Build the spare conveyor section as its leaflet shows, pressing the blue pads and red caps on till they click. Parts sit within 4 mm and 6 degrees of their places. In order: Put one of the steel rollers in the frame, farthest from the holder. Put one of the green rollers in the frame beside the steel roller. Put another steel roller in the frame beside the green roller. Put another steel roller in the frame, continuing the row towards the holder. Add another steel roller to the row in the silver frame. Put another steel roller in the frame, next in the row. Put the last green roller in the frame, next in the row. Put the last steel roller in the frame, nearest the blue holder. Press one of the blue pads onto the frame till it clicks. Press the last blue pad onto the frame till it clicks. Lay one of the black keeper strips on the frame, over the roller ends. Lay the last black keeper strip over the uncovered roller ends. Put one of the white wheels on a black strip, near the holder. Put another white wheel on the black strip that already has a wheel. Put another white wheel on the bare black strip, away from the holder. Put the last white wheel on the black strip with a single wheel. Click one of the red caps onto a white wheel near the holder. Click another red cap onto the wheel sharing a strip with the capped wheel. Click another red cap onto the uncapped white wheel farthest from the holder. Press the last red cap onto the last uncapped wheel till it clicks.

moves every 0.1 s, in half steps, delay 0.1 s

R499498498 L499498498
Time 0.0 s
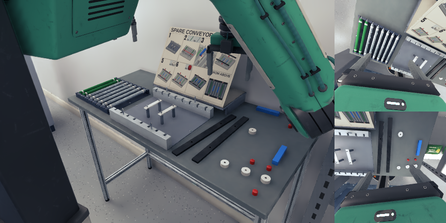C530 R547573430501600500586500448110e564553345 L450564535500600500586500449110e366516492

R499504498 L499502498
R499516498e501516502 L499516498e504518500
R499532496e501534502 L499532496e504534500
R499544496e499544503 L500544496e504546500
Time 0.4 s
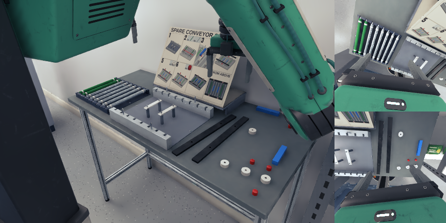C530 R546576430500600500586500448110e564554345 L450567535500600500586500449110e366518492

R501550497e498544501 L499548498e504546500
R501548497e500542500 L499546498e504546500
R499542498e501542502 L499542498e504544500
R499536498e500540504 L501536497e505542502
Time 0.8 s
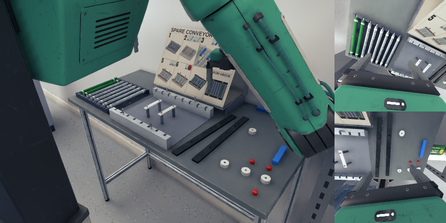C530 R547587430500600500586499448110e564564344 L450577535500600500586500449110e366528492

R499538498e500540504 L499538496e505540502
R499536498e501540504 L499536498e503540503
R499526498e503540507 L499526498e503538503
Re501524508
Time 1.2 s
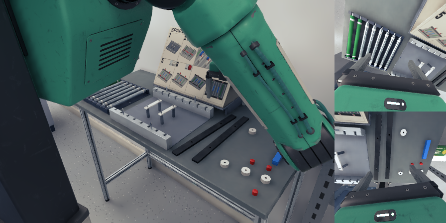C530 R546595430500600500586500448110e564573344 L450586535500600500586500449110e366536492

R499500498
hold
hold
hold
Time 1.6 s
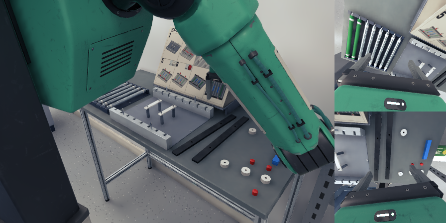C530 R546595430501600500586500448110e564576345 L450586535500600500586500449110e366539492

B500501500
B501508498
B502520495
B503535491
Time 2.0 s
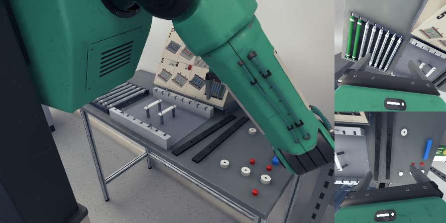C530 R546596430500600500585500448110e563576346 L449586536499600500586501449110e365539493

B504546488
B505554486
B505559485
B506559484
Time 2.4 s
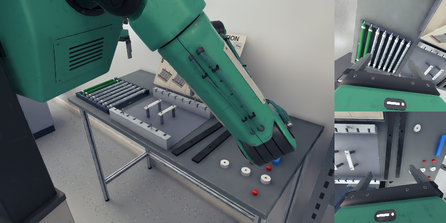C530 R530595439500600500583500445110e547576353 L438587548500600500584500446110e354539507

R502500495 B505554485
B504545488
B503534492
B502520495
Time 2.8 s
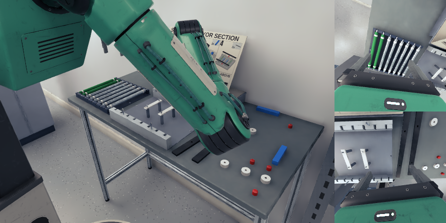C530 R515595449501600500581499441110e528576361 L427587562500600500582500442110e342539524

hold
hold
hold
hold
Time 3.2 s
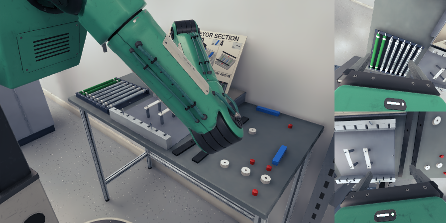C530 R514596449500600500581500441110e524576363 L427586563500600500581500442110e340539528

hold
hold
hold
hold
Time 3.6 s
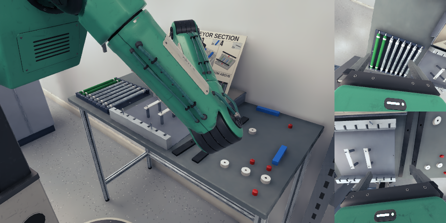C530 R514595450501600500581499441110e524576364 L426587563500600500581500442110e340539528

hold
hold
R524504489500502500460e530476482 L501512476500502500460
R549510477500502500460e558448461 L505530451500504500460
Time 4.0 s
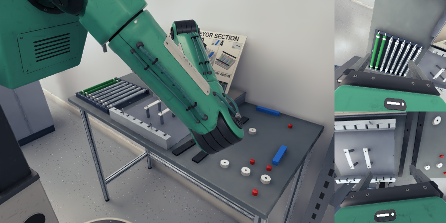C530 R514596449500600500581500441110e524576364 L427587563500600500581500442110e340539528

R572516466500504500460e573426446 L509544428500504500460
R586520461501506502460e565426441 L511550417500506500460
R593520458501506502471e540444444 L511554412500506500461
R592518460500506500500 L511554412500506500500
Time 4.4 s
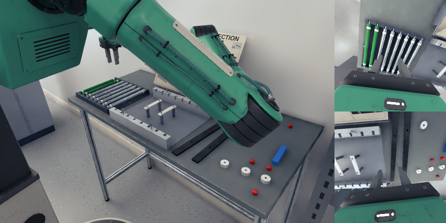C530 R531600442500600500579500438038e537562352 L429597547500600500579500438035e338544525

R590518461500506500500 L509554413500506500500
R586520462 L509556413499506498500
R575518467502504499500 L509556413499506498500
R558512473502504499500 L507556414500506500500
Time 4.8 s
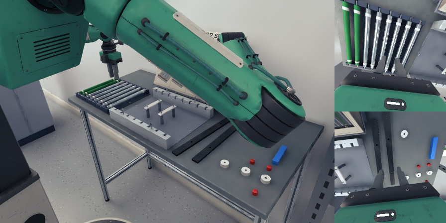C530 R550604434499600500577500436037e541554342 L431609528500600500576500435027e337551520

R532504483 L509554413500506500500
R509500495 L507554414500506500500
L506546427500506500500
L504536445
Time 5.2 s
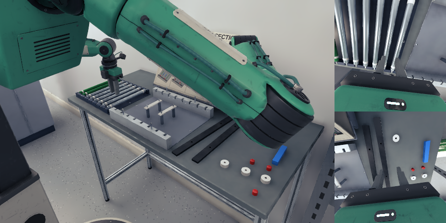C530 R557605431499600500576501434037e542552339 L433622510500600500573501432027e339559514

L503520469
L499506487
hold
hold
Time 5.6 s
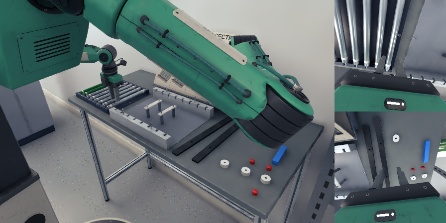C530 R557605431500600500576501434037e542552339 L434625504500600500572500431027e340563511

hold
hold
L496498500
R496496500 L496496500
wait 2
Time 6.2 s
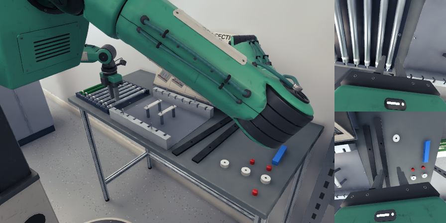C530 R556605431500600500576501435037e542552339 L433625504500600500572500431027e340563511

hold
L498514501
L501530502
L500536500
L497532499
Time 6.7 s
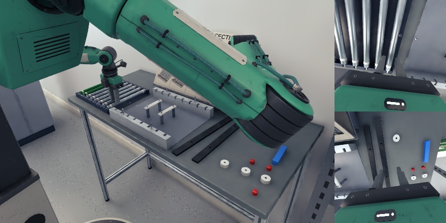C530 R556605431500600500576500434037e542552339 L434628505500600500572500431027e340564511

L497518497
hold
hold
L497498499499500498473
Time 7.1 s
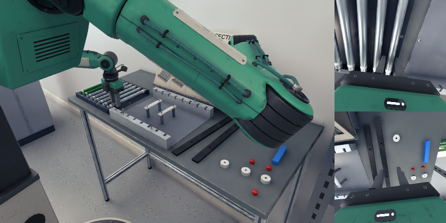C530 R556605431500600500576501434037e542552339 L434633505500600500572500431027e341565509

hold
hold
hold
L500494500
L499468498e505488513
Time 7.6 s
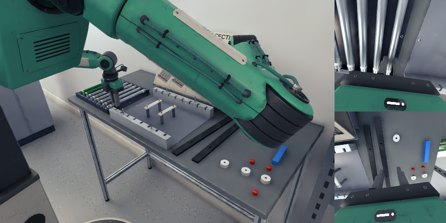C530 R556605431500600500576500434037e542552339 L433633505500600500572500431017e340565509

L504438494
L520422479
L541420461
L559434443
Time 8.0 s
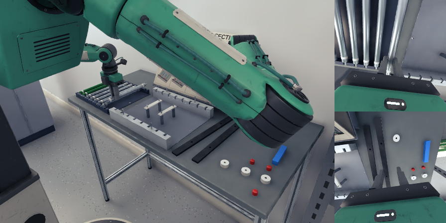C530 R556605432500600500576500434037e542552339 L435622503501600500572500431017e342563512

L572452431
L576470426
L577482423e600522481
L577490421
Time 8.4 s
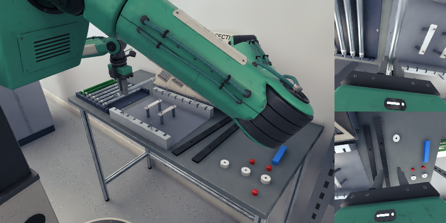C530 R556605431500600500576500434037e542552339 L450611489500600500572500431017e359567510

L577494423
L579496422
L579498422
L577498423499500498500
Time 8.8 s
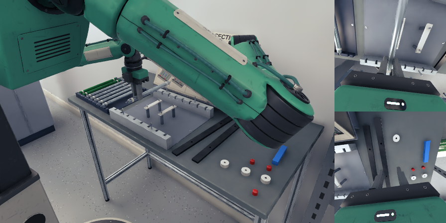C530 R556605431500600500576500435037e542552339 L468610472500600500572500431017e381572503

L577500421e591500452
L577502421
L577506423499502498500
L576514424
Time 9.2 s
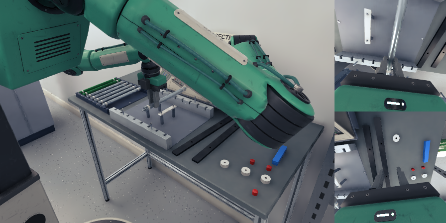C530 R556605431500600500576500434037e542552339 L485610455500600500572500431017e400573492

L571524430
L554536445
L533542464
L513528484
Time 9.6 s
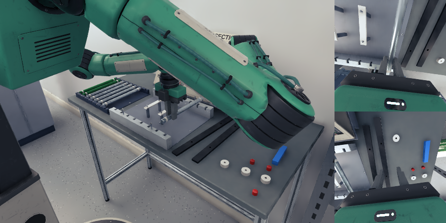C530 R556605431500600500576501434037e542552339 L500616440499600500572500430017e415572478

L501510497
hold
hold
L497514499
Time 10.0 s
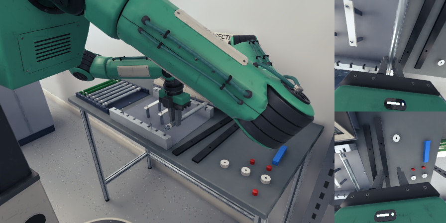C530 R556605432500600500576500435037e542552339 L503620438500600500572500430017e416572476

L499532498
L497538499e502502495
L496534501
L496522501500500500500
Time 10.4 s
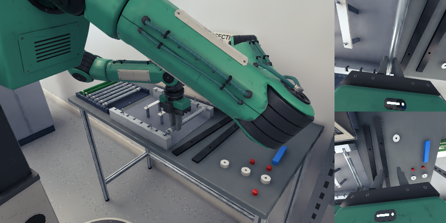C530 R556605431500600500576501434037e542552339 L503626438500600500572500430017e416573475

hold
R497498499
hold
L497502499500500500510
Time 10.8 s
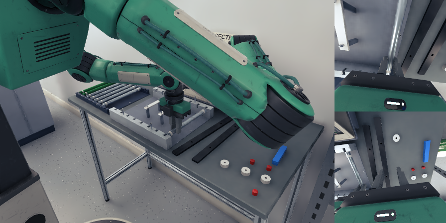C530 R556605431500600500576501434037e542552339 L503628438500600500572500431017e416573474

hold
hold
hold
L496492500
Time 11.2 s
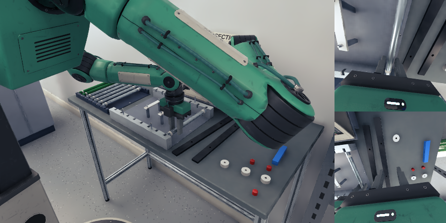C530 R556605431500600500576501434037e542552339 L503629438500600500572500431027e416573474

L493468503
L487444511
L462448536
L434466562
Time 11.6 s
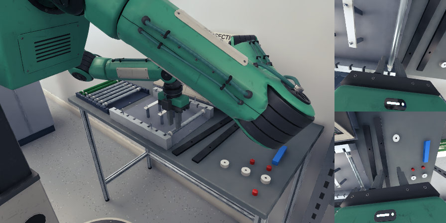C530 R556605431500600500576501434037e542552339 L501621439500600500572500430027e415573476

L418486577e427506567
L416496577e421502567
L416498577
L416498575
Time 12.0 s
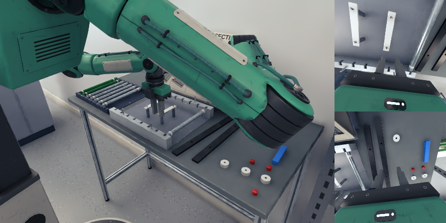C530 R556605432500600500576501435037e542552339 L484619456501600500572499431027e400574490

L416500575
L416500577
L416498577e412482549
L416498577e413476546
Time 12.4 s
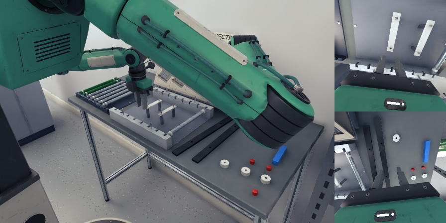C530 R556605431500600500576501434037e542552339 L467619473500600500572500430027e380574501

L418500577e410474539
L417500575e410472533
L416498577502500499500
L416498575
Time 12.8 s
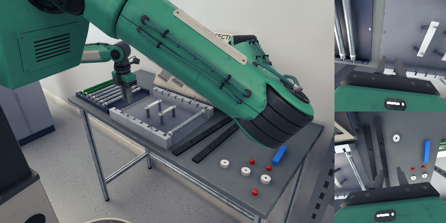C530 R556605431500600500576501434037e542552339 L449619490500600500572500431027e360568510

L418498577
L418498577
L416498577
L416500575
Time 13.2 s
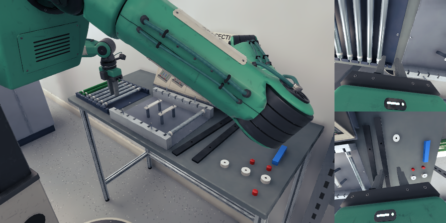C530 R556605431500600500576501434037e542552339 L432618507500600500572500431027e340560514

L417498575e429448510
L418498577
L419498578
L417500575
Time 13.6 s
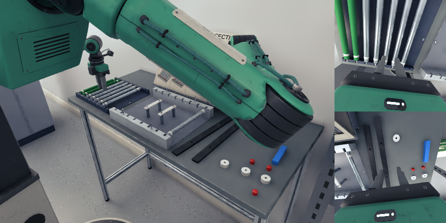C530 R556605431500600500576501434037e542552339 L414619524500600500572499431027e323549516

L417500575
L421506573
L438524556
L458536536503500501500
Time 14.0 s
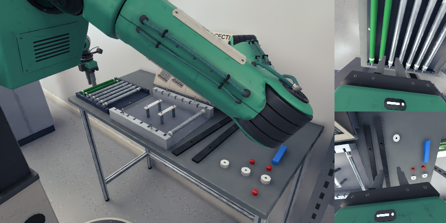C530 R556605431500600500576500434037e542552339 L397620540500600499572499431027e311539515

L480526516
hold
L499498498500500500500
hold
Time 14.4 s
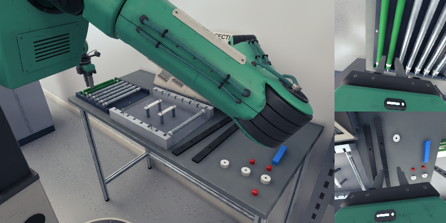C530 R556605432500600500576500434037e542552339 L394625543500600500572500431027e310539514

hold
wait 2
L501498497
L503498497
hold
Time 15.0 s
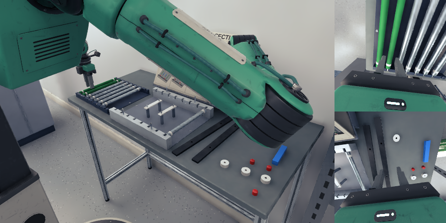C530 R556605431500600500576500434037e542552339 L394625543500600500572500431027e310539514

hold
hold
L497514497
L497528497
L497534497
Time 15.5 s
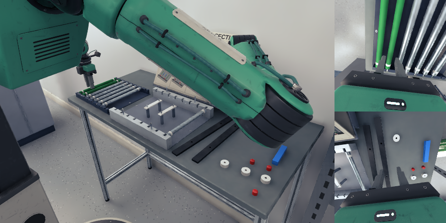C530 R556605431500600500576500434037e542552339 L394626543500600500572500431027e310540514

L497530499
L499518498
hold
hold
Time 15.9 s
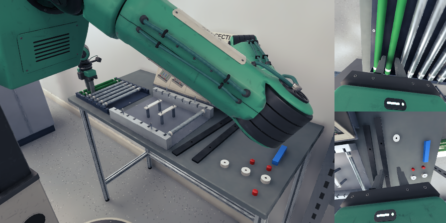C530 R556605431500600500576500434037e542552339 L394632543500600500572500431027e311543513

L497498499500500500473
hold
hold
L499498498
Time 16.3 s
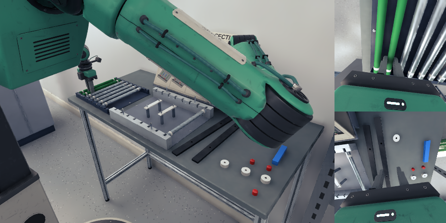C530 R556605431500600500576500434037e542552339 L394632543500600500572500431017e311543513

L499494498
L499470498
L501440497e488472509
L511416489e490466513
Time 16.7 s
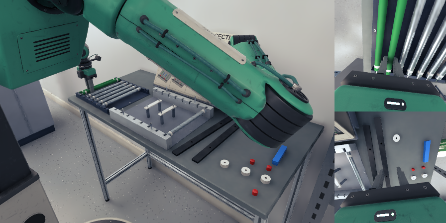C530 R556605432500600500576500434037e542552339 L393628543500600500572500431017e311542513

L523406476e496472512
L542416458e511490513
L556432446e527508515
L567450435e543524516
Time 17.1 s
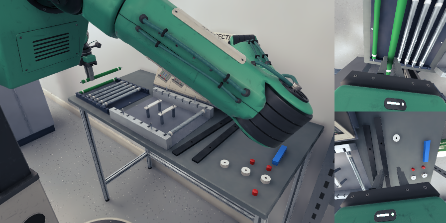C530 R556605431500600500576500434037e541552339 L400610537500600500572500431017e310536516

L573464429e555534515
L576478426
L576488426
L576494426
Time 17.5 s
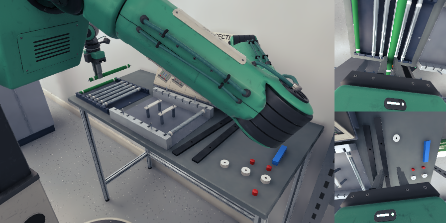C530 R556605431500600500576500434037e542552339 L416603521500600500572501431017e321542519

L576496424
L576498424499500498500
L576498426
L576498426e594538494
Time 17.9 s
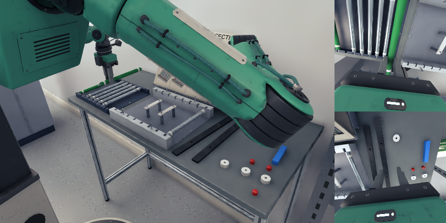C530 R556605431500600500576500435037e542552339 L433603505500600500572500431017e338553519

L576498426e597534490
L576500426e596534482
L576498426e596532478
L576498426e597526473
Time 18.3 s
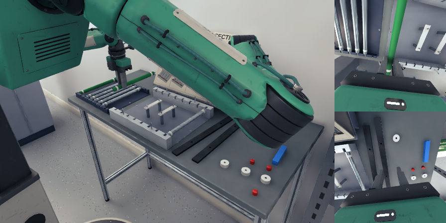C530 R556605431500600500576500434037e542552339 L450603489500600500572500431017e358561516

L574498426499500498500
L574498426
L574500424
L574502424
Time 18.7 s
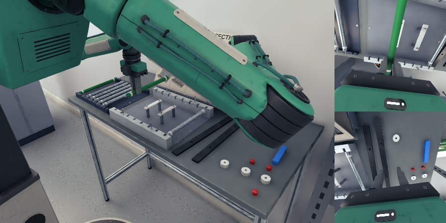C530 R556605431500600500576500434037e542552339 L467603473500600500572500431017e379567509

L574504426
L573510427
L571520430e581500449
L568534431e572500449
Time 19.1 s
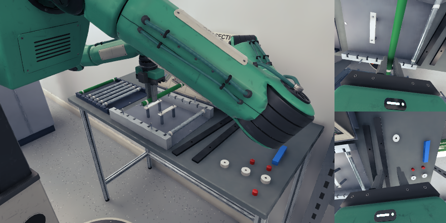C530 R556605431500600500576501434037e542552339 L483606457500600500572500431017e398569498

L561548440
L538556460499500498500
L517556478
L504534494
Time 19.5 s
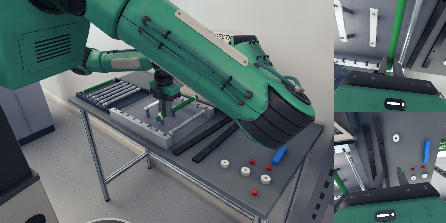C530 R556605431500600500576501434037e542552339 L495616445499600500572500431017e410570487

L497512499
hold
hold
hold
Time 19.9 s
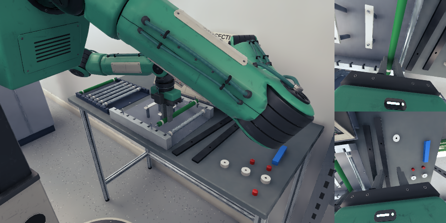C530 R556605431500600500576501435037e542552339 L495620445500600500572500431017e410572485

hold
L496496501
hold
hold
hold
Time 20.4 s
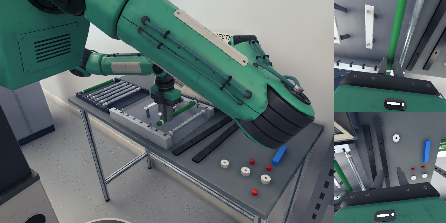C530 R556605431500600500576501434037e542552339 L495620445500600500572500431017e410572485

L496516500
L496532500
L496540500
L496536501
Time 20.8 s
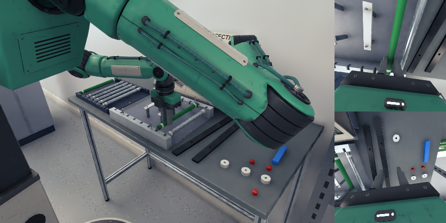C530 R556605431500600500576501434037e542552339 L495624445500600500572500431017e409573484

L496522501
hold
hold
hold
L496506500501500502510
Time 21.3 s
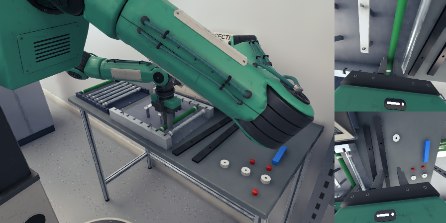C530 R556605431500600500576501434037e542552339 L495628445500600500572500430017e409574483

hold
hold
hold
L498482501
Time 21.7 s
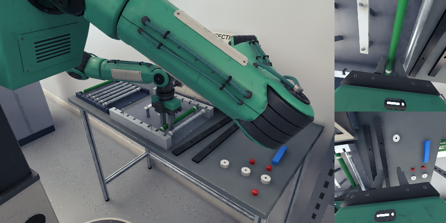C530 R556605431500600500576501435037e542552339 L495629445499600500572501430027e409574483

L494456502e506486515
L477446519
L451458545
L431476565
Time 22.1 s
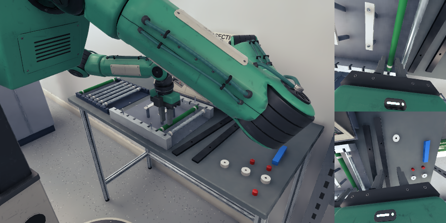C530 R556605431500600500576501434037e542552339 L493622447500600500572500430027e408572486

L422490571
L422496571500500500500e420494554
L422498571e420490553
L422500571e418488549
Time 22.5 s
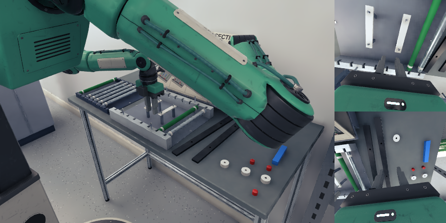C530 R556605431500600500576501435037e542552339 L478619462500600500572500430027e392572498

L422500571e418486542
L423498573e416482539
L422498571e416478537
L422498569e416474532
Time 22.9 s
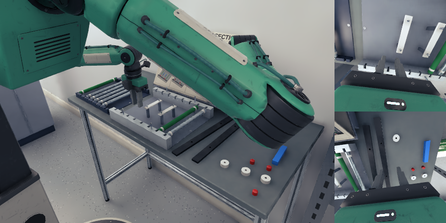C530 R556605431500600500576501434037e542552339 L462619478500600500572500430027e373569508

L422498571e415470529
L422500571e415468524
L422500571e418466521
L423500573502500499500e419462518
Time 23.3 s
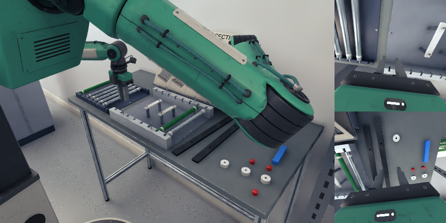C530 R556605431500600500576501434037e542552339 L445619493500600500572500430027e354563515

L424504570
L435516559
L452532542
L473532523
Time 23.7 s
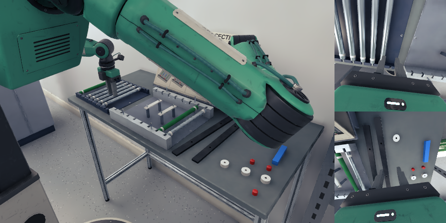C530 R556605431500600500576501434037e542552339 L430621508500600500572500431027e337555517

L488514509
hold
hold
hold
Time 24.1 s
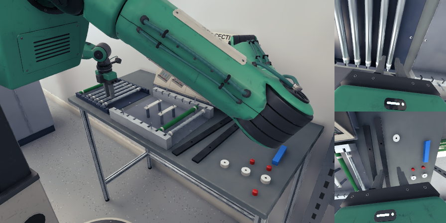C530 R556605431500600500576500434037e542552339 L427625511500600500572500431027e334554516

hold
L499500498
hold
L499500498
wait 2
L497514499
L497528497
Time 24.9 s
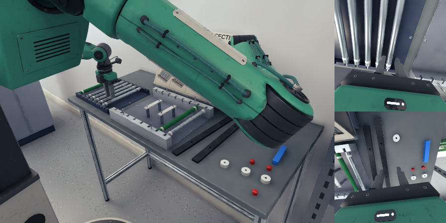C530 R556605431500600500576500434037e542552339 L427625511500600500572500431027e334555516

L497534497
L498530501
L498518501
hold
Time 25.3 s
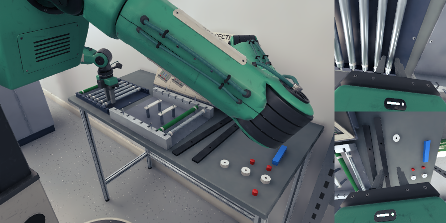C530 R556605431500600500576500434037e542552339 L427632511500600500572500431027e335557515

L499498498
L499498498500500500473
hold
hold
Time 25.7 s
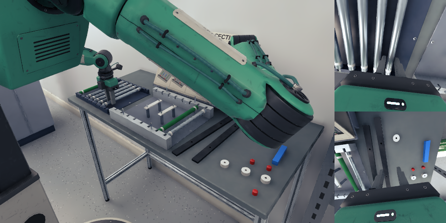C530 R556605431500600500576500434037e542552339 L427633511500600500572500431017e335557515

hold
L499494498
L499470498
L506442493
L525428475
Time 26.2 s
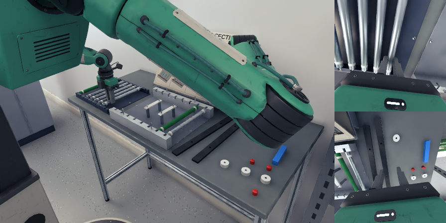C530 R556605431500600500576500434037e542552339 L427630511500600500572500431017e335557515

L545430455e546500514
L562444439
L572462431
L574478426
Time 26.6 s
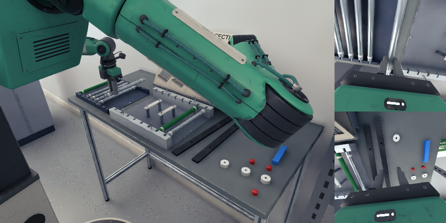C530 R556605431500600500576500434037e542552339 L436616503500600500572500431017e343557517

L576484426
L576490426499500498500
L576496424e595524474
L574500424e594520472
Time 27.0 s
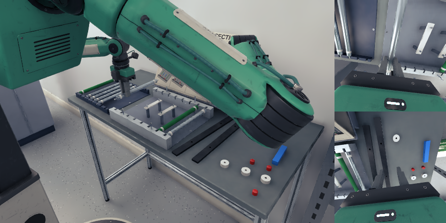C530 R556605431500600500576500435037e542552339 L453613486500600500572500431017e363564513

L576500426
L576500426
L574502426
L573508427
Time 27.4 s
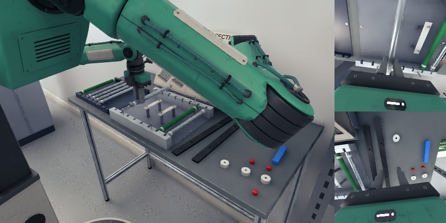C530 R556605431500600500576501435037e542552339 L470613470500600500572500431017e383569505

L571516430
L558524444
L538530460e543502468
L518520480
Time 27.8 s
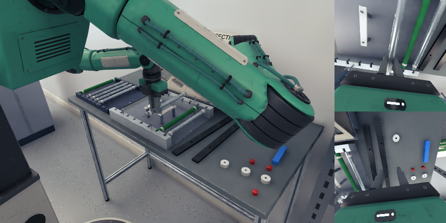C530 R556605431500600500576501434037e542552339 L485617455500600500572501431017e400572494

hold
L496498500
L496498500
L497498499500500500500
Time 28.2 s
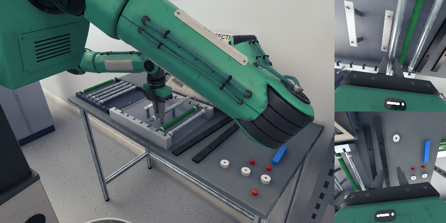C530 R556605431500600500576500435037e542552339 L487620453500600500572500431017e402572492

hold
L497508499
L496524500
L496536500
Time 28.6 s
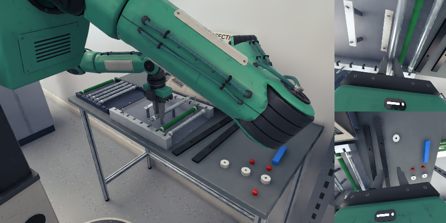C530 R556605431500600500576501434037e542552339 L487620453500600500572500431017e402572492

L496538500
L497528499
L498512501
hold
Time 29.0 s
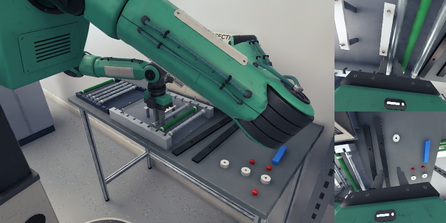C530 R556605431500600500576501434037e542552339 L487628453500600500572500430017e401574490

hold
L496504500500500500510
hold
hold
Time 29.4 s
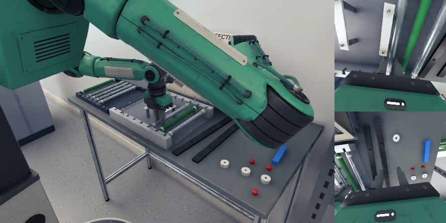C530 R556605431500600500576501434037e542552339 L487629453500600500572500430026e401574490

hold
L496482501
L495456504
L481442518
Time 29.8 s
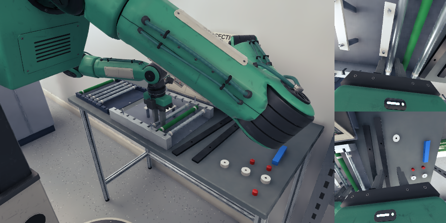C530 R556605431500600500576501435037e542552339 L487628453500600500572500430027e401574490

L456446541
L433460560e442484555
L424476570e427484556
L422490571e421486550
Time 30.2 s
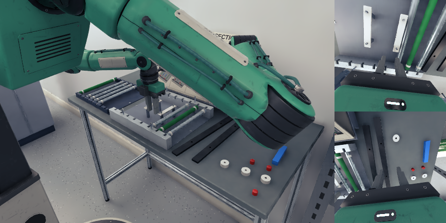C530 R556605431500600500576501434037e542552339 L479617461500600500572500430027e393571499

L422496571
L422498571
L422500571
L422500571
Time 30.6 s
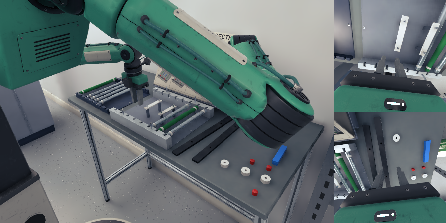C530 R556605431500600500576501434037e542552339 L463616477500600500572500430027e374568509

L422498571
L420498571e416464528
L421498573e416460526
L422500571e418460521
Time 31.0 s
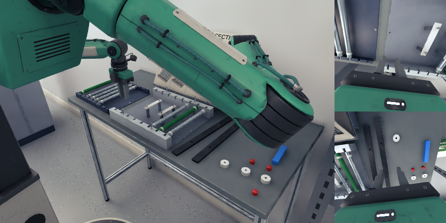C530 R556605431500600500576501434037e542552339 L446616492500600500572500430027e355562515

L422502571
L424506570
L424516570
L436530557
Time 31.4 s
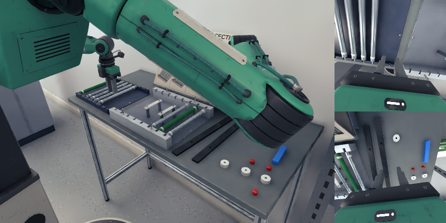C530 R556605431500600500576501434037e542552339 L430617508500600499572500431027e337553518

L457542538
L476538520503500501500
L491518505
hold
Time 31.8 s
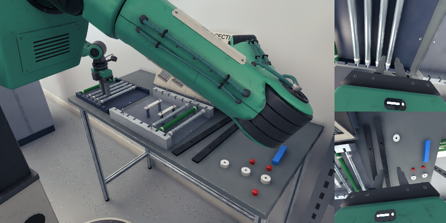C530 R556605431500600500576500434037e542552339 L420625518500600500572500431027e328551517

L499498498
hold
L497506499
L499520498
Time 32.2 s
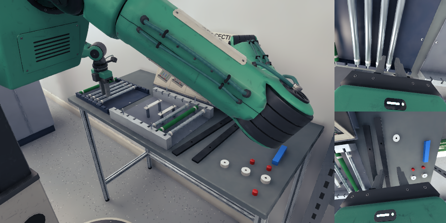C530 R556605431500600500576500434037e542552339 L420625518500600500572501431027e328551517

L499532498
L499534498
L497524499
L497510499
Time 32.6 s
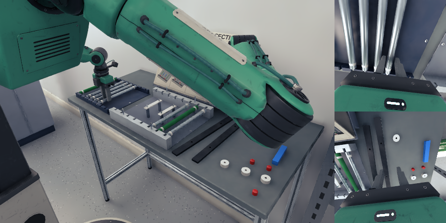C530 R556605431500600500576500434037e542552339 L420632518499600500572501431027e329553516

L499502498499500498500
hold
L497498499500500500473
hold
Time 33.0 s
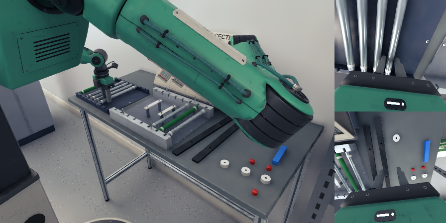C530 R556605431500600500576500434037e542552339 L420633518500600500572500431023e329554515

hold
hold
L499482498
L499454498
L509430490e503476518
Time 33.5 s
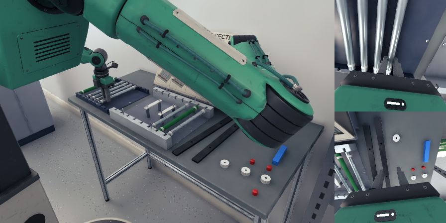C530 R556605431500600500576500434037e542552339 L420632517500600500572500431017e329553515

L527418475
L549426455
L566450438
L574474426
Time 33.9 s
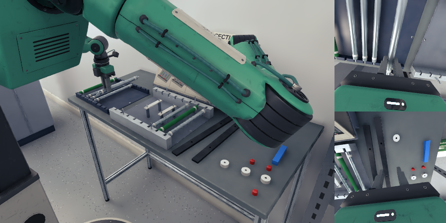C530 R556605431500600500576500434037e542552339 L426616512500600500572500431017e333551519

L577488423
L577496423
L577500423499500498500e594534483
L578500425e595530480
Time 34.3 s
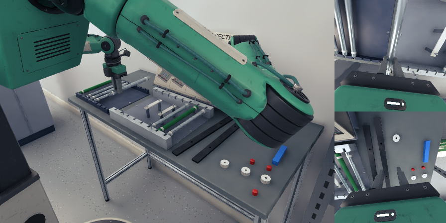C530 R556605431500600500576500435037e542552339 L442613496499600500572501431017e351560517

L578498425e597530473
L576498426e595528468
L576498424e596522465
L576502424e594518460
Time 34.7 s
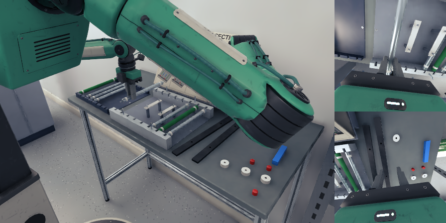C530 R556605431500600500576500435037e542552339 L460613480500600500572500431017e372566511

L576508426e590516455
L565520434
L544534453
L523532472
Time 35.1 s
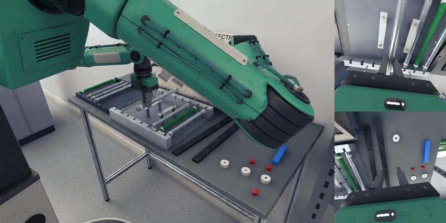C530 R556605431500600500576501434037e542552339 L476616464500600500572500431017e391570501

L507514491
L499500498
hold
hold
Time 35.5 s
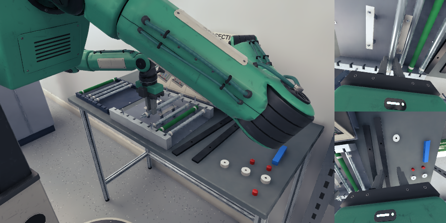C530 R556605431500600500576500435037e542552339 L480620460500600500572500431017e394571498

L497516499
L495532498
L495540498
L496536500
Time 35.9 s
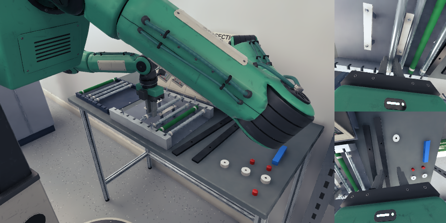C530 R556605431500600500576501434037e542552339 L480624460500600500572500430017e393572497

L498520501
L498504501
hold
hold
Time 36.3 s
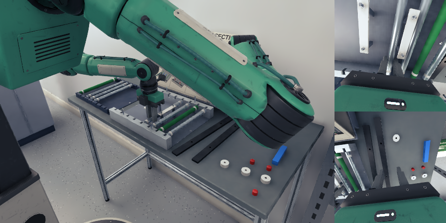C530 R556605431500600500576501434037e542552339 L479628460500600500572500430017e392574496

L497502499500500500510
hold
hold
hold
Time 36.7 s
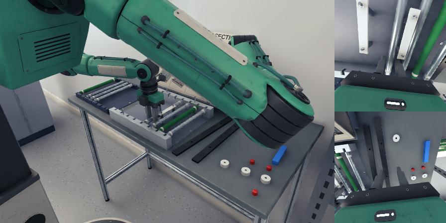C530 R556605431500600500576501434037e542552339 L480629460500600500572500430027e392574496

L494482502
L491454505
L474444523e484482532
L445460551e450480547
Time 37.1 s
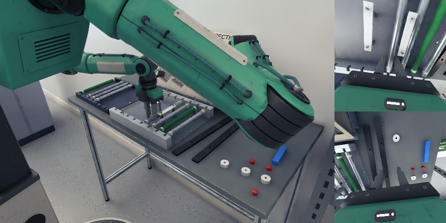C530 R556605431500600500576501435037e542552339 L478623461500600500572500430027e392573497

L423480573e421482552
L414492578e411482547
L414498578e409478542
L416498575e409474537
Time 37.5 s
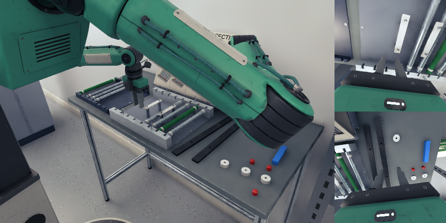C530 R556605432500600500576501435037e542552339 L463619477500600500572500430027e377569507

L418498577e410470533
L417500575e410468528
L416500577e411464524
L414498578e411460519
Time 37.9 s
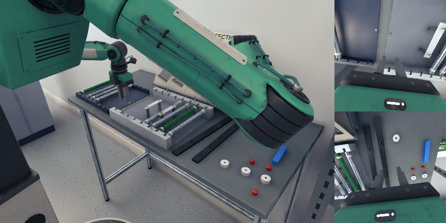C530 R556605431500600500576501434037e542552339 L445619493500600500572500430027e356563515

L416498577e414458516
L416498577e416456511
L418500577e421454507
L418502577e426454503
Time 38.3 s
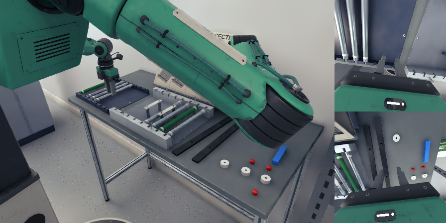C530 R556605431500600500576501434037e542552339 L427619510500600499572499431027e337553518

L427514567503500501500e442466499
L445532547e464484495
L469534525
L487516509
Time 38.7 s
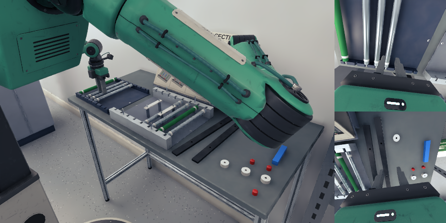C530 R556605431500600500576500434037e542552339 L414624523500600500572500431027e324546518

L496502501
hold
hold
L499514498
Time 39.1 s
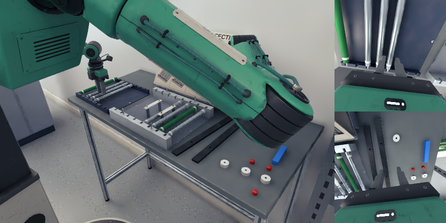C530 R556605431500600500576500434037e542552339 L413625524500600500572500431027e323546518

L501528497
L501534497
L499530498
L499518498
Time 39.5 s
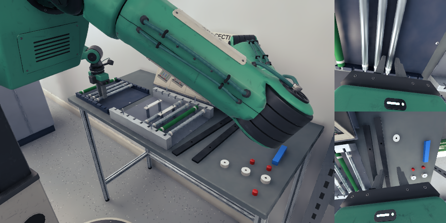C530 R556605431500600500576500434037e542552339 L414631524500600500572500431027e324548517

hold
hold
L497498499500498500473
hold
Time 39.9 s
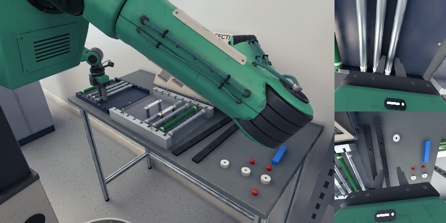C530 R556605431500600500576500434037e542552339 L414633524500600500572500431026e325549516

hold
hold
L499494498
L501470497
L505440496
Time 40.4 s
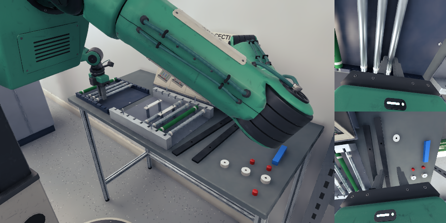C530 R556605431500600500576500434037e542552339 L414632524499600500572500431017e324549516

L518422480
L537420462
L558432445e547506516
L568452433e565520513
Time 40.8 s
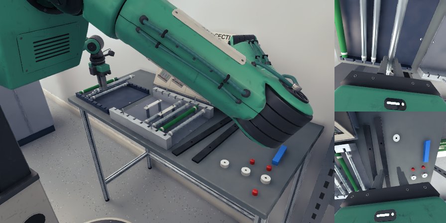C530 R556605431500600500576500434037e542552339 L419616518500600500573500431017e326547519

L574470426499502498500
L576482426
L576488426
L577494423
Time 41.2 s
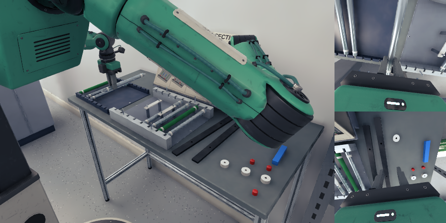C530 R556605431500600500576500435037e542552339 L436610503500600500572500431017e341553520

L576498426
L576500424e597532480
L576504424e596528478
L578508425e595526470
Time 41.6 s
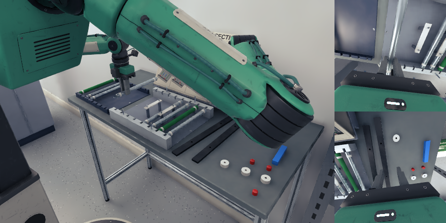C530 R556605431500600500576500434037e542552339 L453610486500600500572500431017e361561516

L575516428
L570524430499500498500
L552536446
L531540464
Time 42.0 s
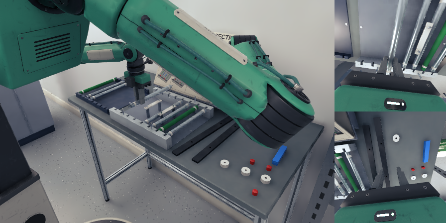C530 R556605431500600500576501434037e542552339 L469615471500600500572500431017e381567508

L511528485
hold
hold
hold
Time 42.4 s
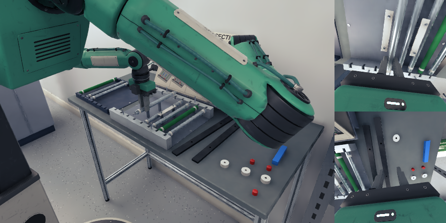C530 R556605431500600500576500435037e542552339 L472620468500600500572500431017e385570504

hold
hold
L497514499
L497532499
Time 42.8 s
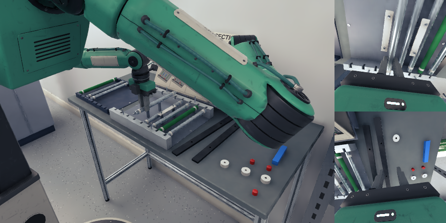C530 R556605431500600500576501434037e542552339 L472620468500600500572500431017e385570504

L496540500
L496536500
L497520499
hold
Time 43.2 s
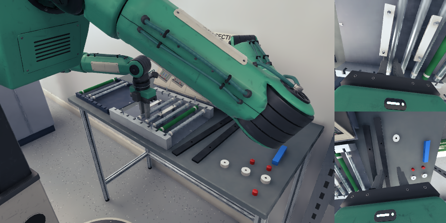C530 R556605431500600500576501434037e542552339 L472629468500600500572500431017e384572501

hold
L497502499500500500510
hold
hold
hold
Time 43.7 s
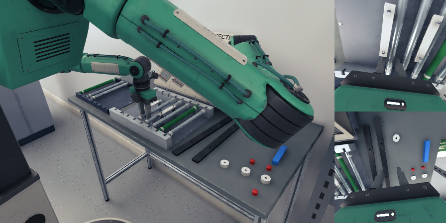C530 R556605431500600500576501434037e542552339 L472629468500600500572500431027e384572501

L497492499
L494470502e505488513
L490450508e502482523
L470444529
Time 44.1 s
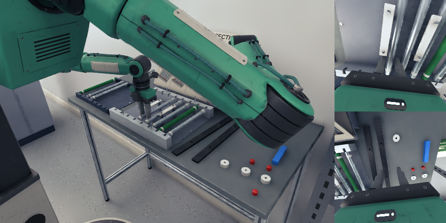C530 R556605431500600500576501435037e542552339 L472626468500600500572500431027e384571502

L446452549
L430466563
L423482568
L423494568
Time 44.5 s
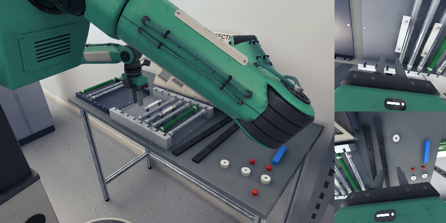C530 R556605431500600500576501435037e542552339 L462617477500600500572500431027e374567510

L426498569e420468531
L426498569e418464527
L424498570e418464521
L423500568e418464516
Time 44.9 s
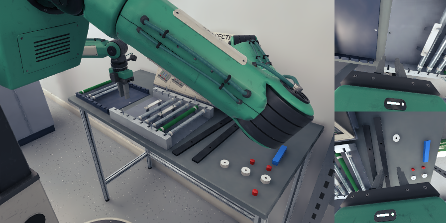C530 R556605431500600500576501434037e542552339 L446616493500600500572500431027e355560517

L423500568
L424498570
L424498570503500501500
L423500568
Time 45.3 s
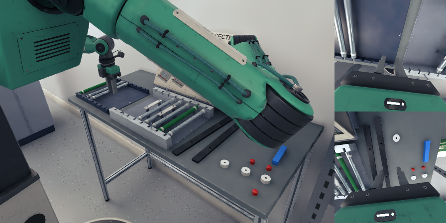C530 R556605431500600500576501434037e542552339 L430616508500600499572499431027e337552519

L425504567
L425514567
L430522563
L449536545e473482496
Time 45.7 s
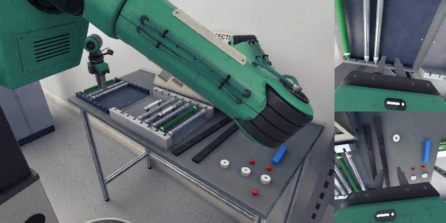C530 R556605431500600500576501434037e542552339 L414618523500600500572500431027e322544519

L469542525
L487528511
hold
hold
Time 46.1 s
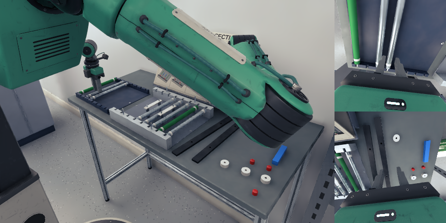C530 R556605431500600500576500434037e542552339 L407625530500600500572500431027e318542518

hold
L499512498
L499528498
L499534496
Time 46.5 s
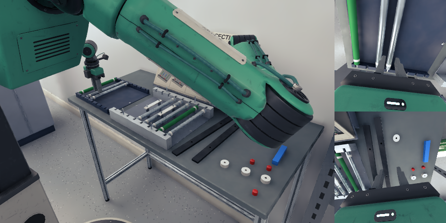C530 R556605431500600500576500435037e542552339 L407626530500600500572500431027e318542518

L499530498
L497518499
hold
hold
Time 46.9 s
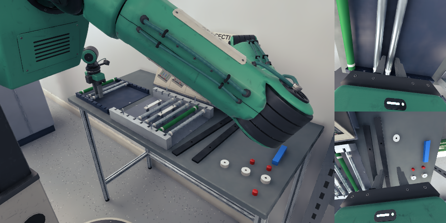C530 R556605431500600500576500434037e542552339 L407633530500600500572500431027e320545517

L499498498500500500473
hold
hold
hold
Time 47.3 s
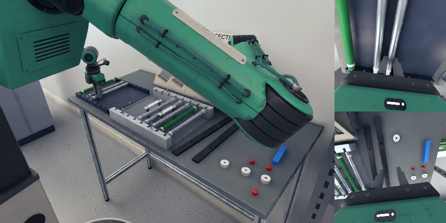C530 R556605431500600500576500434037e542552339 L407633530500600500572500431017e320545517

L499494498
L499472498
L501444497
L509420490
L522408479
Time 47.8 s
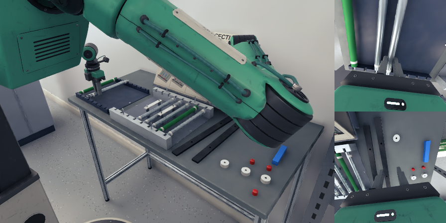C530 R556605432500600500576500434037e542552339 L407627530500600500572500431017e319543517

L539414463
L551432450
L564450439e554516518
L570464432
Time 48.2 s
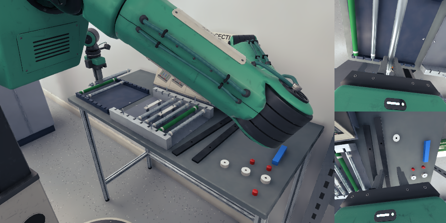C530 R556605431500600500576500434037e542552339 L415609523500600500572500431017e322541520

L573476429
L573484427499500498500
L574492426
L573498427
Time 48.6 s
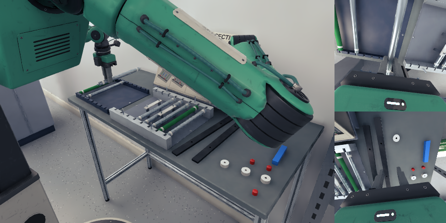C530 R556605431500600500576500435037e542552339 L430604508500600500572500431017e338548522

L573502427e593536492
L574506426e594534487
L573512429e593534479
L571520430
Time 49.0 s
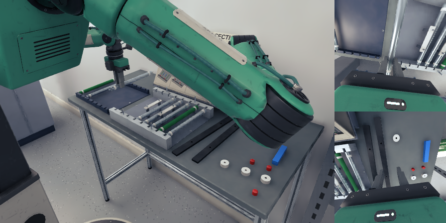C530 R556605431500600500576500435037e542552339 L447605492500600500572500431017e358557520

L565536434
L557548442
L536556460
L516554481
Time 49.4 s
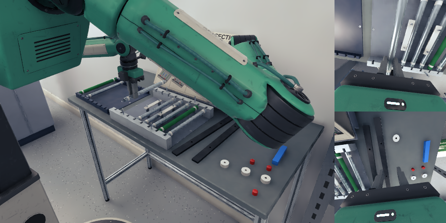C530 R556605431500600500576501435037e542552339 L462612478499600500572501431017e375564512

L504534494
hold
hold
hold
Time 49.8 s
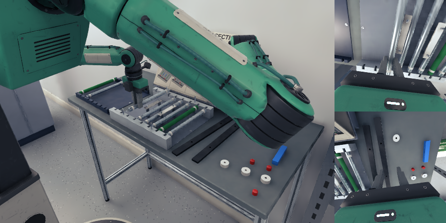C530 R556605431500600500576500435037e542552339 L464620475500600500572500431017e377567509

hold
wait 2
L496498501
hold
hold
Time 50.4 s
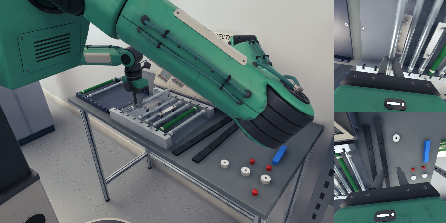C530 R556605431500600500576501434037e542552339 L464620475500600500572500431017e377567509

hold
L496514500
L495532498
L495540498
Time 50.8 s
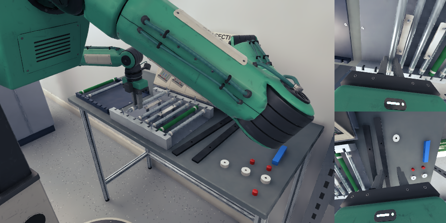C530 R556605431500600500576501434037e542552339 L464622475500600500572500431017e376568509

L497536499e502504495
L496522500
hold
hold
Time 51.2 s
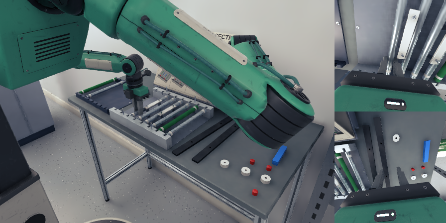C530 R556605431500600500576501434037e542552339 L464628475500600500572500431017e376569507

L496502501500500500510
hold
hold
hold
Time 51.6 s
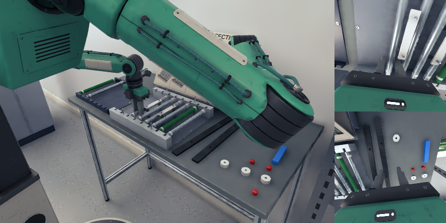C530 R556605431500600500576501434037e542552339 L464629475500600500572500431027e376569507

R507504491 L497484499
R525516475 L494458502
R544528459 L477448519
R561538447 L450458543
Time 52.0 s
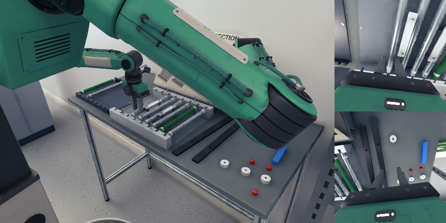C530 R560608428500600500576501435037e542551337 L463623476500600500572500431027e375568508

R568542442 L430476563
R568544442 L422490571
R569544441 L421496573e417464530
R568546442 L423498573e420460527
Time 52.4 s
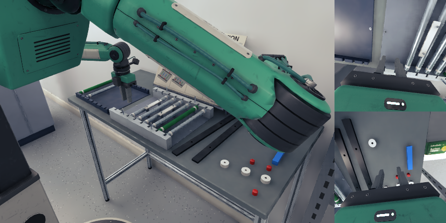C530 R575618415499600500576501435037e541547330 L449619490500600500572500431027e361563515

R563544446 L423498573
R552536456 L422500569
R533524470 L420500571
L421498573
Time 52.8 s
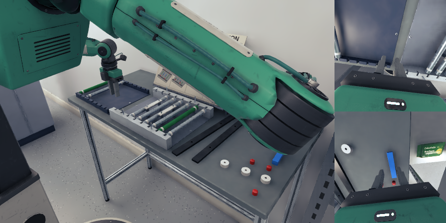C530 R588627405499600500576501435037e541546328 L432619506500600500572500431027e342554519

L421498573
R497496499 L422500571
L422500571e438452500
L422498571
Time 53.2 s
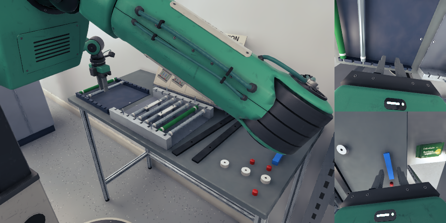C530 R589627404500600500576500435037e541546328 L416619521500600499572499431027e326545520

L423498573503500501500
L422498571
L422500571
L422504571
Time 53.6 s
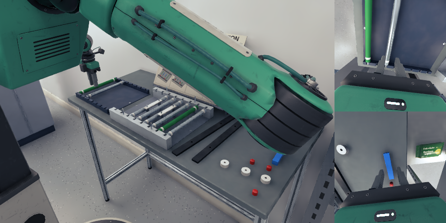C530 R589627404500600500576500435037e541546328 L400619537500600500572500431027e314535519

L433516560
L452532542
L473532523
L488516509
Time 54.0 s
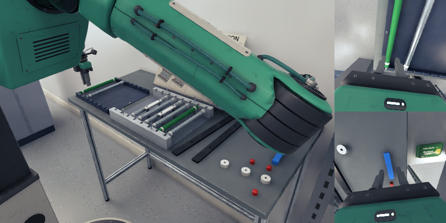C530 R589627404500600500576500435037e541546328 L387624549500600500572500431027e308531517

hold
hold
hold
L499498498
L501498497
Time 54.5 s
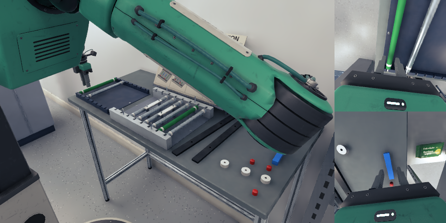C530 R589627404500600500576500435037e541546328 L387625550500600500572500431027e308532516

hold
hold
hold
L499514496
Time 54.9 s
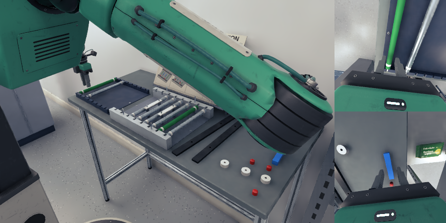C530 R589627404500600500576500435037e541546328 L387625550500600500572500431027e308532516

L499528496
L499534498
L498530501
L499518498
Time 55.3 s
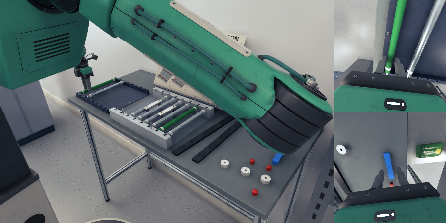C530 R589627404500600500576500435037e541546328 L387631549500600500572500431027e309534516

hold
L497498499
L497498499500500500473
hold
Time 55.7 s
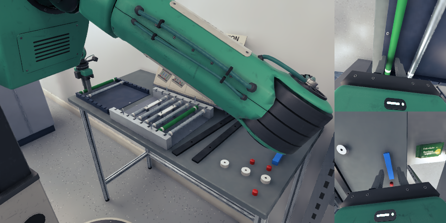C530 R589627404500600500576500435037e541546328 L387633549500600500572500431023e310536516

hold
hold
L499494498e502494506
L501472497
L507448491
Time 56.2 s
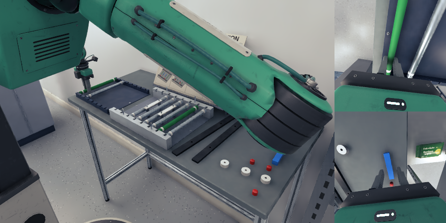C530 R589627404500600500576500435037e541546328 L387633549500600500572500431017e310535516

R499498498 L530440471
L551446448
L567464435
L572482431
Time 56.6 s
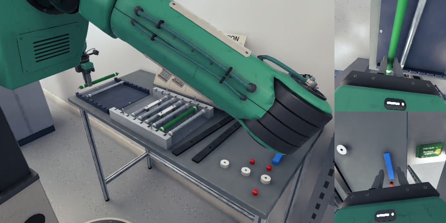C530 R589627404500600500576500435037e541546328 L393622543500600500572500431017e310532517

L574494426
L574496426499500498500e554536511
L573498427e557536510
L573498427
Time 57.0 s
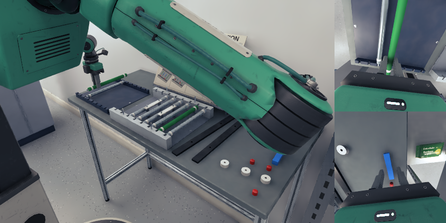C530 R589627404500600500576500435037e541546328 L409619528500600500572500431017e319540520

L574500426
L575500428
L575498428
L573498429
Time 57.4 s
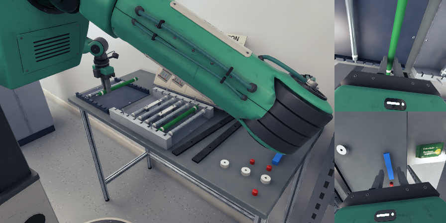C530 R589627404500600500576500435037e541546328 L426619512500600500572500431017e333549520

L573498427e583536494
L573498427
L573498429
L569500428
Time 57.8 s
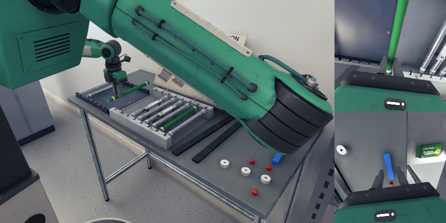C530 R589627404500600500576500435037e541546328 L442619497500600500572500431017e351558518

L560502438
L547502454
L525502475499500498500
hold
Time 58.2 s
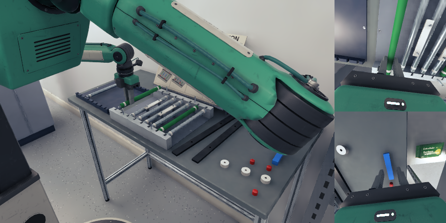C530 R589628404500600500576500435037e541546328 L456620484500600500572501431017e366564513

L497498499
hold
hold
hold
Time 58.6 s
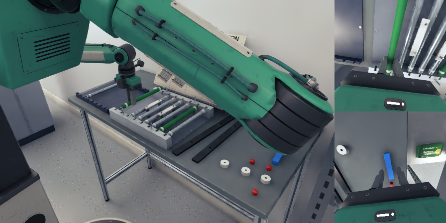C530 R589627404500600500576500435037e541546328 L457620483500600500572500431017e367565512

L497514499
L496532500e501504497
L494540500
L496536501
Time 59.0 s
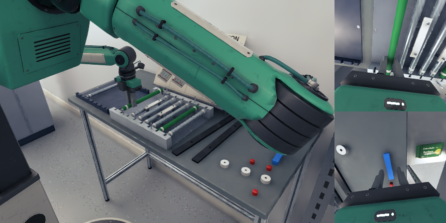C530 R589628404500600500576500435037e541546328 L457624482500600500572500431017e367566512

L497522499
hold
hold
L497504499500500500510
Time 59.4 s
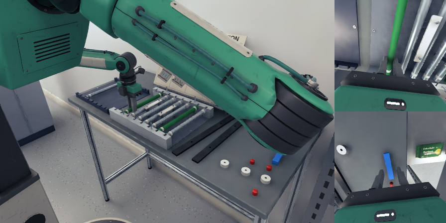C530 R589627404500600500576500435037e541546328 L456628483500600500572500431017e367567511

hold
hold
hold
L496492500
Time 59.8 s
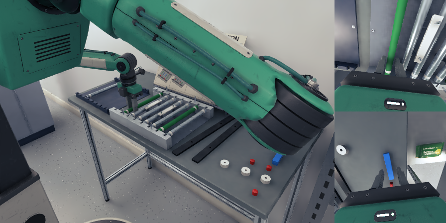C530 R589628404500600500576500435037e541546328 L457629483500600500572500431027e367567511

L493468503
L487446511
L462452534
L435470559
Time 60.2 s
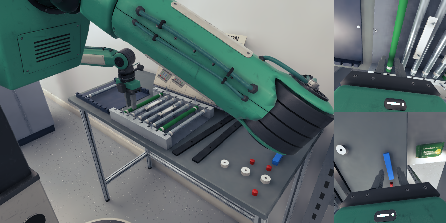C530 R589628404500600500576500435037e541546328 L455623484500600500572500431027e366565513

L419486574e415460529
L416494577e413456525
L418498577e415458518
L419498574e418458510
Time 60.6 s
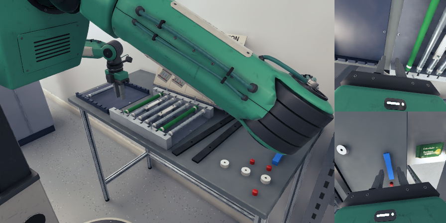C530 R589627404500600500576500435037e541546328 L440619499500600500572500431027e348557519

L417500575e421456507
L417500575e424454504
L417498575e429456500
L418498577502500499500e433454498
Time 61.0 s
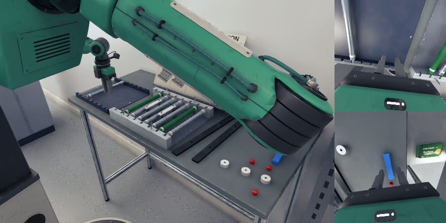C530 R589628404500600500576500435037e541546328 L423619515500600499572500431027e330547520

L417502575
L420508571
L438524556
L458536536
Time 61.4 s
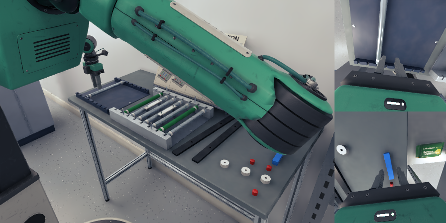C530 R589627404500600500576500435037e541546328 L406620531500600500572500431027e316538519

L480526516
L493506505
hold
hold
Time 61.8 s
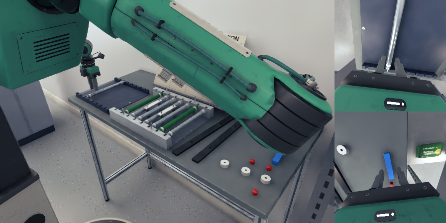C530 R589627404500600500576500435037e541546328 L400625537500600500572499431027e314537518

L499514498
L500530500
L499534498
L497530499
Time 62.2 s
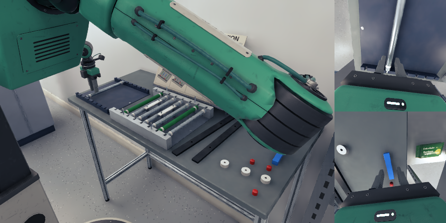C530 R589627404500600500576500435037e541546328 L400629537500600500572500431027e315539518

L497518499
hold
hold
L499498498500500500473
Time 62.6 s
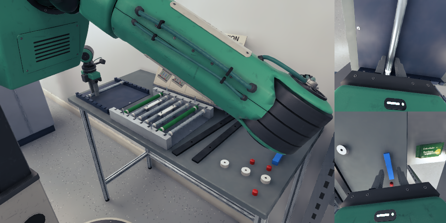C530 R589627404500600500576500435037e541546328 L400633537500600500572500431027e316541517

hold
hold
L499500498
L499494498
L500470496
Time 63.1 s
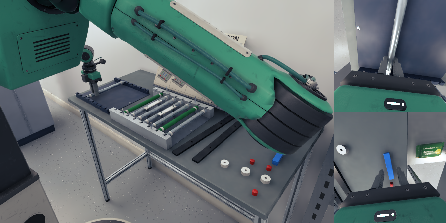C530 R589627404500600500576500435037e541546328 L400633537500600500572500431017e316541517

L509444490
L533438468
L558446444e534506515
L573466429
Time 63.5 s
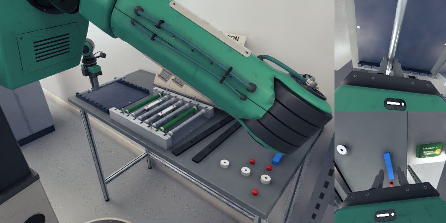C530 R589627404500600500576500435037e541546328 L405623532500600500572500431017e316539518

L579484427500500500500
L577496423
L577498423
L577498423
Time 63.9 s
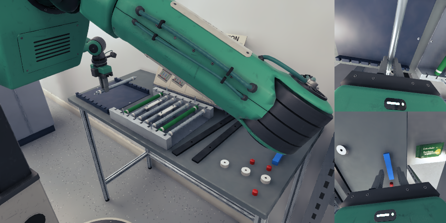C530 R589628404500600500576500435037e541546328 L422619516500600500572500431017e328546520

L577498423e585542497
L577500423e588538494
L576500426e587538488
L567502435e578534485
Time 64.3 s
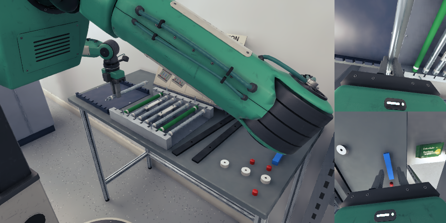C530 R589627404500600500576500435037e541546328 L439620499499600500572501431017e346556519

L551504448
L525502471
L505498490499500498500
hold
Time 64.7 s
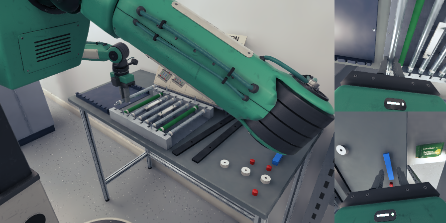C530 R589628404500600500576500435037e541546328 L449620490500600500572501431017e359561516

hold
hold
hold
R497516503 L498516501
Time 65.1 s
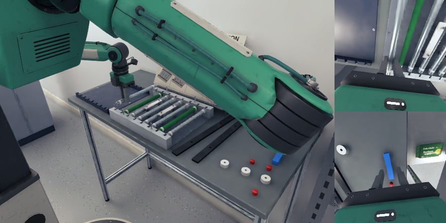C530 R589628404500600500576500435037e541546328 L449620490500600500572500431017e358561516

R496532506 L498532501
R496540506 L497540499
R499536503 L497536499
R497520499 L496522500
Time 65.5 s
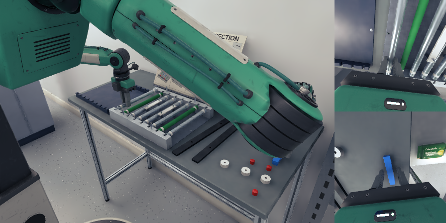C530 R589635405500600500576500435037e540550331 L449627490500600500572500431017e358563514

R497504499 L497506499
R497498499499500498500
hold
hold
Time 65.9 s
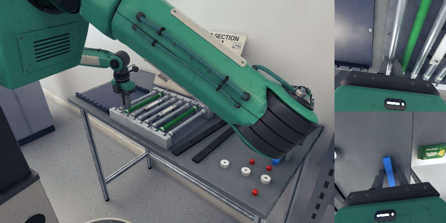C530 R589637405500600500576500435037e539551332 L449629490500600500572500431017e358564514

R498496501500500500462 L497502499500500500510
hold
hold
hold
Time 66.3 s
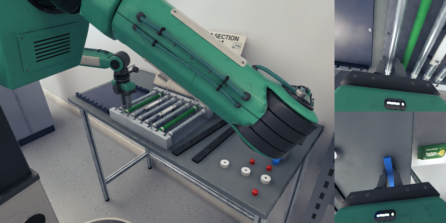C530 R589637405500600500576500435017e539551332 L449629490500600500572500431027e359564513

R497492499 L496494500
R496466500 L496472500
R491438504 L496444501
R472420515 L493420503
R448420531 L484406504e496468527
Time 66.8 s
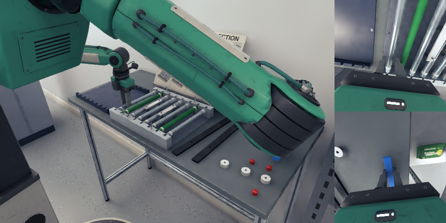C530 R589630405500600500576500435017e540548330 L449623490500600500572500431027e358563515

R428434547 L468406510e480460531
R415454557 L448414516500500500528
R406472562500502500500 L431430522
R406480562 L418446525
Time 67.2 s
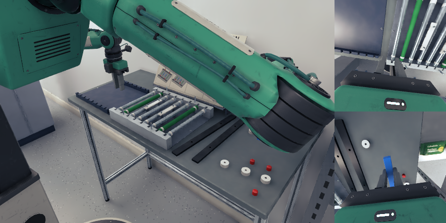C530 R575616415501600500576499435017e541546329 L442604492500600500572500431035e353555521

R406488562501502502500 L408462529
R406494562501502502500 L405476530
R404498563500502500500 L416488526
R405498565500502500500 L435494521
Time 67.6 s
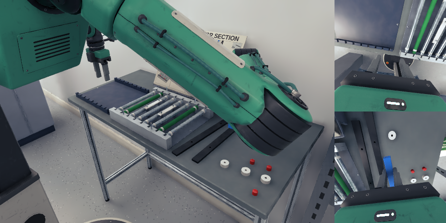C530 R555614429500600500574500433017e539554337 L424595499501600500572500431055e333545522

R407498564 L463498510
R408498561500502500500 L486498503
R408498561
R406498562501502502500
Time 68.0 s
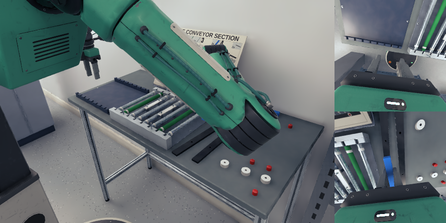C530 R535614443500600499573499432017e534565350 L415594502500600500572500431055e323540521

R406498562501502502500
R406500562502502499500
R405502560502504499500
R409502559
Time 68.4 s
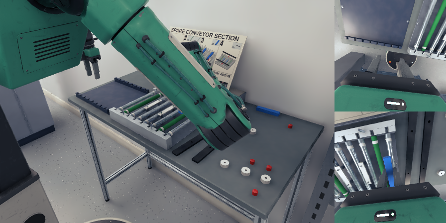C530 R514614457500600500572500431017e526574366 L415594502500600500572500431055e323541521

R423506551e464520568
R440508540
R467506519
R489500504
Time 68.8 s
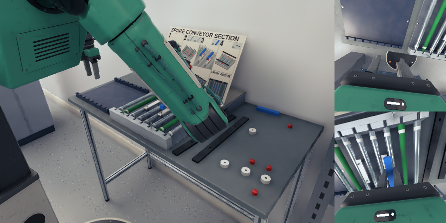C530 R498616469500600500571500430017e518579380 L415594502500600500572500431055e323541521

hold
hold
hold
hold
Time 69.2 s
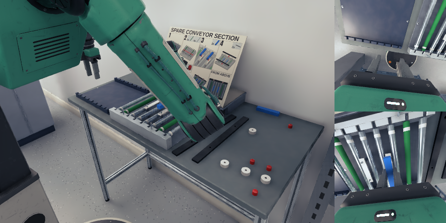C530 R496616470500600500571500430017e517580380 L415594502500600500572500431055e323541521

R501500497
R503500497
hold
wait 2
R499506496
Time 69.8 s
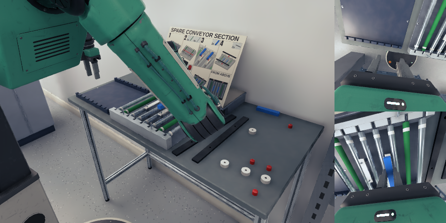C530 R497616470500600500571500430017e517579380 L415594502500600500572500431055e323541521

R499514496
R499522498
R499528498500500500500
R499530498
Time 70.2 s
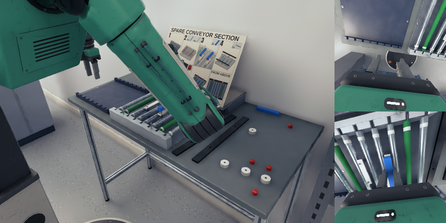C530 R497619470500600500571500430017e517580380 L415594502500600500572500431055e323541521

R501528497
R500520496
R500520496
hold
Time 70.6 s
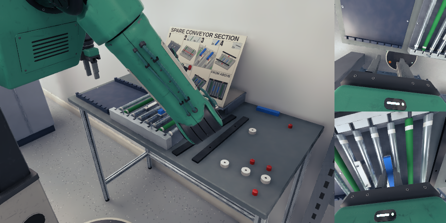C530 R496623470500600500571500430017e516580379 L414594501500600500572500431055e323540521

hold
R500512496
R500504496500500500509
R500500496
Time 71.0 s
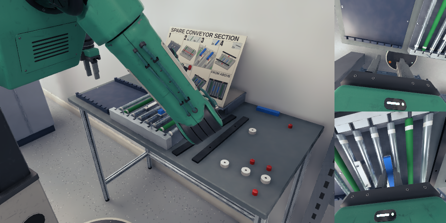C530 R496623470500600500572500430017e516580379 L415595502500600500572500431055e323541521

R500496496500500500507
R500494496
hold
hold
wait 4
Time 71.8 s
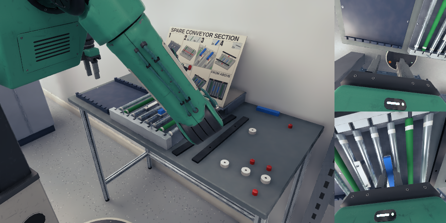C530 R496623470500600500572500430017e516581379 L415594502500600500572500431055e323541521

R500494496500500500513
hold
hold
hold
R502484499
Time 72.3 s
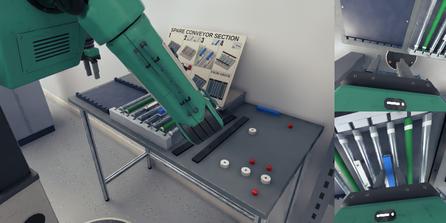C530 R496622469500600500572500430030e516580379 L415594502500600500572500431055e323540521

R506456498
R530450488501500497540
R567470474503500497540
R596488465505500496540
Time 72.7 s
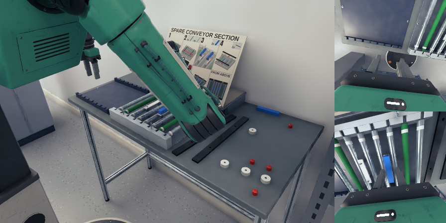C530 R499615469501600500572500430034e519579379 L415594502500600500572500431055e323541521

R605496462505498496540
R605498462505498496536e547464445
R604500464506498493500e544462447
R604500464506498493500
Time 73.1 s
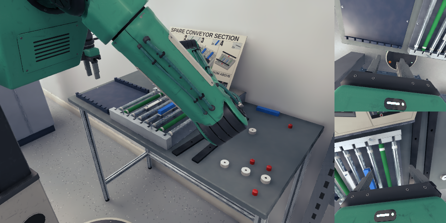C530 R521614461504600504572500431110e528572367 L415594502500600500572500431055e323541521

R601498463505500496500
R604498464507500495500
R605498466506498493500
R606498474506498493500
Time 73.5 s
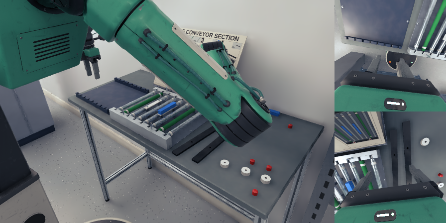C530 R544614453507599508573500431110e535565356 L415594502500600500572500431055e323540521

R607498489506498493500
R605500511506498493500
R602498531506500493500
R596498549506500493500
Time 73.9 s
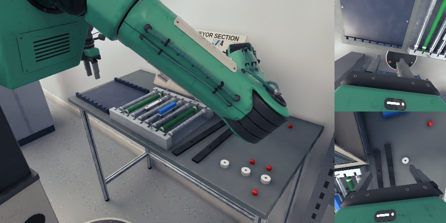C530 R567614451512599513574500433110e540559353 L415594501500600500572500431055e323541521

R591496559506498493500
R589496564506498493500
R589496564506500493500
R584508562506500493500
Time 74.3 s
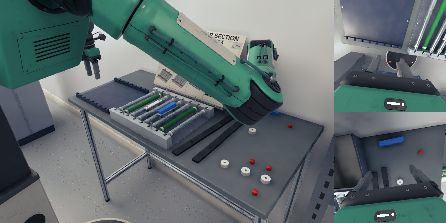C530 R588614462515597517574500433110e542558367 L415594502500600500572500431055e323541521

R573528555506498493500
R552548540
R525560520
R507550506
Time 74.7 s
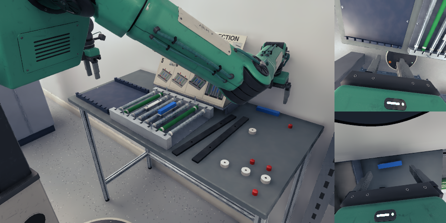C530 R605620474517596520575500434110e542555386 L415594502500600500572500431055e323540521

R498524501
hold
hold
hold
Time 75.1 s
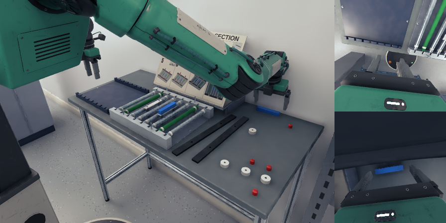C530 R606627475518596520575500434110e540556390 L415594502500600500572500431055e323540521

hold
hold
R496496500
hold
hold
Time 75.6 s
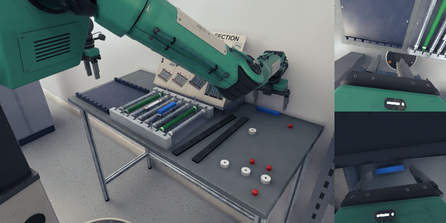C530 R605627475518596520575500434110e540556390 L415594502500600500572500431055e323540521

hold
R498514501
R494530502
R494536502
R497532499
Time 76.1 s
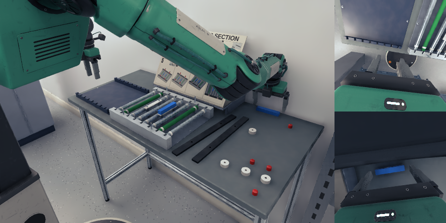C530 R605630475518596520575500434110e539557391 L415594502500600500572500431055e323540521

R499518498
hold
R497498499
R499498498502500499460
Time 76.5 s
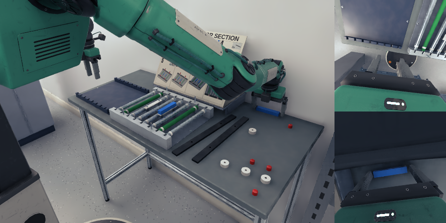C530 R605635475518596520575500434110e538558394 L415594502500600500572500431055e323540521

R499498498500500500460
R499498496500500500460
R497498499500500500490
R497492499500500500490
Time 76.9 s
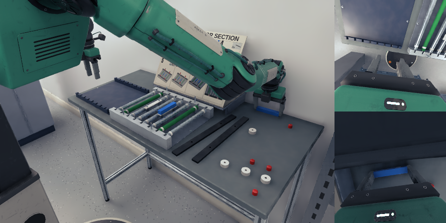C530 R605635475518596520575500434095e538558394 L415594502500600500572500431055e323540521

R495468498500500500490
R492440495e518490469
R470422484
R444422472501496502500
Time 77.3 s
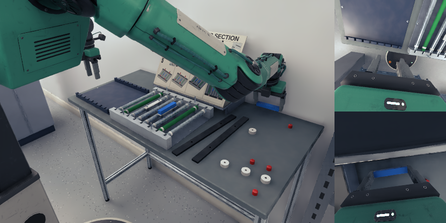C530 R604627475519596520575499434095e540557389 L415594502500600500572500431055e323541521

R431440466501486502500
R429462467501474502500
R425478467501466502500
R420484464499462503500 L500500500
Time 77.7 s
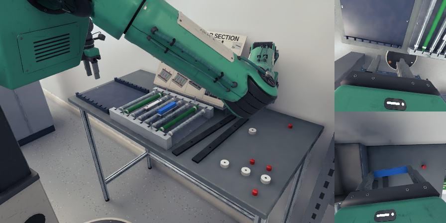C530 R589615469516596523583500444095e542558372 L415594501500600500572500431055e323541521

R411488459498460501500
R404490456500462500500
R397494454501462502500
R393498456501462502500
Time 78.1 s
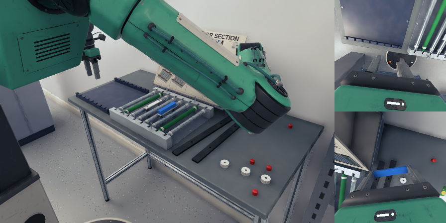C530 R570613460509596526595499470095e542557357 L415594502500600500572500431055e323541521

R391500467501462502500
R390498480501462502500
R389498502499462503500
R390500521498462501500
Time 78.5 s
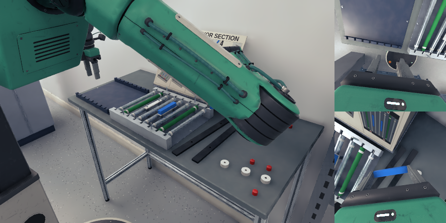C530 R547613455501596528600500498095e541556346 L415594502500600500572500431055e323541521

R392498537500462500500
R394498543501462502500
R398498546501464502500
R398498546500464500500
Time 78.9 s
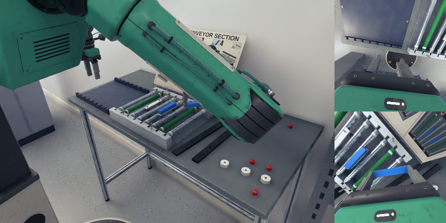C530 R524614463493596526597500526095e538562354 L415594502500600500572500431055e323541521

R401496544502464499500
R405498543500462500500
R412498538501462502500
R419498535501462502500
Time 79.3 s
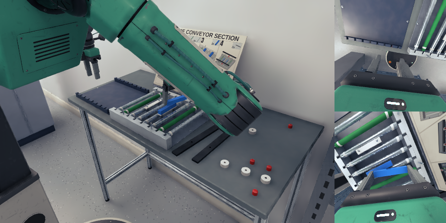C530 R503614474486596523585500552095e534567369 L415594502500600500572500431055e323541521

R424500531500466500500
R430502529500470500500
R434504530502482499500
R442506527
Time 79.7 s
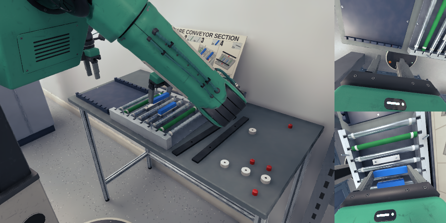C530 R487614481481596519571500571095e530570382 L415594502500600500572500431055e323541521

R463504514
hold
hold
R501498497
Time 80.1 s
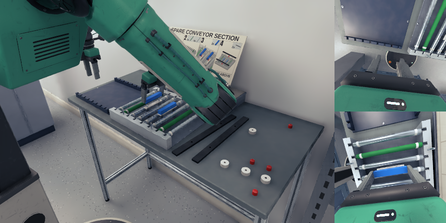C530 R481615484481596519570500571095e526572388 L415594502500600500572500431055e323541521

hold
hold
R501498497
hold
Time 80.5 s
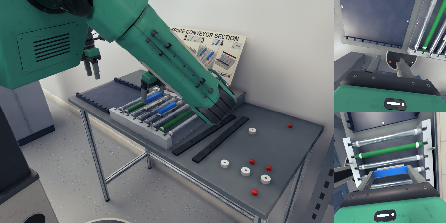C530 R481615485481596519570500571095e526572388 L415594502500600500572500431055e323541521

hold
hold
R499506498
R497512499
R497522497
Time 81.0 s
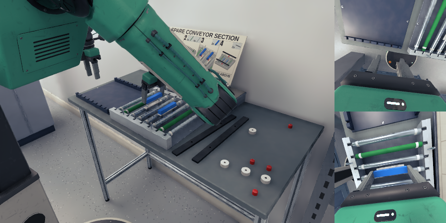C530 R481616484481596519570500571095e526572387 L415594502500600500572500431055e323541521

R497528497
R499530498
R501528497
R501522497
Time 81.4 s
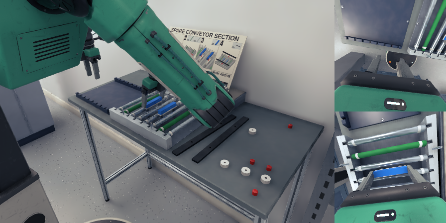C530 R480621485481596520570499571095e524573387 L415594502500600500572500431055e323541521

R501522497498500501500
hold
hold
R500514496
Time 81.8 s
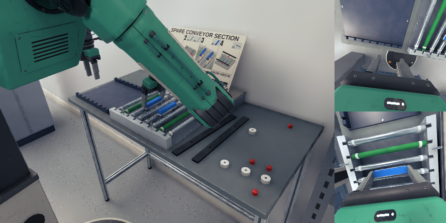C530 R480621485480596520570499571095e524573387 L415594501500600500572500431055e323541521

R500504496498500501508
R500500496
R501496497
R501494497
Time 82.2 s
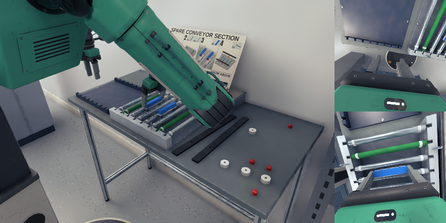C530 R480621485480596519570500571096e524573387 L415595502500600500572500431055e323541521

hold
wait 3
R501494497500500500511
hold
hold
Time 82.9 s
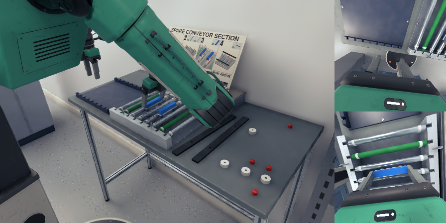C530 R480621485480596519570500571104e524573387 L415594502500600500572500431055e323541521

hold
R505490492
R519472482
R530466473500494500500
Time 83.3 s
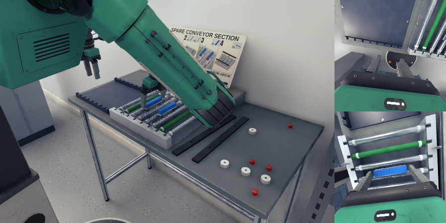C530 R481620484480596519570500571107e525573386 L415594502500600500572500431055e323541521

R538476466497486499500
R540488465497476497460
R533494470496470495460
R529496474496466495460
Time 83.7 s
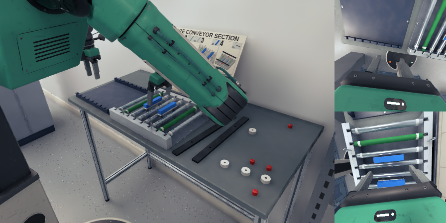C530 R488614478480597516562500578105e531568382 L415594502500600500572500431055e323541521

R528496472498464494462
R532496471498464494500
R533496470498464494500
R535498469497464493500
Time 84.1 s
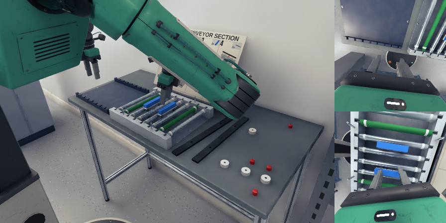C530 R495614472481598509540500592045e537563380 L415594502500600500572500431055e323541521

R537498469497466493500
R538498466500466494500
R540498465500464494500
R542498464500464494500
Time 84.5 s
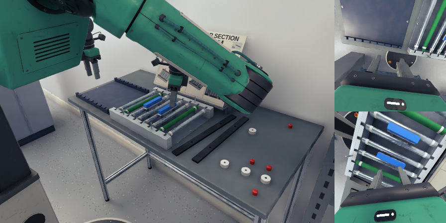C530 R503614466484599502514500599045e542558376 L415594502500600500572500431055e323541521

R543500466500466494500
R541502467500466494500
R539502468502464493500
R538502470502464493500
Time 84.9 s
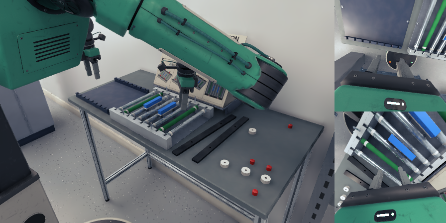C530 R512614459489599498488500599045e547552371 L415594502500600500572500431055e323541521

R536502471502466493500
R532504473502466495500
R531506475504464494500
R529508476504464494500
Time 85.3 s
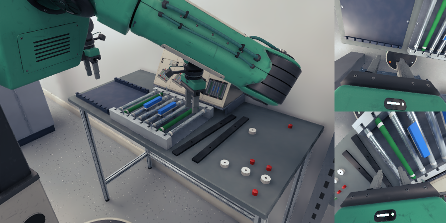C530 R520615453494600497462500592045e550547365 L415594502500600500572500431055e323541521

R526508479504466494500
R532514477502470495500
R541528467503478497500
R541542467502488499500
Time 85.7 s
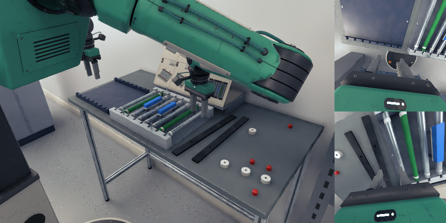C530 R527617448499600499439500579045e552544360 L415594502500600500572500431055e323541521

R529552474
R514542486
R502520495
hold
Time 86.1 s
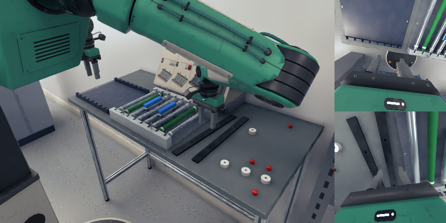C530 R534627442499600499435500576045e551544356 L415594502500600500572500431055e323541521

hold
hold
hold
R500516500
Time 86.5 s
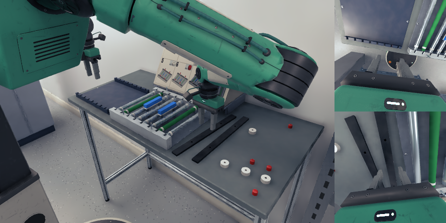C530 R534628442500600500435500576045e551544356 L415594502500600500572500431055e323541521

R500534500
R499540498
R500536500
R497522499
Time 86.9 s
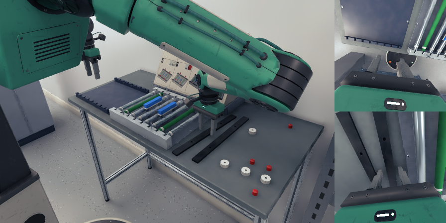C530 R534635443500600499435500576045e550546357 L415594502500600500572500431055e323541521

hold
hold
R499498498502500499460
R500498500502500499460
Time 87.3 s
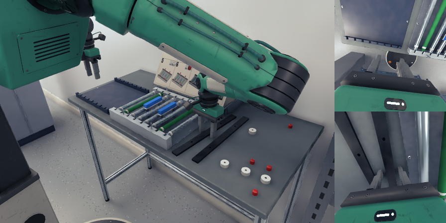C530 R534637443500600500435500576045e549548357 L415594502500600500572500431055e323541521

R500498500500500500460
R499498498500500500475
R497492499
R497468499
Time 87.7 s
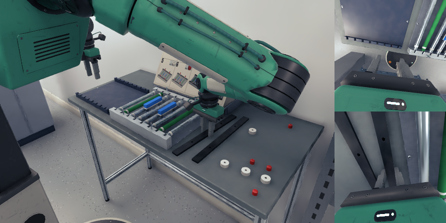C530 R534637443500600500435500576025e549548357 L415594502500600500572500431055e323541521

R499440498
R500414494
R499402485500502500500
R496410474500514500500
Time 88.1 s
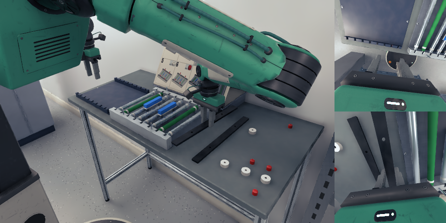C530 R534623442500600501435500576025e551543355 L415594502500600500572500431055e323541521

R493430464498526501500
R487460484498532501500
R482486514498534501500
R480498538500536500500
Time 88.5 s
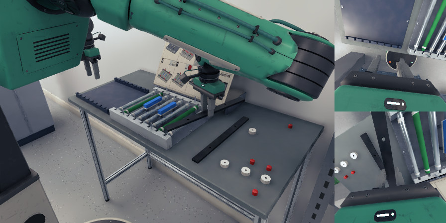C530 R532610438500600500451500587025e553536349 L415594501500600500572500431055e323541521

R483498550499536498500
R481498557499536498500
R478498560500536500500e490528564
R478498564500536500500
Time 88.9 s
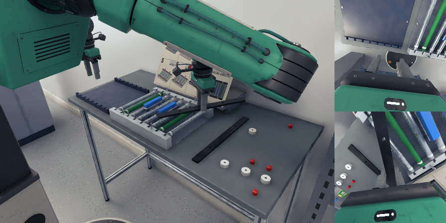C530 R528611449500600500478500597025e552543358 L415594502500600500572500431055e323541521

R478498566502536499500
R478498566502536499500
R478498564500536500500
R479498562499536498500
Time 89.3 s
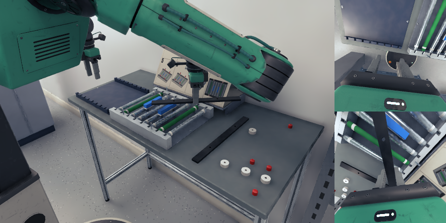C530 R524611464500600500505500600025e549549372 L415594502500600500572500431055e323541521

R480498559499536498500
R481498557500536500500
R482498554502536499500
R485498549502536499500
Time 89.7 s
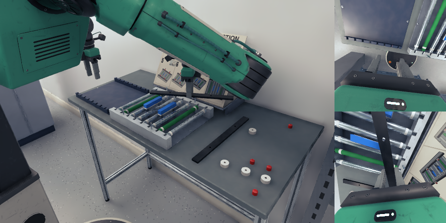C530 R520611477500600499532501595025e543554385 L415594502500600500572500431055e323541521

R486498546500536500500
R484500543500536500500
R486500542502536499500
R485500544502534499500
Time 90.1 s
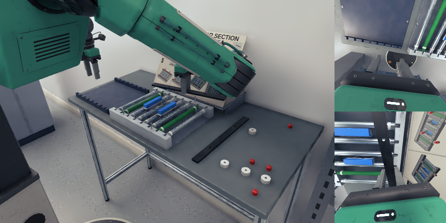C530 R517611488500600500557500582025e538557395 L415594502500600500572500431055e323541521

R483502550500528500500
R482508554499514498500
R484512553
R489508532502500499500
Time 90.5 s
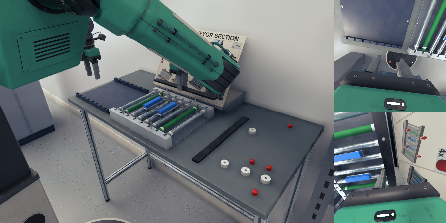C530 R514612498500600499570500572025e532559406 L415594502500600500572500431055e323541521

hold
hold
hold
hold
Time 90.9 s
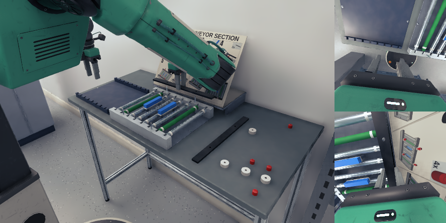C530 R512614502500600500570500572025e529559410 L415594502500600500572500431055e323541521

hold
R495500493
R490504491
R493520492
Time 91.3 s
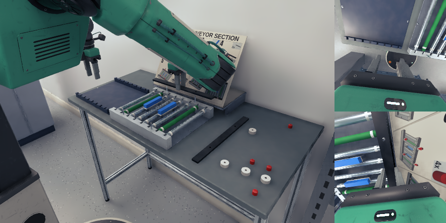C530 R512614501500600500570500572025e529559410 L415595502500600500572500431055e323541521

R498534494
R499542496
R499540498500502500500
R501524497
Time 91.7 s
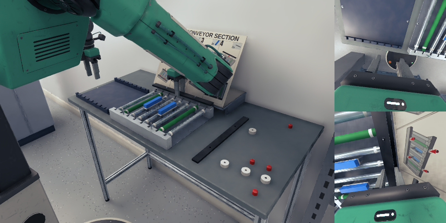C530 R511622501500600500570500572025e527561409 L415594502500600500572500431055e323541521

hold
hold
hold
R499498498500500500510
R499498498500500500504
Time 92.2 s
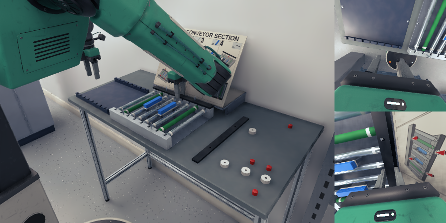C530 R511624501500600500570500571025e526562409 L415594502500600500572500431055e323541521

hold
hold
R502484493
R506458487
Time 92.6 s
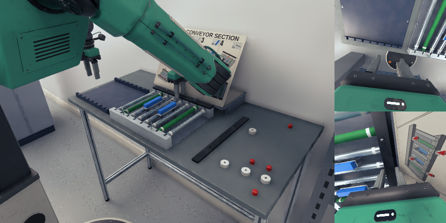C530 R511624501500600500570500571029e526562409 L415594502500600500572500431055e323541521

R512450476500494500500
R522460462500486500500
R525476454500476500516
R524486456501468502500
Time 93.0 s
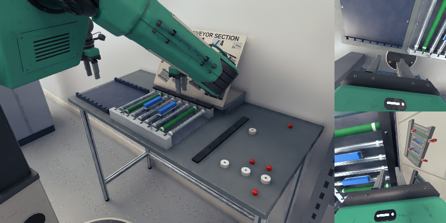C530 R514616496500600500567500575029e531560404 L415594502500600500572500431055e323541521

R522492457501464502500
R524494456500462500500
R524496452500462500500
R527496449500464500500
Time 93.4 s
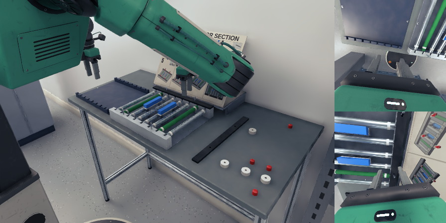C530 R519614487500600500545500589045e538557395 L415594502500600500572500431055e323541521

R529498446500464500500
R528498444498464501500
R530500444498464501500
R530500444500464500500
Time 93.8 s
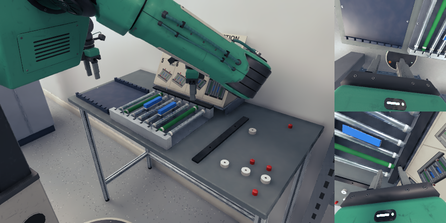C530 R525613476500600500519500598045e544553385 L415594502500600500572500431055e323541521

R530498444500464500500
R530498444500462500500
R530498445501462502500
R530498445501464502500
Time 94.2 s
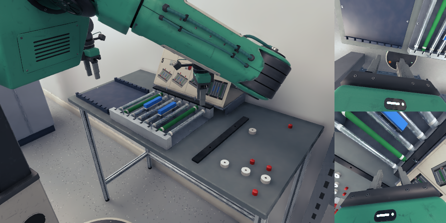C530 R532613464500600500491500600045e549548373 L415594502500600500572500431055e323541521

R529498446500464500500
R526500445500464500500
R527502449500464500500
R526504451500464500500
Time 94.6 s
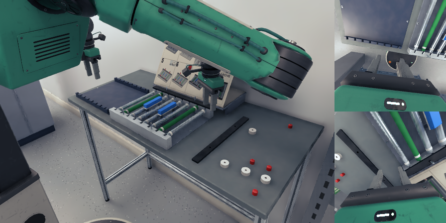C530 R538613452500600500464500593045e552542362 L415594502500600500572500431055e323541521

R522506457500464500500
R519510460500462500500
R519518460500466500500
R522532457500474500500
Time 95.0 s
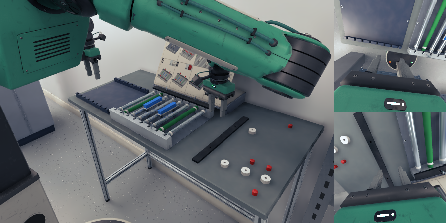C530 R543615443500600500439500579045e554537353 L415594502500600500572500431055e323541521

R519544460500484500500
R513556472
R507546484
R500522496
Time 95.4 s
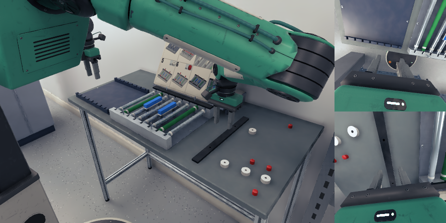C530 R548625435500600500429500570045e553537348 L415594501500600500572500431055e323541521

hold
hold
hold
R499498498
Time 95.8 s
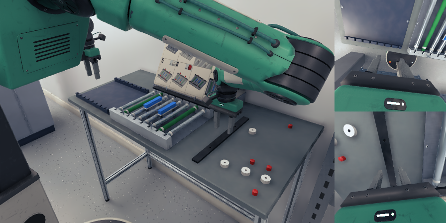C530 R548628435500600500429500571045e552538349 L415594502500600500572500431055e323541521

R499500498
R502516499
R502532499
R502538499
R499536498e497512514
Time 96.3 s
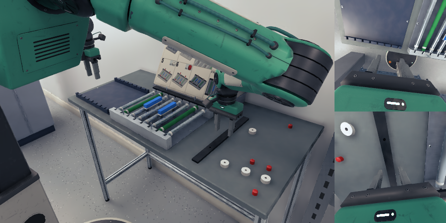C530 R548631435500600500429501571045e552540349 L415594502500600500572500431055e323541521

R497522499
hold
hold
R499498498500500500460
R499498498500500500460
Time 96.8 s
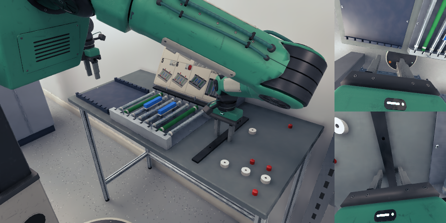C530 R548637435500600500429500571045e551541351 L415594502500600500572500431055e323541521

R497498499500500500460
R497498499500500500474
R497494499
R497470499
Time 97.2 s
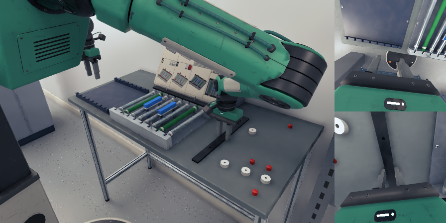C530 R548637435500600500429500571025e551541351 L415594502500600500572500431055e323541521

R496440500
R482418503
R464412505
R448426509500506500500
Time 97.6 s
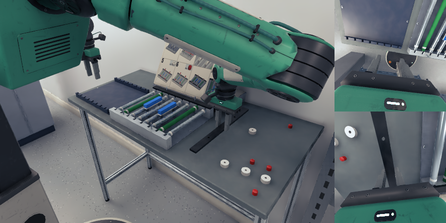C530 R546623435500600500429500571025e553537349 L415594502500600500572500431055e323541521

R443448513500516500500
R447468512500526500500
R454480509500532500500
R453486507500536500500
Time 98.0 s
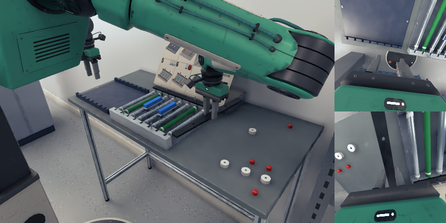C530 R535613438501600500440500580025e554536349 L415594502500600500572500431055e323541521

R452486508500536500500
R450486511500536500500
R447488512498536501500
R442492512498536501500
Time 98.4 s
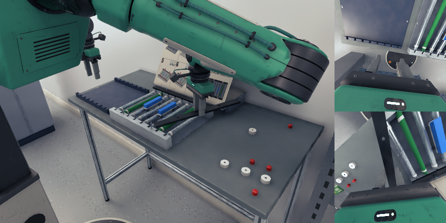C530 R524611441500600500465500594025e552540352 L415594502500600500572500431055e323541521

R440494512500536500500
R436494512500536500500
R434496513500536500500
R432498513500536500500
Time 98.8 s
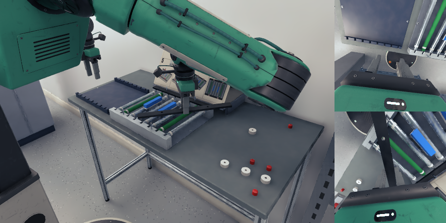C530 R511610444500600500492500600025e550547358 L415594502500600500572500431055e323541521

R434498513500536500500
R436496512500536500500
R439498513500536500500
R440498512500536500500
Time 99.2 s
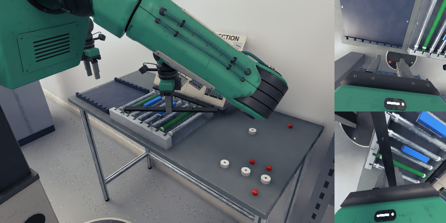C530 R497610447500600500519500598025e544555365 L415594502500600500572500431055e323541521

R444498511500536500500
R448500509500536500500
R450500509500536500500
R454500509500536500500
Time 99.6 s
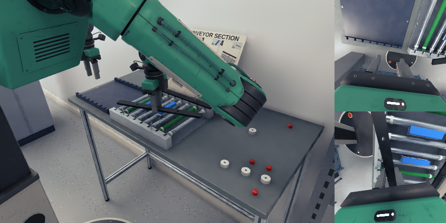C530 R485610450500600500545500589025e537564372 L415594502500600500572500431055e323541521

R456500508500536500500
R452500508500532500500
R448504509500526500500
R444510511500516500500
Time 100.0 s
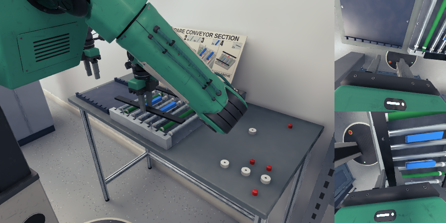C530 R475611452500600500567500575025e529571377 L415594502500600500572500431055e323541521

R444512511
R464508505
hold
hold
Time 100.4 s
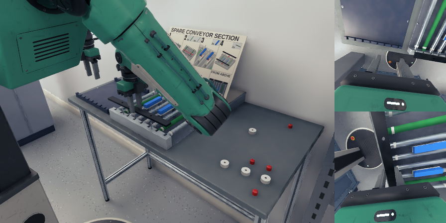C530 R466613454500600500570500571025e521577382 L415595502500600500572500431055e323541521

hold
hold
R497500493
R495504487
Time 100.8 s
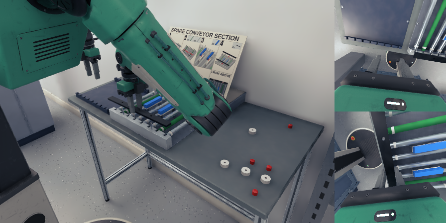C530 R466613454500600500570500571025e521577382 L415594502500600500572500431055e323541521

R498520488
R500536494
R499544496
R499542498
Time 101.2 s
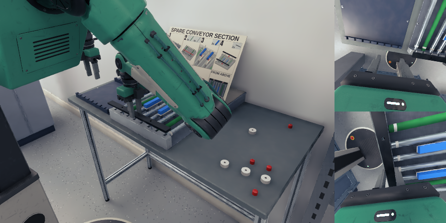C530 R465619453500600500570500572025e521577380 L415594502500600500572500431055e323541521

R501526497
hold
hold
hold
hold
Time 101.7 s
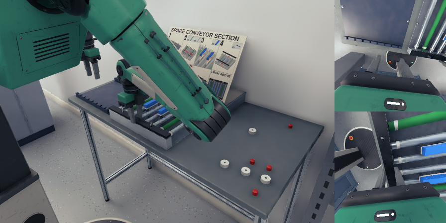C530 R465624453500600500570500571025e520578378 L415594502500600500572500431055e323541521

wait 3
R500498496500500500510
R501498497500500500504
hold
hold
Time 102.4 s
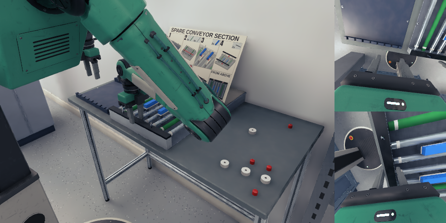C530 R465624453500600500570500571029e520578378 L415594502500600500572500431055e323541521

hold
hold
R504486494
R512464487
R533454474502500499517
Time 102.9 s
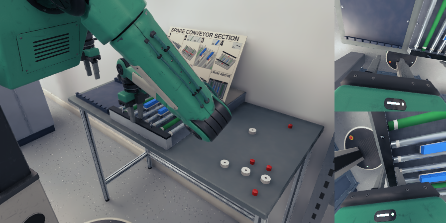C530 R466622452500600500570500571029e520578378 L415594502500600500572500431055e323541521

R558460456503500501500
R576472443
R583482438503500503500
R581490439504500505500
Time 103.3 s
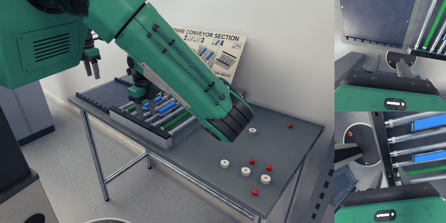C530 R479614443499600501570500571046e530571368 L415594502500600500572500431055e323541521

R581496439504500505500
R582498440
R582498440501500504500
R582498440501500504500
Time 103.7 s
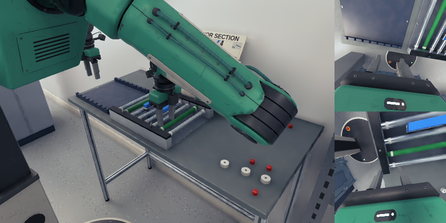C530 R497613429496600504570500572046e540557347 L415594502500600500572500431055e323541521

R581500439503502503500
R581502439503502503500
R581504439503500503500
R580506441503500503500
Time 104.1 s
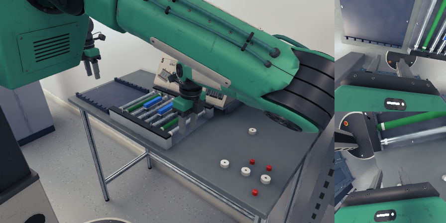C530 R516614416494600506570500571046e546538329 L415594502500600500572500431055e323541521

R580512441504500505500
R578522442
R575534445503500501500
R560546455503500501500
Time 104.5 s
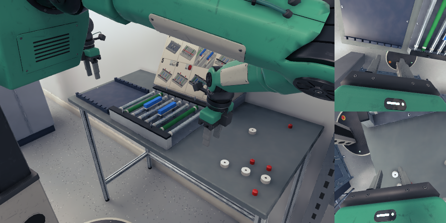C530 R533618404491599508570500571046e548520318 L415594502500600500572500431055e323541521

R538554470
R516542485
R502520495
hold
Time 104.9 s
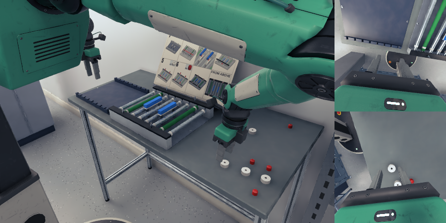C530 R541627398490599509570500571046e547519317 L415594502500600500572500431055e323541521

R497498499
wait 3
R496498501
hold
hold
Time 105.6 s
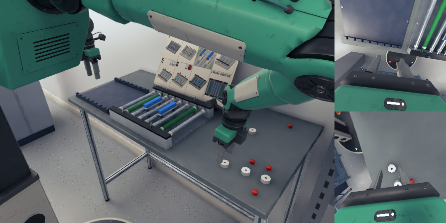C530 R541628398490599509570500571046e547519317 L415594502500600500572500431055e323541521

hold
R501516502
R503536503
R501544502
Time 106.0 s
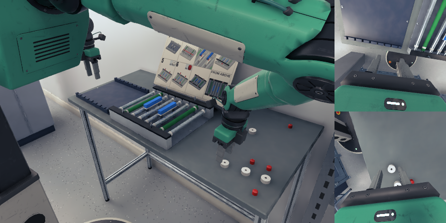C530 R541629399491599509570500571046e547521317 L415594502500600500572500431055e323541521

R500540500
R498524501
hold
R497504499
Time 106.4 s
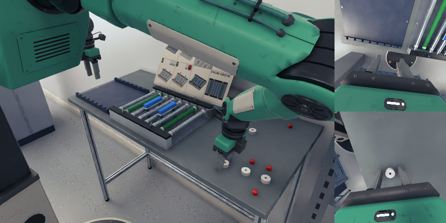C530 R541637399490599509570500571046e546527319 L415594502500600500572500431055e323541521

R497504499500500500460
R497504499500500500460
R494504496498500501468
hold
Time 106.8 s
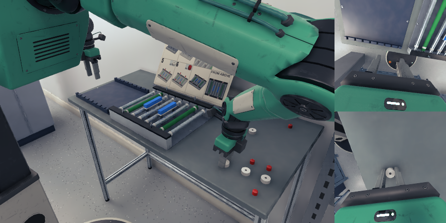C530 R542637399491599510570499571025e546527319 L415595502500600500572500431055e323541521

R494488496
R494460496
R493428505
R482408514
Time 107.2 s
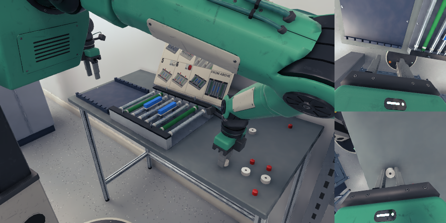C530 R541633399491599509570500571025e546524318 L415594502500600500572500431055e323541521

R461412526
R439432543
R423456556
R416478560
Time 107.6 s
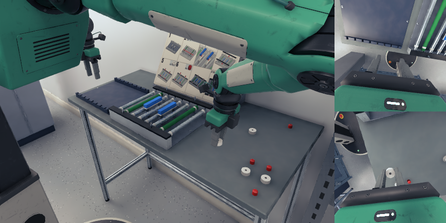C530 R533616405491599509570500571025e548518318 L415594502500600500572500431055e323541521

R415490563e496582551
R413496564
R410498562
R410498562
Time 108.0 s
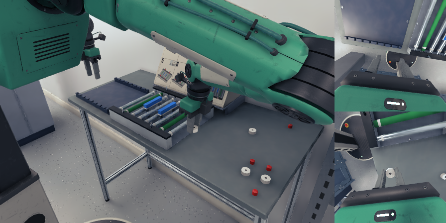C530 R515613419491599509570500571025e547535328 L415594502500600500572500431055e323541521

R412498562
R413498564
R413500564
R415498563
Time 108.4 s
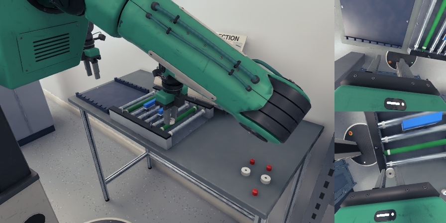C530 R496613433491599509570500571025e541555344 L415594502500600500572500431055e323541521

R412498562
R414498561
R412498562
R412500562
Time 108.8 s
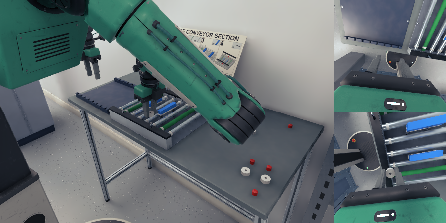C530 R478613447491599509570500571025e532569364 L415594502500600500572500431055e323541521

R414500561
R417498562
R421498556
R434498547
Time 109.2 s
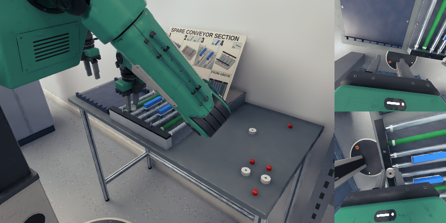C530 R459613461491599508570500571025e519578384 L415594502500600500572500431055e323541521

R456498530
R481498512
hold
hold
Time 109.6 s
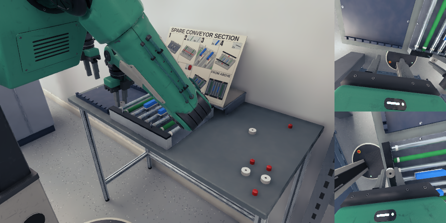C530 R449613469491599508570500571025e511580394 L415595502500600500572500431055e323541521

hold
hold
hold
R500498496
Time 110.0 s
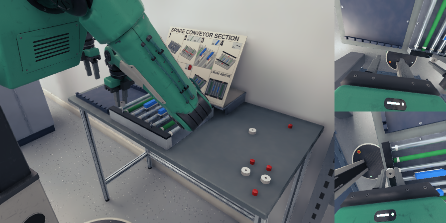C530 R449613469491599509570500571025e511580394 L415594502500600500572500431055e323541521

hold
hold
R501500497
hold
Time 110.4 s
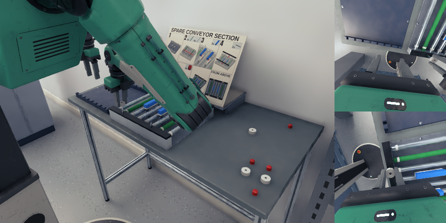C530 R449613469491599509570500571025e511580393 L415594502500600500572500431055e323541521

hold
R500506496
R500514496502498499500
R500522496
R501528497
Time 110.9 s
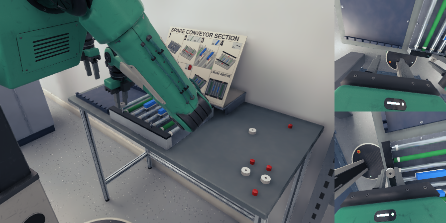C530 R449615469491599509570500572025e511580393 L415594502500600500572500431055e323541521

R501530497
R501528497
R501516497
hold
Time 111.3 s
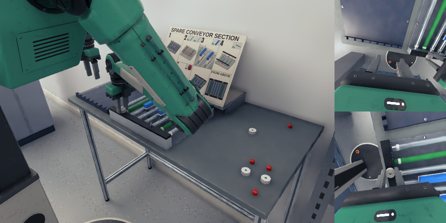C530 R449622468491599509569500572025e511581391 L415594502500600500572500431055e323541521

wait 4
R503498497
hold
hold
R503498497500500500510
hold
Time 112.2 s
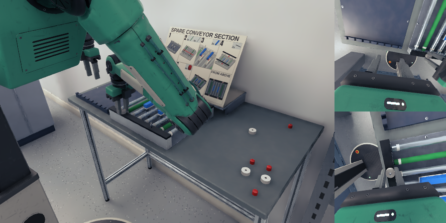C530 R449622468491599509569500572025e511581390 L415594502500600500572500431055e323541521

hold
hold
R504486494
R513462489
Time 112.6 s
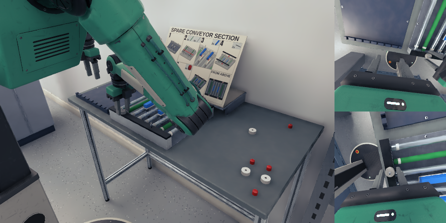C530 R450622468491599509570500572035e511581390 L415594502500600500572500431055e323541521

R534454472500500500511
R560464451497500499500
R581480437
R587490432497500497500
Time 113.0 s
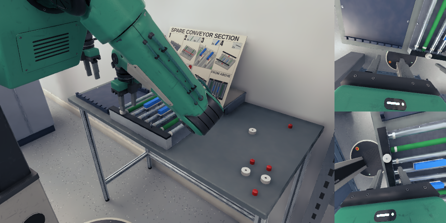C530 R459614461491599508570500572046e517578386 L415595502500600500572500431055e323541521

R587496432
R586500435497500497500
R586500435
R586500433497500499500
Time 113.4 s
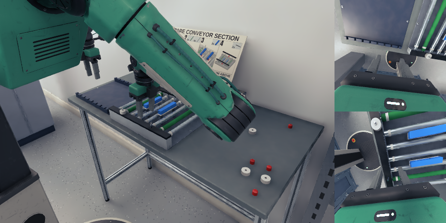C530 R478613447493600507570500572046e530570368 L415594502500600500572500431055e323541521

R586500433497500497500
R586500435
R586500435
R586500433497500499500
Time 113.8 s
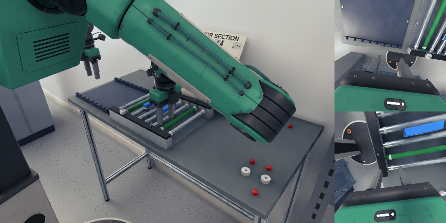C530 R497613432495600505570500572046e540557349 L415594502500600500572500431055e323541521

R586498435497500497500
R586500435
R584500435499500496500
R584500435497500497500
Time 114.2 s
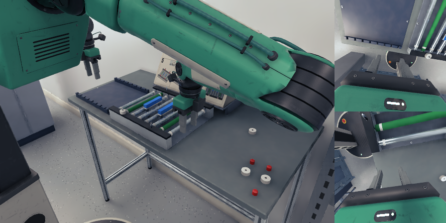C530 R516613418496600504570500572046e546540332 L415594502500600500572500431055e323541521

R586498435
R586498435497500499500
R584502433499500496500
R584506435499500496500
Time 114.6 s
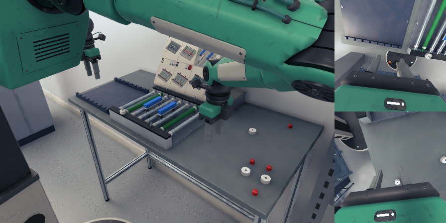C530 R535614404498600502570500572046e548521320 L415594502500600500572500431055e323541521

R581518437497500497500
R575536443
R557552454
R532560473499500498500
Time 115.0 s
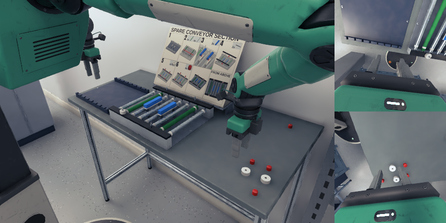C530 R553620391499600500569500572046e548510315 L415594502500600500572500431055e323541521

R511548489
R500522496
R499502498
hold
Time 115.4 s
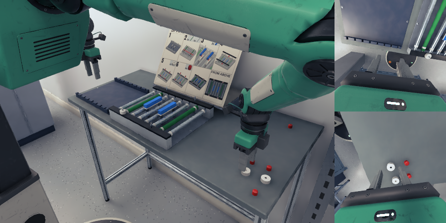C530 R556628388500600500569500572046e547514316 L415594502500600500572500431055e323541521

hold
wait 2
R494498502
hold
R496498501
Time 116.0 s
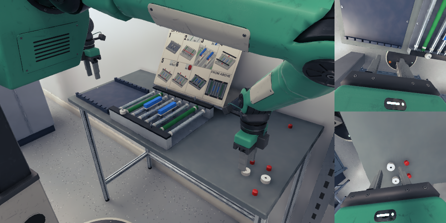C530 R555628388500600500570500572046e547515316 L415594502500600500572500431055e323541521

hold
hold
R502516499
R504536500
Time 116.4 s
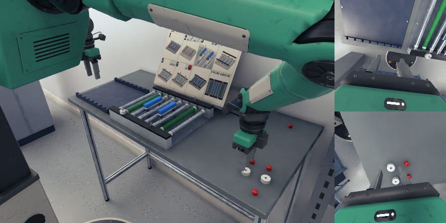C530 R555628389500600500569500572046e547515316 L415594502500600500572500431055e323541521

R502544499
R499540498
R497524499
hold
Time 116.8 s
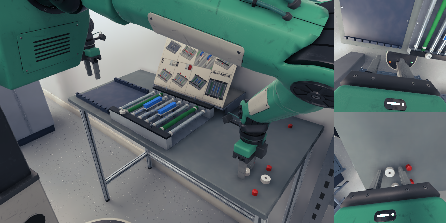C530 R556637389500600500570500572045e547522318 L415594502500600500572500431055e323541521

hold
R497504499500500500460
R497504499501500502460
R497504497499500503467
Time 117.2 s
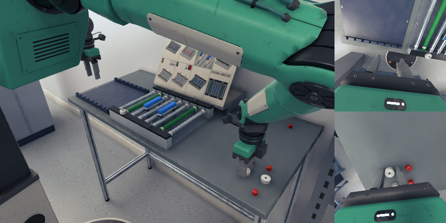C530 R556637389501600500570499572025e547522318 L415594502500600500572500431055e323541521

hold
R497490499
R497464499
R489434504
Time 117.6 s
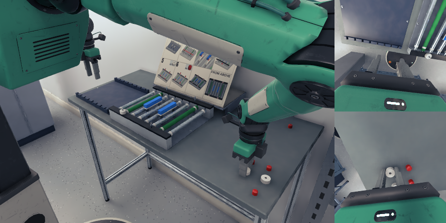C530 R556635389500600500570500572025e547522318 L415594502500600500572500431055e323541521

R470416516
R449420530
R432438541
R423456549
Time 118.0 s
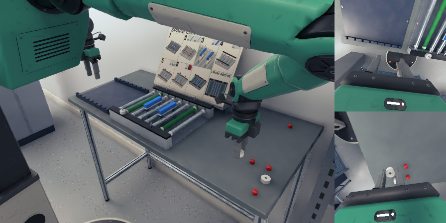C530 R549619394500600500570500572025e548513316 L415594501500600500572500431055e323541521

R416470554
R411482554
R411490554
R412494555e497578548
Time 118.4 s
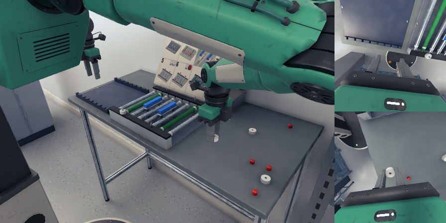C530 R531614405500600500570500572025e548522320 L415594502500600500572500431055e323541521

R412496555
R412498555
R411498554
R411498554
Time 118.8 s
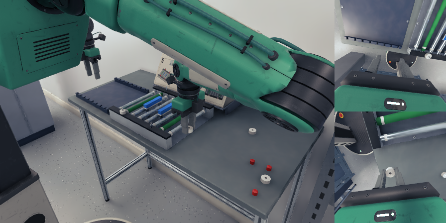C530 R512614418500600500570500572025e546540331 L415594502500600500572500431055e323541521

R414500555
R414500555
R413498553
R420498548
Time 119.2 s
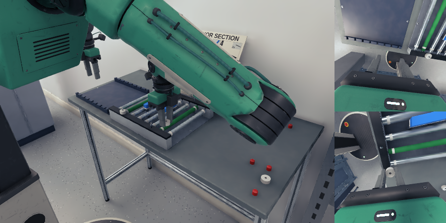C530 R493614430499600500570501571025e540557347 L415594502500600500572500431055e323541521

R432498541
R454500526
R478500511
hold
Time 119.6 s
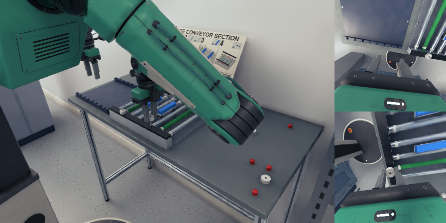C530 R480614438500600500570501571025e533568361 L415594502500600500572500431055e323541521

hold
hold
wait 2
R501500497
hold
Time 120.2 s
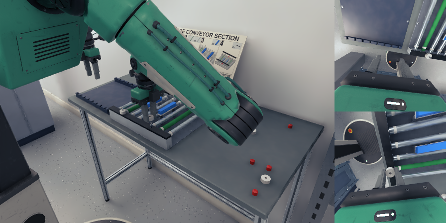C530 R480614438499600500570501572025e532569362 L415594502500600500572500431055e323541521

hold
hold
R500506496
R500514496
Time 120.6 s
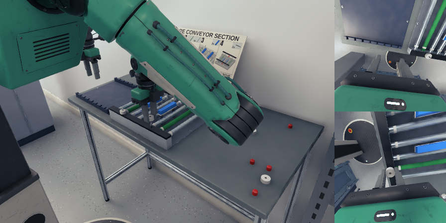C530 R480614438499600500570500572025e532569362 L415594502500600500572500431055e323541521

R501522497
R499526498502500499500
R499528498
R501528497
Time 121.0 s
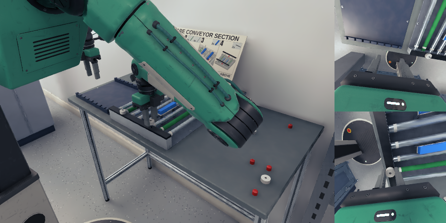C530 R481619438500600500570500572025e532569360 L415594502500600500572500431055e323541521

R501516497
hold
hold
hold
R499500498500500500510
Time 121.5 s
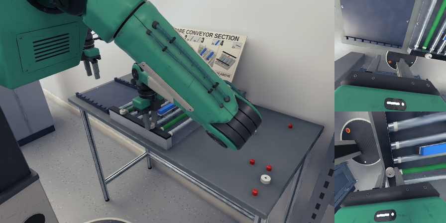C530 R481622438500600500570500572025e531570359 L415594502500600500572500431055e323541521

hold
hold
hold
R502484495
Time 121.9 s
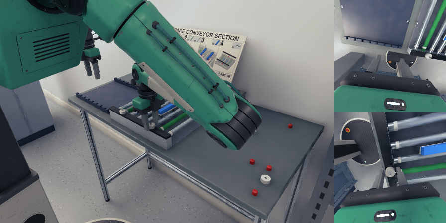C530 R481623438500600500570500572035e531570359 L415594502500600500572500431055e323541521

R506458493
R525450482499506498511
R558462461499516498500
R579480444500522500500
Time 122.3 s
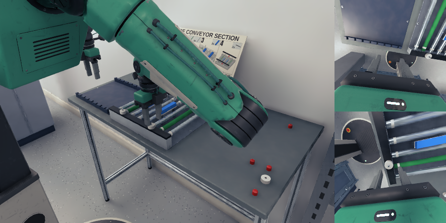C530 R485615435500600500572500569046e533567358 L415595502500600500572500431055e323541521

R588492438501524502500
R590500438500524500500
R588500440500522500500
R587498441500522500500
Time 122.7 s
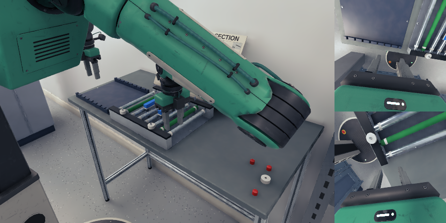C530 R504613422500600500583500555046e541553340 L415594501500600500572500431055e323541521

R587498441500524500500
R588500438498524501500
R588500438498524501500
R587500441499522498500
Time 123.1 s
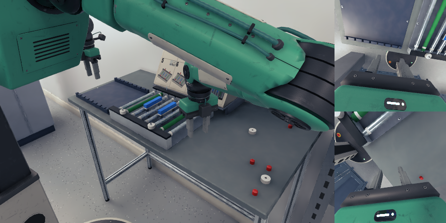C530 R523613409499600500592501540046e546534324 L415594502500600500572500431055e323541521

R588500440499522498500
R588498440500524500500
R588498438500524500500
R586500439500522500500
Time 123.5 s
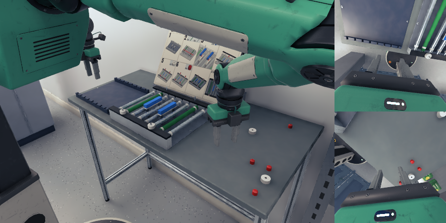C530 R543613396500600500597500523046e547515316 L415594502500600500572500431055e323541521

R587500441500522500500
R582514445500522500500
R575536450499522498500
R554556462499516498500
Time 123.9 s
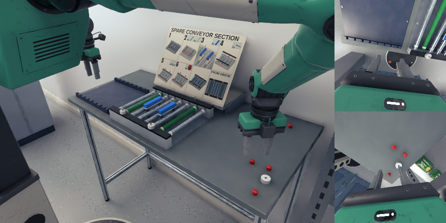C530 R562616383499600500600501507046e547502313 L415594502500600500572500431055e323541521

R526564479
R507550491
R499522498
hold
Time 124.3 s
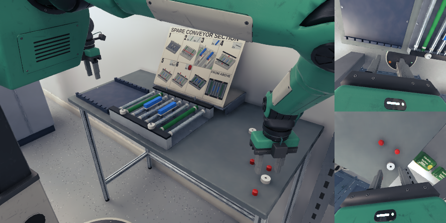C530 R568628379500600500600500501046e547510313 L415594501500600500572500431055e323541521

hold
hold
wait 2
R496496501
hold
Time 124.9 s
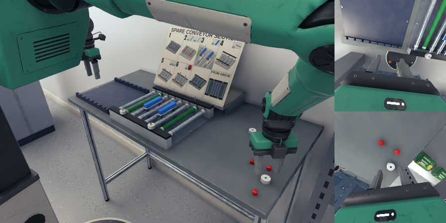C530 R568628379500600500600500502046e547510314 L415594502500600500572500431055e323541521

hold
hold
R500516500
R503536501
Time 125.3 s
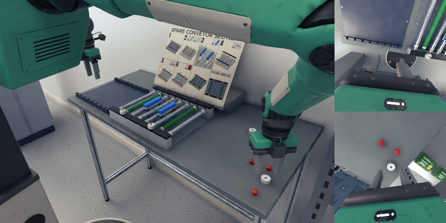C530 R568628380500600500600500502046e547510314 L415594502500600500572500431055e323541521

R503546501
R500540500
R497524499
hold
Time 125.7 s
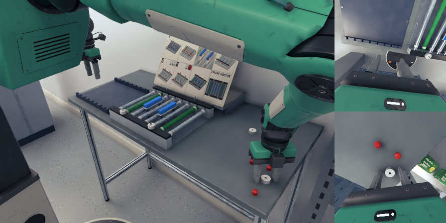C530 R569637380500600500600500502045e546518315 L415594502500600500572500431055e323541521

hold
R497504499501502502460
R497504499501500502460
R496504500501500502460
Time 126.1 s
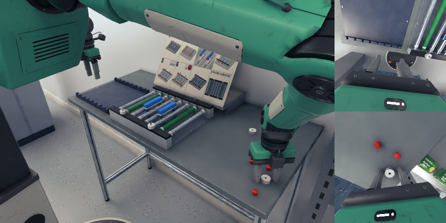C530 R569637380501600500600499501034e546519315 L415594502500600500572500431055e323541521

R489504500499500503475
hold
R489504498501500502500
R491488499
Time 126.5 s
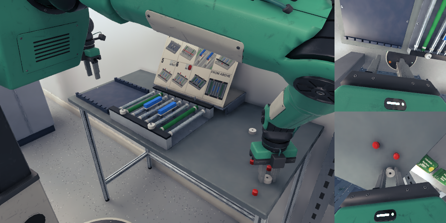C530 R569637380501600500600499501024e546519315 L415594501500600500572500431055e323541521

R491460499
R493428509
R488410524
R479412545500504500500
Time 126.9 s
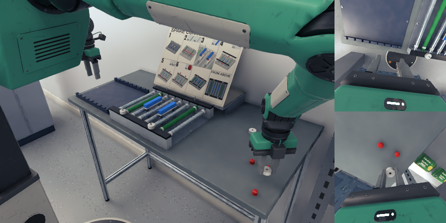C530 R568627381500600500600500501024e547512314 L415594501500600500572500431055e323541521

R471428565498510501500
R466448584500516500500
R462464592500522500500
R461476594500526500500
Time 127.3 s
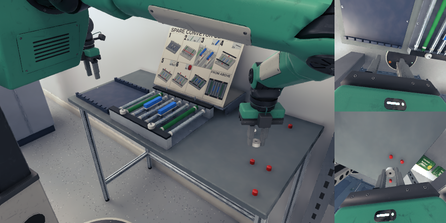C530 R562613397500600500600500492024e548511315 L415594502500600500572500431055e323541521

R458484598500526500500e504588554
R458492598500524500500e503590568
R459496599499522498500e499590575
R459498599499522498500
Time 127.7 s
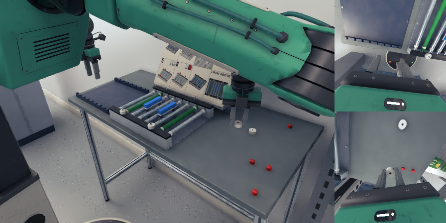C530 R553610418500600500596500473024e548529326 L415594502500600500572500431055e323541521

R458498598500520500500
R458498598502520499500
R460498597502522499500
R458498598500522500500
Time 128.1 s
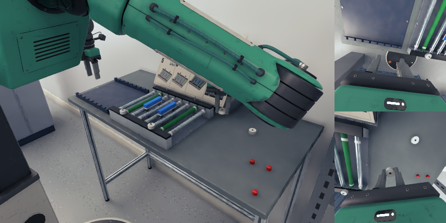C530 R545610440500600500591500458024e547546344 L415594502500600500572500431055e323541521

R458498598500522500500
R458498598501522497500
R460500597501524497500
R460502597500526500500
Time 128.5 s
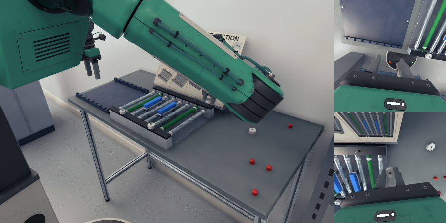C530 R536610462500600500582500443024e542558366 L415594502500600500572500431055e323541521

R459504595500526500500
R465508586502520499500
R471514569
R481514544
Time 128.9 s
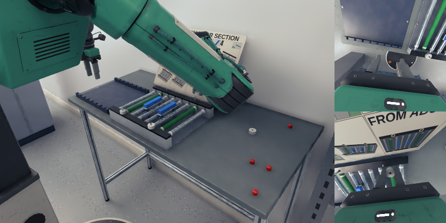C530 R529612482500600499572500430024e535563387 L415594502500600500572500431055e323541521

R491506516
hold
hold
hold
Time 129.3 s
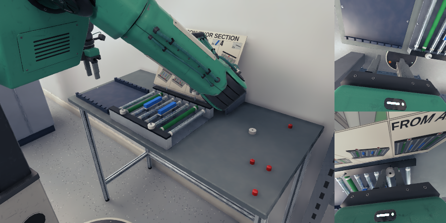C530 R527614486500600500572500430024e532564393 L415594502500600500572500431055e323540521

hold
R501500497
hold
hold
hold
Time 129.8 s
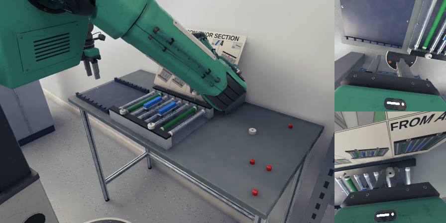C530 R527614486500600500572500430024e532564392 L415594502500600500572500431055e323541521

R499504496
R498512494500502500500
R499522496
R499528498e497502503
R499530498
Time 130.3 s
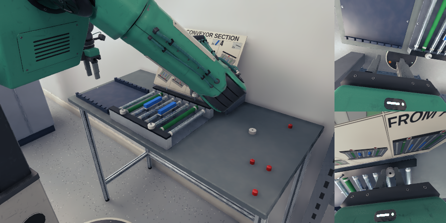C530 R527617485500600500571500430024e532565392 L415594502500600500572500431055e323540521

R500530496
R499518496
hold
hold
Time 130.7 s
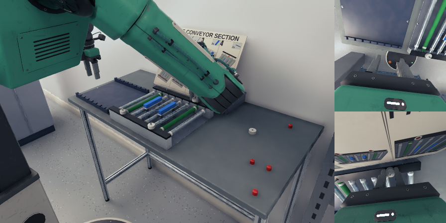C530 R527622486500600500571500430024e531566392 L415594502500600500572500431055e323541521

R499500496500500500511
hold
hold
hold
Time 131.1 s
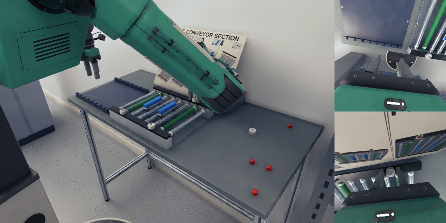C530 R527622486500600500571500430035e531566392 L415594502500600500572500431055e323541521

R502486495
R504460494
R515438488
R532428471
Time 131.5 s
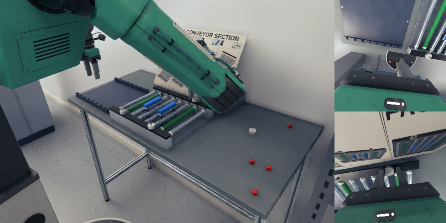C530 R527619485500600500571500430035e532565391 L415594502500600500572500431055e323541521

R552436452500500500511
R565456441
R573474433
R575484433
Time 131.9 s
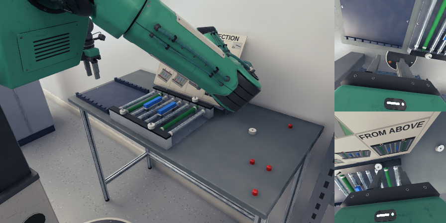C530 R537606476500600500571500430046e539560383 L415594502500600500572500431055e323541521

R575492433
R575496433e526470439
R575502433
R574510431
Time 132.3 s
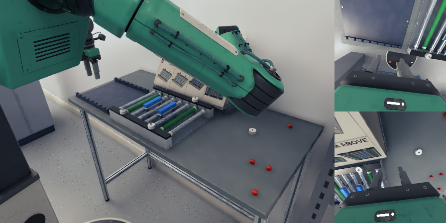C530 R554604461500600500571500430046e545554368 L415594502500600500572500431055e323541521

R571524434
R569534439
R558552445
R547570456
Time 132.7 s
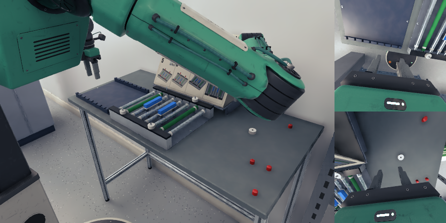C530 R570609447500600500571500430046e547550356 L415594502500600500572500431055e323541521

R532576471
R515568483
R502546495
R499520498
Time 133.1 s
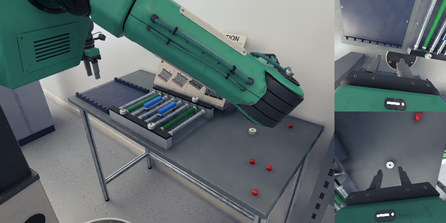C530 R577625440500600500571500430046e545553354 L415594502500600500572500431055e323541521

hold
hold
R497498499
hold
R496498500
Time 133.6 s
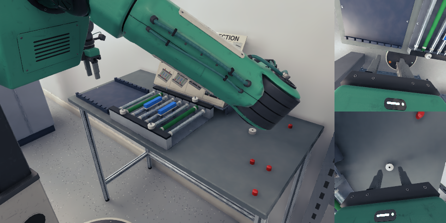C530 R578628440500600500571500430046e544554355 L415594502500600500572500431055e323541521

hold
hold
hold
R498516501
R501536502
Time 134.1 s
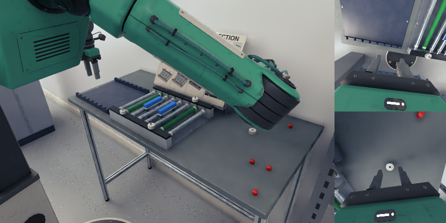C530 R577628440500600500571500430046e544554355 L415594502500600500572500431055e323541521

R499544503
R500540500
R497524499
hold
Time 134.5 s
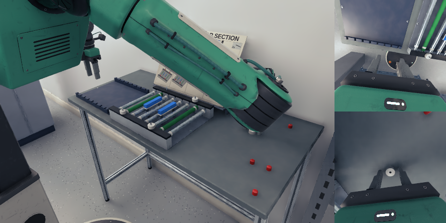C530 R578636441500600500571500430046e542557358 L415594502500600500572500431055e323541521

hold
R499502498501500502460
R499502498501500502460
R499502498500500500460
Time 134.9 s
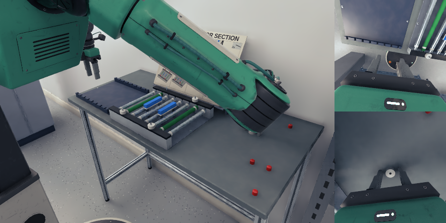C530 R578637440500600500571500430036e542557358 L415594502500600500572500431055e323541521

R494504500500500500473
R494498500
R496476500
R496446501
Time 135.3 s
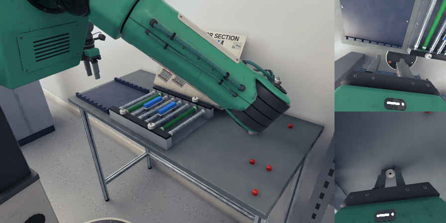C530 R577636441500600500571500430026e542557357 L415595502500600500572500431055e323541521

R488418509e521472494
R472410522
R455420539
R441436553
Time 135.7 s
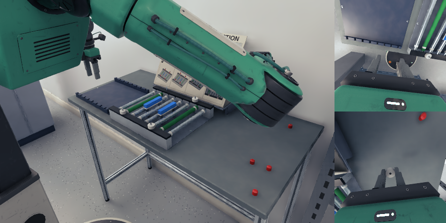C530 R573620444501600501571500430026e545552355 L415594501500600500572500431055e323541521

R429456562
R425470566
R423480566
R423486566
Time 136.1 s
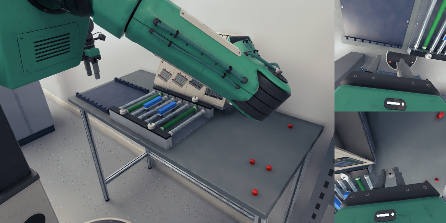C530 R559611458500600500571500429026e545555364 L415594502500600500572500431055e323541521

R422492569
R422496569
R422498569
R423498568e473512575
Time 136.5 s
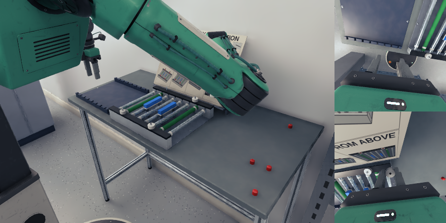C530 R542610474500600500571500429026e540560378 L415594502500600500572500431055e323541521

R423498566
R423498566
R421498567
R422498569
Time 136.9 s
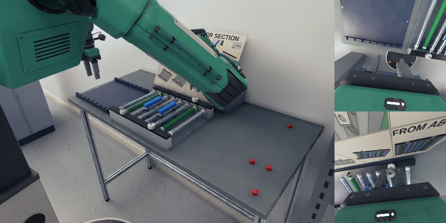C530 R525610489500600500571500429026e533563394 L415594502500600500572500431055e323541521

R423498568
R423500568
R423502568
R426506563
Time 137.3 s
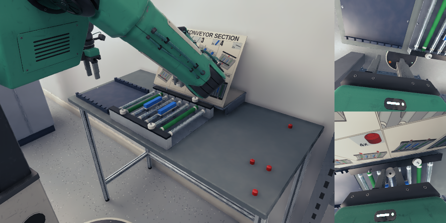C530 R508611505500600500571500430026e523564411 L415594502500600500572500431055e323541521

R437512554
R453516540e466490545
R475510518e483492524
hold
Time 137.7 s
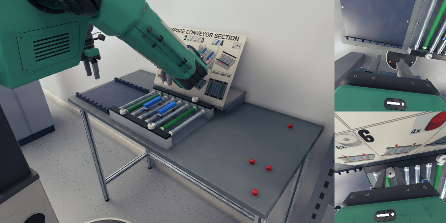C530 R496614516500600500571499430026e513563423 L415595502500600500572500431055e323541521

hold
hold
hold
hold
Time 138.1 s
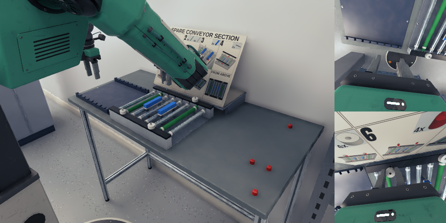C530 R496614516500600500571500430026e513563424 L415594502500600500572500431055e323541521

R501498497
R503498497
hold
hold
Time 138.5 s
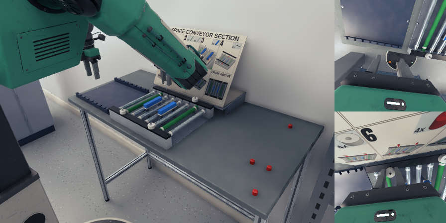C530 R496614516500600500571500430026e513563424 L415594502500600500572500431055e323541521

hold
R499504496
R498512494
R499522496
R501526497
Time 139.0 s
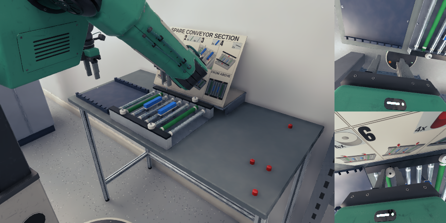C530 R496615516500600500571500430026e512563423 L415594502500600500572500431055e323541521

R501528497
R499528496
R499518496
hold
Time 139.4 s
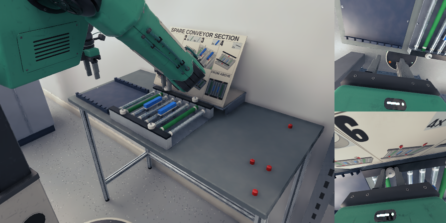C530 R496622516500600500571500430026e511565423 L415594502500600500572500431055e323541521

hold
R501498497500500500510
hold
hold
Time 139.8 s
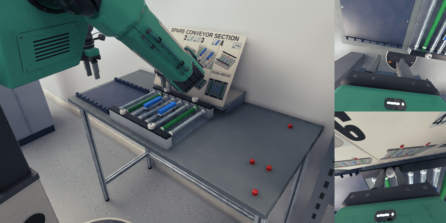C530 R496622516500600500571500429035e510565423 L415594502500600500572500431055e323541521

hold
R500482496
R502454493
R512436476
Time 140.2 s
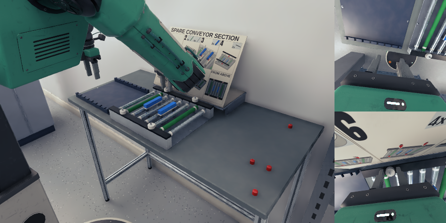C530 R496620515500600500571500430036e511565423 L415595502500600500572500431055e323541521

R529432448
R542442426500498500500
R552458411502494499500
R554474406502492499500e562500416
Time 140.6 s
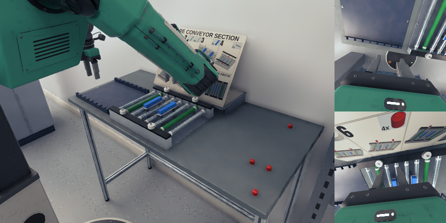C530 R503607504501600501572500430036e519564415 L415594502500600500572500431055e323541521

R555486404501492497500
R555492404501492497500
R555496404501492497500
R555498404502494499500
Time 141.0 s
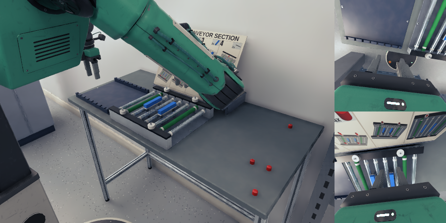C530 R514604484502600503576500435036e531565395 L415594502500600500572500431055e323541521

R555500404502494499500
R555500404501494497500
R555500404501494497500
R553500404502494499500
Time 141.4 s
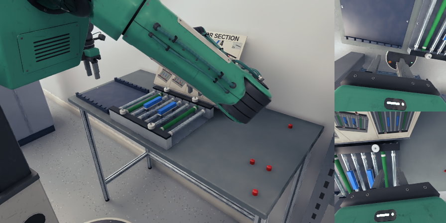C530 R526604463504600505579500439036e539561372 L415594502500600500572500431055e323541521

R553498404502494499500
R553498404502494499500
R552500407502494499500e520436402
R554500406501494497500
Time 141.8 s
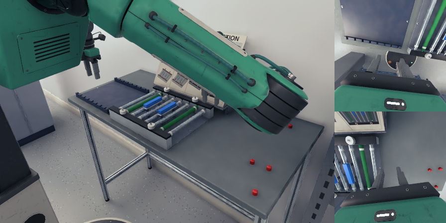C530 R538604443504600507582501442036e544552349 L415594502500600500572500431055e323541521

R553500404501494497500
R551504405504494499500
R552510407504494499500
R551520410504492499500
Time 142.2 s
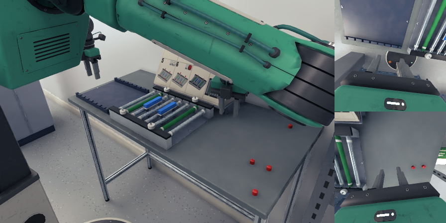C530 R550605422506599509584500446036e547534328 L415594502500600500572500431055e323541521

R550532412504492499500
R546548418
R538564432500498500500
R526574451
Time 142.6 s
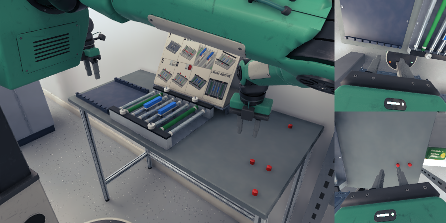C530 R561614404506599512587501450036e547517316 L415594501500600500572500431055e323541521

R511572472
R502552489
R499522496
R497502499
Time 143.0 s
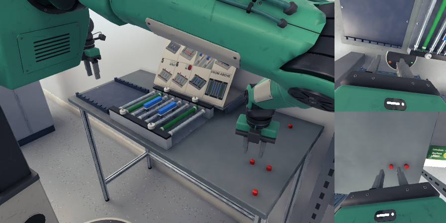C530 R564627399506599511587501451036e545521315 L415594502500600500572500431055e323541521

hold
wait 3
R498498501
hold
hold
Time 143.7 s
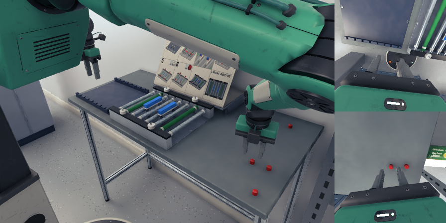C530 R564627399506599511587500451036e545522316 L415594502500600500572500431055e323541521

hold
R503502503
R509510507
R507522506
R499532503
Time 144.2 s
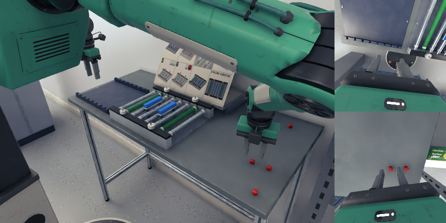C530 R565629400506599511587500451036e545524316 L415594502500600500572500431055e323541521

R497536499
R497534499
R497520499
hold
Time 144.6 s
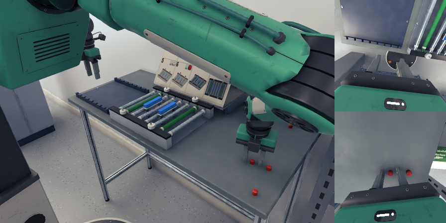C530 R565636400506599511587501450036e544530318 L415594502500600500572500431055e323541521

R498504501
hold
hold
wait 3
R497500499500500500464
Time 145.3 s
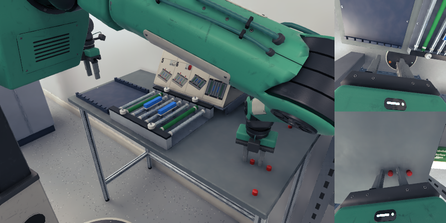C530 R565636400506599511587500450036e543531318 L415594502500600500572500431055e323541521

hold
hold
hold
R497496499
R496470500
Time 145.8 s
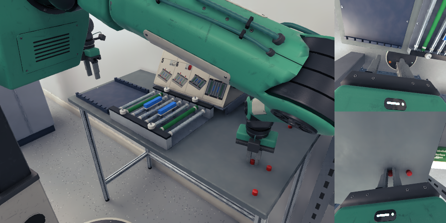C530 R565636400506599511587500450014e543531318 L415594502500600500572500431055e323541521

R493440503
R475420514
R453416527500498500500
R429432538500490500500
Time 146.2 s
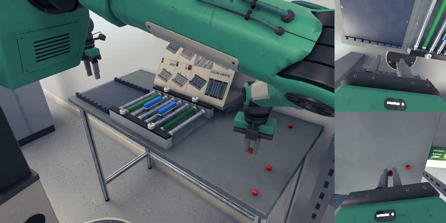C530 R562624402506599511587500451014e545523316 L415594501500600500572500431055e323541521

R415452548500482500500
R407470553500478500500
R405480554500476500500
R403488555501478502500
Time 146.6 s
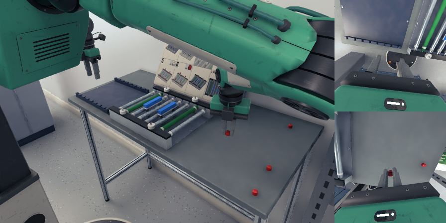C530 R543614413505599512593500463014e546526318 L415594502500600500572500431055e323541521

R403494555501480502500
R403496555500480500500
R403496555502482499500
R403498555502482499500
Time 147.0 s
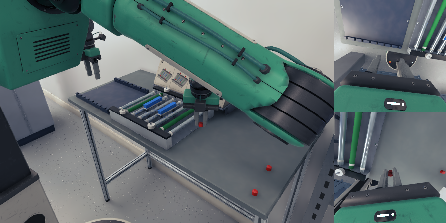C530 R523613425502599512597500478014e543542327 L415594502500600500572500431055e323541521

R403498555500482500500
R403498555500482500500
R403498555500482500500
R405498554500480500500
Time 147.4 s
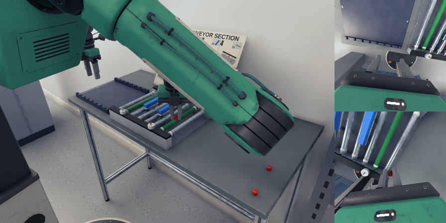C530 R502613438501599513600500491014e537559342 L415594502500600500572500431055e323541521

R405498554502480499500
R403498555503482501500
R402498553501482502500
R405498554500482500500e455536595
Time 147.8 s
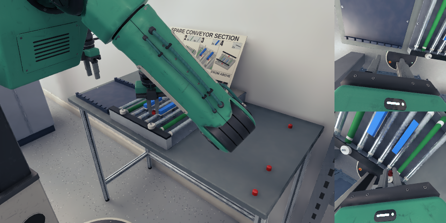C530 R481613450499599513600500505014e528572361 L415594502500600500572500431055e323541521

R405498554500482500500e452530593
R405498554500482500500e447526591
R408498551502482499500
R418498544503484501500
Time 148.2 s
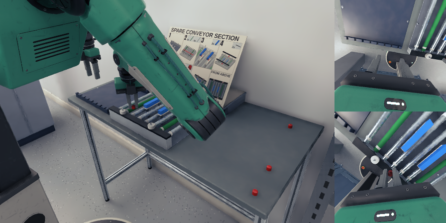C530 R460613463498599512598500519014e517579381 L415594502500600500572500431055e323541521

R436498533501486502500
R465498516
R491498504
R501500497
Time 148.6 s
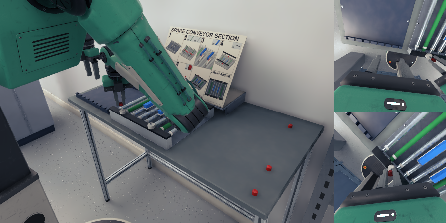C530 R448613469496599512596500527014e509581393 L415595502500600500572500431055e323541521

hold
hold
hold
hold
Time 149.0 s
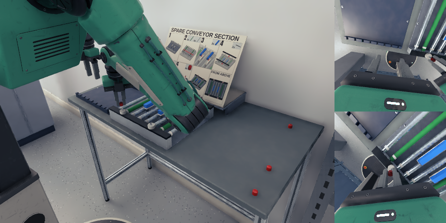C530 R449614469496599512596500527014e509582393 L415594502500600500572500431055e323541521

R502500495
hold
hold
hold
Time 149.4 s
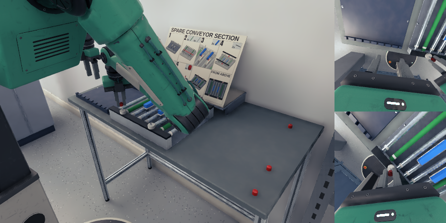C530 R449614469496599512596500527014e509582393 L415594502500600500572500431055e323541521

R502504499
R502512499502498499500
R503520497
R501524497
R499526498500500500500
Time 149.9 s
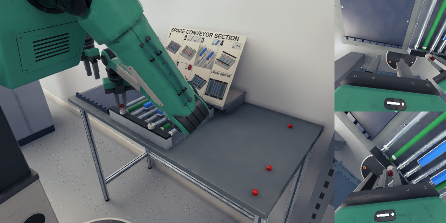C530 R449616469497599513596500527014e509582392 L415595502500600500572500431055e323541521

R499524498
R500514496
hold
hold
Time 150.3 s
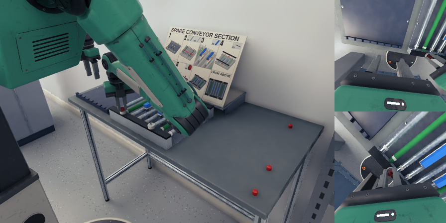C530 R449619469497599513596500527014e509582391 L415594502500600500572500431055e323540521

R500508496
R500504496498500501509
R500498496
R500496496
R500494496
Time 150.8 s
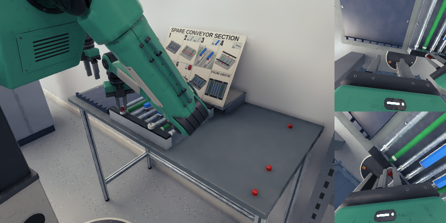C530 R449620469496599512596500528014e509582391 L415595502500600500572500431055e323541521

hold
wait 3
R500494496500500500513
hold
hold
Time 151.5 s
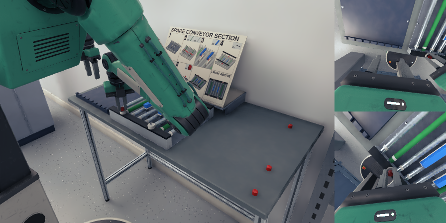C530 R449619469496599513596500528016e509582391 L415594502500600500572500431055e323541521

hold
R506486493
R516464485
R535456467500500500506
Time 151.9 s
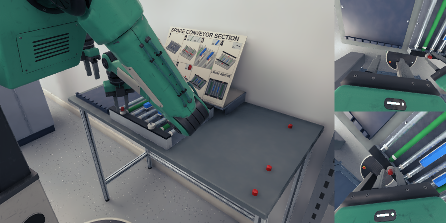C530 R450618468496599512596500527027e509582391 L415594502500600500572500431055e323541521

R559466443497500499500
R576482426
R582492419497500499500
R581498422497500499500
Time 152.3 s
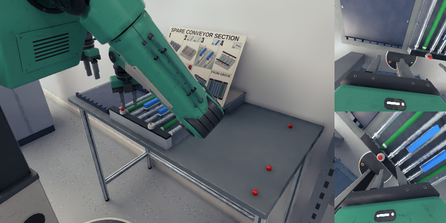C530 R459611460497599512596500527033e519578380 L415595502500600500572500431055e323541521

R579500422497500499500
R579500422496500500500e561444408
R579500422496500500500
R580500424497500499500
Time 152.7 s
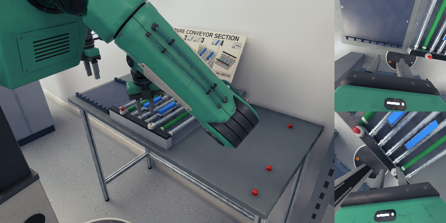C530 R479611441497600509596500528033e532569360 L415594502500600500572500431055e323541521

R579500422497500499500
R579498422497500499500
R580498424497500499500
R580500424496500500500
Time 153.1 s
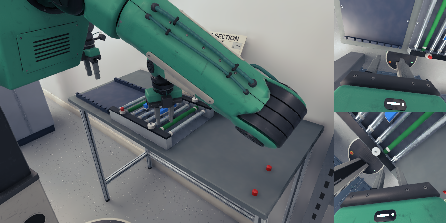C530 R496611424498600508596500527033e542552338 L415594502500600500572500431055e323541521

R579500422
R579500422497502499500
R578500425497500497500
R578500425
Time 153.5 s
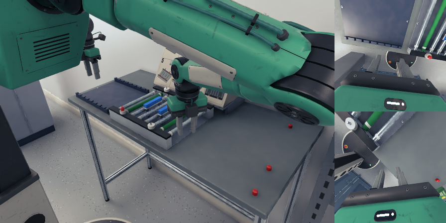C530 R514611408498600505596500527033e547528322 L415594502500600500572500431055e323541521

R578498425497500499500
R577498423
R577500423496502500500
R580502424
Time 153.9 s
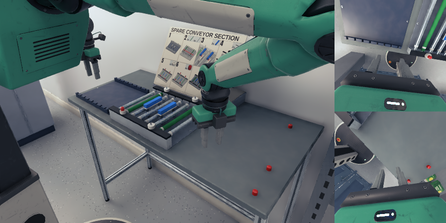C530 R531611391499600504596500528033e547504313 L415594502500600500572500431055e323541521

R578508425497500499500
R573526429497500499500
R564548437497500499500
R546564452
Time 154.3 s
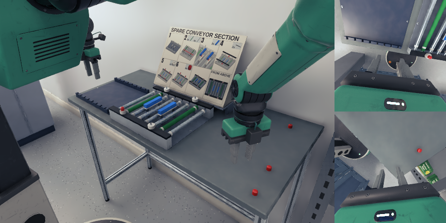C530 R549614375500600501596500527033e546490311 L415594502500600500572500431055e323541521

R526568473
R508552488
R501522497
hold
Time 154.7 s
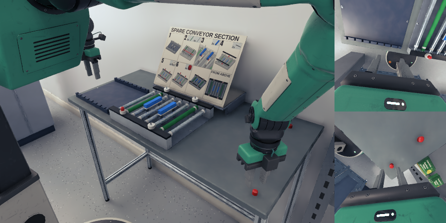C530 R556627368499600501596500527033e547498311 L415594501500600500572500431055e323541521

hold
hold
R497498499
hold
R496498500
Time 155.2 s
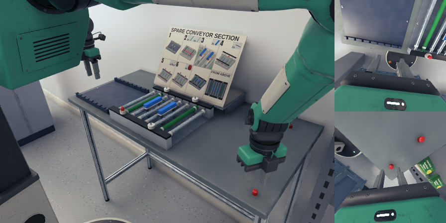C530 R556628368500600500596500527033e547499311 L415594502500600500572500431055e323541521

R494496502
hold
hold
hold
R504514499
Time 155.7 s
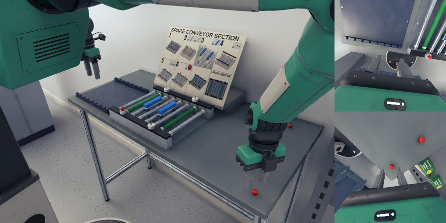C530 R555627368500600500596500527033e547499312 L415594502500600500572500431055e323541521

R506530500
R504536500
R500534500
R497526499
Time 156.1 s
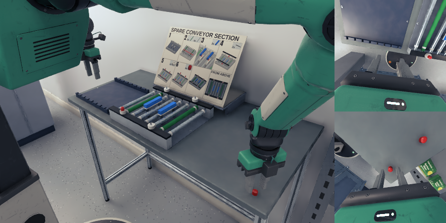C530 R557633368500600500596500527033e547504312 L415594502500600500572500431055e323541521

R497516499
hold
R497502499
hold
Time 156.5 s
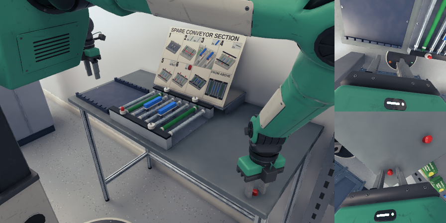C530 R557637368500600500596500527033e546508312 L415594502500600500572500431055e323541521

R498502501500500500466
hold
hold
hold
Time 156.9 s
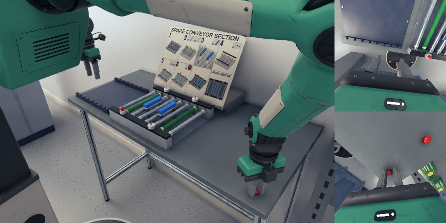C530 R558637369501600500596499527014e546508312 L415594502500600500572500431055e323541521

R492496497
R492472497
R494442502
R484420513
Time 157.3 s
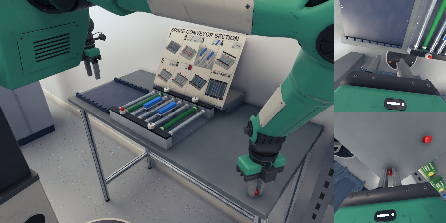C530 R557635368500600500596500527014e546506312 L415594501500600500572500431055e323541521

R467412526
R448422544
R436438557
R426458563
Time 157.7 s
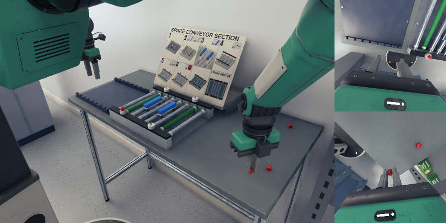C530 R551618374500600501596499527014e546494311 L415594502500600500572500431055e323541521

R422472569
R420484570
R422490569
R420494570e501602532
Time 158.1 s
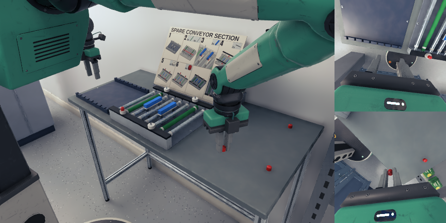C530 R534611389500600500596500527014e547504313 L415594502500600500572500431055e323541521

R418498570e501608547
R419498572e496614555
R419498572500498500500
R420500570
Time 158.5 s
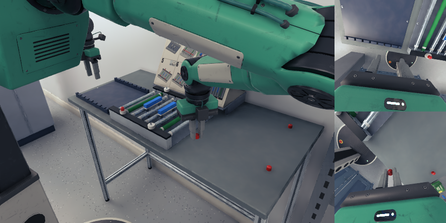C530 R517611405500600500596500527014e547526321 L415594502500600500572500431055e323541521

R420500570
R420500570
R418502570
R420504570
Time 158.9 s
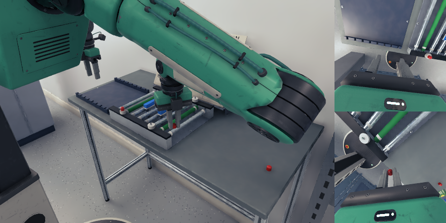C530 R500611420500600500596500527014e542550338 L415594502500600500572500431055e323541521

R423506566
R434512556
R449516541
R472510522
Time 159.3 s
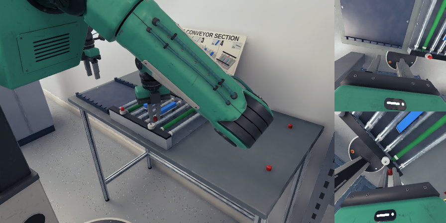C530 R484613435500600500596500527014e534567357 L415594502500600500572500431055e323541521

hold
R501500497
hold
hold
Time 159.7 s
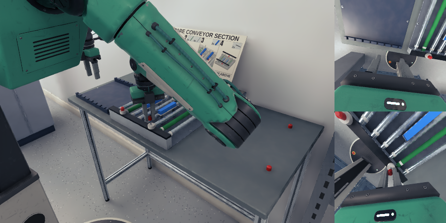C530 R480614438500600500596500527014e531570361 L415594502500600500572500431055e323541521

hold
hold
R501500497
hold
hold
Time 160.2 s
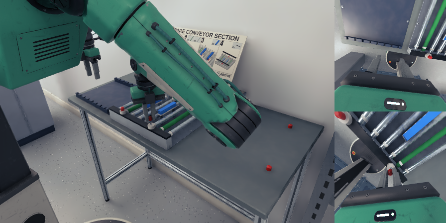C530 R480615438500600500596500527014e531570361 L415594502500600500572500431055e323541521

hold
R502504499
R502512499
R500520500
R499524498
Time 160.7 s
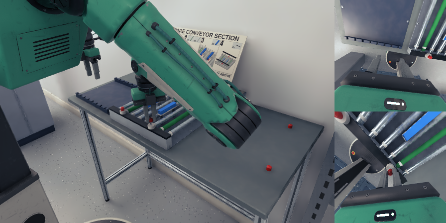C530 R481617438500600500596500527014e531570360 L415594502500600500572500431055e323541521

R499524498
R501524497
R501518497
R501518497
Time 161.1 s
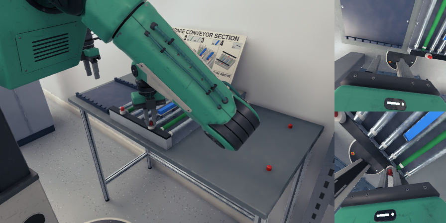C530 R481620438500600500596500527014e530570360 L415594501500600500572500431055e323541521

hold
hold
R501510497
R501504497499500498509
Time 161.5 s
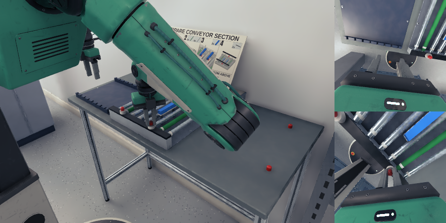C530 R481620438500600500596500527014e530570360 L415595502500600500572500431055e323541521

R501500497500500500490
R501496497500500500497
hold
hold
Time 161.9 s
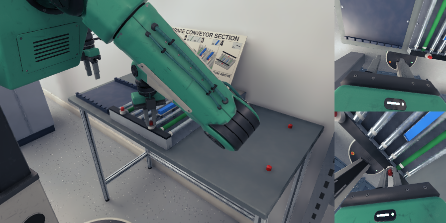C530 R481620438500600500596500527014e530571360 L415595502500600500572500431055e323541521

R501496497500500500509
hold
hold
R501496497500500500513
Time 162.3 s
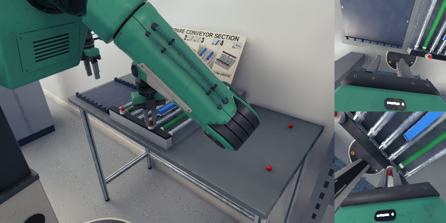C530 R481620438500600500596500527014e530570360 L415594502500600500572500431055e323541521

hold
hold
hold
R503484497
R512462491
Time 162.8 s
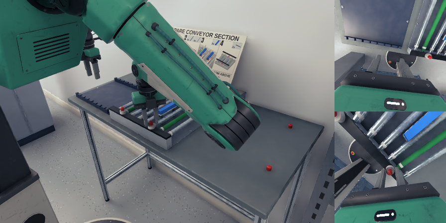C530 R481620438500600500596500527027e530570360 L415594502500600500572500431055e323541521

R535452480502500499507
R566456466
R587470454
R593482451
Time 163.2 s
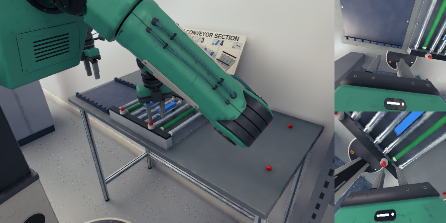C530 R489611434500600500596500527034e536564354 L415595502500600500572500431055e323541521

R593488451
R595494451
R595496451
R593498451
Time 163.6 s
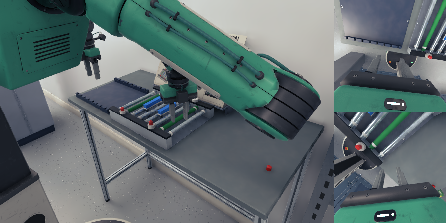C530 R509608424500600501596500527034e545547337 L415594502500600500572500431055e323541521

R593500451
R595500451
R595498453
R595500451
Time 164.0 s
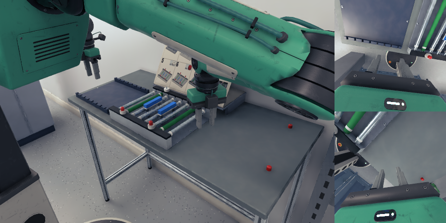C530 R530608413500600501596500528034e548529325 L415594502500600500572500431055e323541521

R593504451
R593506451
R591512452
R592522454498502501500
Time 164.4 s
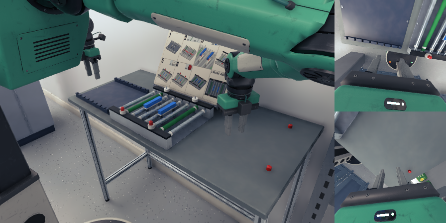C530 R551609402500600501596500528034e548514318 L415594502500600500572500431055e323541521

R584538457
R575554460499500498500
R555564470
R530566482
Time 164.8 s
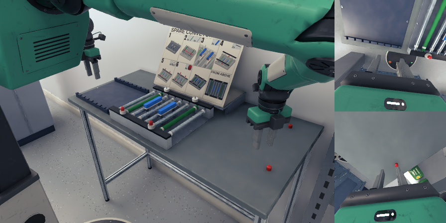C530 R570617393500600500596500527034e548513317 L415594502500600500572500431055e323541521

R510550494
R501522497
R497502499
hold
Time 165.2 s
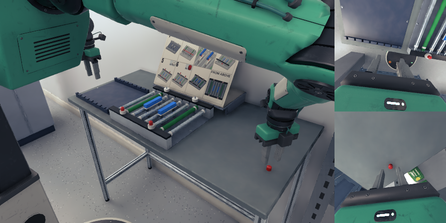C530 R575628390500600500596500527034e548520318 L415594502500600500572500431055e323541521

hold
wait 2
R496496501
hold
hold
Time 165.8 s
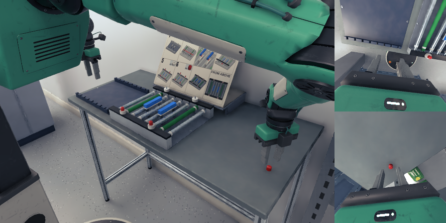C530 R574627391500600500596500527034e548520318 L415594502500600500572500431055e323541521

hold
R500514500
R501530502
R499536503
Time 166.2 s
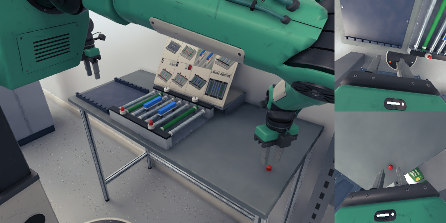C530 R575630391500600500596500527034e548521319 L415594502500600500572500431055e323541521

R498534501e498524511
R497526499e501516513
R500514500
R497506499
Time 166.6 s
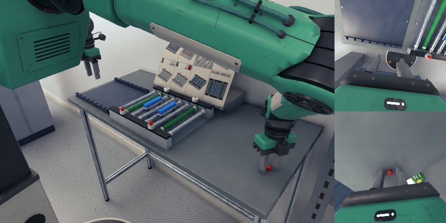C530 R575636391500600500596500527034e547526321 L415594502500600500572500431055e323541521

hold
hold
R497504499501500502465
hold
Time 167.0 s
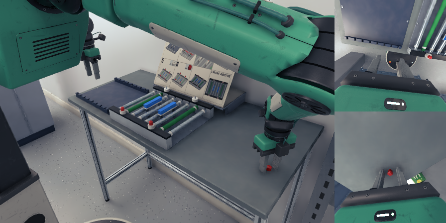C530 R575637391501600500596499527032e547526321 L415594502500600500572500431055e323540521

hold
hold
R495498498
R496474500
R494444502
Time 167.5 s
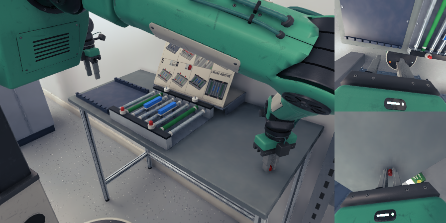C530 R575637391500600500596500527014e547526321 L415594502500600500572500431055e323541521

R489420517
R481412533500502500500
R472424549500508500500
R464444563500514500500
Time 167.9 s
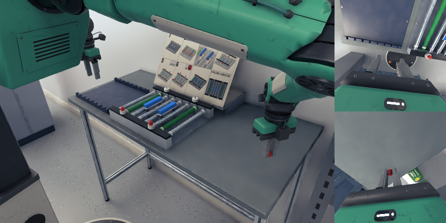C530 R573622395500600500596500526014e548518319 L415594501500600500572500431055e323540521

R462460573500524500500
R459472578500532500500
R454480582500534500500
R452486587500534500500
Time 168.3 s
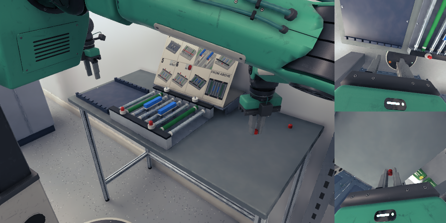C530 R565613410500600500600500510014e549524324 L415594502500600500572500431055e323540521

R452492592500534500500
R451496594499532498500
R449498595499530498500
R450498592500530500500
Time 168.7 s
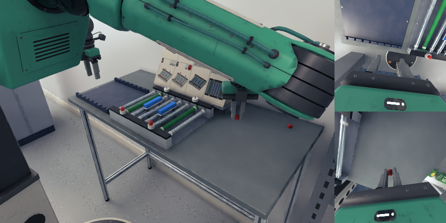C530 R555611430500600500599500484014e549539339 L415594502500600500572500431055e323540521

R450498592500530500500
R450498592500530500500
R450498592502530499500
R452500592502532499500e477538597
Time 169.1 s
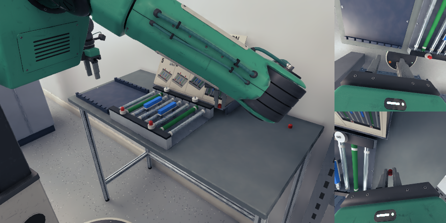C530 R545611451500600500592500462014e546552358 L415594502500600500572500431055e323540521

R454500586500534500500
R454500582500536500500
R459502576502532499500
R462504573501526497500
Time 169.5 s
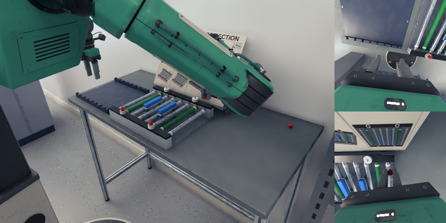C530 R535611470500600500580500440014e540559377 L415594502500600500572500431055e323541521

R465512560500514500500
R472516549502504499500
R486510529
hold
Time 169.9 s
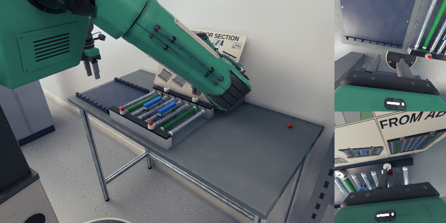C530 R528614485500600500572500430014e534563391 L415594502500600500572500431055e323541521

hold
R499498496
hold
hold
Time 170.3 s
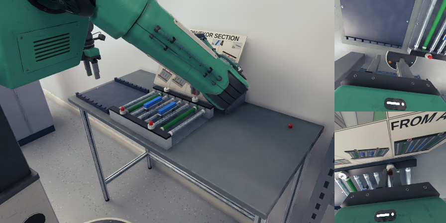C530 R527614486501600501572500430014e533563392 L415594502500600500572500431055e323541521

R501500497
hold
hold
hold
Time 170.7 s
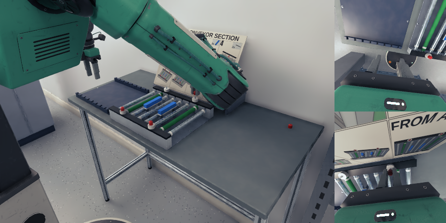C530 R527615486500600500572500430014e533563392 L415594502500600500572500431055e323541521

R499506496498502501500
R498516494
R499528496
R499534498
R499524496
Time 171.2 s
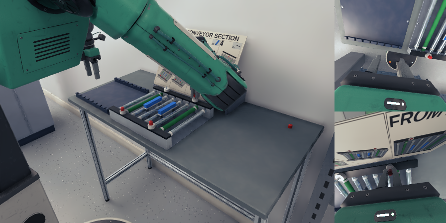C530 R527618486500600500571500430014e532564392 L415594502500600500572500431055e323541521

hold
hold
hold
R499508496
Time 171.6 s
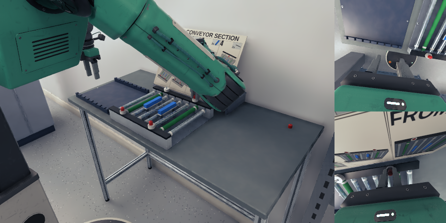C530 R527619486501600500571500430014e532565393 L415594502500600500572500431055e323541521

R499504496500500500509
R499498496
R499494496
hold
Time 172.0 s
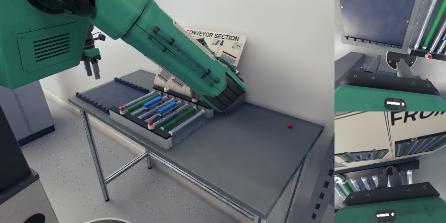C530 R527619486500600500571500430014e532565392 L415595502500600500572500431055e323541521

hold
R499494496500500500513
hold
hold
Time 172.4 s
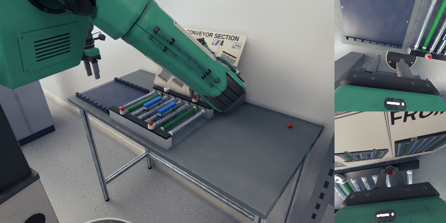C530 R527619486500600500571500430027e532565392 L415594502500600500572500431055e323541521

hold
R503484497
R507458491
R520446473500500500507
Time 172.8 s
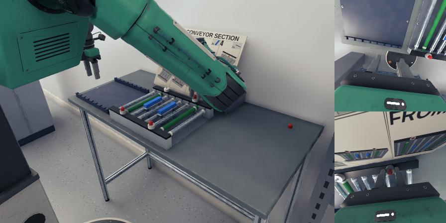C530 R527618485500600500571500430027e532564392 L415594502500600500572500431055e323541521

R539452446502500499500e537476451
R557466426504500499500
R567482418503500497500
R574494424
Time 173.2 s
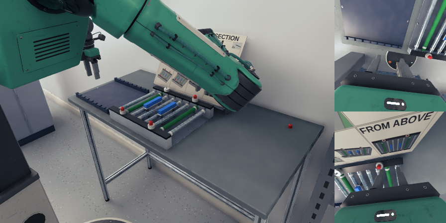C530 R535608476501600501571500430034e539560382 L415594502500600500572500431055e323541521

R581498439502500499500
R590498455503500497500
R597500463503500497500
R600498470503500497500
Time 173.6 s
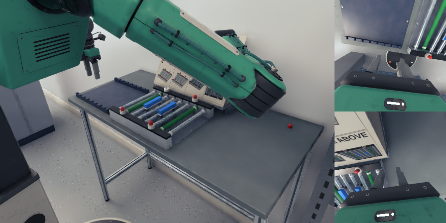C530 R553607462503600503571500430034e545555367 L415594502500600500572500431055e323541521

R601498472503500497500
R601498474503500497500
R599500474503500497500
R599502474503500497500
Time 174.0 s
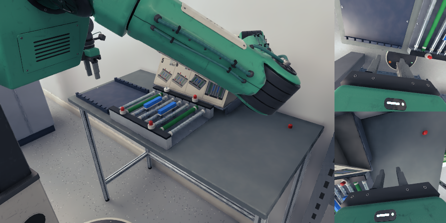C530 R575607456505600505571500430034e548550362 L415594502500600500572500431055e323541521

R601506474503502497500e512480508
R600514476504500494500
R596522478504500494500
R588538477
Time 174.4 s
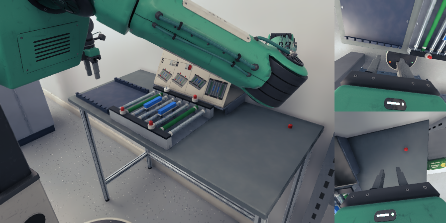C530 R597609450507599508571500430034e550546363 L415594502500600500572500431055e323540521

R576554481503500497500
R557564487
R531566492
R509548496
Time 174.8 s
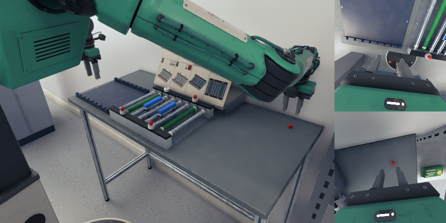C530 R614620446508599510571501430034e550547371 L415594502500600500572500431055e323541521

R497522499
hold
hold
hold
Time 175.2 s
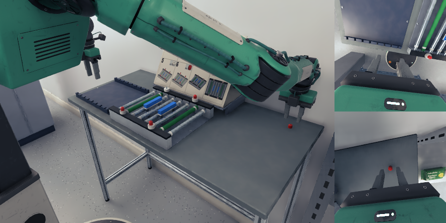C530 R616627445509599510571500430034e548549374 L415594502500600500572500431055e323540521

hold
hold
R497496499
hold
R497496499
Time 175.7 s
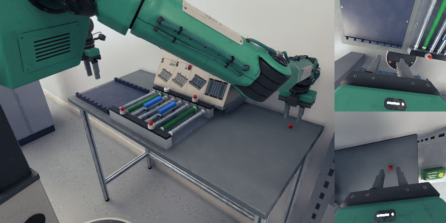C530 R616627446509599509571500430034e548549374 L415594502500600500572500431055e323540521

hold
hold
R501514502
R501528504
R500536504
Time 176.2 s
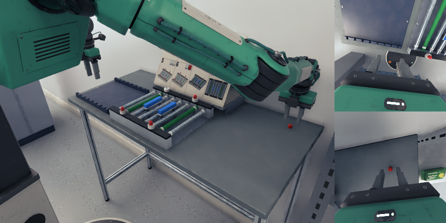C530 R616629446509599509571500430034e548549376 L415594502500600500572500431055e323540521

R500532500
R497524499
R499514498
R497506499
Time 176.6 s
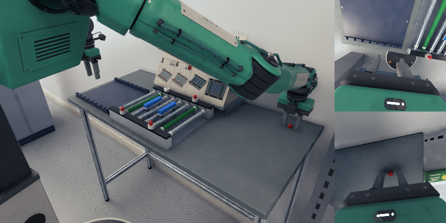C530 R616636446509599509571500430034e546551381 L415594502500600500572500431055e323541521

R497502499
hold
R497502499500500500466
hold
hold
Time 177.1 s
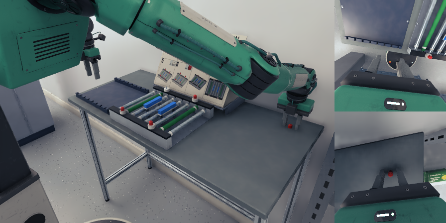C530 R616636446509599509571500430026e546551382 L415594502500600500572500431055e323540521

hold
R496496500
R496472500
R494440500
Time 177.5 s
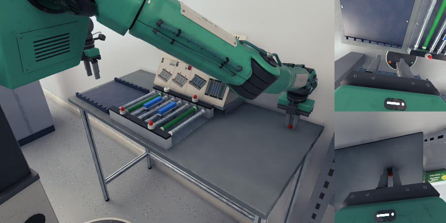C530 R616636446509599509571500430014e546551381 L415594502500600500572500431055e323541521

R477416502
R453408507e520478445
R428420513
R410440517
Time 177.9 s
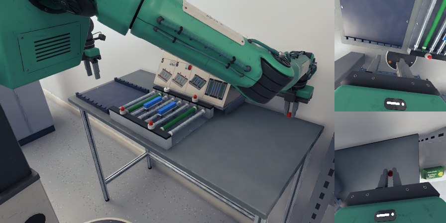C530 R612621447510599509571499430014e549548370 L415594501500600500572500431055e323541521

R398460524
R394472526
R390484525
R389492524
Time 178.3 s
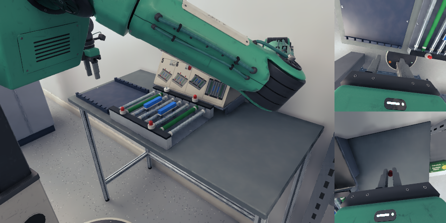C530 R591611453510599510571500430014e549548362 L415594502500600500572500431055e323541521

R387496524
R390498525
R392498527e486520520
R391498529
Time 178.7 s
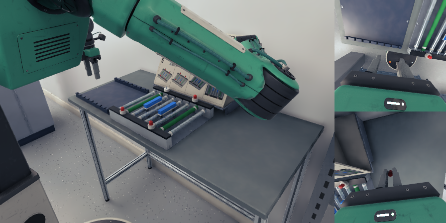C530 R568610458510599510571500430014e546553361 L415594502500600500572500431055e323541521

R394498537
R400498545
R409496559
R415498569
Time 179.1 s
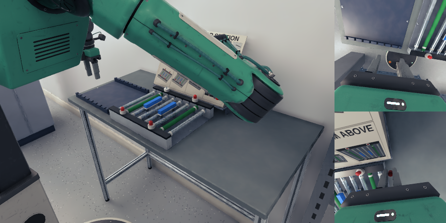C530 R545610467510599509571500430014e542558368 L415594502500600500572500431055e323541521

R419500574
R423498577
R423498579e464512591
R423498577
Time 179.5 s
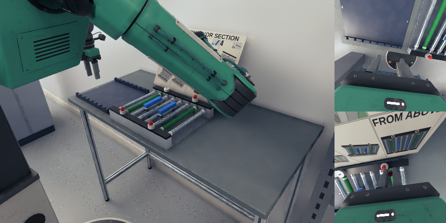C530 R528610483509599509571500430014e535564386 L415594502500600500572500431055e323541521

R423498577
R423500577
R425502578
R426504576
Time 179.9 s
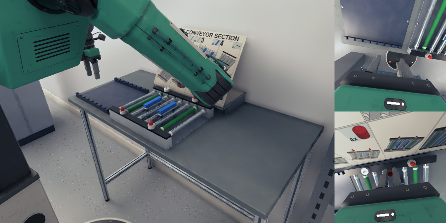C530 R511611501509599509571500430014e525566405 L415594502500600500572500431055e323541521

R438510562
R453514546
R475510525
hold
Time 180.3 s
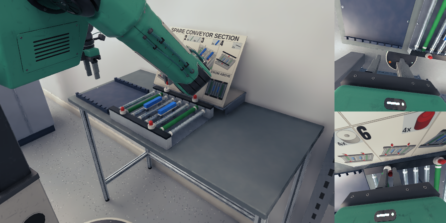C530 R498613515509599509571499430014e514565419 L415595502500600500572500431055e323541521

hold
hold
hold
R499498498
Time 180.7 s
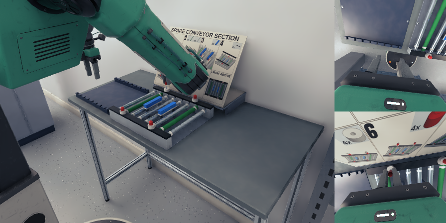C530 R497614516509599509571500430014e513565420 L415594502500600500572500431055e323541521

Re504492505
R503498497
hold
hold
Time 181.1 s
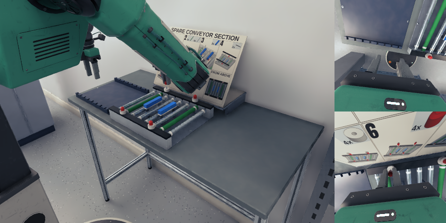C530 R497614517510599509571500430014e514565421 L415594502500600500572500431055e323540521

R499498496
hold
R499502498
R501510497
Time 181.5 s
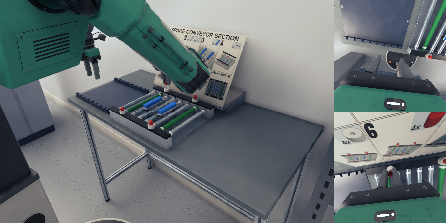C530 R497614516509599509571500430014e514565420 L415594502500600500572500431055e323541521

R500516496
R499520496
R499522498
R501522497
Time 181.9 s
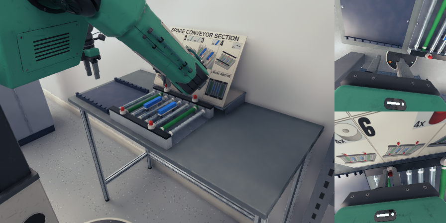C530 R497617516509599509571500430014e513566420 L415594502500600500572500431055e323541521

R501516497
R500516496
hold
hold
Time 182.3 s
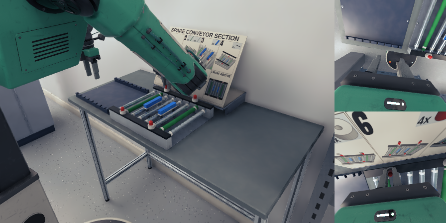C530 R497619516510599510571500430014e512566420 L415594501500600500572500431055e323540521

hold
R500510496
R500504496500502500509
R500500496
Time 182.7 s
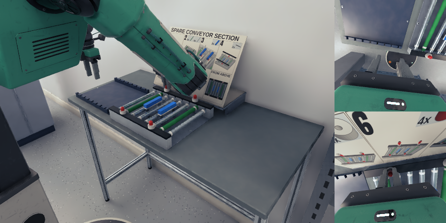C530 R497619516509599510571500430014e512566420 L415595502500600500572500431055e323541521

R500496496
hold
hold
hold
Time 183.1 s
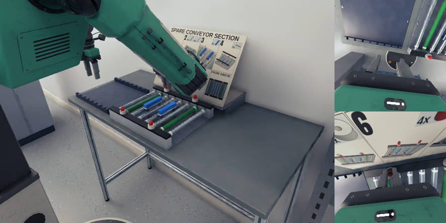C530 R497619516510599509571500429014e512566420 L415595502500600500572500431055e323541521

hold
hold
R499494496498500501513
hold
hold
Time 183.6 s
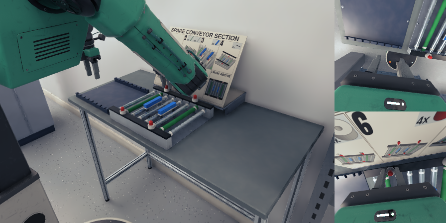C530 R497618516509599509571500429027e512566420 L415594502500600500572500431055e323540521

hold
R502486499
R501460497
R506434487
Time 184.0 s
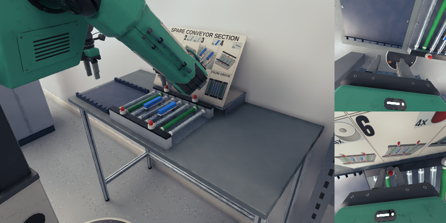C530 R497616516509599509571500429027e512566420 L415595502500600500572500431055e323541521

R516422468
R525426448500500500528
R533440429499500503500e551494455
R538458415495500504500
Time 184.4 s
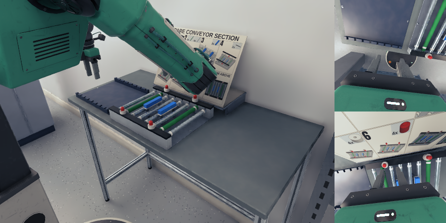C530 R500601509509599509571500430044e518564416 L415594502500600500572500431055e323541521

R544472408492500507500
R543482406492500507500
R542490404491500505500e552486424
R542494404493500505500e559472419
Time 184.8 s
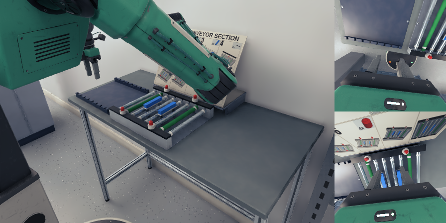C530 R509595490505600505571500430055e529564402 L415594502500600500572500431055e323541521

R544498404494500507500e549478415
R541500411494500507500e534488421
R534500427495500504500e524490435
R520500452496500501500
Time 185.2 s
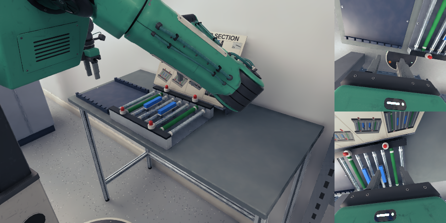C530 R518594471501600502571500430055e539560383 L415594502500600500572500431055e323541521

R508500477
R502498495498500501500
hold
hold
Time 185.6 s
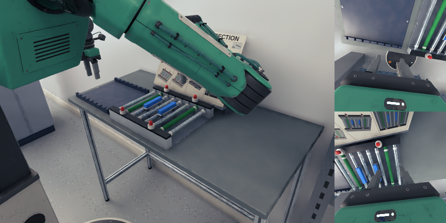C530 R520595466500600500571500430055e541559377 L415594502500600500572500431055e323541521

R499500496
hold
hold
hold
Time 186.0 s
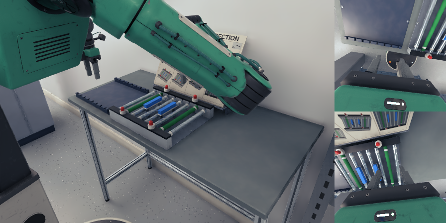C530 R520595466500600500571500430055e541559377 L415594502500600500572500431055e323541521

hold
hold
R499498498
hold
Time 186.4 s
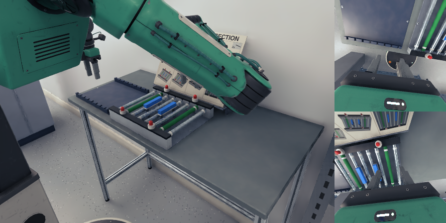C530 R520595466500600500571500430055e541559377 L415594502500600500572500431055e323541521

hold
hold
hold
hold
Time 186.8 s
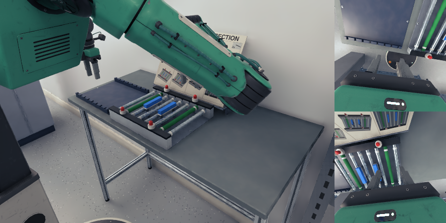C530 R520595466500600500571500430055e541559377 L415594502500600500572500431055e323541521

done
